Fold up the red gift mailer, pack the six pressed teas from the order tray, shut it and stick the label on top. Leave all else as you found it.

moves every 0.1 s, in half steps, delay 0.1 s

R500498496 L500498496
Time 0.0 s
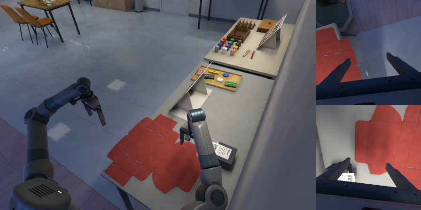C544 R535733400499600499424500565128e541699321 L393719450499600499424500564128e319688430

R500496498 L500494498
R500488498e498490504 L500488498e504490502
R498476498e498480504 L500476498e506480503
R498464496e498466504 L500464496e504466502
R498454496e498456502 L500452496e504456502
R500442496e498442504 L500440496e504444502
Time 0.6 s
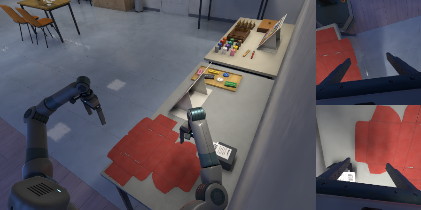C544 R535730400499600499424500565128e541697321 L393716451499600499424500564128e319686430

R500432498e498434504 L500430496e506436503
R500422498e495428505 L500422496e508432503
R500426498e495432505 L500426498e508434503
R500432496e495438505 L500432498e506438503
R500436496e498440504 L500434498e506440503
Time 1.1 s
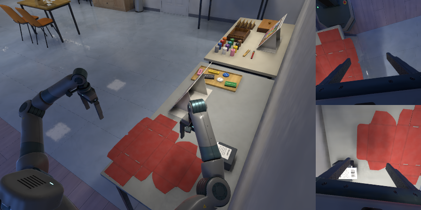C544 R535717400499600499424500565128e541684321 L393703450499600499424500564128e320673430

R500436496e498440504 L500436496e506440503
R500436496e498438504 L500436496e504440502
R498438496e498438504 L500436496e504440502
R498438496e498440504 L500436496e504440502
R500438498e498440504 L500438496e504440502
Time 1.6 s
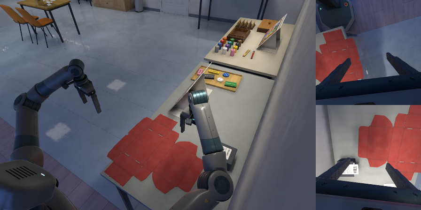C544 R535705400499600499424500565128e541671321 L393690451499600499424500564128e320661430

R500436498e498438504 L500436496e504438502
R500436498e498438504 L500436496e504438502
R500436496e498438504 L500434498e504438502
R500436496e498438504 L498436498e504440502
R500438496e498440504 L498436498e504440502
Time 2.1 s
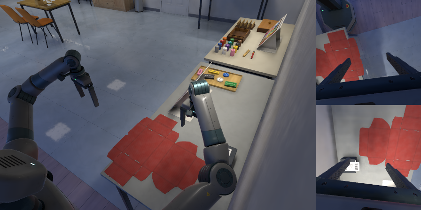C544 R535692400499600499424500565128e541659322 L393678451499600499424500564128e320648430

R500438496e498440504 L500438496e504440502
R498438496e498440504 L500438496e504440502
R498440496e498440504 L500438496e504440502
R498444496e498442502 L500442496e502442502
R500452496e498450502 L500452496e500446500
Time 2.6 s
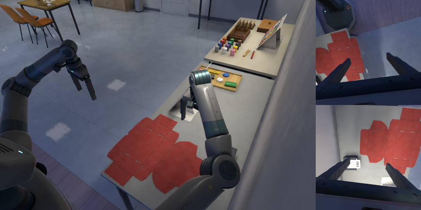C544 R535680400499600499424500565128e541647321 L393666451499600499424500564128e320636430

R500464496e498462502 L500464496e500458500
R500478496 L500476496
R500488498
hold
hold
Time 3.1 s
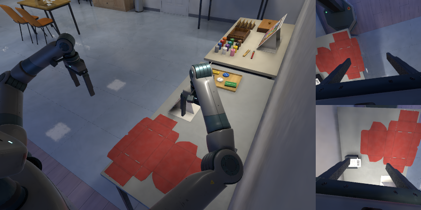C544 R535673400499600499424500565128e541640321 L393659450499600499424500564128e319628430

hold
hold
hold
B498504496
B494512489
B490520482
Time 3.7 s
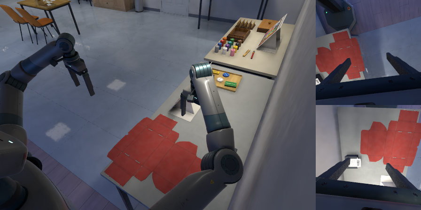C544 R535673400499600499424500565128e541639321 L393659451499600499424500565128e319628430

B487527476
B484535469
B481542462
B478548457
B476553453
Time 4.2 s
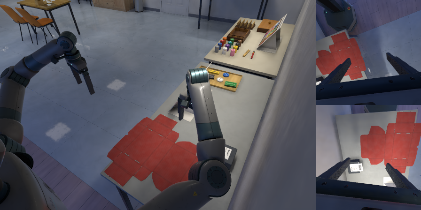C544 R530673390499600499431500572128e527639312 L394659455499600500431500572128e317628442

B475558448
B474561445
B472564443
B471566441
B471567440
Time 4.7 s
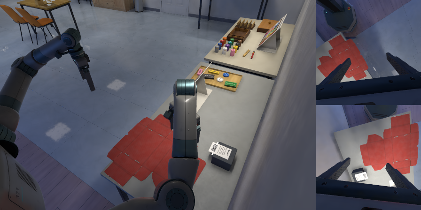C544 R517673375499600499446500584128e499639298 L395659464499600500445500584128e318628466

B471566441
B472564442
B473562444
B474559447
B475555451
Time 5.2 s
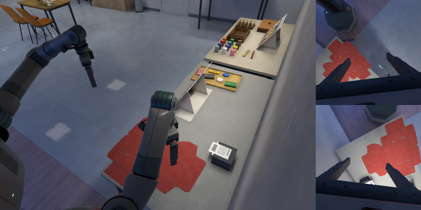C544 R498673360499600500465500594128e465639288 L399659474499600500465500594128e325628491

B478550455
B480544460
B483537466
B486530473
B490523479
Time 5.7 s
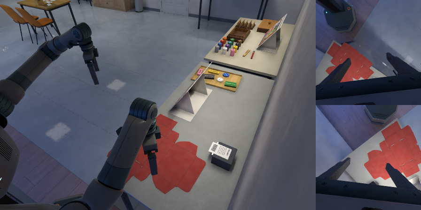C544 R483673352499600500480500598128e439639286 L403659480499600500480500598128e333628509

B493515486
B496507493
B499503497
B501507496
B502514492
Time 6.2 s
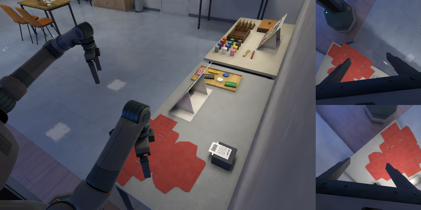C544 R479673350499600500485500599128e432639286 L405659481499600500485500599128e336628514

B502521488
B503527485
B504533481
B505539477
B505544474
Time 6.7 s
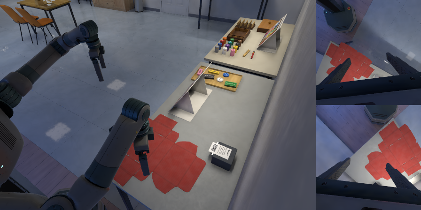C544 R478673353499600500489500599128e428639292 L411659488499600500489500599128e343628524

B506548471
B507553469
B508557467
B508561464
B508564462
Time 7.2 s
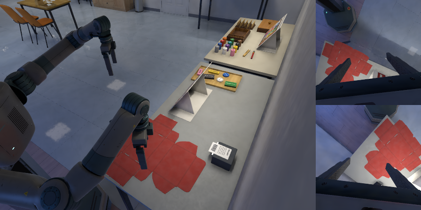C544 R478673360499600500500500600128e421639305 L425659501499600500500500600128e361628545

B509566461
B510567460
B510568459
B509569459
B509569459
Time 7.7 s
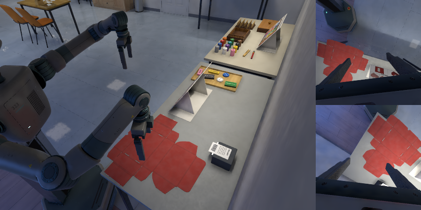C544 R478673369499600500515500599128e414639323 L446659517499600500515500599128e390628568

B509569460
B509567461
B509565462
B509562463
B508559465
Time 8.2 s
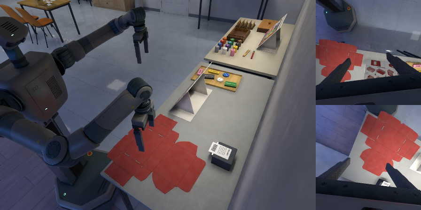C544 R480673379499600500529500596128e410639342 L470659530499600500529500596128e422628589

B507555467
B506552469
B506547472
B505542476
B505536479
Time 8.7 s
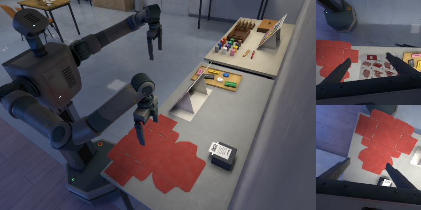C544 R482673386499600500540500591128e408639358 L490659537499600500540500592128e449628601

B504530482
B503524485
B501518489
B501511493
B501505497
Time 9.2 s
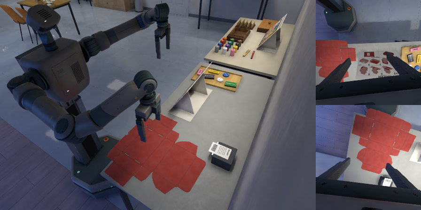C544 R484673389499600500546500589128e408639366 L502659539499600500546500589128e465628606

hold
hold
hold
hold
hold
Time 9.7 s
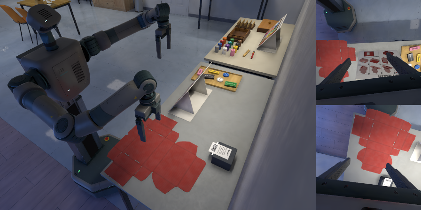C544 R484673389499600501547500589128e408639367 L502659539499600501546500589128e466628607

R486526520500502500462e493502491 L474532477495518495460e493504509
R475554539500504500500e482500480 L451566450489536493460e486512518
R463576556500506500500e475496471 L432594430485552490460e481524528
R457582561e473488471 L424604423483556490460
R452586565502506500500e475484473 L422610423483558490460
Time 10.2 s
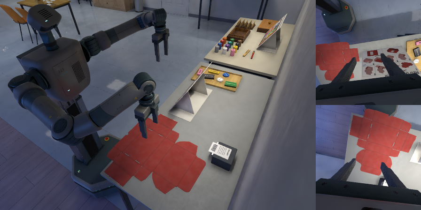C544 R482680395499600500548501588090e406639364 L497667534502600496559502581088e464629610

R450588565502506500500e480500480 L422612423481558490460e492546513
R450588569502506500500e489522489 L419614420481560490460e495534505
R448590568502506500500 L413614417481560490460
R450588569502506500500e500536502 L413610417481560490460e507550493
R450588567502506500500e500558504 L413610417481560490480e514556484
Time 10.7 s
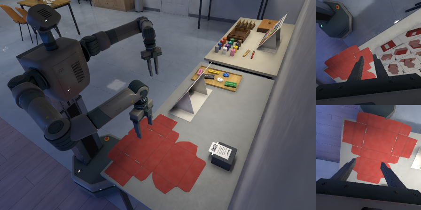C544 R473698408499600500551501586090e402640360 L482690518505598483586504550020e462636612

R452590567502506500500e503560508 L415608420481560490500
R456592567502506500500e506570515 L415608420481558490500
R458592566502506500500 L413608417481558490500
R461586562 L413604419481556490500
R471562545 L435576438485542492500
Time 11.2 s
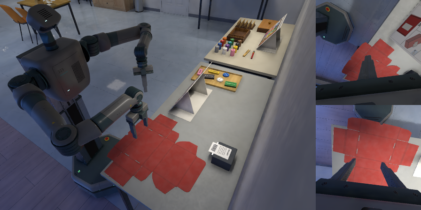C544 R464716422499600500555500583090e403652362 L466713502503595470599501512000e466647608

L460542463
hold
hold
hold
hold
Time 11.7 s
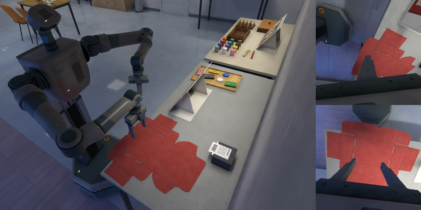C544 R461724428499600501556500583090e403657364 L457722495500593464600498494000e468654604

R498498498500502500500
hold
L498496498
hold
hold
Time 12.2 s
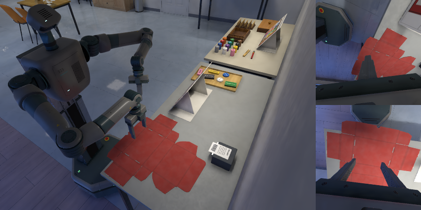C544 R461724427499600501557500582090e403657364 L457722495500593464600498493000e468654604

hold
R495542487 L485526490486500500500
R495584477500502498500 L474554483470502501500
R493620471 L462576478458502501500
R495630473500504498500e476570499 L459582473454502501500
R495634473e477572505 L457582473452502500500
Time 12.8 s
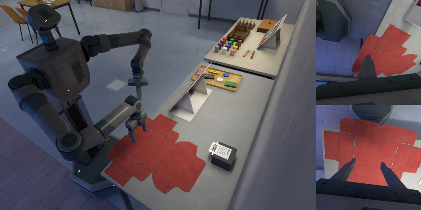C544 R460735425499600501557500582090e401663363 L455729492499588453600498493000e463658608

R495634475500504500500e479568508 L457580475450502500500
R494620479e481562510 L455582475450502500500
R494598483 L454586477450502500500
R495572489 L454584479454504501500
R497554492 L454580483456504501500
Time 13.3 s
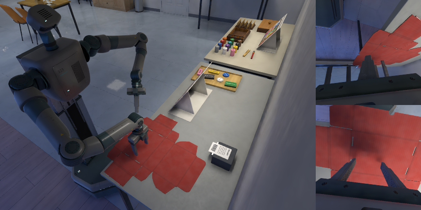C544 R460760420499600501559500581090e397676364 L447746486498567426600496493000e453669616

R498536496 L461562487466502502500
L474538495
L488516499490500501500
hold
hold
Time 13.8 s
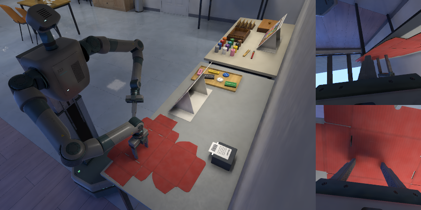C544 R460766419499600501559500581090e396680365 L441757484496550413600495492000e445682617

hold
L498532496
L499564494
L504586484
L509582477
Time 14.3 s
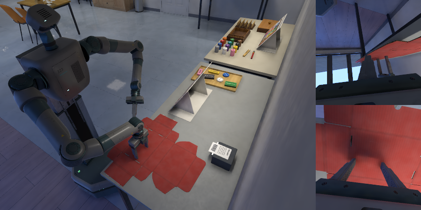C544 R460766419499600501559500581090e396680365 L441761484496549413600496492000e444685616

L518558464
L525530455
L517500458
L504476466
L494458481504500498500
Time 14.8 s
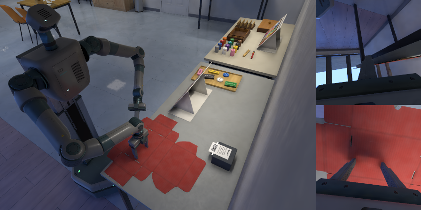C544 R460766419499600501559500581090e396680365 L445772477495549413600496492000e447693607

L495444487506500499500e524468499
L504438486514500500500e545450491
L512436485522500499500
L520440480529500497500
L525446477532502498500
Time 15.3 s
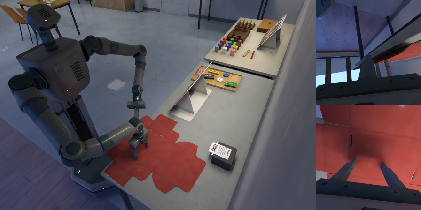C544 R460766419499600501559500581090e396679365 L445763475496555417600496493000e452687606

L531452473535504496500
L536456470537508492500
L542466467540512488500
L546474465540516487500
L545480459538516486500
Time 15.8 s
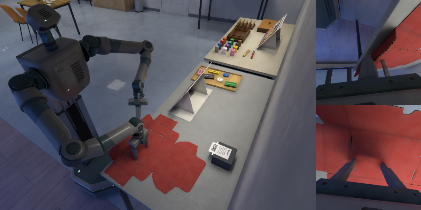C544 R460766419499600501559500581090e396679365 L452755470497574432599494489000e467675595

L544488453538518486500
R496514500 L542496451536518488500e563452372
L542504451536520488500e555454370
L540512452533520492500e545460376
L536518454529522495500e533468385
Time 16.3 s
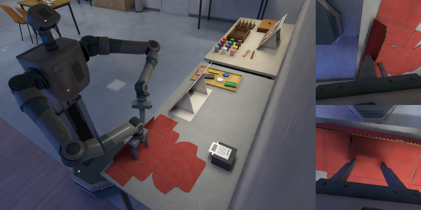C544 R460766419499600501559500581090e396680365 L461753462497589455596490475000e481666571

L529524457520520500500e523476404
L523524460514520504500e515486423
L513520471
L504510482
L490488499492496499500
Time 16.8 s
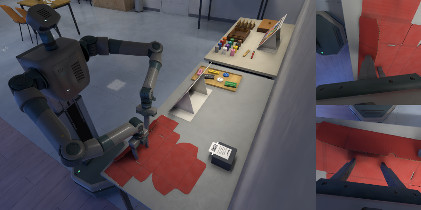C544 R460766419500600500560500580090e396679365 L466757456492595470592495461000e486660554

L478460514484488498500
L468436531478482497500
L466424546478486497500
L476426570484502496500
L487432591493522495500
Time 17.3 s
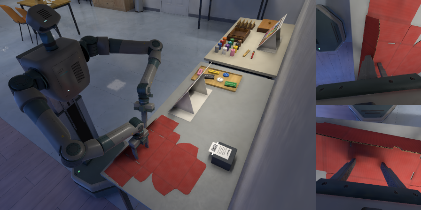C544 R460766419500600500560500580090e396679365 L463749459496592462594491468000e484659564

L500444607501540492500
L503452611505550493500
L502468583505540495500e480444568
L500482548e488468531
hold
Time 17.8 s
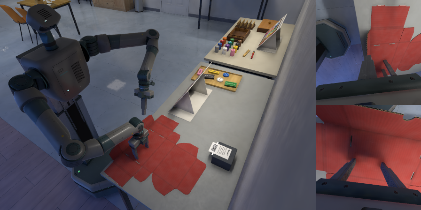C544 R460766419500600500560500580090e396679365 L462738478492592461584486448000e479649584

L498498504502504500500
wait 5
L500500500
hold
hold
hold
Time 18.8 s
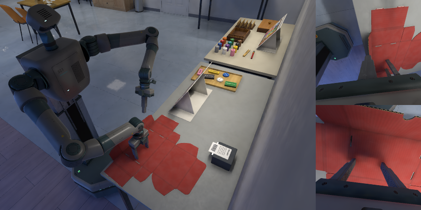C544 R460766419500600500560500580090e396679365 L462738481490592463582486444000e479647586

R498468502502500500466 L521520525478506497534
R500424498 L543540547458510497500e442520604
R504394486504502498500 L554552559450512496500
R499392476508502497500e487442460 L551548550452510494500
R494412465512500497500 L542546533459508493500
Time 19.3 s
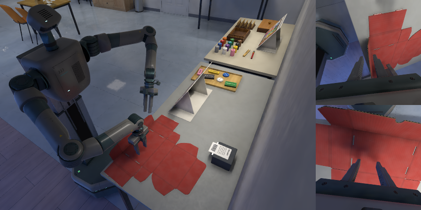C544 R461755418500600502560499580056e396675363 L469744487487583446578475443034e472649598

R489432442523498497500 L535548512468504494500
R482452415537494496500 L519550490479502493500
R474470392549492494500 L505550472
R469484382557490493500 L495550459
R466492377560490489500 L492540463
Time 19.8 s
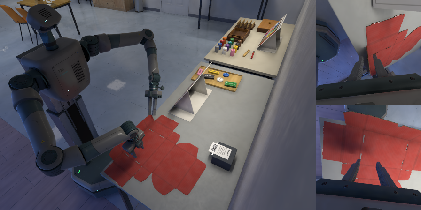C544 R458744404502597523558480579056e383669350 L474754487488573432576463447034e468656603

R464496377560488489500 L493526475
R464496375560488489500
R464494373558488489500
R468504379555490490500
R472524394549492492500
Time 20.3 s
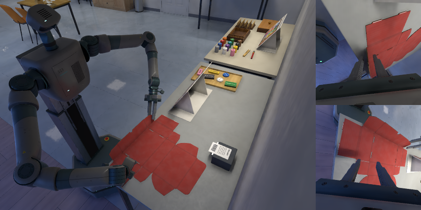C544 R451743379505579561549445568056e363675342 L473758483488573432576462447034e470660598

R477548421537492492500
R483570456523496495500
R488572482
R492552499502498500500
hold
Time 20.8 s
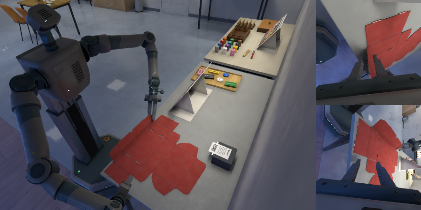C544 R448753365506564577544430555056e368684348 L473758483488573432576462447034e470660598

hold
hold
hold
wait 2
R498496502
Re506492501
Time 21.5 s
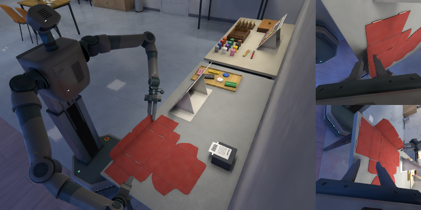C544 R447755366505564576544430556056e370685349 L473758483488573432576462447034e470660598

hold
hold
hold
R498496502
hold
L498498500500500500466
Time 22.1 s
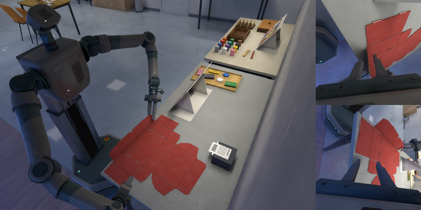C544 R447755366505565576544430556056e369684349 L473758483488573432576462447034e470660598

hold
hold
hold
hold
L498494502496500504500
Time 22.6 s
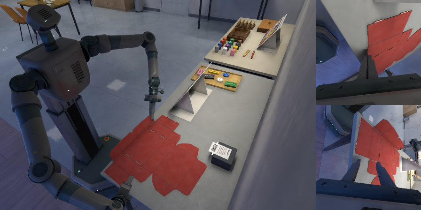C544 R447755366505565576544430556056e369684348 L473758483488573432576462447002e470660598

L500490504491500507500
L499486506489500509500
L501482506487500511500
L502480504485500510500
L504480504485500510500
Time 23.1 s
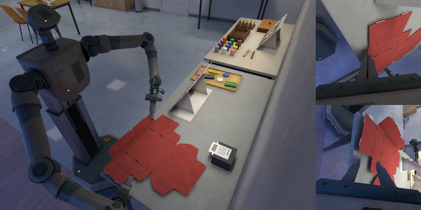C544 R447755366505565576544430556056e369684348 L473757484485569429577463448002e468663601

L504486504487500509500
hold
L498494500
hold
hold
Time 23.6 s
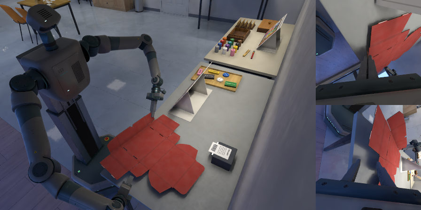C544 R447755366505565576544430556056e369684348 L474755485482563424579464451002e464667605

hold
hold
L496496500
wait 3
R520500514500504500500
R543500529500506500500
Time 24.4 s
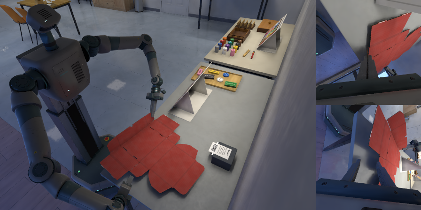C544 R447755366505565576544430556056e369684348 L474755485482563424579464451002e464667605

R557500543500508500500
R557498547500508500500
R549500548
R541500547
R537500547
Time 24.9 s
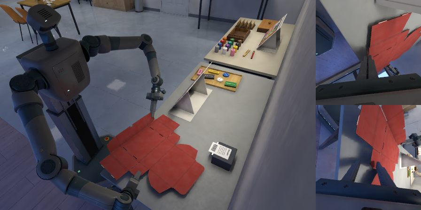C544 R458756374508564576547430554056e375685352 L474755485482563424579464451002e464667605

R535498542
R529500532498498500500 L496500500502500498500
R522500521496498502500 L496502498504500496500
R515504510496496504500 L495506495507500495500
R511504505496496504500 L491508493509500493500e525478475
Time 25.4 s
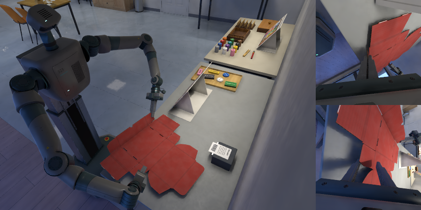C544 R465756381507565575547431555056e381686357 L474755485483565426579463450002e464666604

R511504505496496504500 L491508493509500493500
R513504506494496503500 L493506493509500493500
R513504508494496503500 L495508495511500493500
R511504507496496504500 L494508497509500491500
L494506497507500493500
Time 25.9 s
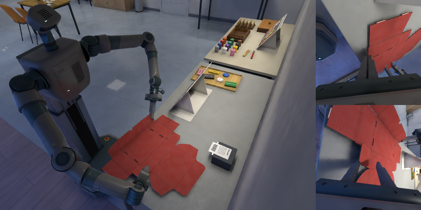C544 R468757381503568573547434559056e388685361 L473757484486570430577463448002e469661600

hold
hold
hold
hold
L498498500502498498500
hold
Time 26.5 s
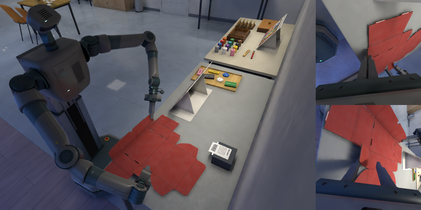C544 R469758382502569573547435560056e391684363 L473758483488572431576462447002e471659598

hold
hold
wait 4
L500498500
hold
hold
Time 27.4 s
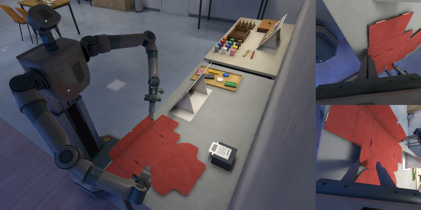C544 R469758382502569573547435560056e391684363 L473758483488572432576462447002e471658597

hold
R496496500498500500460
R496496500498500500460
R496496500500500500460
R496498502500500500473
hold
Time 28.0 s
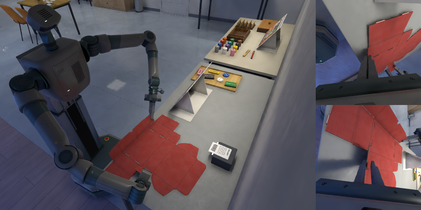C544 R469758381502569572547436560004e390684363 L473758484488572432576463447002e471658597

hold
R494496503499500494500
R492494503494500481500e448504460
R487492505492500469500
R485490504490498461500
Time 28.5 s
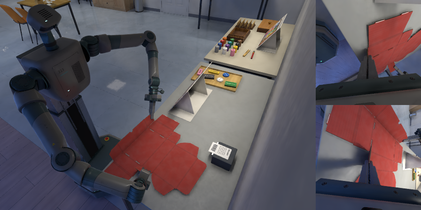C544 R468758382505570571544435562002e387684360 L473758484488573432576463447002e471658597

R483490506489498456500
R481488508484496444500
R475482509478492429500
R468480512471486416500e345524452
R464478516468480410500e347526464
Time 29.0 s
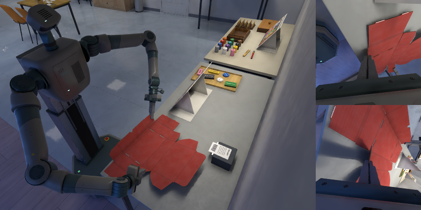C544 R465755383530571564517430569002e364687348 L473758484488573432576463447002e471658597

R464480518464474407500e363532482
R464484518464468409500e379540498
R466488518462462411500
R468492516462456415500
R470498515457450419500
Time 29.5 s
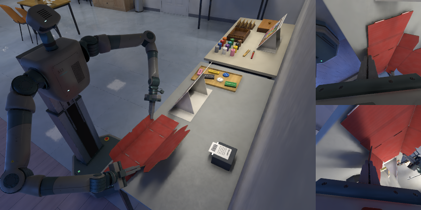C544 R459751386560556557465454582002e336694344 L472758484488573433576463446002e471658597

R472502515454444424500
R476506513452440430500
R480506514449436434500
R484506516444434441500e534516516
R486504516440434447500e542500503
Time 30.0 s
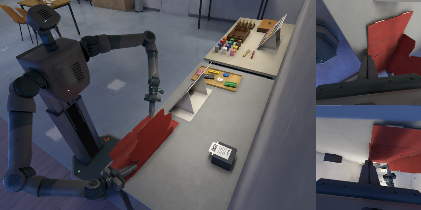C544 R454751388561543567424506565002e329705351 L473758484488573432576463447002e471658597

R488502519435432454500e551482492
R490504519432432464500
R492502521427432471500
R493502521424434477500
R493502523419436483500
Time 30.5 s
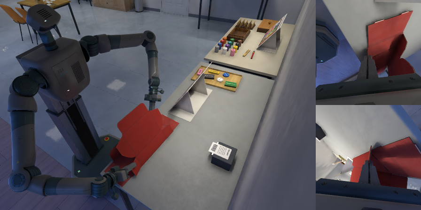C544 R451752391544558568414549513002e337702350 L473758484488573433576463446002e471658597

R493502523419440487500
R494504519435454490500
hold
R496506502500498500500
R495508493534522506500
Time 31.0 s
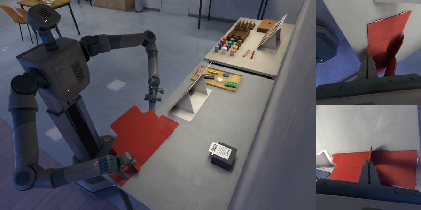C544 R451751394529582550422550463002e348694346 L473758484488573432576463446002e471658597

R495508487557538509500
R498508486567548514500
R502506486570552518500
R504504486568556522500
R505504489565558526500e463536520
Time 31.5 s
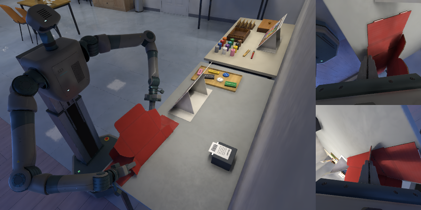C544 R451752391542561567414550508002e339700348 L473758484488573433576463446002e471658597

R509502491563558531500
R511500489560556541500
R514498487559552549500
R513498491546538542500
R509500495529522528500
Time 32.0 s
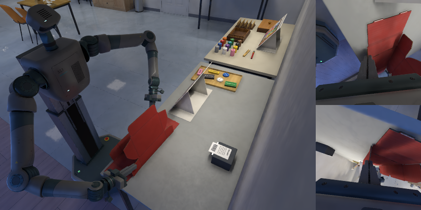C544 R453752389556545570419515556002e333705351 L473758484488573432576463447002e471658597

hold
hold
hold
hold
R500500504502500498524
hold
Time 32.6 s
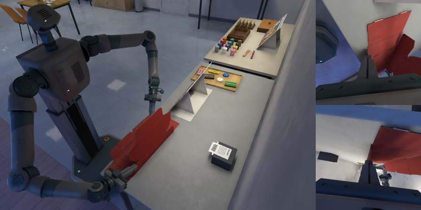C544 R454752388557544570422503562002e333705351 L473758484489573432576462447002e471658597

hold
R498498500
R499498506
R512504521500500502500
R524510537502500504500
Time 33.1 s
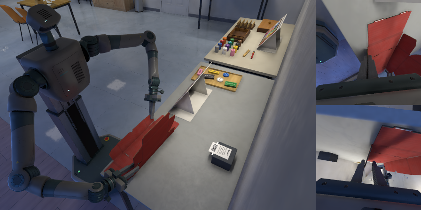C544 R455752388557543570422503562026e333705352 L473758483488573432576462447002e471658597

R533516546501500506500
R537518547503500506500e546512517
R539516547501500506500e550510518
R535512542502500504500e547508515
R525508531
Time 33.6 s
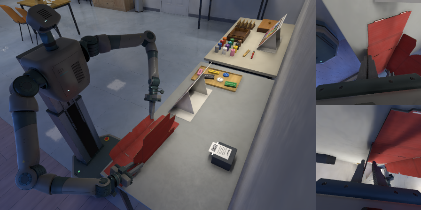C544 R461755396556544571422499562026e340708354 L473758484488573432576463447002e471658597

hold
hold
hold
hold
hold
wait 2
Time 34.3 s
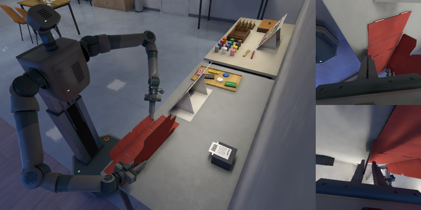C544 R464756400555544571422498562026e344709356 L473758483488572432576462447002e471658597

R500498500
hold
hold
R498498500
hold
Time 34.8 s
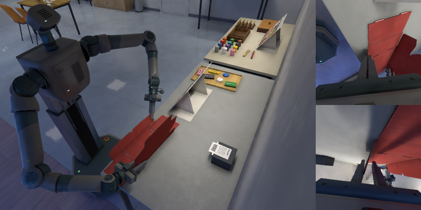C544 R464756400555544571422498562026e344709356 L473758483488572432576462447002e471658597

hold
R498498500500500500474 L498498500500500500540
L498498500500500500540
L498498500500500500540
hold
L498500500502498500500
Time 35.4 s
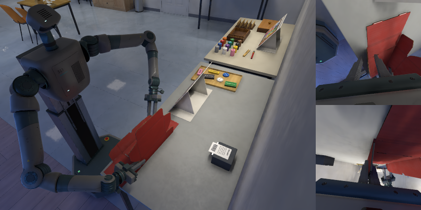C544 R464756400555544571422498562003e344708356 L473758483488572432576462447042e471658597

R494500497 L498500496509490505500e512492483
R493500495 L499500494515484508500
R491500491 L499500492521478510500e512500479
R491498491 L501502492523474511500e506516485
R491498489 L501502490523472509500e502528486
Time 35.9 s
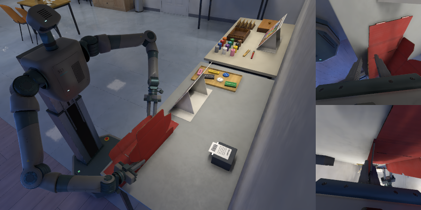C544 R464756399555544571422498562002e343708356 L473758483490576436581469450043e473657595

R487498488 L501502488527470511500e502538480
R477498475 L497502477538456517500e511552455
R466498464 L490502465552442524500e528556415
R457500451 L483502454561428527500e547542371
R454500446 L479500451567422530500e555528337
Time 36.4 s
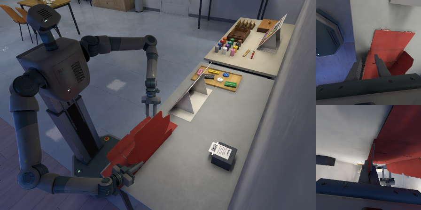C544 R461756396555544571422498562002e341708354 L473759479495588453594488467043e474665589

R459500453 L481498457569420530500e553512325
R466498462 L486496466567418530500e542504328
R478498479 L502490464556410523500
L517486454543402511500
R494498499 L515482437530396497500
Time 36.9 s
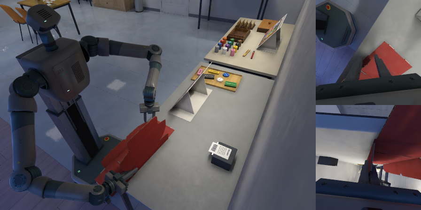C544 R454756386555544570422498563002e335706352 L470760471491599493597511523044e483668558

L501484424523400493500
L480490415517422492500
L462498413511450493500e491516390
L443504419504474496500e487516402
L429510433e485518420
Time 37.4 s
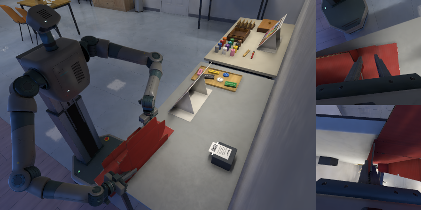C544 R453756386556544570422498563002e334705352 L470757456493600505566501575043e484671536

L415518456
L412524480
L432522496
L464508502
L500466502
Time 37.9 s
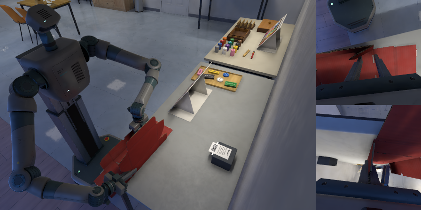C544 R453756386555544571421498562002e334705352 L455761447494600505562500578043e481675524

L524424501
L542392501498504500500
L552386502494514499500e526426523
L568412500482540500500e523438547
L585444498470566501500
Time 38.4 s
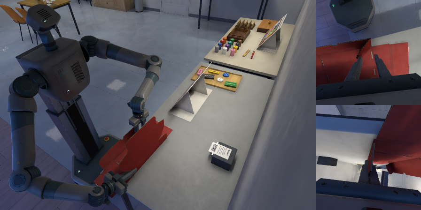C544 R453756386555544571421498562002e335705352 L459748447494600504564500577043e484668526

L595476497462584500500
L599492497456590499500
L597500497456588499500
L591502498458586499500
L587500500458584497500
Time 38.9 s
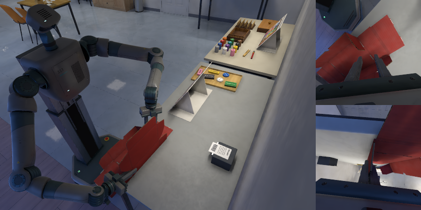C544 R453756386555544571421498562002e334705352 L477741446490598484593515532043e486663542

L584500504460580497500
L584500504462578498500
L597502483466566498500
L608508458472554497500e498520417
L608518436482534498500e494516378
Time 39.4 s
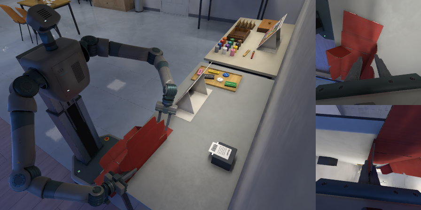C544 R453756386555544571422498562002e334705352 L494742445476591467595516474043e484668548

L596534433e488516362
L556564450e481530389
L515588478e477542437
L477586509504486498500
L456566533510470499500
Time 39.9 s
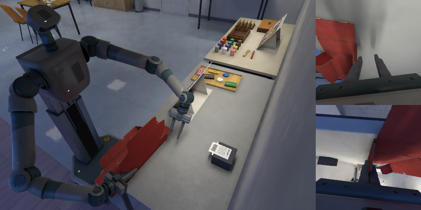C544 R453756386555544571422498562002e334705352 L511751434470588464590514459043e482673527

L444536550514450500500
L437514555518436500500
L440500549518426498500
L445496540519422496500
L446494528517418496500e490518547
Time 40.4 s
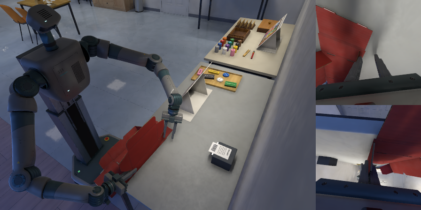C544 R453756386554544571421498561002e334705352 L501760443483592465599515492043e482675543

L445494520513414495500e474560533
L444494514511408493500e458596517
L443494505513402495500e457598489
L438494497513402495500
L436498476513422491500
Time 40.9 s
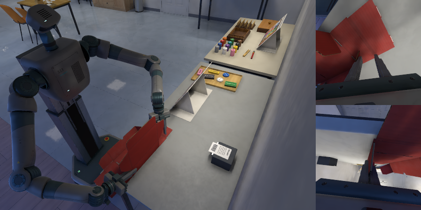C544 R453756386555544571421498562002e334705352 L490759447506596472586509550043e478685551

L437504456514448487500
L445512435509474489500
L459518419505490493500
L484516412500496496500
L504510412498500496500
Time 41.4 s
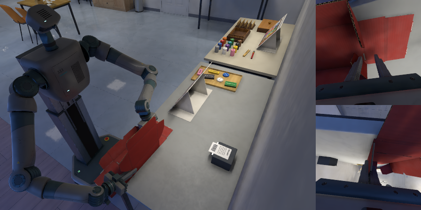C544 R453756386555544571421498562002e334705352 L479760438521596484562500578043e473694534

L511502437
L507492471
L501456506498500500500
L497420530e525464525
L490394547493500493500
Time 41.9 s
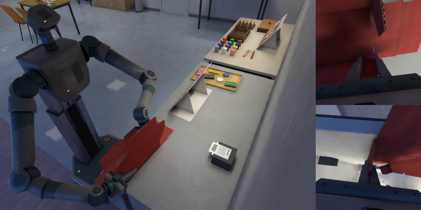C544 R453756386555544571422498562002e334705352 L480760426522596483562499578043e471695523

L479396556488500484500
L467432561476500467500
L457472561463500453500
L451504559456500445500
L451514557452500442500
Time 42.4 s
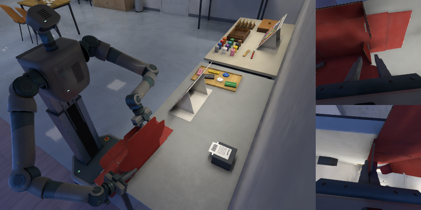C544 R453756386555544571422498562002e334705352 L476744436536589473562499578043e475692537

L452514553452500442500e436580599
L461510542463500455500
L473504527477502473500
hold
L495500505496500496500
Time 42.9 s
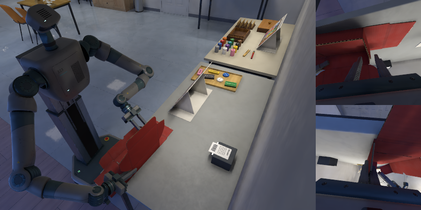C544 R453756386555544571422498562002e334705352 L468747445562562451562500579043e464706554

hold
hold
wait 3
L500500504
hold
hold
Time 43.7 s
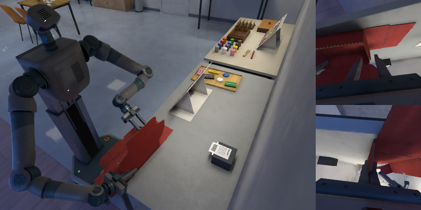C544 R453756386555544571422498562002e335705352 L468747446563560450562500579043e464707555

hold
L496534500491500489500
L497568494484500480500e458546513
L504586486484500478500e455550507
L519572478488500484500e470534495
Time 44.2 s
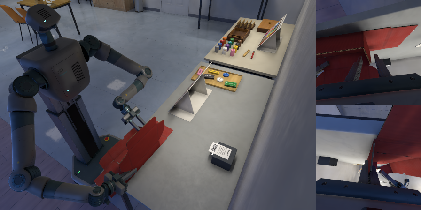C544 R453756386555544571422498562002e335705352 L468751446565556449562500579043e461710557

L532546471493500491500e490514485
L542522469e505498478
L546500465e515488474
L548492467e519484474
L539494476
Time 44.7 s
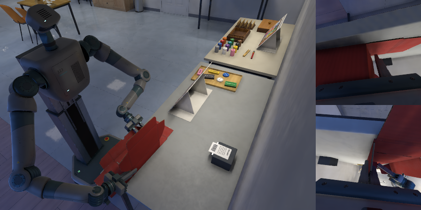C544 R453756386555544571422498562002e334705352 L473760440569548446562500579043e458713554

hold
hold
hold
hold
L502500504500500496460
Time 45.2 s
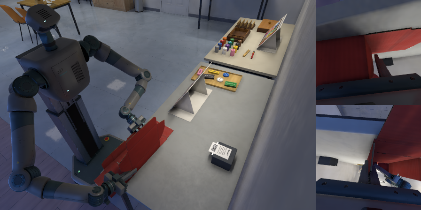C544 R453756386555544571422498562002e334705352 L478760436569549446562501579044e460711552

L502500504500500496460
L501502506500500498463
hold
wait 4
R499498506500500500540
hold
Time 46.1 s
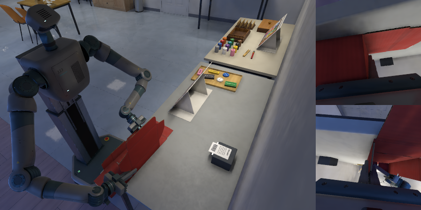C544 R453756386555544571422498562002e334705352 L478759436568549446562500578003e460711552

L500502502
hold
R490490485498500504500
R471476456491498507500
R456462430484498512500
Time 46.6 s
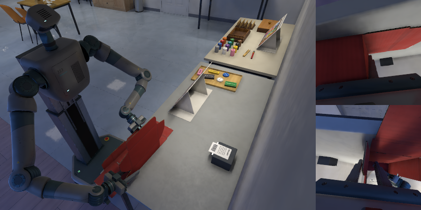C544 R453756386555545571422498562042e334705352 L478759436569549446562500579003e460711552

R449452418476498517500
R448452407469500527500
R449452397460502536500
R471474390462512546500e519410454
R505508386471528555500e566436473
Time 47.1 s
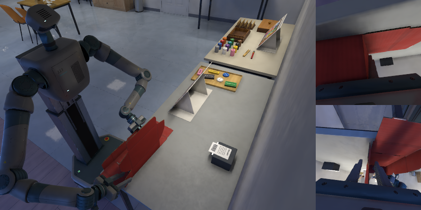C544 R443748370547563562422497562042e329691342 L478759436569548446562500579003e460711552

R536542416482536550500
R550560468490530537500
R532562522495528526500
R498550554497532522500
R465532560497544522500
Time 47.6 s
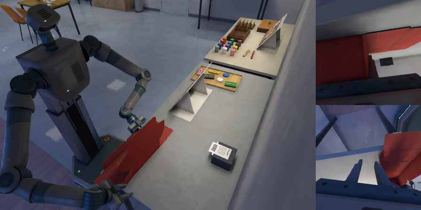C544 R448755356534582545437484576042e341685340 L478759436569549446562500579003e460711552

R445516556495558526500
R442506550493570525500
R447500544491578525500e458498495
R455496541491582523500
R463494542490584521500
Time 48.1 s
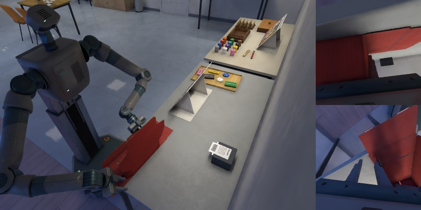C544 R439759366534590528475480595042e332684338 L478759436568549446562500578003e460711552

R469494543490586517500
R474492547490590517500
R480492552490596517500
R495494562488586517500
R516500570484564516500
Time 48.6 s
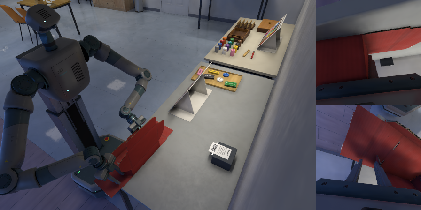C544 R433759374530595501536488593042e333690341 L478759436568549446562500578003e460711552

R540506573482538512500
R561512567
R579514551492506501500
R591510531
R579504513496500498500
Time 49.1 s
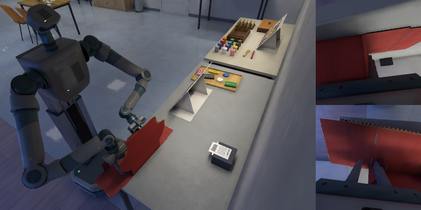C544 R441760387522596484562499579042e354701353 L478759436569549446562500579003e460711552

R552500504 L498500500498500498500
R516478504e518488498
R483442506
R459408507502496500500
R439394509504488502500 L498500502
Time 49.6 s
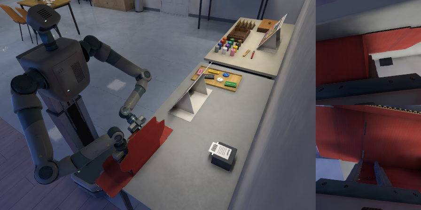C544 R450758389522596482562500578042e363700356 L478759436569549446561500579003e460711552

R412412510509468509500
R382444508515442514500
R354476509518418520500
R336492511522404523500
R333506513522402523500
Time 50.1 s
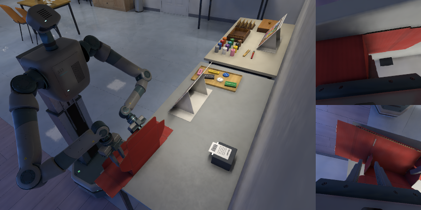C544 R433744390520598494540498592042e350691345 L478759436569548446562500579003e460711552

R342520512522406523500
R374546510518424518500
R425576507513450512500
R477586493507488511500
R518572470501526512500e515524512
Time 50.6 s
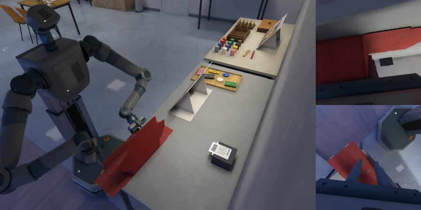C544 R405750392505599514483487598042e329684338 L478759436569548446562500579003e460711552

R541548456494558515500
R555528458490582519500
R561516475486596518500
R567510498484604518500
R568510522484592516500
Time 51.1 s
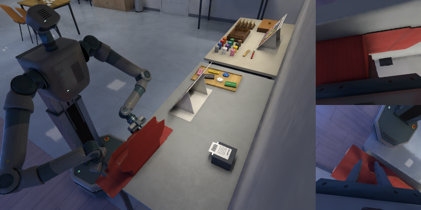C544 R412760386498599511521489597043e335689341 L478759437569549447561500579003e460711552

R570516542486566513500
R564520560491540509500
R552522574
R528522586
R505522595
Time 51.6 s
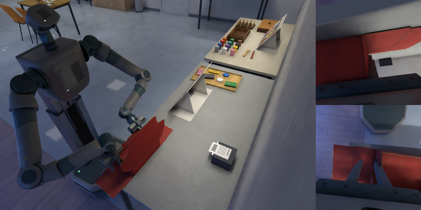C544 R425760394495600507560497580041e353697350 L478760437569549447561500579003e460712551

R494520586
R491520559
R499502526
R503454494e515476490
R505410470e516442466
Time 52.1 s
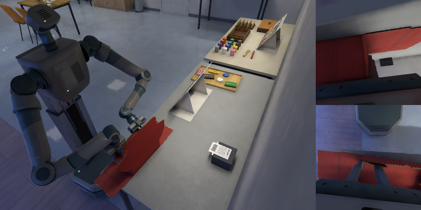C544 R426762407494600506561499579042e359703356 L478760436569549446562500579003e460711552

R505390456498500498500e516412448
R495406435498500496500e489404434
R478440411501500492500e442420431
R459476388501500488500e397440434
R444500379504500486500e370454443 L498494502496500500500
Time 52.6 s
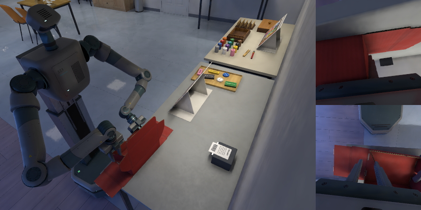C544 R426746398496600504562499579042e358688346 L478760436569549446562500579003e460711552

R436510378504500486500e360460454 L500492502
R431516383505500489500e361466466 L500486504494500501500
R427520387505500491500 L500484504494500503500
R421526386507500493500 L500484504493500505500
R420538392507500495500
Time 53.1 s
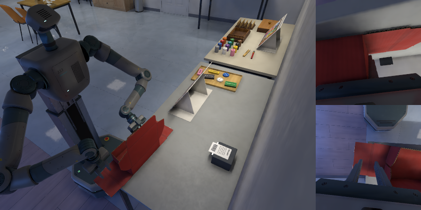C544 R413747373505600508561491579042e331680337 L478758437569548445562502579003e460711553

R424550405505500495500 L500492502
R442566431 L500494502
R463580457
R480574482500502498500 L502496502498500502500
R491550495 L500498502
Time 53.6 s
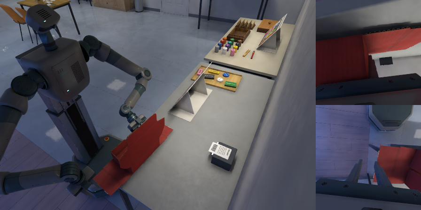C544 R400758356508599512561486578042e311674335 L478757437568548444562504579003e460711554

L500498502
R498504502500500500500 L498498502498500500500
hold
hold
R508498515
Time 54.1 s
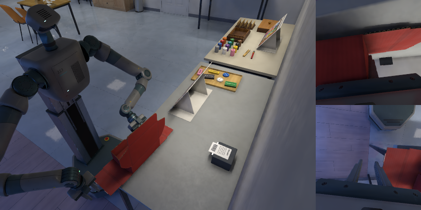C544 R399765355508599512561486578042e311676336 L478757437568548444562505579003e460711554

R515496526
R515488528 L498502502500500500500
R512480521498500500500 L498504502502500498500
R509474513 L498506502502500496500
R509470513 L498506502504500496500
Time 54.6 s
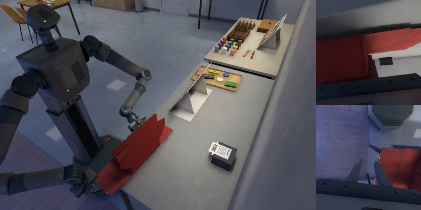C544 R401764358508599512561486578042e313678336 L479757437568548444562504579003e460711554

R509470513 L496506500504500496500
R510470515 L496506500
R516462520498500502500 L496504500
R523458529493500505500 L496502502500500500500
R530468540496500504500
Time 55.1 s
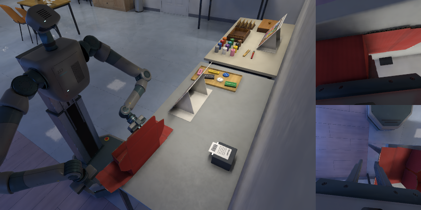C544 R403758360508599511561487578042e314677336 L478759437569548446562500579003e460712553

R535488548
R538510555504500496500
R540520557507500495500
R538514557509500493500
R534498552509500493500
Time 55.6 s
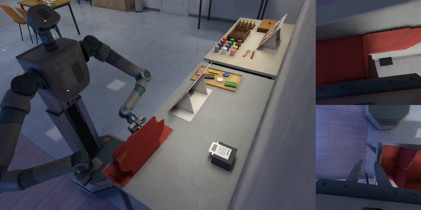C544 R409756368507599510561487578042e322681337 L478759437569548446562500579003e460712552

R531478548509500493500
R529462544511500491500e516496498
R533460548524500483500
R536464551535500472500
R542472557544500465500
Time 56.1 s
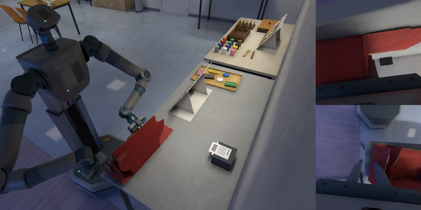C544 R416752377513598518560478577042e326683338 L478759437569548446562500579003e460712552

R545478560544500465500
R547486562536500470500
R547494562527500479500
R546494558516502486500
R544492551505504491500
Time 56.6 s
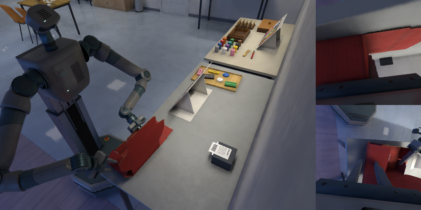C544 R425748388532585542552447567042e320685339 L478759437569548446562500579003e460712552

R550492536490512485500
R558492519476520479500
R554498500458526477500
R548504487446528478500
R541510481436528478500
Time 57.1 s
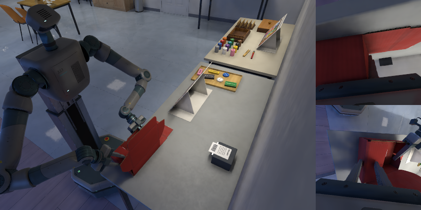C544 R435747394544583533552446566043e325691342 L478759437570548447561500580003e459712552

R537512480432526480500
R533516478430524480500
R529520479430522480500
R527524479428518478500
R522528480428516478500e540576571
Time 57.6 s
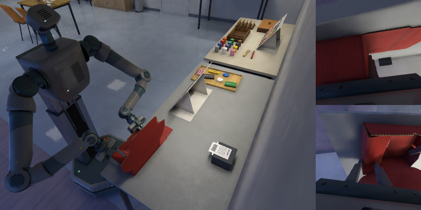C544 R443750390557581487558471576043e334704351 L478759437570548447560500580003e459712552

R517528472430512478500
R510526463436508480500
R504518468455504487500
R498508480475502493500
hold
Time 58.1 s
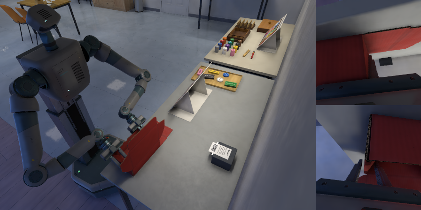C544 R446755385565558452561497579043e338716361 L478759436570548447561500579003e459712552

hold
hold
hold
R498500498498502500464
hold
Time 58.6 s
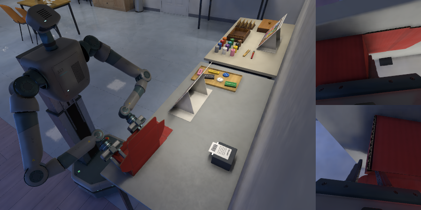C544 R446756384566555449561499579043e337716362 L478759436570548447561500579003e459712552

hold
hold
R498508496
R498522496495502505500
R498536496493502505500
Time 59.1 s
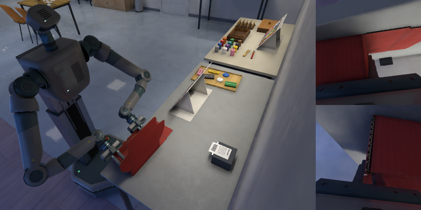C544 R446756384567555450561498579020e337717362 L478759436569548446561500579003e459712552

R497552494491502507500
R497560494493502509500e508512515
R497560494
hold
hold
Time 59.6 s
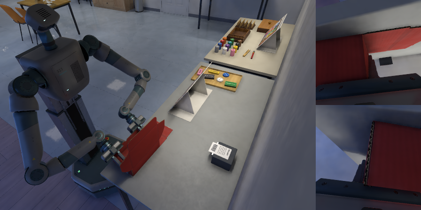C544 R446758385567553448561501579021e337717363 L478759437570547446561500579003e459712551

hold
hold
hold
hold
R497524494497502506504
R496510496500502504500
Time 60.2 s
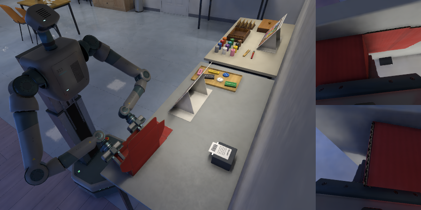C544 R446759385566554449561500579021e338717363 L478759437570547446561500579003e459712551

R496492498500502502500
R498480498500502500500
R498476500
L500500504
R498488502498502498507
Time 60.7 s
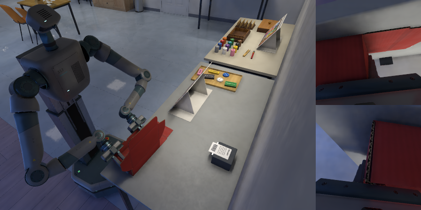C544 R446757384565556449561500579019e338717363 L478759436569547445562502579003e459712552

hold
hold
R500496500
hold
R500496502498500498500
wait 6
R500496504
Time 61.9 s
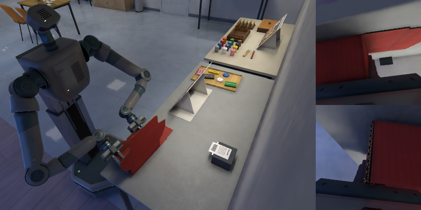C544 R446756384565556449562500579018e338717363 L478759437569547445562502579003e459712553

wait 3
R500496502498500498490
hold
hold
R500498504498500500492
R498506502498500500493
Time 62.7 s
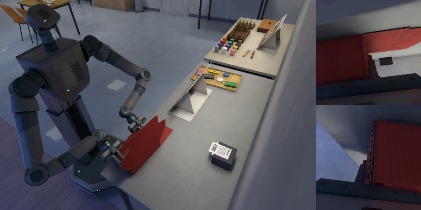C544 R446756384565556449562500579014e338717363 L478759437569547445562502579003e459712553

R498518502496500500494e504502502
R496532500494500501494
R496542500494500501495
R498540500
R496540500494502503500
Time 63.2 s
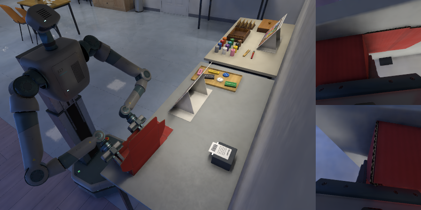C544 R446759384566556449561500579009e338717363 L478759437569548446561500579003e460712553

R496540500
hold
hold
hold
hold
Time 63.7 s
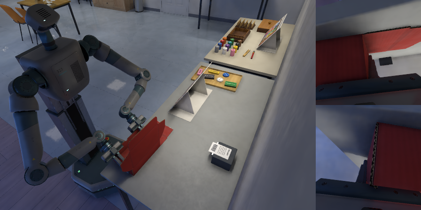C544 R446759384565556449561501579010e338717363 L478759437569548446561500579003e460712552

R498534498492502499515
R498532498492502499500
R498532498492502499497
hold
hold
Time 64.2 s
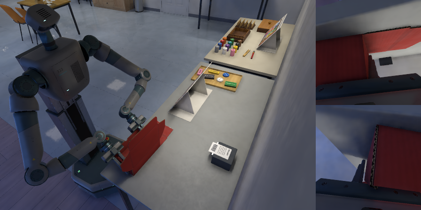C544 R446761385563560451560502580011e338717363 L478759437569548446561500579003e460712552

hold
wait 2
R502506496491504487495 L496500498500500500540
R501494494494504485500 L494494497502500502500
R494490485 L477464493512500516500e525476477
R485490472 L462432496525500531500e547450457
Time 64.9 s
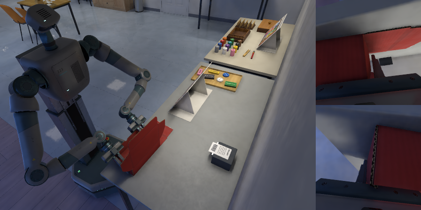C544 R446761385563561451561501579010e338717363 L478759437569548446561500579038e460712552

R476494463491502489500 L460418512535502546500e565424461
R472498461 L474432537540504557500e568410484
R477500469 L506464571539506559500e563404529
R486502482 L539492597537506561500e555402567
R493504491497498494500 L561512618533504560500e544404590
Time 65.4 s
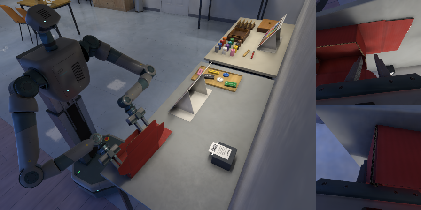C544 R442760379564557449562500578009e333715360 L474748441551576459562501578043e470699549

R495504495499500492500 L570518625531504560500
R495506495501500492500 L572518627531504560500
R496506496503500490500 L570516623529504560500
R496506498503498490500 L564524612528502556500
R496506498 L551538597525502547500
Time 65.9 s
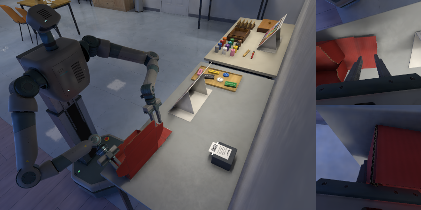C544 R442759378565557450562497578009e331714359 L487752465514597478563509577043e477682565

R496504498499498492500 L532560568518502532500
L515574540510502519500
L504560519
hold
hold
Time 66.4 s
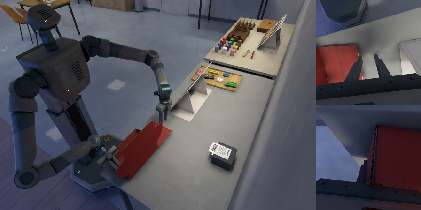C544 R442759378566557452562494578009e329713358 L494763479490599489561514578043e477681567

hold
R496506498
L498500500
hold
hold
L498500498
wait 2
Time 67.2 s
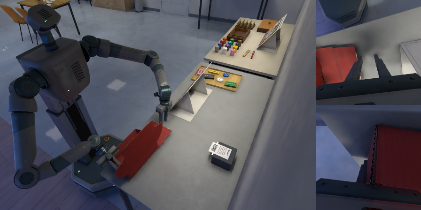C544 R441759378566557452562494578009e329713358 L495765479491599490561514578043e476682567

hold
L499498490
L500496480500500498500
R498504498495500495500 L499490478
R498504498492500497500 L496482479
R500504500490498499500 L492476483
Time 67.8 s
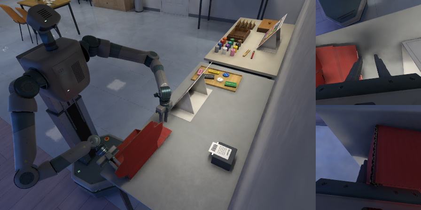C544 R441760378566557452562494578009e329713358 L495764477491599490561513578041e477682565

R500504502490498499500e508502503 L490470483
R502504502490496499500 L488470482
R502504504492496497500 L486468480
L481462474502498498500
R502504504495496495500 L476458467504498496500
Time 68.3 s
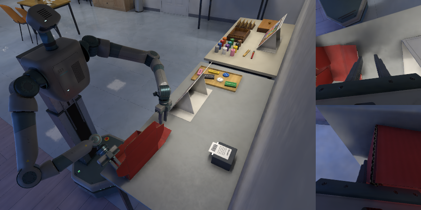C544 R441760378563558448563500577009e332714359 L494760475492599490562513578041e478681563

L469468458e513488459
L465488454500500498500
R502504504 L462512449496500502500
L458526447493500505500
L459518451491500507500
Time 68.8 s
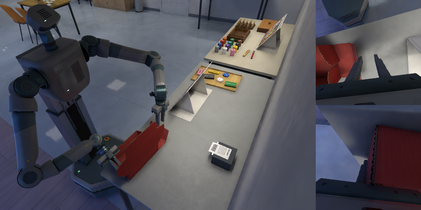C544 R441760378563558448563501577009e333714359 L489755468493599492562510578042e480679557

L463500455491500507500
L465478458489498507500
L467460458487500509500
L463458453476500517500
L460462449465500528500
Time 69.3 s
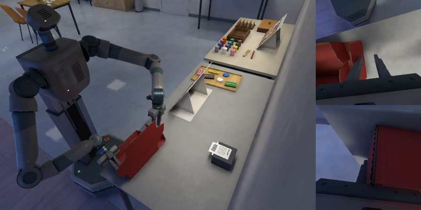C544 R441760378564558449563500578009e332714359 L482754459488598486561518577042e479682553

L456472445456500533500
L454480442456498533500
L454488442463498528500
L454496444471500521500
L458496445481500512500
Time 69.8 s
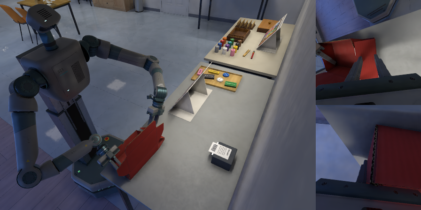C544 R441760378564558449562500578009e332713358 L473749448469587462554548569042e476688557

R498504500 L464492444488496503500e495516475
L479490439487488486500
L497492435485480472500
L515496443487476456500
L523502454491472443500
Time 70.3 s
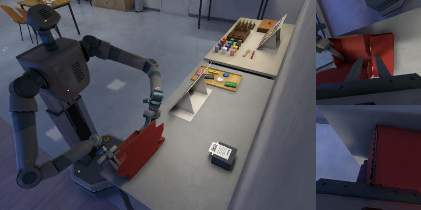C544 R441760378564558449562500578009e332713359 L468748437473583452551555566043e474692554

L524506465495474435500
L524510471496474431500
L521514472496478429500
L521518474496480427500
L521522476496482427500
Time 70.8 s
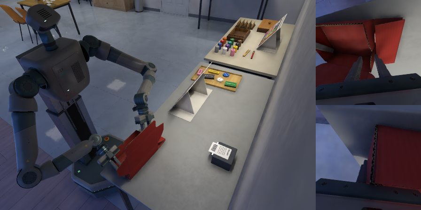C544 R441760378564558449562500578009e332713359 L473750429518583447559534574043e471698549

L524526481496486427500e451566454
L531528490496490429500e453558468
L538526500495492435500e459548485
L532518506497496453500
hold
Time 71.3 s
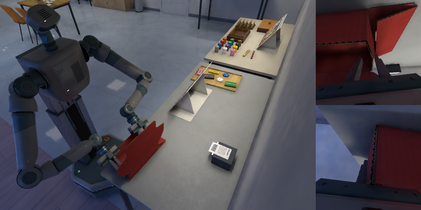C544 R441760378564558449562500578009e333714359 L478755425559563448562507578041e462710542

hold
hold
hold
hold
L506494503504496500500
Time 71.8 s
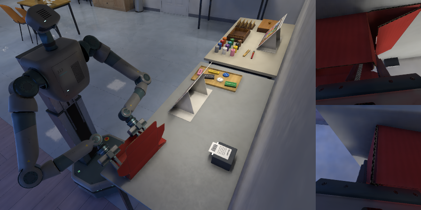C544 R442760378563558449563500578009e333714359 L479756424565555447562501578040e460713542

L500480498507496505500
L496460498522496523500e514484465
L490442503535498542500e532460447
L480434514546500558500
L470434529551502566500
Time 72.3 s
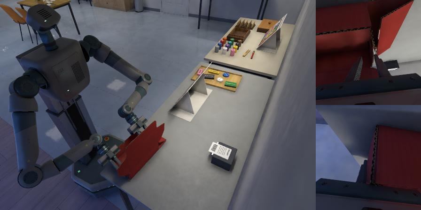C544 R442760378564558449563500578009e333714359 L479749425558569456560500580043e461710537

L464438546554502571500e561406439
L464440564556502571500e558404450
L473448596556502571500e563392481
L480458620552502569500e563390515
L490470606538500553500e551410530
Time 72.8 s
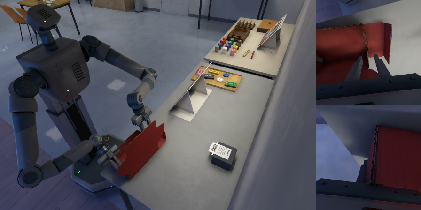C544 R442760378564557449563500578009e333714359 L473739436518598487561499579043e473693527

L494480568
L494490532510500515500
L497494512
hold
hold
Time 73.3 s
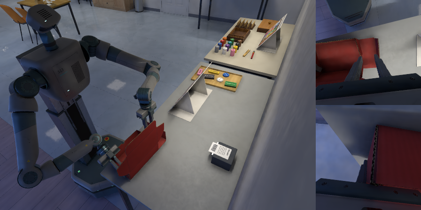C544 R442760378564557449563500578009e333714359 L473736447500600500562500579043e479682531

L519510524
L539524547498502502500
L544544551
L536560540
L522568521
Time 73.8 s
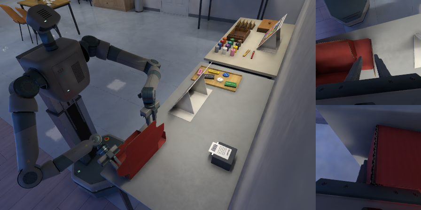C544 R442760378564557449563500578009e333714359 L478741453499600500562501578043e479683537

L509568509
L504548502
L500528502500500500500
hold
hold
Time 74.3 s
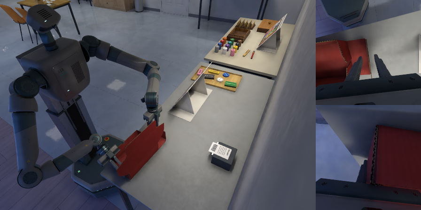C544 R442760378564557449562500578009e333714359 L480751455499600500562501578043e477688540

hold
L498498500
hold
hold
L498496500
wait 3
L498498502500500500460
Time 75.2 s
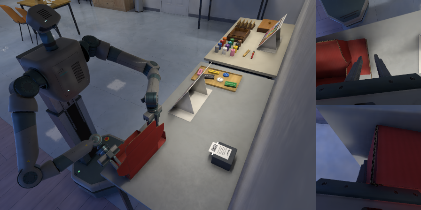C544 R442760378564557449562500578009e333714359 L480751455499600500562501578043e477688540

L498498502500500500460
L500498502500500500472
hold
hold
hold
L498496500
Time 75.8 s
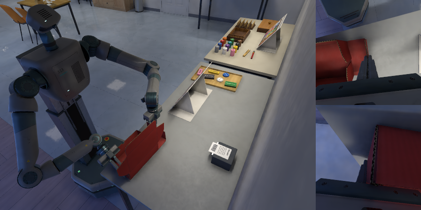C544 R442760378564558449562500578009e333714359 L480751455498600500563501578002e477688540

L493482495504500496500
L487468490507500495500
L484458484511500491500
L482456480511500491500
L479456475511500491500e512462445
L477458473511500491500e517448444
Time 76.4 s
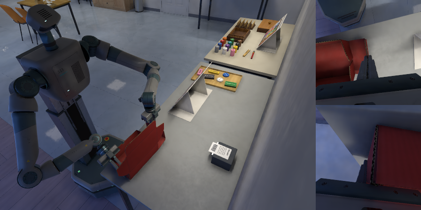C544 R442760378564557449563500578009e333714359 L479746453503600506562494578002e478685534

L475462473511500491500e519434440
L473464469511500491500e515434437
L469466468511500491500e512434435
L468470466509500491500e506436430
L468474466509500491500e502438430
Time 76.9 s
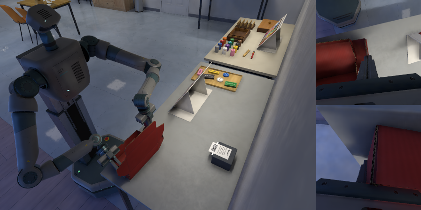C544 R441760378564558449563500578009e333714359 L474739448511598515561482577002e481673522

L468478464509500493500e498438429
L468480462509500493500e494440429
L470484462507500493500e490444430
L477488471e492460451
hold
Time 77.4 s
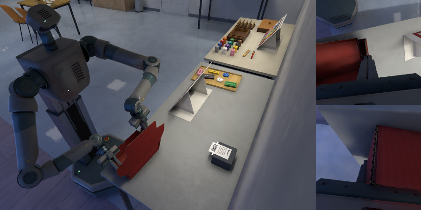C544 R441760378563558449563500578009e333714359 L469734441517596523560471575002e481661507

hold
hold
hold
L498498500498500500540
L498498500498500500540
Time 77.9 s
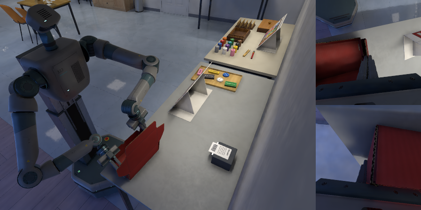C544 R441760378563558448563500578009e333714359 L467733439518595524559470575002e480658504

L498500500498502500527
L500500502
L505498509496500504500
L516494522489500509500
L526492533482500514500
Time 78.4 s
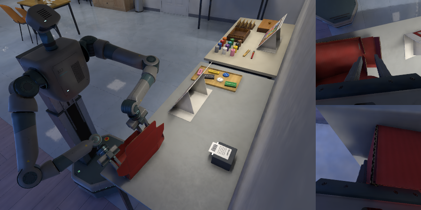C544 R442760378564557449562500578009e333714359 L467734439518596523560471575043e480658504

L533490542478500518500
L537490549478500520500
L540492557476500519500
L547494564478500518500
L556496573478500518500
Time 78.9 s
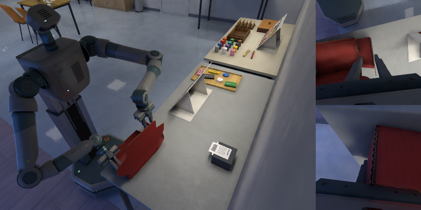C544 R442760378564557449562500578009e332714359 L474732447506599510562488577043e485659524

L562496576478500518500e505500631
L565494580478500518500
L557492567482500512500
L535494542
L514496520496498504500
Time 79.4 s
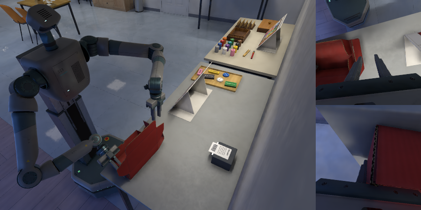C544 R442760378564557449562500578009e332714359 L486731461494600495563508578043e486659550

L504498504
hold
L498498500500500500500
L496502500
L481528490498500502500
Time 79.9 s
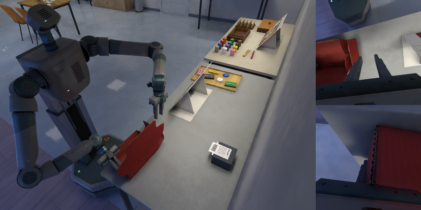C544 R442760378564557449562500578009e332714359 L488731464493599492562510578043e486659554

L468556482494498503500
L468586484491498507500
L479598490489498509500
L488606497487500509500
L492606499487500509500
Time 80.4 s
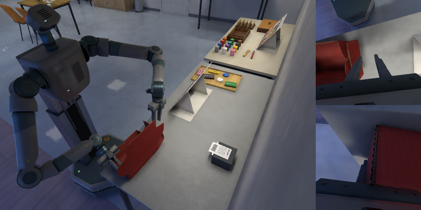C544 R442760378564557449562500578009e332714359 L484745461489599488561516578043e484667554

L487592490487500509500
L478568477487500509500e485544494
L468530462476500517500e485536506
L461496453465500526500e483532524
L454474446454500535500e478540534
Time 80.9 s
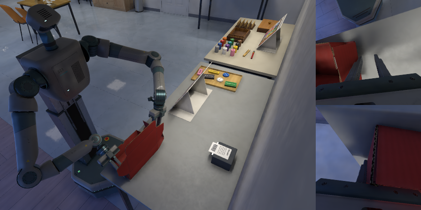C544 R442760378564557449562500578009e332713359 L480759457480595477559530575043e480678555

L452466444451500537500e476542531
L459456451452498535500
L466448460456498531500
L470450462467498524500
L468460460
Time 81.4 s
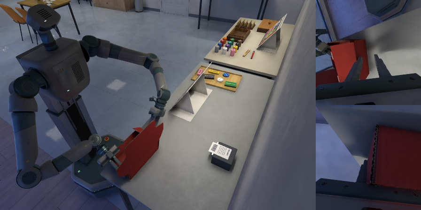C544 R442760378565557450562499579009e332713358 L472752448460577450547564560043e476685562

L467472454498498500500
L472480448510496485500
L486488444512488469500
L499496439509480457500
L509502441504474446500
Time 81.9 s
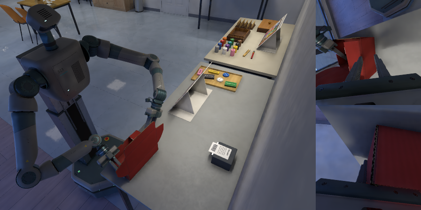C544 R441760377564558449563500578009e332713358 L468747440467579449549561562041e477685559

L516510448501470438500
L526516465500470434500
L528514471496474429500
L527516475496476427500
L527524477498478427497
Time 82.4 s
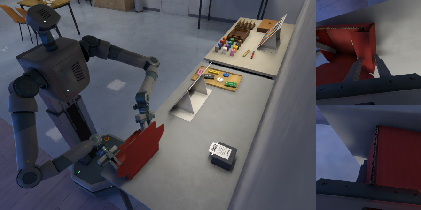C544 R441760378564558449563500578009e332713359 L471749430512584447558537572045e477686551

L527528479499482425500e459574441
L528530481499484425500e454574442
L537534492498488427503e454568458
L542528503498492433500e461558475
L533520508498496451497
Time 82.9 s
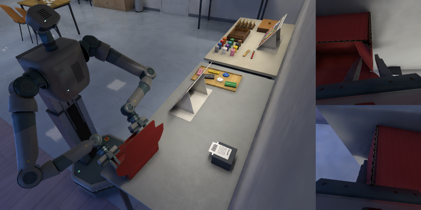C544 R442760378564558449563500578009e333714359 L477755426555566449562509578047e470700541

hold
hold
hold
hold
hold
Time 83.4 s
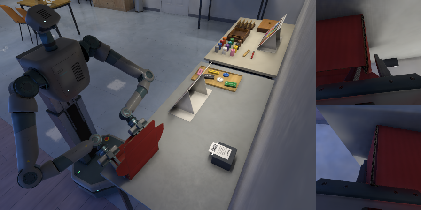C544 R442760378564558449563500578009e333714359 L480756426565555448562501578045e466705540

hold
hold
L507502507502498500462
hold
L509502509
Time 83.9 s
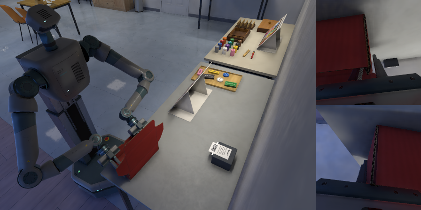C544 R442760378564557449562500578009e333714359 L479756426565555448562501578021e466705540

hold
hold
R494504497496498496500
hold
hold
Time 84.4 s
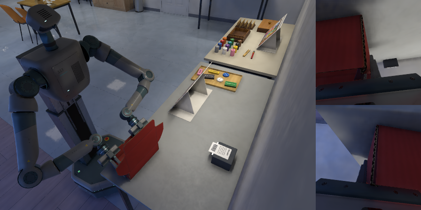C544 R442760378564557449563500578009e333714359 L480757426565556448562501578010e466705540

L504508502502496496500
L504522502
L504536502505496495496
L502550502507496495500
L502554504e482520482
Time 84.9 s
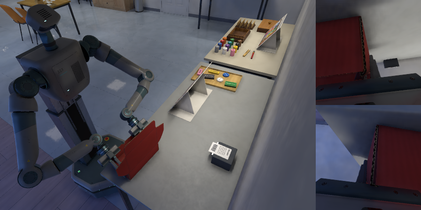C544 R441760378563559449563500577009e333714359 L481758426565555448563500577009e466705540

R500496500
hold
hold
hold
hold
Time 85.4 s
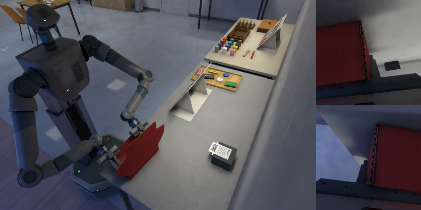C544 R441760378563557448563500577009e333714359 L480761426563559449564499577010e466705539

hold
R498500500496494496517 L504528504499494488517
hold
R498502500496496496500
hold
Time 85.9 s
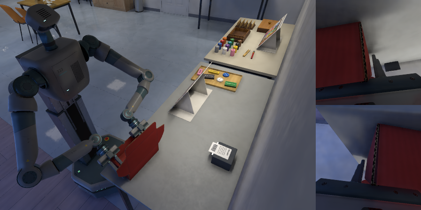C544 R442760378564557449562500578026e333714359 L480762426563560450563497577026e466705539

R500510496490498501500 L504520502498494484500
R507522491481498510500 L505516505505496478500
R509526489476498513500 L507516505507496477500
R510526487
R511512489494500499500 L502504500495496489500
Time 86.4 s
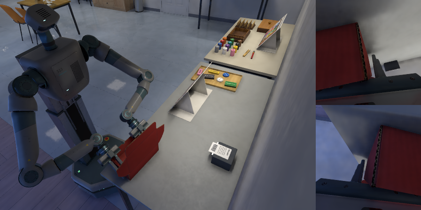C544 R441760378562558447560509579026e334714359 L481762427565560454563491577026e466704537

R515492494509504489500 L498484498485494504500
R513474495521506494500 L496466500490494521500
R502460502531506512500 L493448505508494537500
R487446509537504532500 L486434513526496549500
R476436517543502549500 L476426519541498559500
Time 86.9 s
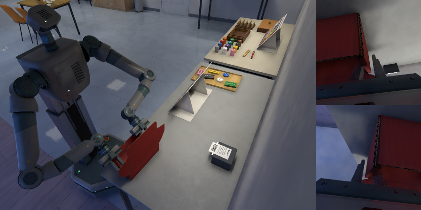C544 R444757377559566453562501579026e335712357 L481757427558569456561499579026e468703538

R469428523544500555500 L467416522547500562500
R468412529545498560500 L462398534545500562500
R468398537545496560500e592422466 L460380552540498555500
R471378543537492547500e593396458 L467368573530496540500
R474366549523490531500e584374451 L477362590517492524500
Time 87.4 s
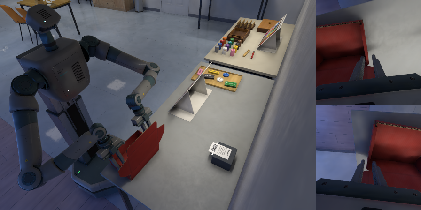C544 R438742381529593478561500579026e348700350 L475739434526595481560500580026e478685530

R478358550512488518500e574358450 L484364599507490511500e534418554
R482356548505488509500e566348455 L486368603502490504500e537398567
R489356543502488504500e559338461 L488370603502490500500e538380575
R493356540500488502500e552330468 L490372602502488500500e533360576
R496356538500488502500e547324477 L490370602502488500500e521366575
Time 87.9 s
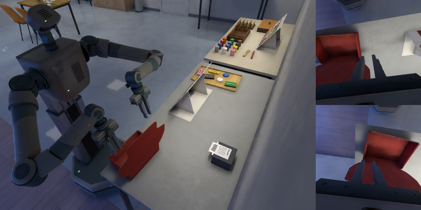C544 R436714391521597486555500584026e363673341 L473712453521597486555500584026e485666539

R495358540500488502500e540324488 L488368601502488500500e514358584
R493356541500488502500 L488368603502488500500
R493360541500488500500e525350507 L491372598500488502500e494390584
R494394532e515390508 L491406574
R496438518502494500500e504430504 L495446544
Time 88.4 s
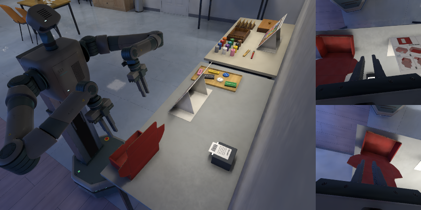C544 R435686398523597487548500588026e371640339 L472687472523597488547500588026e488640556

Re500474502 L496478518
L498492504502500500500
hold
R498500502500500500500
B500501500
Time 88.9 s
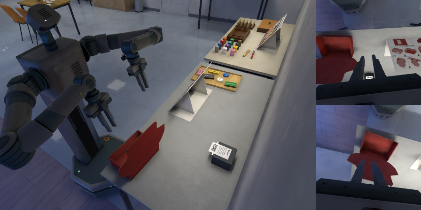C544 R435681399522597489546500589026e371631339 L472682475522597489546500589026e487635561

R498498504 B500504499
B501508498
L500500502 B502513498
B502518497
B502523496
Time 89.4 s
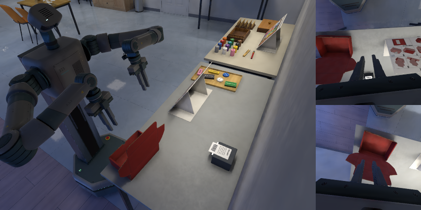C544 R437681402522597489547500588026e373631341 L473682478522597489547499588026e489635562

B502527495
B503532495
B504536494
B504540493
B504544493
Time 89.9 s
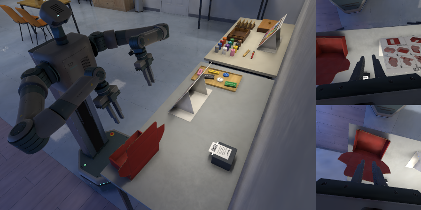C544 R444681414522597488548500588026e378631354 L482682489522597488549500587026e498635572

B505548492
B505552491
B505555491
B506558491
B507561490
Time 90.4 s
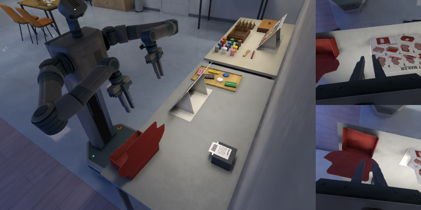C544 R456681433522597487551500586026e388631374 L497682507522597487551500586026e515635589

B507565489
B507567489
B507569488
B507571488
B507573488
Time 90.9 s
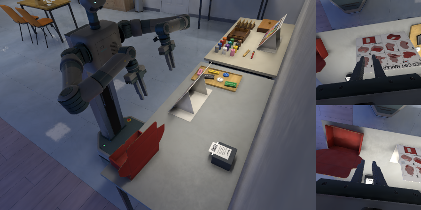C544 R473681458521597487555500584026e403631401 L517682530521597487555500584026e538635611

B508574488
B508575487
B508576487
B508577487
B508577487
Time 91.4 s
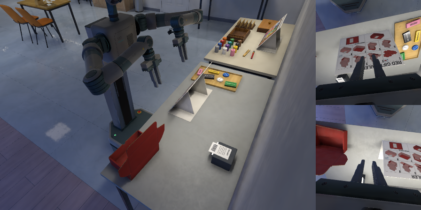C544 R494681485520597486558500581026e421631431 L541682554520597486559500581026e566635634

B508577487
B508577487
B508576487
B508575488
B508574488
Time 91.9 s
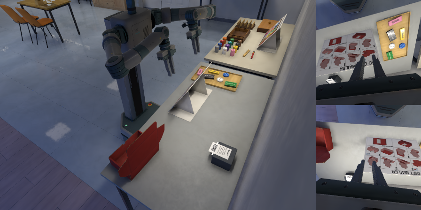C544 R516681511520597484562500578026e441631461 L567682579520597485563500578026e595635657

B507572488
B507570488
B507568489
B507566489
B506564489
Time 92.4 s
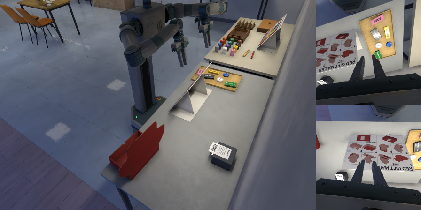C544 R538681535519597484566500576026e460631488 L591682600519597484566500575026e623635677

B506561490
B506558490
B506554491
B505551491
B505547492
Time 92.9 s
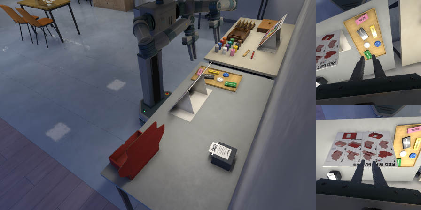C544 R557681553518597483568500573026e478631510 L613682616518597483569500573026e648635693

B504543493
B504539494
B503535494
B503531495
B503526496
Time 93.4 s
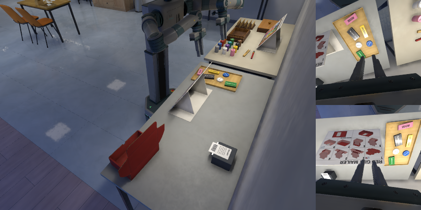C544 R570681566518597482570500571026e491631525 L627682627518597482570500571026e665635703

B502521496
B501517497
B501512498
B501507499
hold
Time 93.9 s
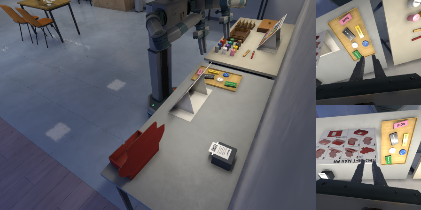C544 R576681571518597482571500571026e497631532 L634682632518597482571500570026e674635708

hold
hold
hold
hold
R500498502500500500540 L500504498500500500540
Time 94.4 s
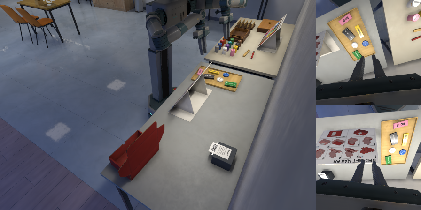C544 R576681571518597482571500571026e497631532 L634682632518597482571500570026e674635708

R500498502500500500540 L503538472502494504540
R498498502500500500536 L509574443505488507540
L513602419507484509511
L517614409507482509500
L515616409507480511500
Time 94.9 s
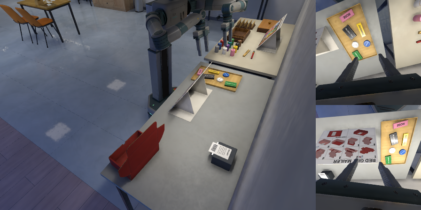C544 R576681571518597482571500571073e497631532 L635694623515598486567500575073e673641702

L512618411505480511500
L512618411505480511500
L515620407505480509500e466564426
L517622405505480509500
L517624407505482509500
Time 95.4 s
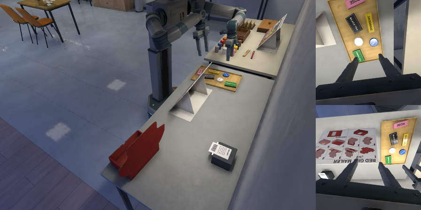C544 R576681571518597482571500571073e497631532 L638718604508599494555501583073e668655688

L515626407505482509500
L515626409505482509500
L517622409505480509500
L518612417503480508500
L513580441501486506500
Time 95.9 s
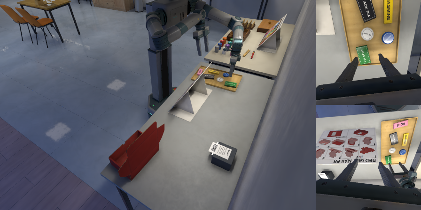C544 R576681571518597482571500571073e497631532 L642743585502600500544499590073e657668671

hold
L503514488
hold
hold
L500498502
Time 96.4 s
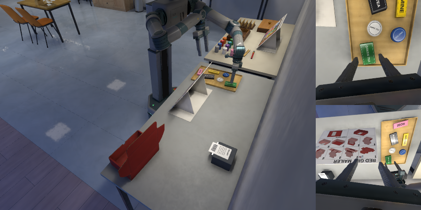C544 R576681571518597482571500571073e497631532 L643751579499600501540500592073e651673664

hold
hold
L502498504
hold
hold
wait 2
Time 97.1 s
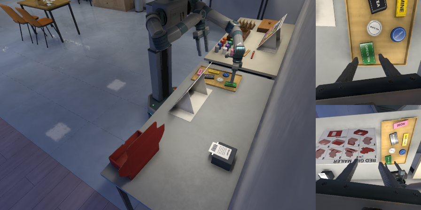C544 R576681571518597482571500571073e497631532 L643751579500600500540500592073e651673664

L494528501e489510489
L490558501500498500500e480526486
L488576501e474536485
L492572499e474536485
L496548500
hold
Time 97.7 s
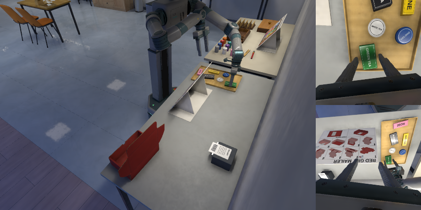C544 R576681571518597482571500571073e497631532 L642761579500600501539499592073e648677663

hold
hold
hold
L500498502500500500474
hold
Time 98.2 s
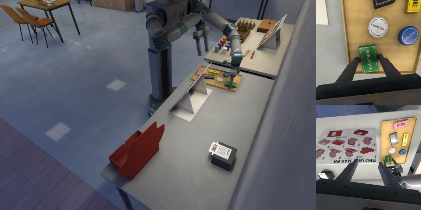C544 R576681571518597482571500571073e497631532 L642765579500600500539500592073e647679663

hold
hold
L498492502
L497462506
R499504508 L497426510
R500538536502492504500 L499392528498504498500
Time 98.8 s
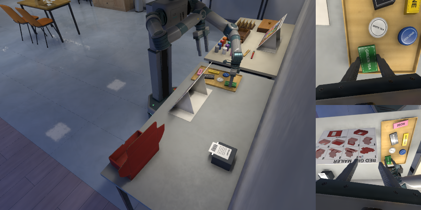C544 R576681571518597483571500571073e497631532 L642762579500600500539500592055e648678663

R500576568503484506500 L494376548496510496500
R501606593505478511500 L490370571495514493500e563438566
R505618599507474511500 L484368587495518491500e564434574
R511624600507474511500 L483368595495520489500e559434577
R519626595507474511500 L481370596495520489500e552436574
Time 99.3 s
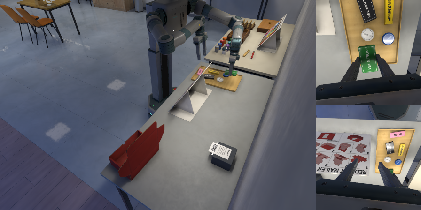C544 R576698584514598487562501579073e506639533 L640738590504600496546501589055e659667673

R530624590507472511500 L483368595495520489500e546432572
R543622583507472513500 L483364595495520489500
R554622573507472511500 L484364599495522489500
R563620562507474511500 L486364601495522489500
R574622555507474511500 L484366601493520489500
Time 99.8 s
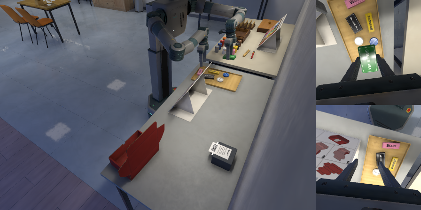C544 R584724601507600494546502589073e522657540 L637711608512599490559501581055e668654688

R583620550507474511500 L483368599493520489500
R585618548507474509500e575560561 L483368599493520489500e518420571
R580608543507476509500 L483374593495520489500e514410570
R555576531 L488406569e508424553
R530540516 L491446539
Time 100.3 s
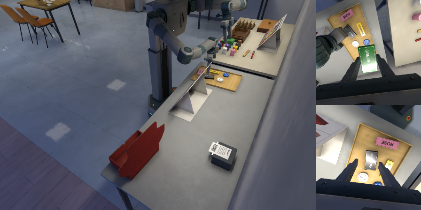C544 R600748611499600500529501596073e538670552 L634685628517597482569501572055e673638704

R510512503500496498500
R500502498500498498500
hold
hold
hold
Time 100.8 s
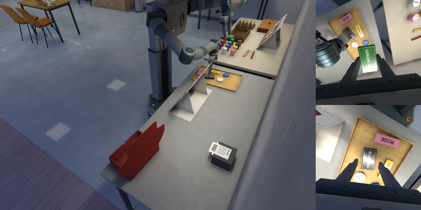C544 R603751612499600500526500596073e541673555 L634681631518597483571500571055e674632708

L496496502
L494496501
hold
R496498498
hold
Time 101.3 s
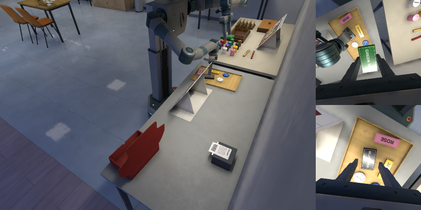C544 R603751612499600500527500596073e541673555 L634681631518597483571500571055e674632708

L496498500
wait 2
R500530504500498500500
R501562506
R499580506
R500572504500498498500
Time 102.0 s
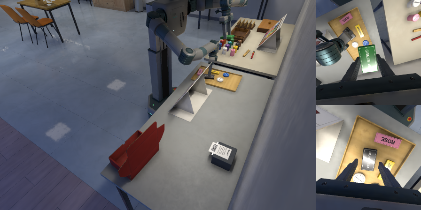C544 R603755612499600500526500597073e541675556 L634681631518597483571500571055e674632707

R500546502
R498524504
hold
hold
hold
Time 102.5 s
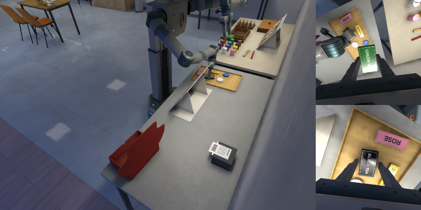C544 R603764613499600500525500597073e540681558 L634681631518597483571500571055e674632707

R498498500500500500473
hold
hold
hold
R498492500
R496462502
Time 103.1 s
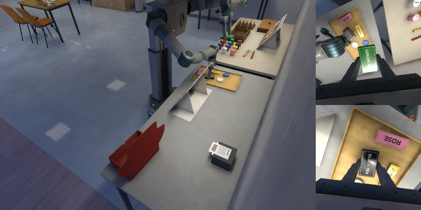C544 R603765613499600500525500597055e540681558 L634681631518597483571500571055e674632707

R492426499500502500500
R477392489498506498500
R458376479496512496500e473432453
R435370466497518492500e452428442
R420370459495524491500
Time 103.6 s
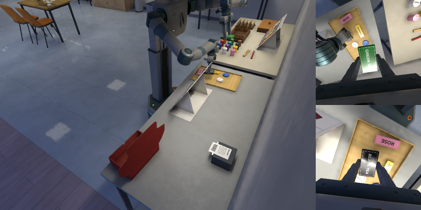C544 R600748611501600499529501596055e538674553 L634681631518597483571500571055e674632707

R411374451495526489500
R410374445493528489500
R417372438493528489500
R425368431493530489500
R441366421493530489500
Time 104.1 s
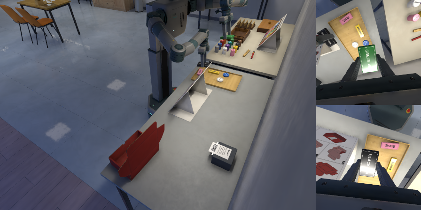C544 R584722601509599494546501589055e523660541 L634681631518597483571500571055e674632707

R452364412493530489500e414404464
R468364408493530489500
R481364405493528489500
R489368402493528489500
R493378403491526489500
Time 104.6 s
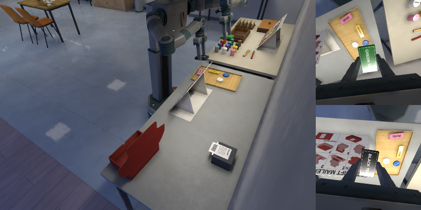C544 R576695582515598487563500578055e506641533 L633681631518597483571500571055e674632707

R496412429493520491500
R496450461496512496500
hold
hold
hold
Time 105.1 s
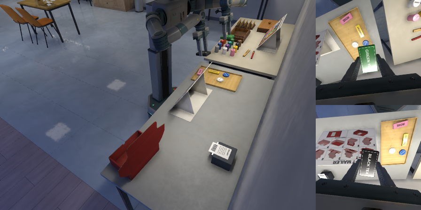C544 R576682571518597483571500570055e497632532 L633681631518597483571500571055e674632707

hold
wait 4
B500499500
B501494498
B503487496
B504480495
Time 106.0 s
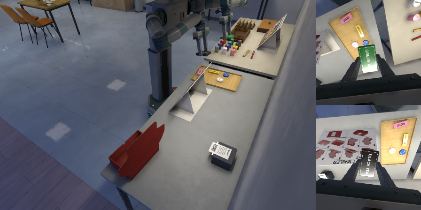C544 R575682571518597482571500570055e496632531 L633681630518597482571500571055e673632706

B505473493
R494500497 B506467490
B508461489
B509455488
B510449486
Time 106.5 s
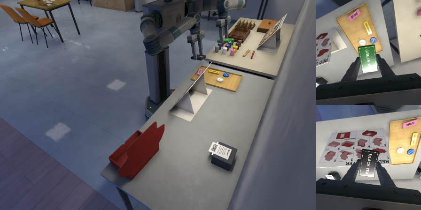C544 R563682556517597482573500568055e483632519 L622681614517597482573500569055e665632689

B510445484
B511441483
R494498499 B512437482
B512433481
B513430480
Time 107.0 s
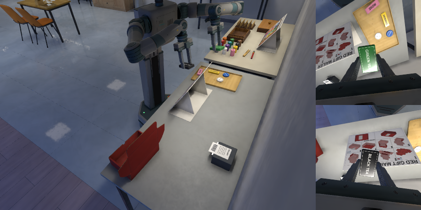C544 R537682529516597481577500564055e456632497 L600681583516597481577500564055e647632655

B513428480
B513427479
B513427479
B514427479
B514427480
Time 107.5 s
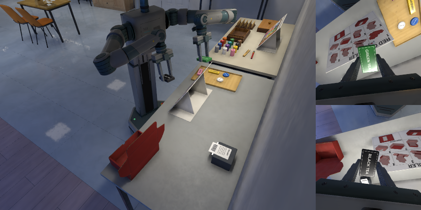C544 R502682496515597480582500558055e418632470 L569681545515597480581500558055e621632614

B513429480
B512431480
B512433481
B512436482
B511440483
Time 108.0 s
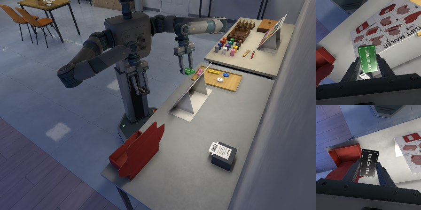C544 R465682466513597479586499552055e380632447 L535681511513597479585500552055e593632576

B511445484
B510449486
L502498504498502500500 B509455487
B507460489
B506467490
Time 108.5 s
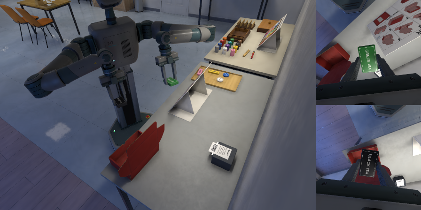C544 R435682445512597478588499547055e349632431 L508681486512597478588499547055e569632548

L503498506 B505473492
B504480494
B503486496
hold
hold
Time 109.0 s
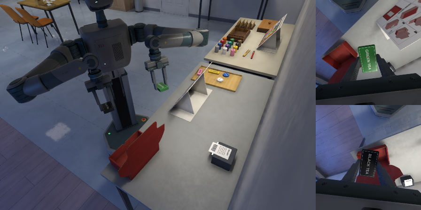C544 R421682437512597478590499544055e335632424 L495681475512597477590500544055e558632535

hold
hold
hold
hold
hold
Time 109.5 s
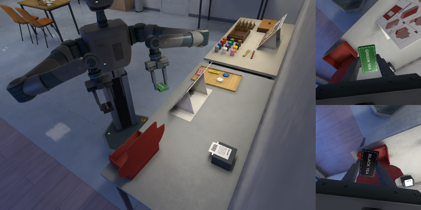C544 R421682437511597478590500544055e334632424 L495681475511597477590500544055e558632535

hold
hold
R517544476504490504500
R534590450509480507500
R545628425513472512500
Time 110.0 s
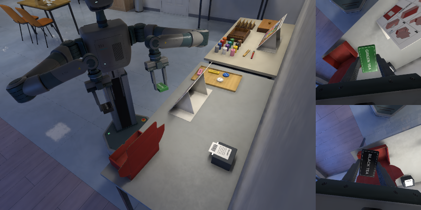C544 R422683436511597478589500545055e334633424 L495681475511597477590500544055e558632535

R548640415513470512500
R550640417513468512500
R553640424513468510500e559568499
R555640422513468510500
R554640420511468509500
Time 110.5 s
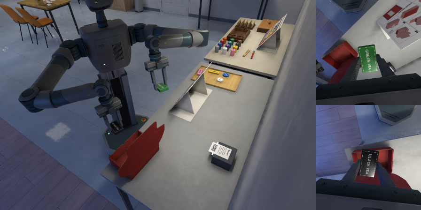C544 R432710420506599491578501562055e342648423 L495681475511597477590500544055e558632535

R547642421511470509500
R538640432509472509500
R523636454505480507500
R513632475e544564517
R505632491e534564518
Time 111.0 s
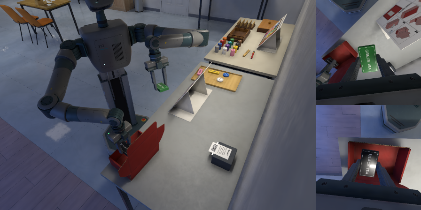C544 R441739406500600501564499577055e357662425 L495681475511597477590500544055e558632535

R500626496
R500606500
R500578500
R500546502
hold
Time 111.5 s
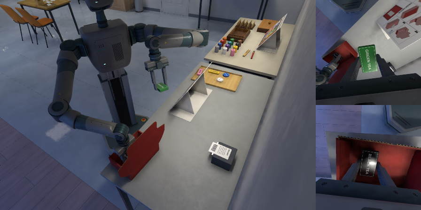C544 R442762404499600501563500578055e362673428 L495681475511597477590500544055e558632535

hold
hold
hold
R498500502500500500515
hold
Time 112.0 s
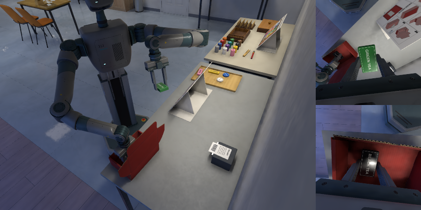C544 R442765404499600500563500578055e362675429 L495681475511597477590500544055e558632535

hold
hold
R498490502
R498452504
R498408504
R495372505e480434480
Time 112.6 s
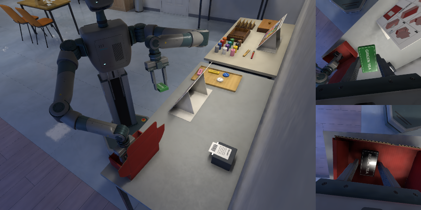C544 R442762404499600500563500578070e362674429 L495681475511597477590500544055e558632535

R493358511500502500500e482426478 L494502497500498500500
R480362536500508500500e464432482 L475528473504492502500
R466374571502516500500e449442486 L452560442507486505500
R442394602502522500500 L437586418509480507500
R425408622502528500500 L428600407509478507500
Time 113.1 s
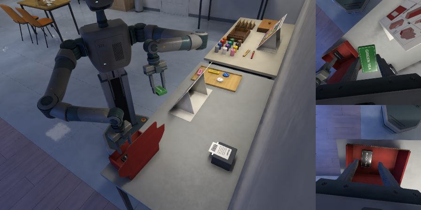C544 R439736411500600500567500575070e355661425 L491687470510598481588500548055e555634530

R418418631502530500500 L424606405509478509500
R418422637502532502500 L423608404509478509500
R420422638504532502500e441468501 L427608403509476509500
R420422636504534502500 L431608401507476509500
R420422634504534500500 L433606404507476509500
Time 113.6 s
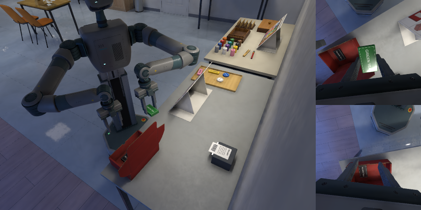C544 R423719437500600499581500559070e340655425 L476708450507599491579500562055e540648510

R425426626502532502500 L432604408507476509500
R445446592502522502500 L430602407507476509500e399558432
L430602407507478507500e391556435
R489488523 L433608414507480507500e390556443
L442614427505482507500e397558454
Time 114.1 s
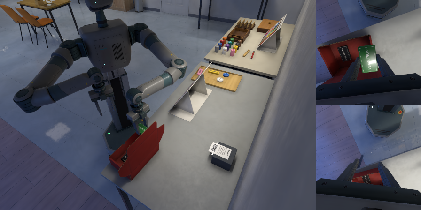C544 R412708455500600499589500545070e333648425 L462730431502600499568499574055e521660496

L461618451
L481618476
L495616491
L502610498
L502592502
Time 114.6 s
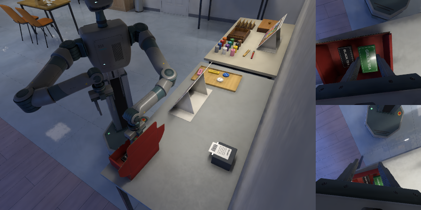C544 R412708456499600500590500544070e333648425 L456754422500600501563499578055e506672491

L500568502
L498538504
L500518504
hold
hold
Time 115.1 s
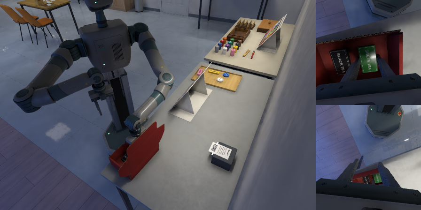C544 R411708456499600501590500544070e333648425 L456765422500600500563500578055e502680492

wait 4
R502498502
hold
hold
L500498502500500500515
hold
hold
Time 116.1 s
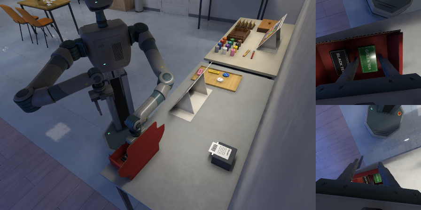C544 R412708456499600501590500544070e333648425 L456765422500600501563500578070e502680492

hold
R502498504 L500472502
L500426500e513460489
L500380500e524436485
L504352502e530420483
L513354526502504500500e548426500
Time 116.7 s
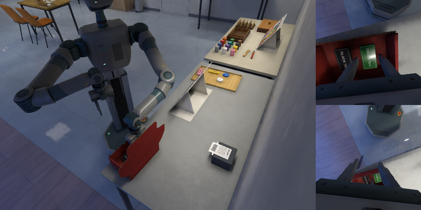C544 R412708456499600501590500544070e334648425 L456757422500600500563500578070e504675491

L531372564502510500500e576438521
L550396604502516500500
L561416638502522500500
L567430653502524500500
L566438659502526500500
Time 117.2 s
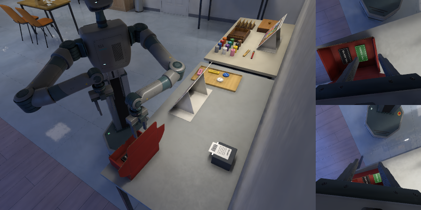C544 R412708456499600501590500544070e334648425 L462732435500600500568500573070e521663497

L562442656502528500500
L560440658502528500500e598464594
L558440656504528500500
L563438654504526500500
L565440652504526500500
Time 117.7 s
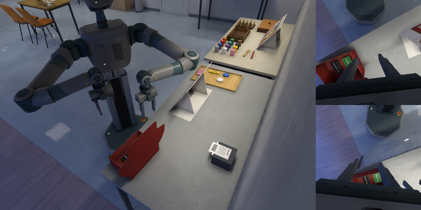C544 R412708456499600501590500544070e333648425 L474720465500600499581501559070e543657516

L565438652504526500500
L551450629504522500500
L532466584
L513484542502508498500
L502496514
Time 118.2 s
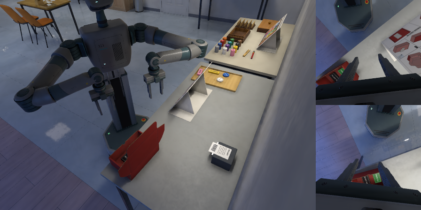C544 R412708456499600500590500544070e333648425 L486709492500600500589500546070e558650537

hold
L498500502502500500500
hold
B499502507
L500498502 B498506520
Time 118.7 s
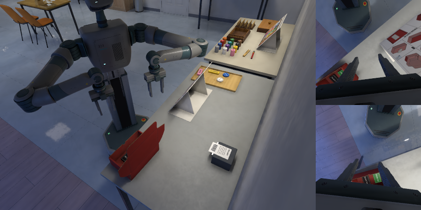C544 R412708456499600501590500544070e333648425 L486708494500600501590499544070e558650537

B497510534
R505496505500500500500 B496513546
B494516557
B493519566
B492521572
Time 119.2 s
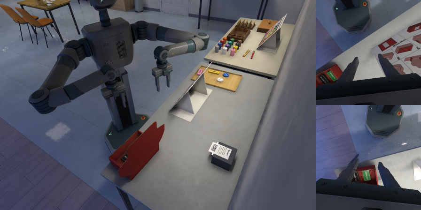C544 R432708462500600501583500556070e358648421 L500708510500600501583499556070e565650563

B492521576
B491521576
B492521573
B493519568
B494517560
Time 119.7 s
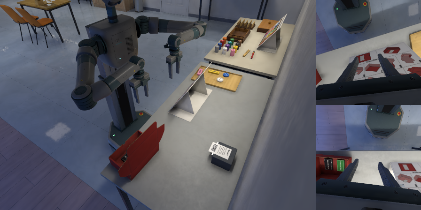C544 R467708484499600501565500576070e407648425 L521708549500600501565500576070e569650617

B495514550
B496511537
B497506523
R494500497 B499503510
B503506505
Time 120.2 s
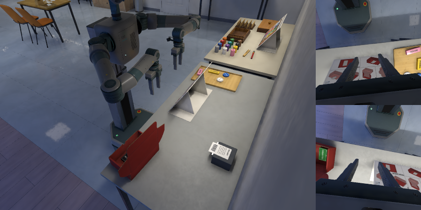C544 R486708502499600500551500586070e436648433 L528708575499600500551500586070e564650650

B508516508
B513528514
B517538520
B521547526
B523554530
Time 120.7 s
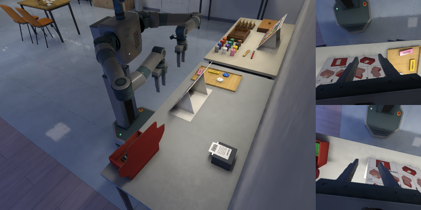C544 R498708511500600501548499588070e452648441 L537708585500600501548499588070e571650663

B525559532
B526561533
B527561534
B526559533
B524556531
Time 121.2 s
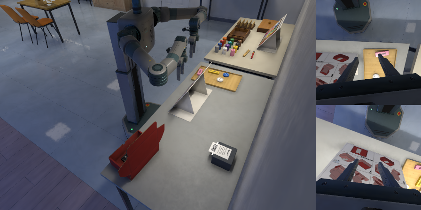C544 R534708543499600500537500593070e496648467 L564708620499600501537499593070e588650701

B521550528
B518542524
B515533518
B510522512
B505511506
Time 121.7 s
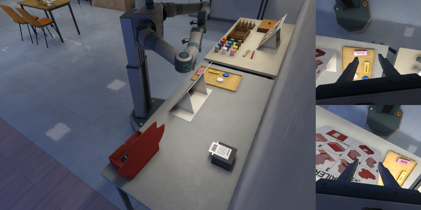C544 R560708572499600500528501596070e529648492 L583708652499600500528500596070e599650734

hold
hold
hold
hold
hold
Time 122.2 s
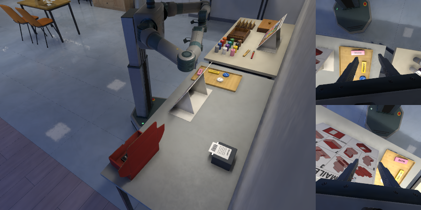C544 R562708574499600500527500596070e533648495 L584708654500600501527499596070e600650737

hold
hold
hold
L495540477500502500540
L493584457500504500540
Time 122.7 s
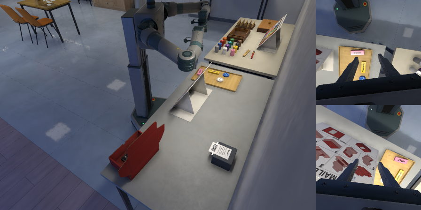C544 R562708574499600500527500596070e533648495 L584708655499600501527500596070e600650737

L495620441500506500538
L501628438500508498500
L504630434498508498500
L502630430498508498500
L500628430498508498500
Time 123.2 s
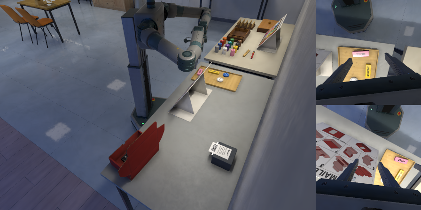C544 R563708574499600500527500596070e533648495 L584729644499600501531499595116e601664727

L500620434e494570433
L500586452498506498500
hold
hold
hold
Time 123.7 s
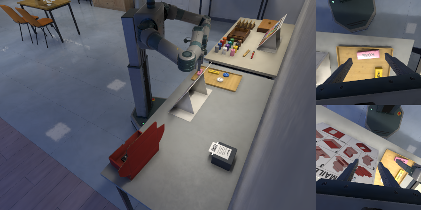C544 R562708574499600500527500596070e533648495 L585750633499600501535499594116e600677716

hold
hold
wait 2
L500500502
L502500502
hold
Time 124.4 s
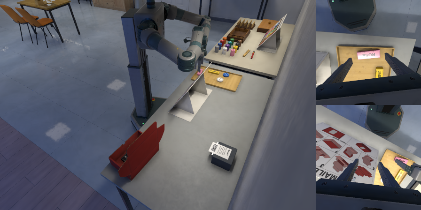C544 R562708574499600500527500596070e533648495 L585751632500600500535500594116e600677716

hold
hold
L496534500500502500500
L494568499500506502500
L494586499
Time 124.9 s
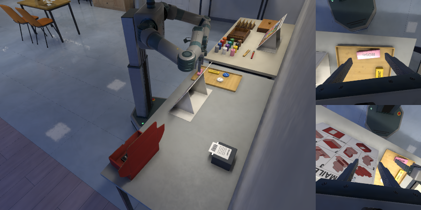C544 R562708574499600500527500596070e533648495 L585753632500600500535500593116e599677716

L500574502500504500500
L500548502
hold
hold
hold
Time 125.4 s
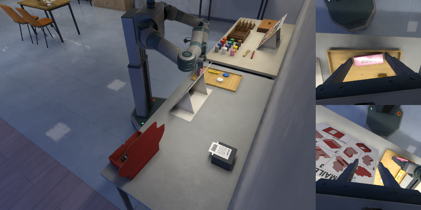C544 R562708574499600500527500596070e533648495 L585765632499600501538500593116e596684716

hold
R498498502500500500482 L498498500500500500473
hold
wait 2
L500480502
L500446502
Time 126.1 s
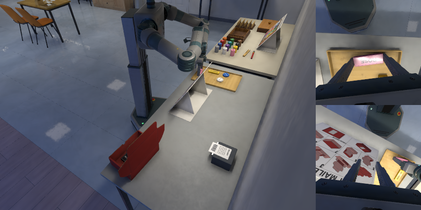C544 R562708574499600500527500596052e533648495 L585765632499600501538500593099e596685715

L507408509498498498500e519448508
L512380521498498496500e523430525
R516500520500502500500 L522362537497496492500e522416539
R548502554500508500500 L529352548497494488500e518410552
R580512588500512500500 L536348555496494485500e511408560
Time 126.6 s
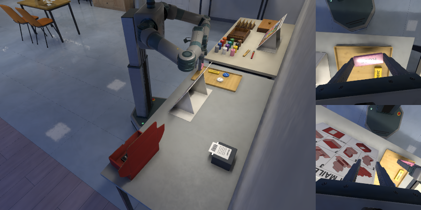C544 R563708574499600500527500596052e533648495 L587748635502600499537500593099e600675719

R599530604500514500500 L542350557496494485500e507404561
R604552609500514500500 L546350558496492485500
R602568607500514498500 L544346551496492485500
R597578604500514498500 L543342549496492485500
R591586601500512496500 L541340549496492485500
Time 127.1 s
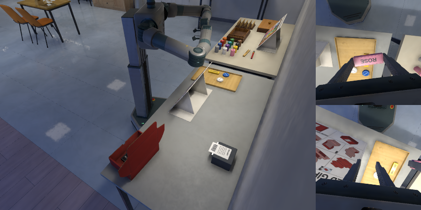C544 R581715593498600500535501594052e552653514 L595718645512599496532500595099e601656732

R587590599500512496500 L538344551496492485500
R585592596500512496500 L534348552496492485500
R587590597500512496500e543548614 L525376543497494488500
R588592595500512496500e539544619 L513420528
R592590595500512496500
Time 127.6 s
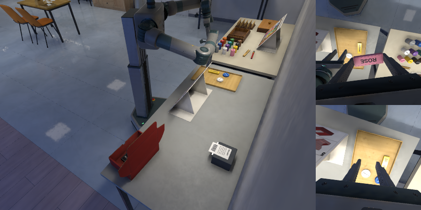C544 R600733613498600500543501590052e563664536 L603687656522597493527500596099e598638743

R594594593500514496500
R578578575
R549550548
R522522521500504496500
hold
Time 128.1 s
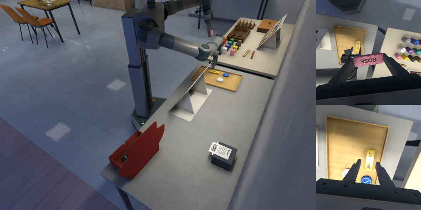C544 R617750630498600500550501586052e569672560 L604683657524597494526500596099e597635744

hold
hold
hold
hold
hold
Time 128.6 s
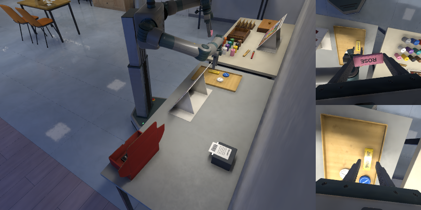C544 R618751631499600500551500586052e569673561 L604683657524597494526500596099e597635744

R498498496
hold
hold
hold
hold
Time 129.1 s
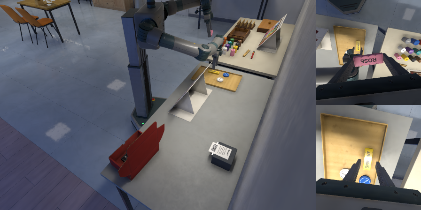C544 R618751631499600500551500586052e569673561 L604683657524597494526500596099e597635744

R496532498500498500500
R495564495500496500500
R495584493
R497576494
R496550496
hold
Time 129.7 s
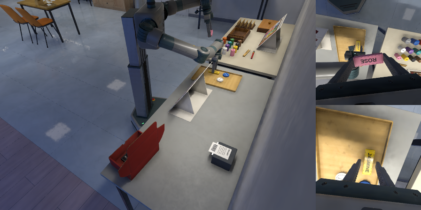C544 R618762630499600500550500587052e567679563 L604683657524597494526500596099e597635744

hold
hold
hold
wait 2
R498498500502500500473
hold
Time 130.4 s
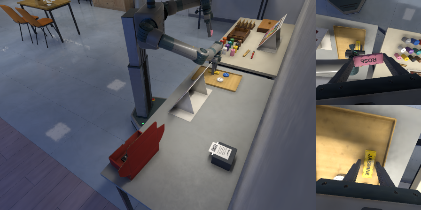C544 R617765630499600500550500587052e566681563 L604683657524597494526500596099e597635744

hold
hold
R498478500e506484499
R498446500e513466493
R491410487498498498500
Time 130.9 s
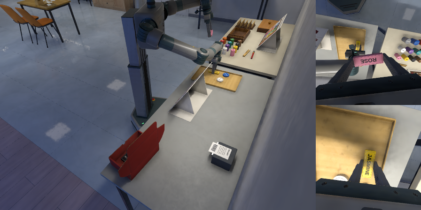C544 R617764630499600501550500587034e566680563 L604683657524597494526500596099e597635744

R480384467498496496500
R464376444497494494500 L494496483
R453372422497492494500 L491494455500500498500
R446372411497490492500e486428392 L491494443
R443372405495490491500 L493494455e519492458
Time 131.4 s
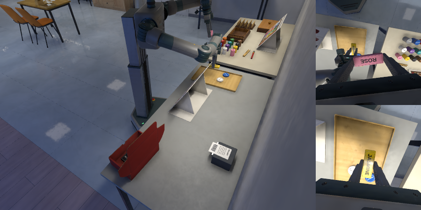C544 R612741621504600499547499588034e567669550 L604683654524597494526500596099e598635741

R441372403495490491500 L495496475
R440372407495490493500
R440374408495490493500
R440374407495490493500
R439376402495490491500
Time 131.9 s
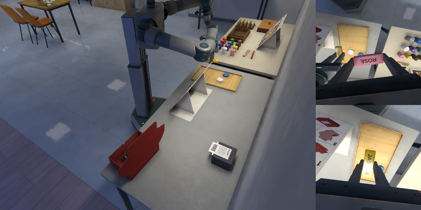C544 R601716603511599497540498592034e561654528 L603683650524597494526500596099e601633736

R437378398495490491500
R436382396495488489500
R438386394493488489500
R438394390493488489500
R437404384493488489500e398438406
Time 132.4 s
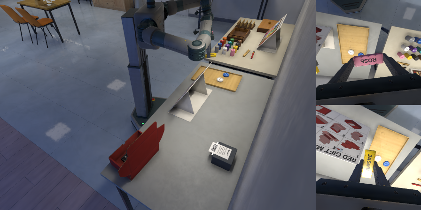C544 R589693583519598495532498595034e549640509 L603683649524597494527500596099e601634736

R445426401495488491500e405454418
R463454435497492494500e436474448
R481478470
hold
hold
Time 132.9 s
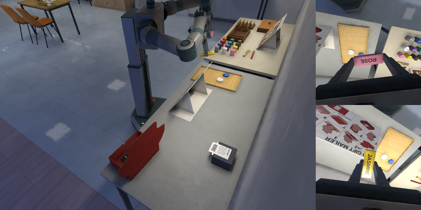C544 R581681568524597494527499596034e533631495 L603682649525597494526499596099e601634736

hold
B500499499
B497493491
B491482476
B483470460
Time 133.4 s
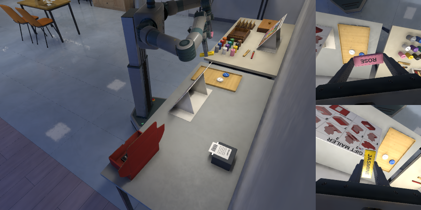C544 R579681565524597493529500596034e531631493 L603683646524597493528500596099e601634734

B477460446
B473452436
B472449431
L498498504 B472450432
B475455438
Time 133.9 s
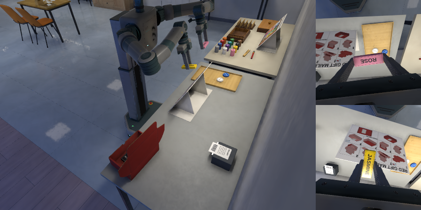C544 R539681523522597489548499587034e481631467 L579682598523597489548499588099e599633688

B479463448
B485474462
R505498507498500502500 B492486480
L507500507498500502500 B499492490
B504488486
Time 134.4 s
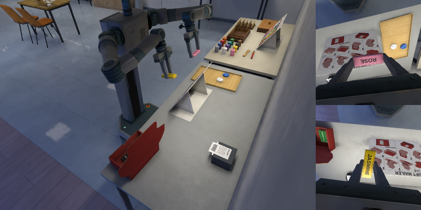C544 R509681503521597486560499580034e439631454 L559682572521597486560499580099e590634654

B507477473
R489500491 B510464459
B512452448
L483494488 B513443438
B514438432
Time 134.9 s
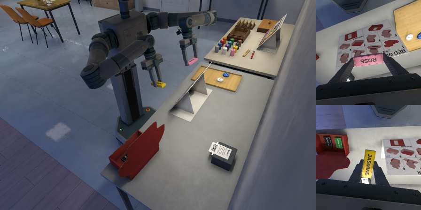C544 R487681478517597482571500571034e413631441 L546683538518597482570500571099e587634621

B514436429
B514437428
B514439430
B513444435
B511451444
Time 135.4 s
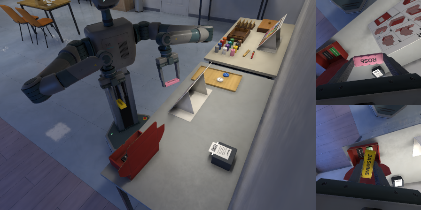C544 R434681439513597479586500550034e354631421 L507683482513597478586500551099e568634552

B510460454
B508471467
B504484481
hold
hold
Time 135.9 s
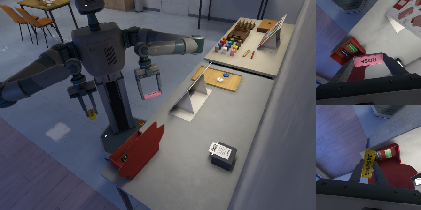C544 R403681425510597477592499539034e318631418 L481682458510597477592499539099e549634516

hold
hold
hold
hold
hold
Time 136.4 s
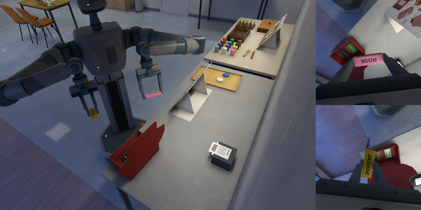C544 R405681425510597477592500539034e318631418 L482683459510597477592500539099e549634515

hold
hold
hold
hold
hold
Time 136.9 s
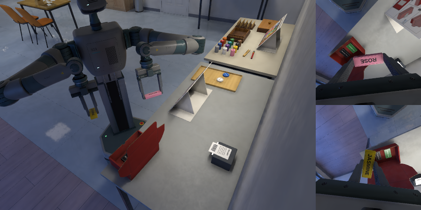C544 R405681426510597477592500539034e318631418 L483683459510597477592500539099e549634515

L479540471506522499500
L461582441510546497500
L447618419516564498500
L444628413516570498500
L443630415516572498500
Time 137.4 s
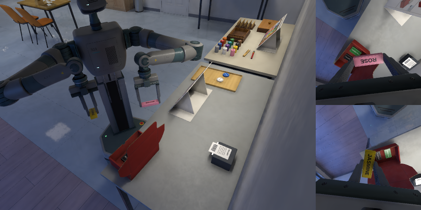C544 R405681426510597477592500539034e318631418 L477695450506598482599497516099e545640509

L443630415514572498500
L442630413514574498500e428562425
L440632410514574498500
L438632410514574498500
L437630416514570498500
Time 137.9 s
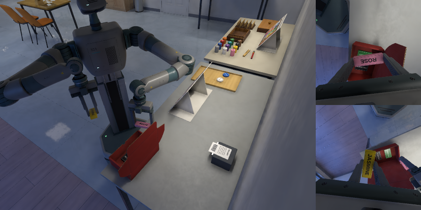C544 R405681426510597477592500539034e318631418 L465722433501600493594497466099e532654494

L447628433512556497500
L461626455506540499500
L478624477
L493618491e464562496
L500598500498504500500
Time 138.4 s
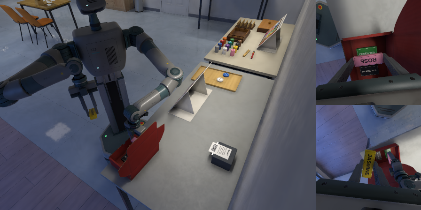C544 R404681425510597477592500539034e318631418 L457748421501600501579500438099e515666483

L502574502
L500544504
hold
hold
hold
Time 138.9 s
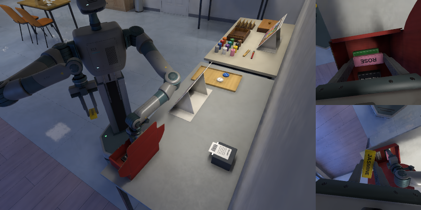C544 R404681425510597477592500539034e318631418 L457760421501600500578499437099e512674484

hold
L502498502500500500514
L502498502500500500511
L502490502
L500456500
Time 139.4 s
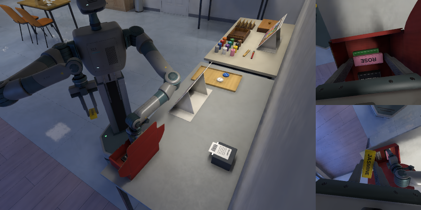C544 R404681426510597477592500539034e318631418 L457760421501600500578499437110e512674484

L502416498
L506384503500496500500
R504504500500498500500 L513372514500492500500e530430497
R527540489504490502500 L520380551502474500500
R555582474509480507500 L528394588502454500500
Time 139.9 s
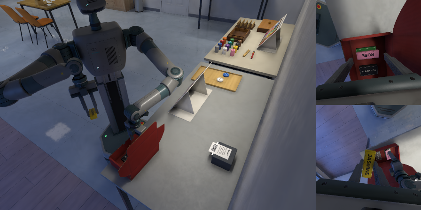C544 R405682425510597477592500540034e318631418 L458743422501600500580499439110e515666483

R577616463511472509500 L536410621502438500500
R588632454513468512500 L542422638500430500500
R588634452511466509500 L542430640502426502500
R586632450511466509500 L540434638502424502500
R585632447511466509500e587568498 L541434636502424500500e571474579
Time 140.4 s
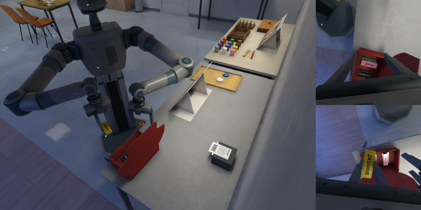C544 R420705417506599488582502557034e329644415 L465725445500600499598500479110e532658495

R585632445511466509500e596564503 L541432636502424500500e569466581
R585630445511466507500e602564508 L542430638504424500500
R581628447511468507500e607560512 L541434632504426500500
R563626457509474507500 L531454598504446500500
R542624471505482505500 L517474558
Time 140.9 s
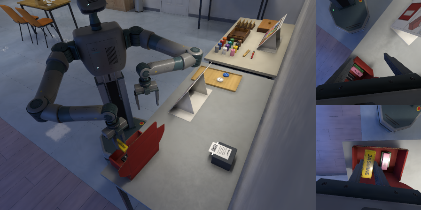C544 R437732406501600499567500574034e348657416 L474712471500600499595500530110e546652512

R522622486
R509618495
R504598500
R502572502
R502542502
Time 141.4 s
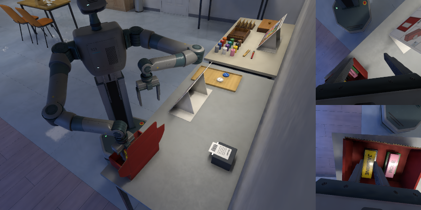C544 R441755403499600501563499578034e359670420 L475710476500600501592500538110e549650517

hold
hold
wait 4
L496498502
hold
hold
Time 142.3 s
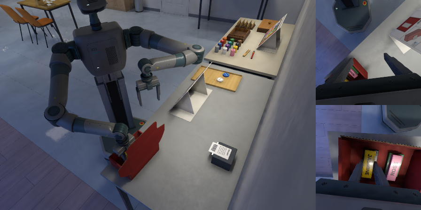C544 R442759404499600501563500578034e359673421 L475710476500600501592500538110e549650517

hold
R498498502500500500515
hold
hold
hold
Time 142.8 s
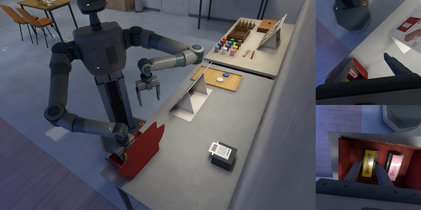C544 R442759404499600501563500578049e359673421 L475710476500600501592500538110e549650516

R498490502
R498454504e499470490
R495412505
R493380509
R482374516500504500500
R457386537500512500500
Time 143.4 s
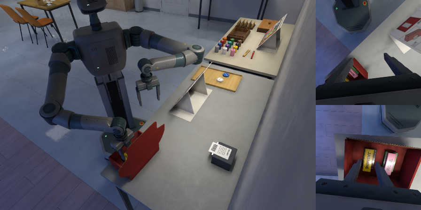C544 R441746404500600500563500578049e358667419 L475710476500600501592500538110e549650516

R429402560500522500500
R406416580502530500500e407466489
R397424591502534500500e404466493 L496498502
R394428594502536500500
R394430596502536500500
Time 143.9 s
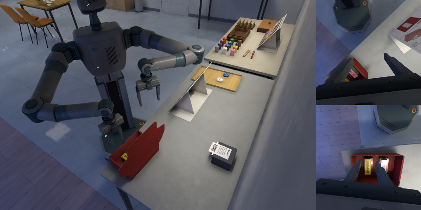C544 R427727417500600500575500566049e342658416 L475710476500600501592500538110e549650517

R390430598502536502500
R388432600502534502500
R385430603504534502500
R392432600504534502500
R421450575
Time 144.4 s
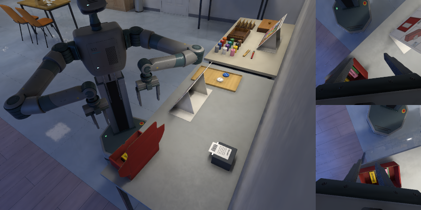C544 R405713437501600500589500546049e323652417 L475710476500600501592500538110e549650516

R455472545502514502500
hold
hold
hold
hold
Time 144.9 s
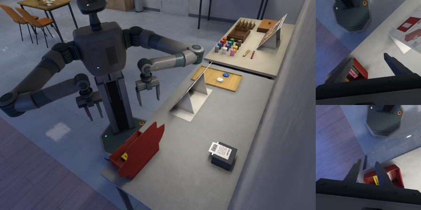C544 R397709444500600500592500539049e316649419 L475710476500600501592500538110e549650516

B500501501
B498506502
B495512504
B493519507
B491525510
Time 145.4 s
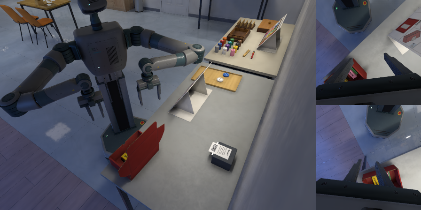C544 R400709446500600501592500539049e319649420 L477710478500600501592499539110e551650519

B489531512
B486537513
B484542515
B482547517
B480552520
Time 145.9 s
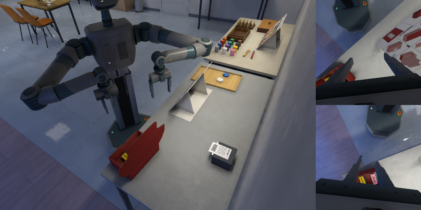C544 R421709460500600501590500544049e339649429 L496710497500600501590499543110e566650539

B479556521
B477559522
B476563524
B475566525
B474567525
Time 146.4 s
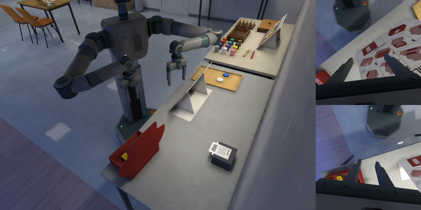C544 R453709486500600501586500551049e372649448 L525710529500600501586499551110e590650575

B473569526
B473570526
B473570526
B473569526
B473568526
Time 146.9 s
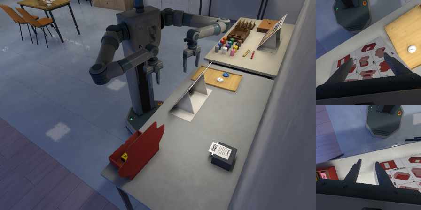C544 R487709521500600501581500559049e410649474 L555710570500600501581500559110e615650622

B474567525
B475565525
B476562523
B478559522
B479555521
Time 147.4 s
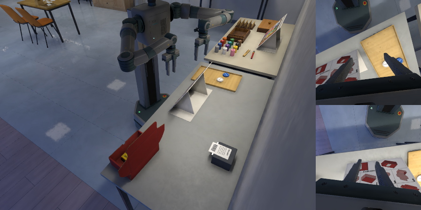C544 R517709556499600500575500566049e445649503 L580710611500600501576500566110e635650668

B481551519
B483546517
B485541515
B486535513
B489529511
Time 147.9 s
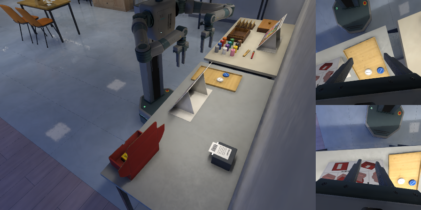C544 R536709582499600500571500571049e469649526 L595710641500600501571500570110e647650704

B491523509
B494517507
B496511504
hold
hold
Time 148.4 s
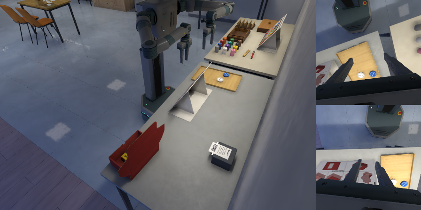C544 R543709593499600500569500573049e478649537 L601710654500600501569500572110e651650720

hold
R496498500500500500525 L529530473500518500464
L564562449500534500500
R500498504 L591590424500548500500
L601602411498554500500
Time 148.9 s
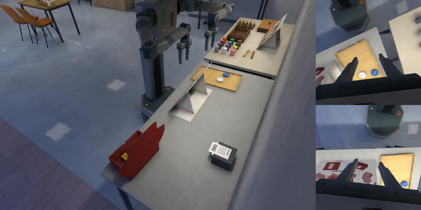C544 R542709593499600500569500573074e478649537 L606715648499600501576500564074e651652720

L597604409498556498500
L593602410498556498500e487534452
L595600410498556498500
L601600407498556498500
L603600407496558498500
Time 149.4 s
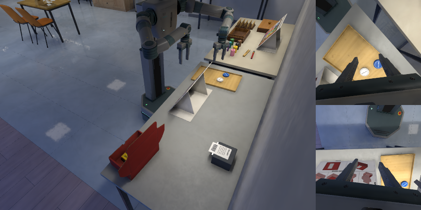C544 R542709593499600500569500573074e479649537 L625736630499600502595500531074e649660712

L599594413496554498500
L571566440496540496500
L540536466
hold
hold
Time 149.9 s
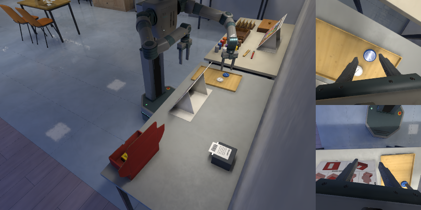C544 R542709593499600500569500573074e479649537 L640751617500600502600500503074e645667700

hold
hold
hold
hold
R500498504 L500498502
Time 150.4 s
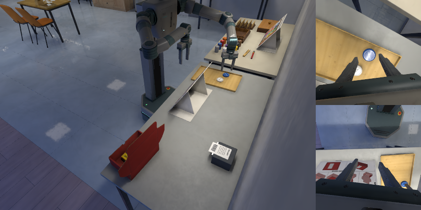C544 R542709593499600500569500573074e479649537 L641751616501600501600499502074e644667700

R500498504
hold
L500498502
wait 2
L500516500500474502497
L502532498500450502500
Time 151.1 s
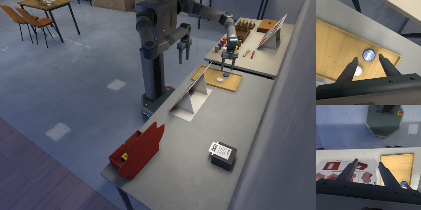C544 R542709593499600500569500573074e479649537 L641751616501600501600499503074e645667700

L502548498500450502500
L500554498500464500500
L500556500e485528486
L496554500e485528486
L498538502e491516491
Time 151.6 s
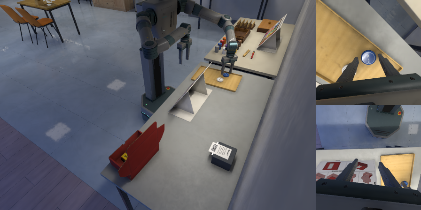C544 R542709593499600500569500573074e479649537 L641761616500600501596500528071e642673699

hold
L500506502
hold
hold
hold
L498498502500500500477
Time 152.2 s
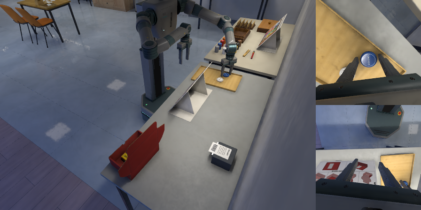C544 R542709593499600500569500573074e479649537 L641765616500600501596500528071e641674698

hold
hold
hold
L498482502
L496452502
L487420511498494500500
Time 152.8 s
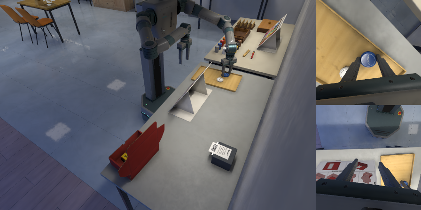C544 R542709593499600500569500573074e479649537 L641765616500600501596500528057e641674698

L467400528498488500500
R507516523 L444394550498478500500
R525548559 L425400570500470500500e525460559
R557576579 L414410583500464500500e523466563
R596590574 L407418588500462502500e519470561
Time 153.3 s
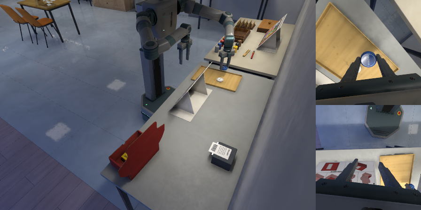C544 R544711595499600500569500573074e482651538 L634747622501600499593499538057e646667706

R627592551 L403424591500460502500
R646588529 L401424589500460502500
R651584518 L401422587500460500500
R654578512 L403420587500460500500
R656574510 L419432573500466500500
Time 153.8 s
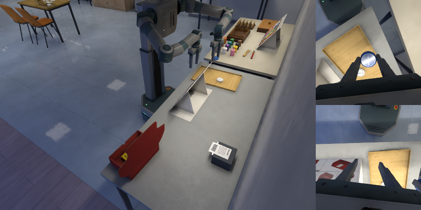C544 R568729606498600501569501573074e506663548 L616731639502600498579500561057e649662718

R657572504 L448458548
R657570498e600526578 L473480523
R656570488e595522582
R656560476e593512585
R653550463
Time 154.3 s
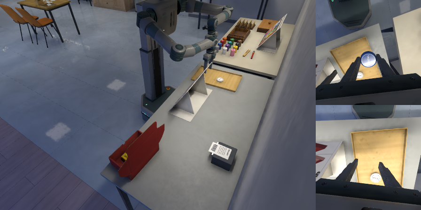C544 R599745606498600501569501573074e527670563 L606723648502600498569500572057e650660721

R627534460
R582518471
R538506482
hold
hold
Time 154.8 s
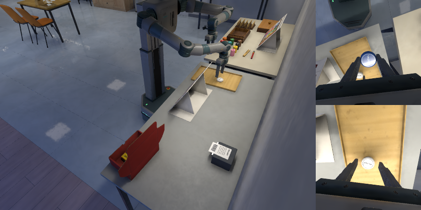C544 R622752601498600501569501573074e541671577 L606723649502600498569500572057e650660721

hold
hold
hold
hold
hold
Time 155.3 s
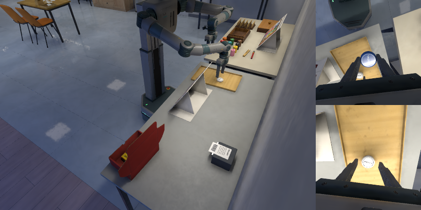C544 R623752600499600500569500573074e541671577 L606723648502600498569500572057e650660721

hold
R505512495
R509528489
R511542489502502498500
R507548491
R502548496
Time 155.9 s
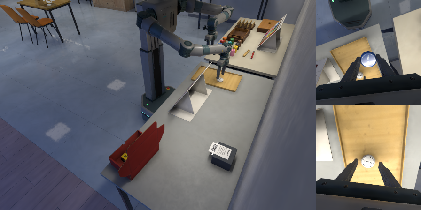C544 R624756599499600501569500572074e542673579 L606723648502600498569500572057e650660721

R500546498
R496532500
R498516500
hold
hold
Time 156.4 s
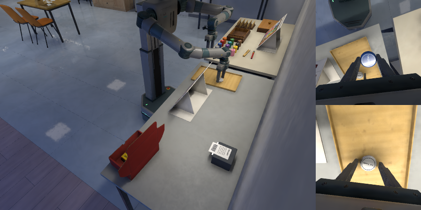C544 R625764598500600501569499572074e542677581 L606723648502600498569500572057e650660721

hold
hold
R496498500
hold
R494498499
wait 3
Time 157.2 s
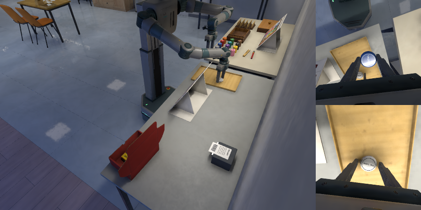C544 R625764598500600501569499572074e542678581 L606723648502600498569500572057e650660721

R498498500500500500474
hold
hold
R496498502
R496492502
R496460502
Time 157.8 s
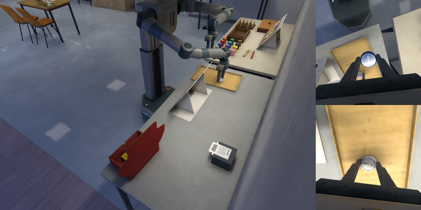C544 R625764598500600501569499572056e542678581 L606723648502600498569500572057e650660721

R495426505e504458480
R482402532
R461400560498500500500
R418412561
R382422543
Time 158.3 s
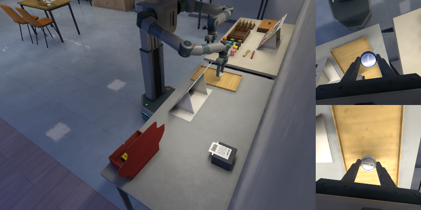C544 R622750604501600500569499572056e541671576 L606723648502600498569500572057e650660721

R354428513500500500500
R342430494e400476404
R337432483e394472407
R339436479500500502500e395472417
R338438475e388472423
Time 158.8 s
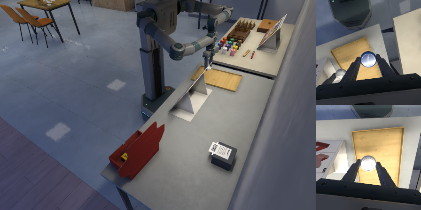C544 R593736606502600499569499572056e524666559 L605723648502600498569500572057e650660721

R337440467e382470428
R337446451500500502500e367466430
R342452435
R351460416
R364466408500500502500
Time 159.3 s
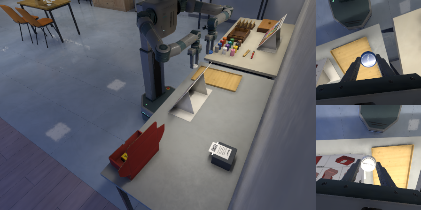C544 R562725597503600499569499572056e499660544 L605723648502600498569500572057e650660721

R404476426
R445486457
hold
hold
hold
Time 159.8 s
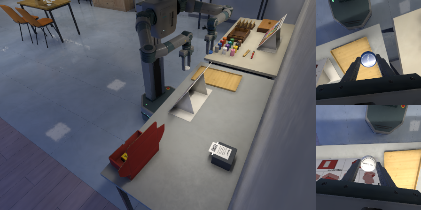C544 R547721586502600499569499572056e476656538 L605723648502600498569500572057e650660721

hold
hold
L498496502
R498488502e500488500 L498488502e500486500
R500472502e500472500 L500472502e500470500
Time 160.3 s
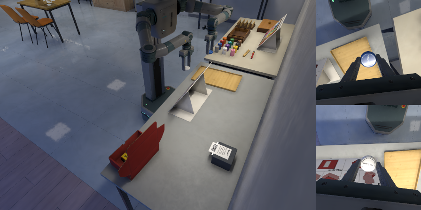C544 R547721586502600499569500572056e476656538 L605723648502600498569500572057e650660721

R500454502e500454500 L500454502e500452500
R498438502e502442500 L498438502e500440500
R498430502e502436500 L498430502e502434498
R498430502e502436498 L498430502e502436498
R498438502e502444500 L498438502e500444498
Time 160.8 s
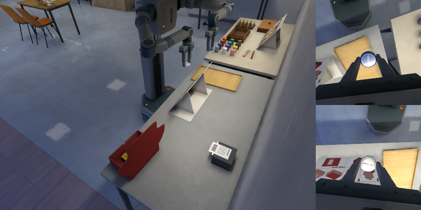C544 R547711586502600499569500572056e476647538 L605712648502600498569500572057e650650721

R498454502e500452500 L498454500e500454500
hold
hold
L498496502
hold
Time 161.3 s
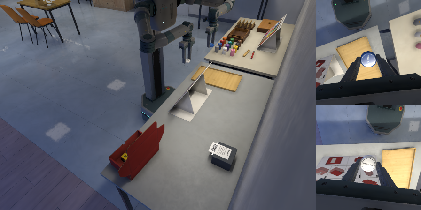C544 R547704586502600499569500572056e476638537 L605706648502600498569500572057e650642721

R500496502
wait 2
B500499500
B501495500
B501489500
B502483499
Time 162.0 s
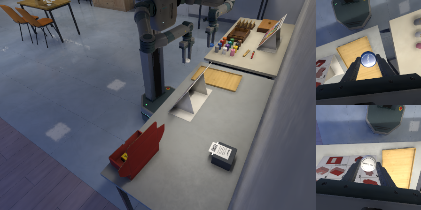C544 R547704585502600498569500572056e476638537 L605706648502600498569500572057e650642720

B503477499
B504472499
B504467498
B505462498
B506458498
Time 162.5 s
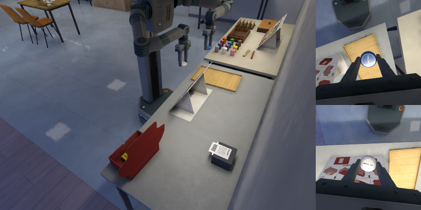C544 R537704573502600498570500572056e467638527 L596706635502600498569500572057e642642709

B507453498
B507449497
B507445498
B507441497
B508437497
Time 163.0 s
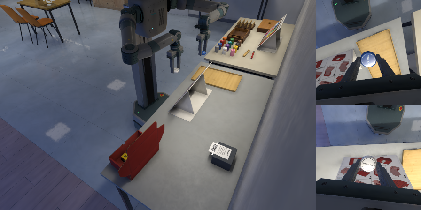C544 R521704551502600498570500571056e451638506 L580706613502600498570500571057e627642687

B509435497
B509432497
B509430496
B510428497
B510427497
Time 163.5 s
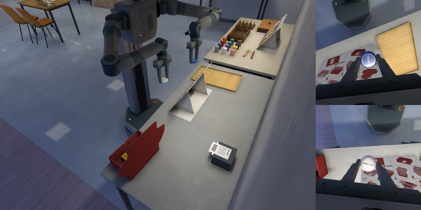C544 R498704522502600499571500570056e428638478 L558706582502600498571500571057e606642657

B510425496
B510424496
B510424496
B510425497
B510425497
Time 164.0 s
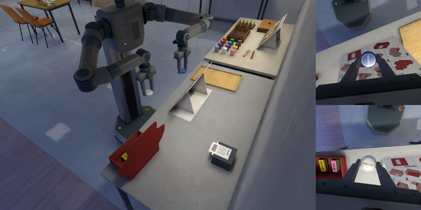C544 R471704489502600499572500569056e401638446 L532706549502600498572500570057e582642623

B510426497
B510427496
B509429496
B509431497
B509433497
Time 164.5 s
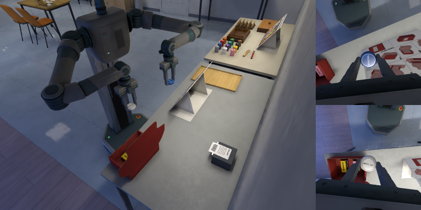C544 R446704458502600499573500569056e375638416 L507706517502600498573500569057e558642590

B509436497
B508440497
B507443497
B507447497
B507451498
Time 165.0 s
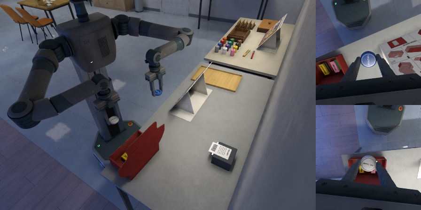C544 R424704431502600499574500568056e352638390 L486706490502600498573500568057e537642562

B506455498
B505460498
B505465498
B504470499
B503475499
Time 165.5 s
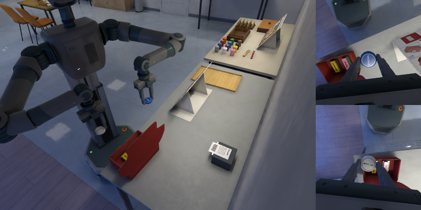C544 R409704414502600499574499567056e336638372 L472705472502600498574500567057e523642543

B502481499
B502486499
B501491500
hold
hold
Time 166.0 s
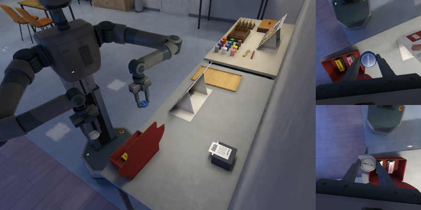C544 R403704408502600499574499567056e330638365 L466705466502600498574500567057e517642535

hold
hold
hold
hold
R537534496500496500500
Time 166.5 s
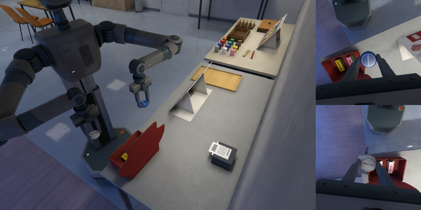C544 R404704408502600498574500567056e330638365 L467706466502600498574500567057e516642535

R576570491502490502500
R608602488502486502500
R620610486502484502500
R622612488500484500500
R618612490500486498500
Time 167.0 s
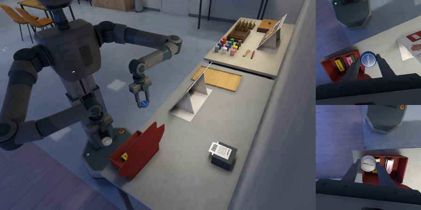C544 R421719406499600501569500572056e342646368 L467706466502600498574500567057e516642535

R608614490500486498500e594554543
R592616491500488498500
R561620493
R531620496
R508600497
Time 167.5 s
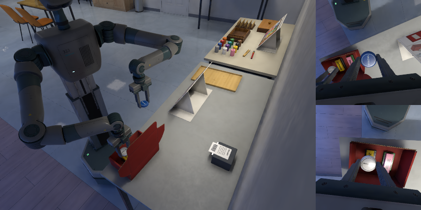C544 R440743404499600502563500578056e359657376 L467706466502600498574500567057e516642535

R498574498
R498542500
hold
hold
hold
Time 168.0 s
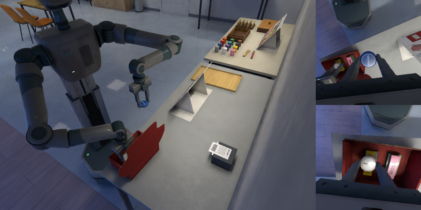C544 R440755404500600501563499578056e360665380 L467705466502600498574500567057e516642535

hold
R496498500500500500515
hold
hold
R498498502
R500492502 L496502496
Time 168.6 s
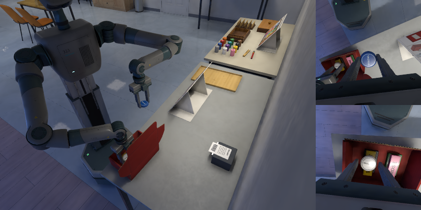C544 R440755404500600501563499578071e360665380 L467706466502600498574500567057e516642535

R500454504 L488526462500496500500
R498414500500498500500e502452480 L479554423502492500500
R485392474500490500500 L470576394502490502500
R469396440500480500500 L465586383502488500500
R453416402502464500500 L463590385500488500500
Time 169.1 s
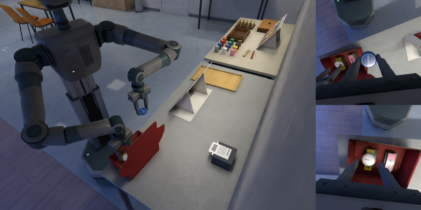C544 R440743402500600501561500579071e360660377 L464714455501600500571500570057e513646526

R448432375504448500500 L463592385500488500500
R455442368504430500500 L463588381498488500500
R465444371504418500500 L467586381500488502500
R475444382504410502500 L474592394498490502500e435546414
R484442391504408502500 L483600418498492500500
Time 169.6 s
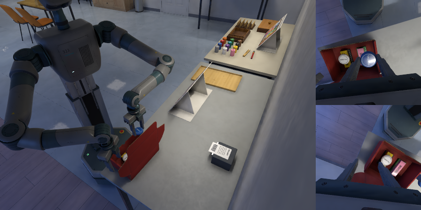C544 R431730378499600503523497597071e347648369 L457732431499600502565499576057e502658505

R491442400504408500500e509452491 L492606451
R496442409504408500500 L496604479
R505442418502408500500 L498588498
R516440431502406500500 L500566504
R540440464502406500500 L500538504
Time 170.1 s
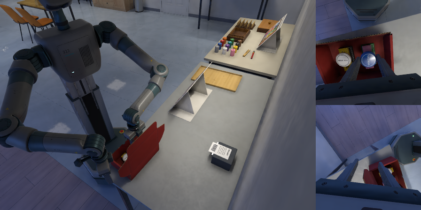C544 R429719358496600505460494591071e347639367 L455752422500600501563499578057e492668497

R559444497504412500500
R553460514502436500500
R533476514
hold
L498498502
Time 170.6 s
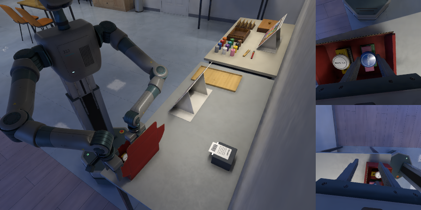C544 R438711357493600505423492563071e358634370 L455756422500600501563500578057e491670498

hold
hold
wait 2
R502498504
R502498504
hold
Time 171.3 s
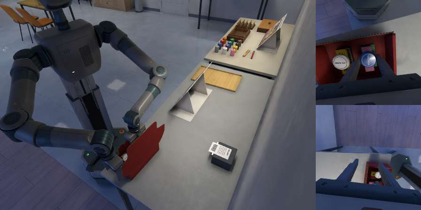C544 R438710357494600504422492563071e358634370 L455756422500600501563500578057e491670498

hold
hold
R500498504500500500464 L500498502500500500515
hold
hold
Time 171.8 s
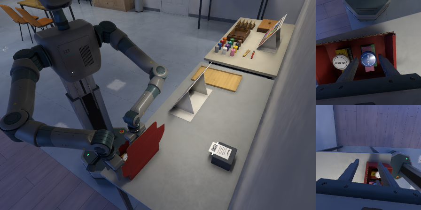C544 R438711357494600504422492563051e358634370 L455756422500600501563500578072e491670498

hold
L500474502
L500428500
L513396510498504500500e534444506
L535388532496514502500
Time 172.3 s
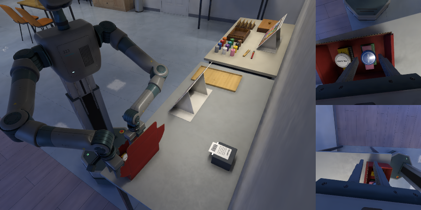C544 R438711357494600504422492563035e358634370 L455750422500600501563500578072e492669498

L566408558492528501500
L596434578488544503500
L613450584482560502500
L621458583478574501500
L616458572474584501500e561450650
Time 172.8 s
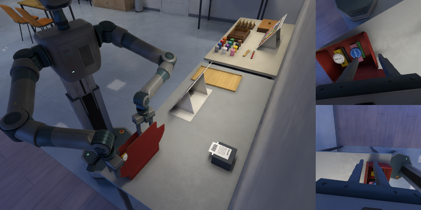C544 R438711357494600504422492563035e359634370 L471735434498600492581506559072e506658513

L607460563472588501500e548452640
L599460552472588501500
L594462541472588501500
L589462530472590501500
L582462520470590501500
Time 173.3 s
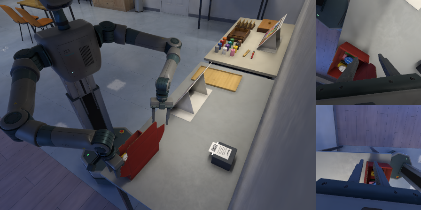C544 R438710357494600504422492563035e358634370 L492727445487597477599513500072e516649542

L565462495470590501500
L539460456470590501500
L515466439476576501500
L502478450484548500500
hold
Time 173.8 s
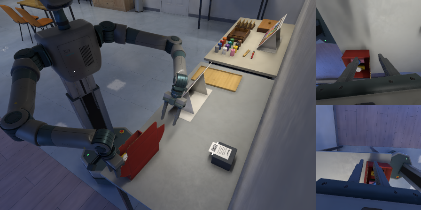C544 R438710357494600504422492563035e359634370 L503720440470591472581509442072e516647545

hold
L496496502498502498500
hold
hold
hold
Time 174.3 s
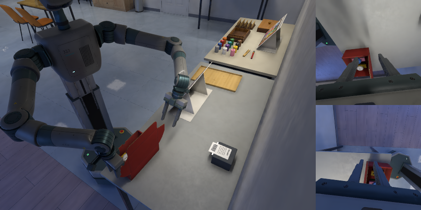C544 R438710357494600504422492563035e358634370 L503719439469591471578507437072e516647543

R496500498
L496498500
L496498500
R496498500
hold
hold
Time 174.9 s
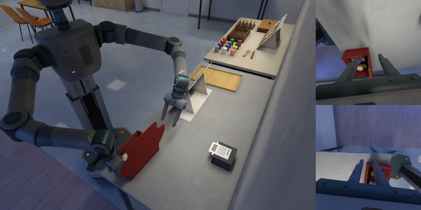C544 R438711357494600504422492563035e358634370 L503719438469591471578507437072e516647542

R504512515498500498500 L485510488500500498463
R513524526e515510508 L475522475498500498500e493510471
R518536534496498496500 L464534464e491516459
R518540532 L464538460496498496500
R517542528 L468540464
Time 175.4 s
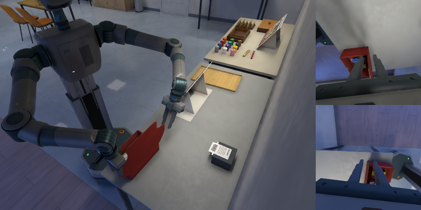C544 R440715360495600503422494562035e359635370 L499723434470591471578506437035e515648539

R513538524498500498500 L475536471
R508526517 L484522482
hold
R500502504 L496502500
hold
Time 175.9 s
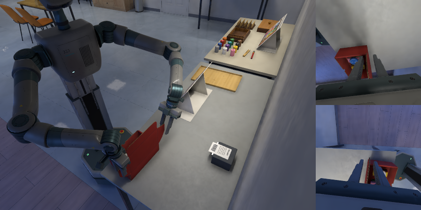C544 R443721363496600502422496562035e361639372 L495729429471591470578504438035e514652534

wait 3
R498498502
hold
hold
R498496502500500500465 L498496502500500500465
hold
hold
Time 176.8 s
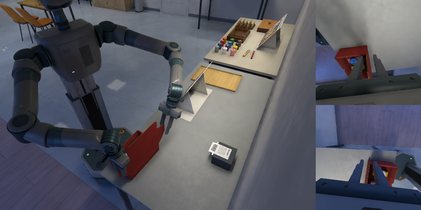C544 R443721364496600502422496562018e361639372 L495729429471591470578504438027e514652534

L500498502
R493498507498514500500 L491496505500486500500
R486496516498540500500 L481494512500462498500
R479498526496564498500 L468494516500438496500e501512540
R474498535496578498500 L456492517498422496500e493538545
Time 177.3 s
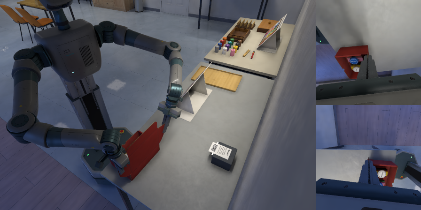C544 R442721364496600502426496568002e360639371 L495729430474591468583504444002e514652536

R473500541495584495500 L450494516496416496500e480564530
R473500545495586495500 L448498512496414496500e476570513
R476502550495588493500 L449502506495414493500
R478502552495588491500e470512495 L449502502493414493500
R482504554495586487500e470512495 L448502500489414493500
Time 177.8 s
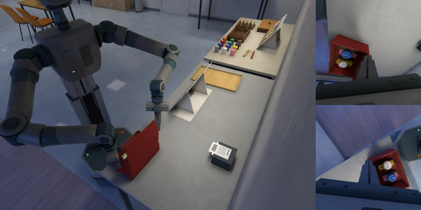C544 R438721372500600499475501597002e352641369 L487729433500591458600499498002e511662544

R485506557496586485500 L448504498485416492500
R487510557496586481500 L448506496483416492500
R492510555497584477500 L449508490479416492500
R494512552497580473500 L451510486475420489500
R494518548496574469500 L457512489471428487500
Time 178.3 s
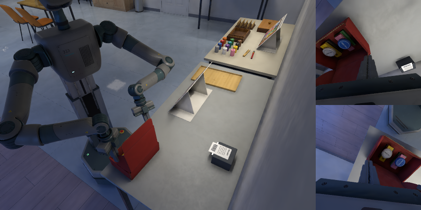C544 R435722382508599493535504594002e346644368 L477730433531586459583496555002e501678533

R491526543490560465500 L462518496468448480500e427572455
R482532536481536459500 L471524507467474470500
R476538529473518457500 L476530513466492462500
R473544525469506456500 L478534518467502458500
R473546523467502456500e429576522 L480538514467502456500
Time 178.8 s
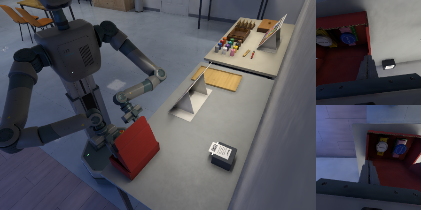C544 R433727389528593478567498574002e337655370 L471735432557569456560501580002e488693526

R473550521465500456500e432582530 L482540512467500456500
R478544518470500462500 L487534509470500462500
R484528512481500476500 L489524507481500476500
R491514507
R498504504 L498502504496500496500
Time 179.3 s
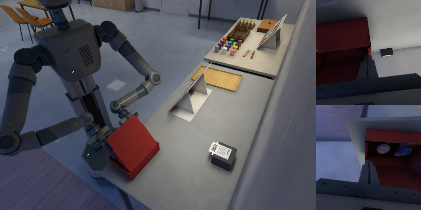C544 R429736393552575459566495575002e324670375 L468742434572540444561501579002e480702531

hold
hold
R500500502500500502540
R500500502500500502540
R500500502500500500533
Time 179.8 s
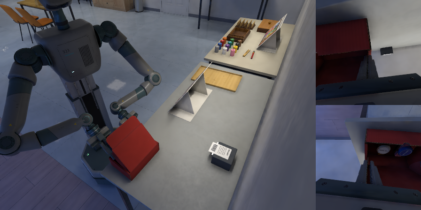C544 R429736393553574458566495575025e323671375 L468742434573538443561501579002e479703531

R500498502
R496498504
R480504518
R461510528
R437508507
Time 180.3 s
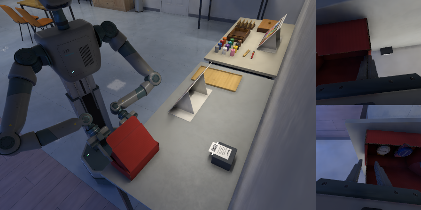C544 R427737394553574458566495575043e322671376 L468742434573538443561501579002e479703531

R421496471498496504500e419464489
R432466446496478514500e415412466
R455436440497456526500
R479412451496438538500 L504500504
R492400461493428545500
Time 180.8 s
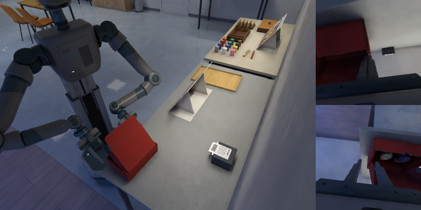C544 R416733390553578466554500584048e310662373 L465742433571539441563503578003e479703531

R501392470492424547500
R503388474490422549500e536340466
R505384474490420549500
R521390496492416547500
R540408517491416545500
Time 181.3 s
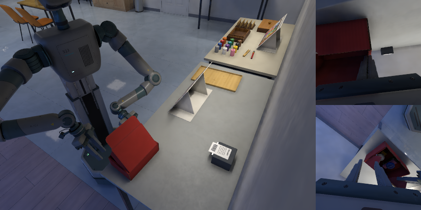C544 R417713384538592487500515599043e313632365 L468742434572538442562501579002e479703531

R557428543487414541500
R578458575484418532500e658442510
R591484601483424522500e671464522
R597502616482432516500e670480530
R591512617483438510500e661492539
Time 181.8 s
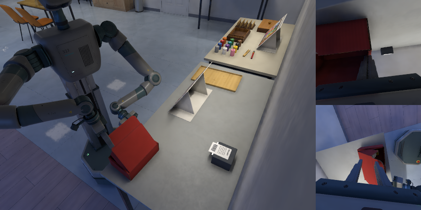C544 R430703396520598494443517580043e338615365 L468742434572538442562501579002e479703531

R559522597487454507500
R522534571492472503500
R493544545
R480552530500494500500
R488558517
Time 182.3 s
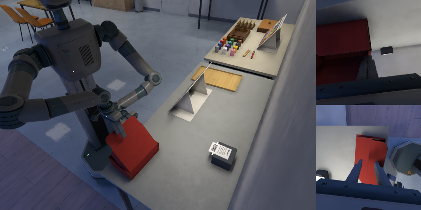C544 R438709411517598491424519562042e360616370 L468742434573537442562501579002e479703531

R502560504
R515556494
R524550485
R524550483
R520548484
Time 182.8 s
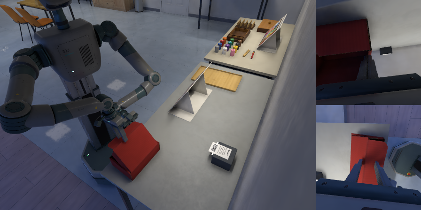C544 R439719411516598492423518561044e362623370 L469742434574538444560501580002e479703531

R513538489
hold
hold
hold
hold
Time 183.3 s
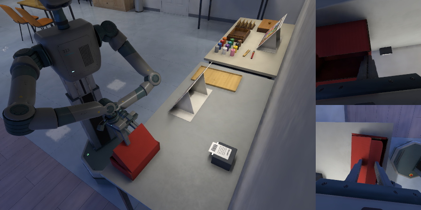C544 R441724410517598491423519561044e363627371 L468743435574538444560501580002e479703531

hold
hold
R498508500 L494494499500504502520
hold
hold
hold
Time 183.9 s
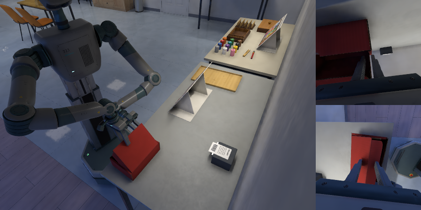C544 R441724410517598492423519561045e363627371 L468742434573538443561501579022e479703531

L489494509
L467484524e494506499
R500506498500502498497 L445476544e481520512
L431470556e462538532
L446472570e454548569
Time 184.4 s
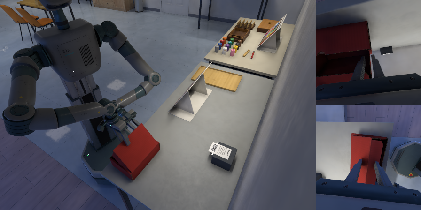C544 R441725410517598492423518561044e363627371 L464741437572538443562501579022e478704531

L483480591e460544616
R496510500495502495500e498504500 L528488606502500498500e480524653
R485524506486502484500 L572494609509502493500e520488655
R479538512477502471500 L605496581518508484500e557452617
R476550515472502465500 L628496529533516474500e586430556
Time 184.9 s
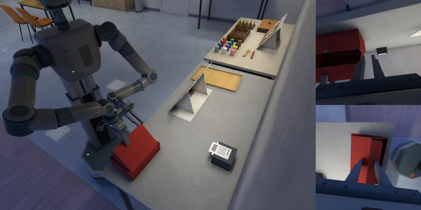C544 R441726410520597489424522561043e363628371 L462737455572539443562500578022e473710553

R478554514470502460500 L641494480546522467500e596418505
R481554512474502465500 L649494447555524462500e596414473
R485546510 L655492433557526460500e589412458
R487528509504502502500 L656492425557526460500e580414451
R489512505521500525500 L654492423559526461500e571416446
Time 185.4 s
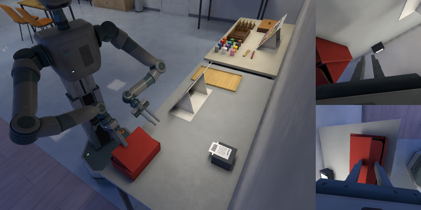C544 R437736413541587472432549555043e359644372 L490737452573540445568463564022e491695557

R492500503532500540500 L654492421559526463500e561418439
R491502505537500545503 L654492423559526463500e554420436
R491506507537500547500 L654488423559526463500e548420435
R493516507535500542497 L654484423557526460500e540424430
R495530507530500534500 L652486425557526460500e533428425
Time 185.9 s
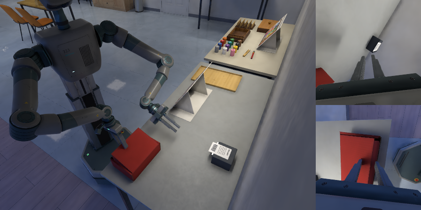C544 R435738414519598489424522561046e363635372 L522736437575541448561426528022e503679546

R497542506522500523500 L649490427559526461500e524434418
R498548504513500512500 L651490429559526463500e516438413
R498540500 L630490441550524468500e509448423
R496526500 L585490462533516480500e504466448
R498502500 L538494482
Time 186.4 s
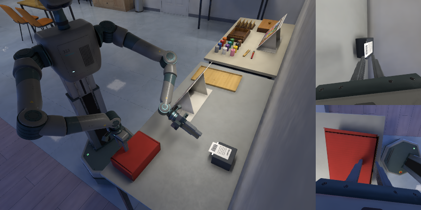C544 R435746415503600503422500563042e367638374 L552734422577540450539409486022e508665530

R498472502
R501444492
R508426469498500502500
R515422439498500504500
R524424414496500504500
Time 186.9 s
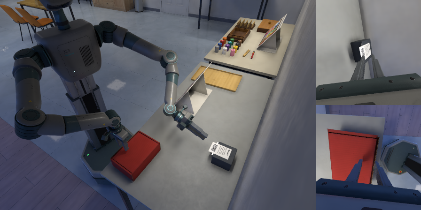C544 R435740413503600503422500563043e366634373 L558734419577541450534409478022e508663527

R530426397496500504500
R533426389496500504500e504454498
R528434401496500504500
R518456436 L498496502500500498500
hold
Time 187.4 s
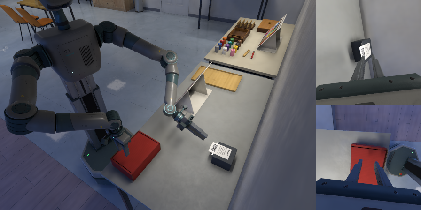C544 R441726394500600501422500563043e365625372 L558734419577541450534409478022e508663527

R499492492
R498496498
hold
R498498500498500500460 L498500500498500498504
R498498500498500500460 L502522498490498485500
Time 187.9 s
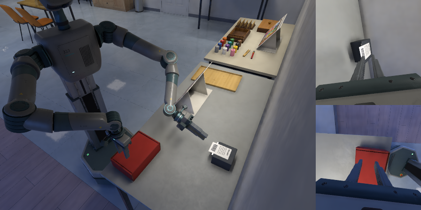C544 R442723390500600500422500562043e365623372 L558734419577540450534409478022e508663527

R498498502500500500468 L507548495481496470500
L509566489474496461500
L514562484475496459500
L521544478480498467500
L529524477486498478500
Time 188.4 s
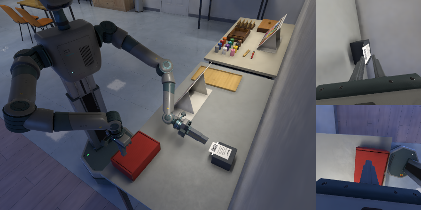C544 R442723390499600500422500562000e365623372 L560743417583520449517402489026e499677521

L537510476491500487500
L541504477495500491500
L530502483
L517500492
hold
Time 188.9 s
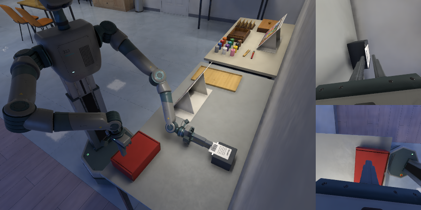C544 R442723390499600500422500562000e365623372 L567746412585507448506400496026e488685509

hold
hold
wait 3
L496494502
hold
hold
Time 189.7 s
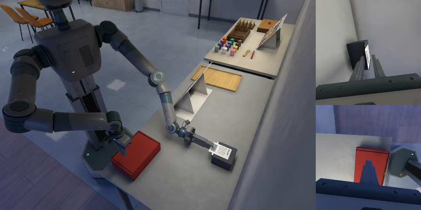C544 R442723390499600500422500562000e365623372 L568747412585507448506400496026e487685508

hold
L498496502498500500474
hold
hold
hold
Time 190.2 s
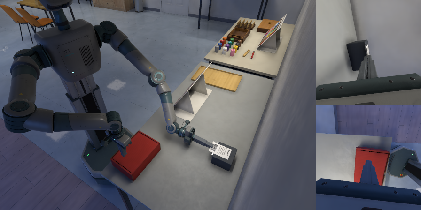C544 R442723390499600500422500562000e365623372 L568747412585507448506400497000e487686508

L496494502
L492482503
L485466506500500500500e524478517
L481450510e539470529
L484436512e542464533
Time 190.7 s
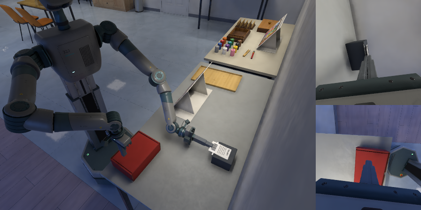C544 R442723390499600500422500562000e365623372 L567745412585507448506400497000e489684510

L479426508e544462535
L467416504e544458537
L439412503e542460539
L407418505500502500500e534468538
L380432506500504498500e521482529
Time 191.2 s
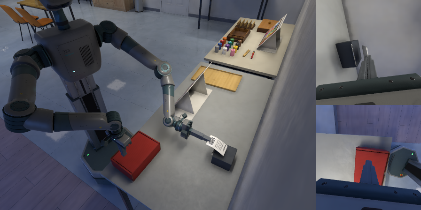C544 R442723390499600500422500563000e365623372 L562731413585507448507400497000e499676518

L364448506500504498500e506496515
L357468503500504498500e494512501
L353482503e483522490
L349492503500504500500e476532483
L345494502e469536476
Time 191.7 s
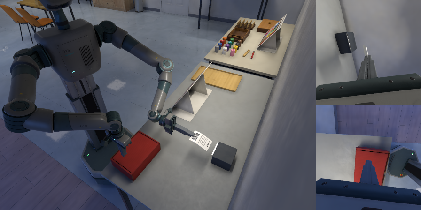C544 R442723390499600500422500563000e365623372 L536721414584508446507400496000e501674523

L345496502498504500500e463540470
L345498500498504498500e456542463
L347500502e452544458
L349498501500504498500e447544456
L349502501500504500500e443544453
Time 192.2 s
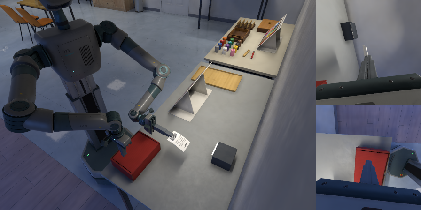C544 R442723390499600500422500562000e365623372 L505720414582508444506400496000e494682518

L351504499e435548454
L349508501500504500500e419568468
L349510501500504500500e401590488
L351516499e382606506
L357524498e369610519
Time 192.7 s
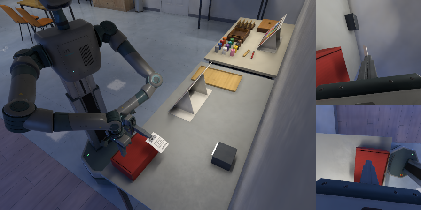C544 R442723390499600500422500562000e365623372 L475722414581508441506400495000e480694511

L361536500498504500500e356606530
L367546503e353598537
L401538505e388568531
Le433538518
L479508504
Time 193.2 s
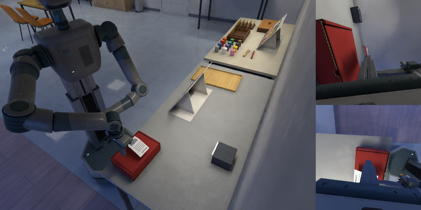C544 R442723390500600500422500562000e365623372 L448729414579509440507400495000e453714516

L496502502500502500500
hold
hold
R533520524 L499520506
R567544544498498500500 L501542510502500502500
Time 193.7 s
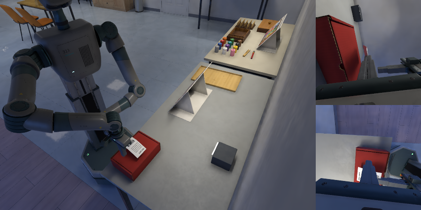C544 R442723390499600500422500562000e365623372 L445730414579508439507400495000e450716517

R595562567 L501556512504500502500
R600568576e609558567 L505554513504500504500
R581570568 L503546508
R553570550 L501536506502500504500
R525568529
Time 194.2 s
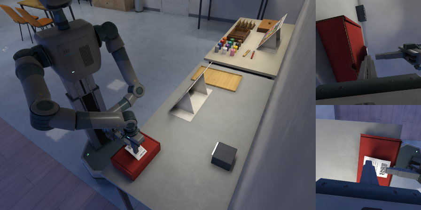C544 R458734400499600499421499562000e382632381 L446740415579510440508401494000e448718519

R509564513 L498510502502502502500
R502554504
R498544502
R498526500
L498498502
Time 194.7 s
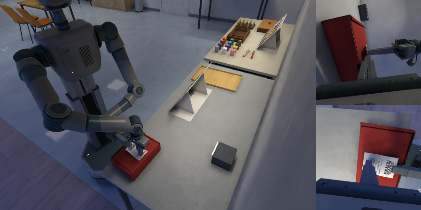C544 R461747404499600499421500562000e387641386 L446743416578512439510401493000e447718520

hold
hold
L498496502500498500514
L498494500500498500513
L500494500
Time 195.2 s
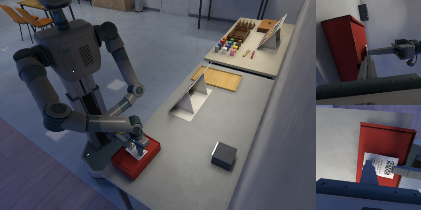C544 R461747404500600499421501562000e387642386 L446743416578512439510401492013e447718520

L498494504
L486496513e500498500
L471498521
L463498528
L458494533
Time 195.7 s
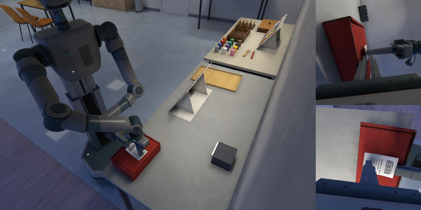C544 R461747404500600499421501562000e387642386 L444742417579512440510401493013e447718520

L456486545
R498512502 L455474555502500502500e470524551
R498498502 L454462569e455532579
R493482505 L455454575504500504500e447534591
R474476519 L467460561e458524570
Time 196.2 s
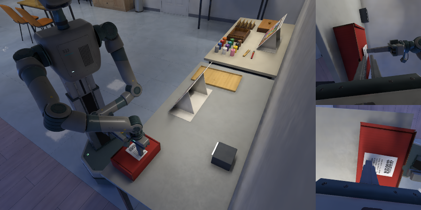C544 R461747404500600499421500562000e387642386 L435739426578514440511401491013e442722528

R454476533
R447492536e480482482
R456510531e489496491
R474524519e498508500
R488530513e503524506
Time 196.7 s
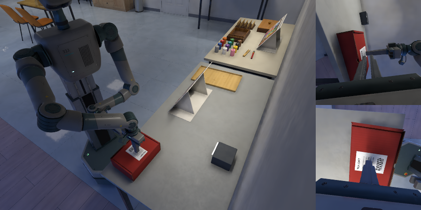C544 R454745408500600498421501562000e383638383 L431734434578515440512401490013e436725537

R495524505
R498510504
R498496504
R493480505
R478476518
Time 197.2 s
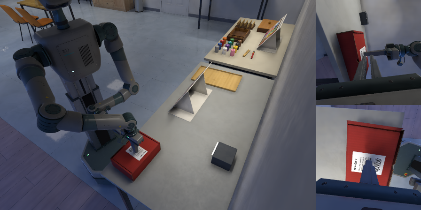C544 R453747409500600499421501562000e383639383 L431734434578515440512401491013e436725537

R462476530
R458494535500498500500
R462512532
R477526522
R486532513e505520507
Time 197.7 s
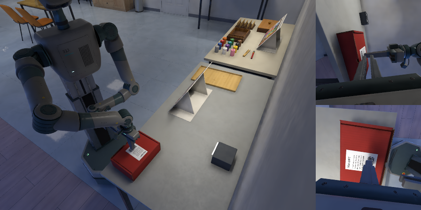C544 R447745414500600499421501561000e380638381 L431734434578515440512401491013e436725537

R493524505
R496512504
R496496504
R496472502
R488442484
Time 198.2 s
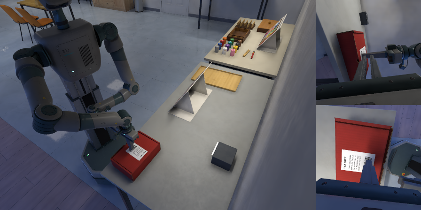C544 R446747415500600499421501561000e380639381 L431734434578515440512401491013e436725537

R482414464
R474400445e456432467
R471394436e450424466
R472392430
R472398430
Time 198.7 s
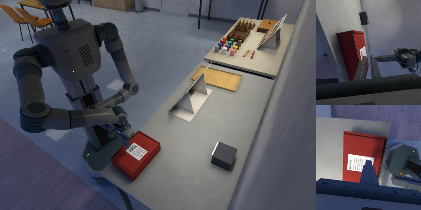C544 R443732408500600499421501561000e373628376 L431734434578515440512401491013e436725537

R479424451
hold
R495484493
hold
hold
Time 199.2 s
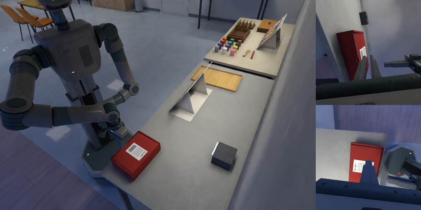C544 R439719399500600499421500561000e365619372 L431734433578515440512401491013e436726536

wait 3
L500500504
hold
hold
R480490502500500500540 L497492522500500500540
R458480499500500500540 L495482544500500500540e493502541
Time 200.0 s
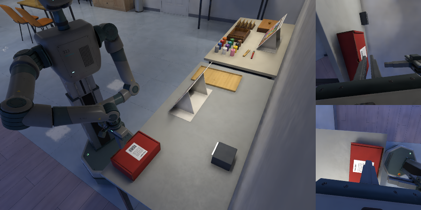C544 R439719399500600499421500561000e365619372 L431734434578515440512401491013e436726537

R440472499500500500540 L493474560500500500540e484504565
R438472499500500500540 L491470563500500500531e484504565
R454480501500500500540 L492478547
R474490501500500502540
R492496501500500502540
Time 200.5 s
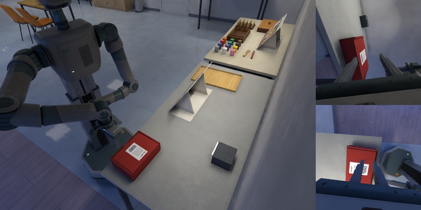C544 R429715398500600499421501561040e356616369 L430730443578516440512401490080e434726547

hold
R500498502
hold
hold
hold
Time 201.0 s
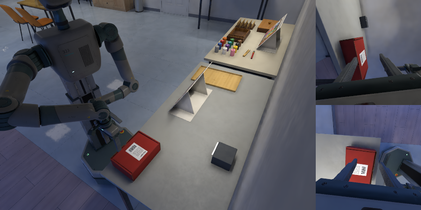C544 R428715398499600499421500561080e355615368 L430730444578516440512401490080e434726547

hold
hold
hold
hold
hold
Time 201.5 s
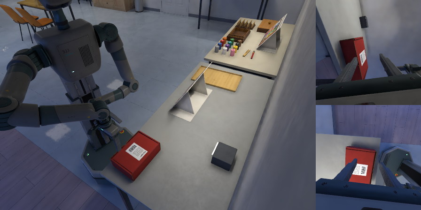C544 R428715398499600499421500561080e355615368 L430730444578516440512401490080e434726547

hold
hold
hold
hold
hold
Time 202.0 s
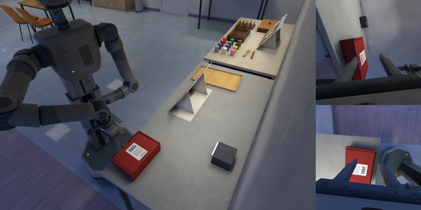C544 R428715398499600499421500561080e355615368 L430730444578516440512401490080e434726547

done
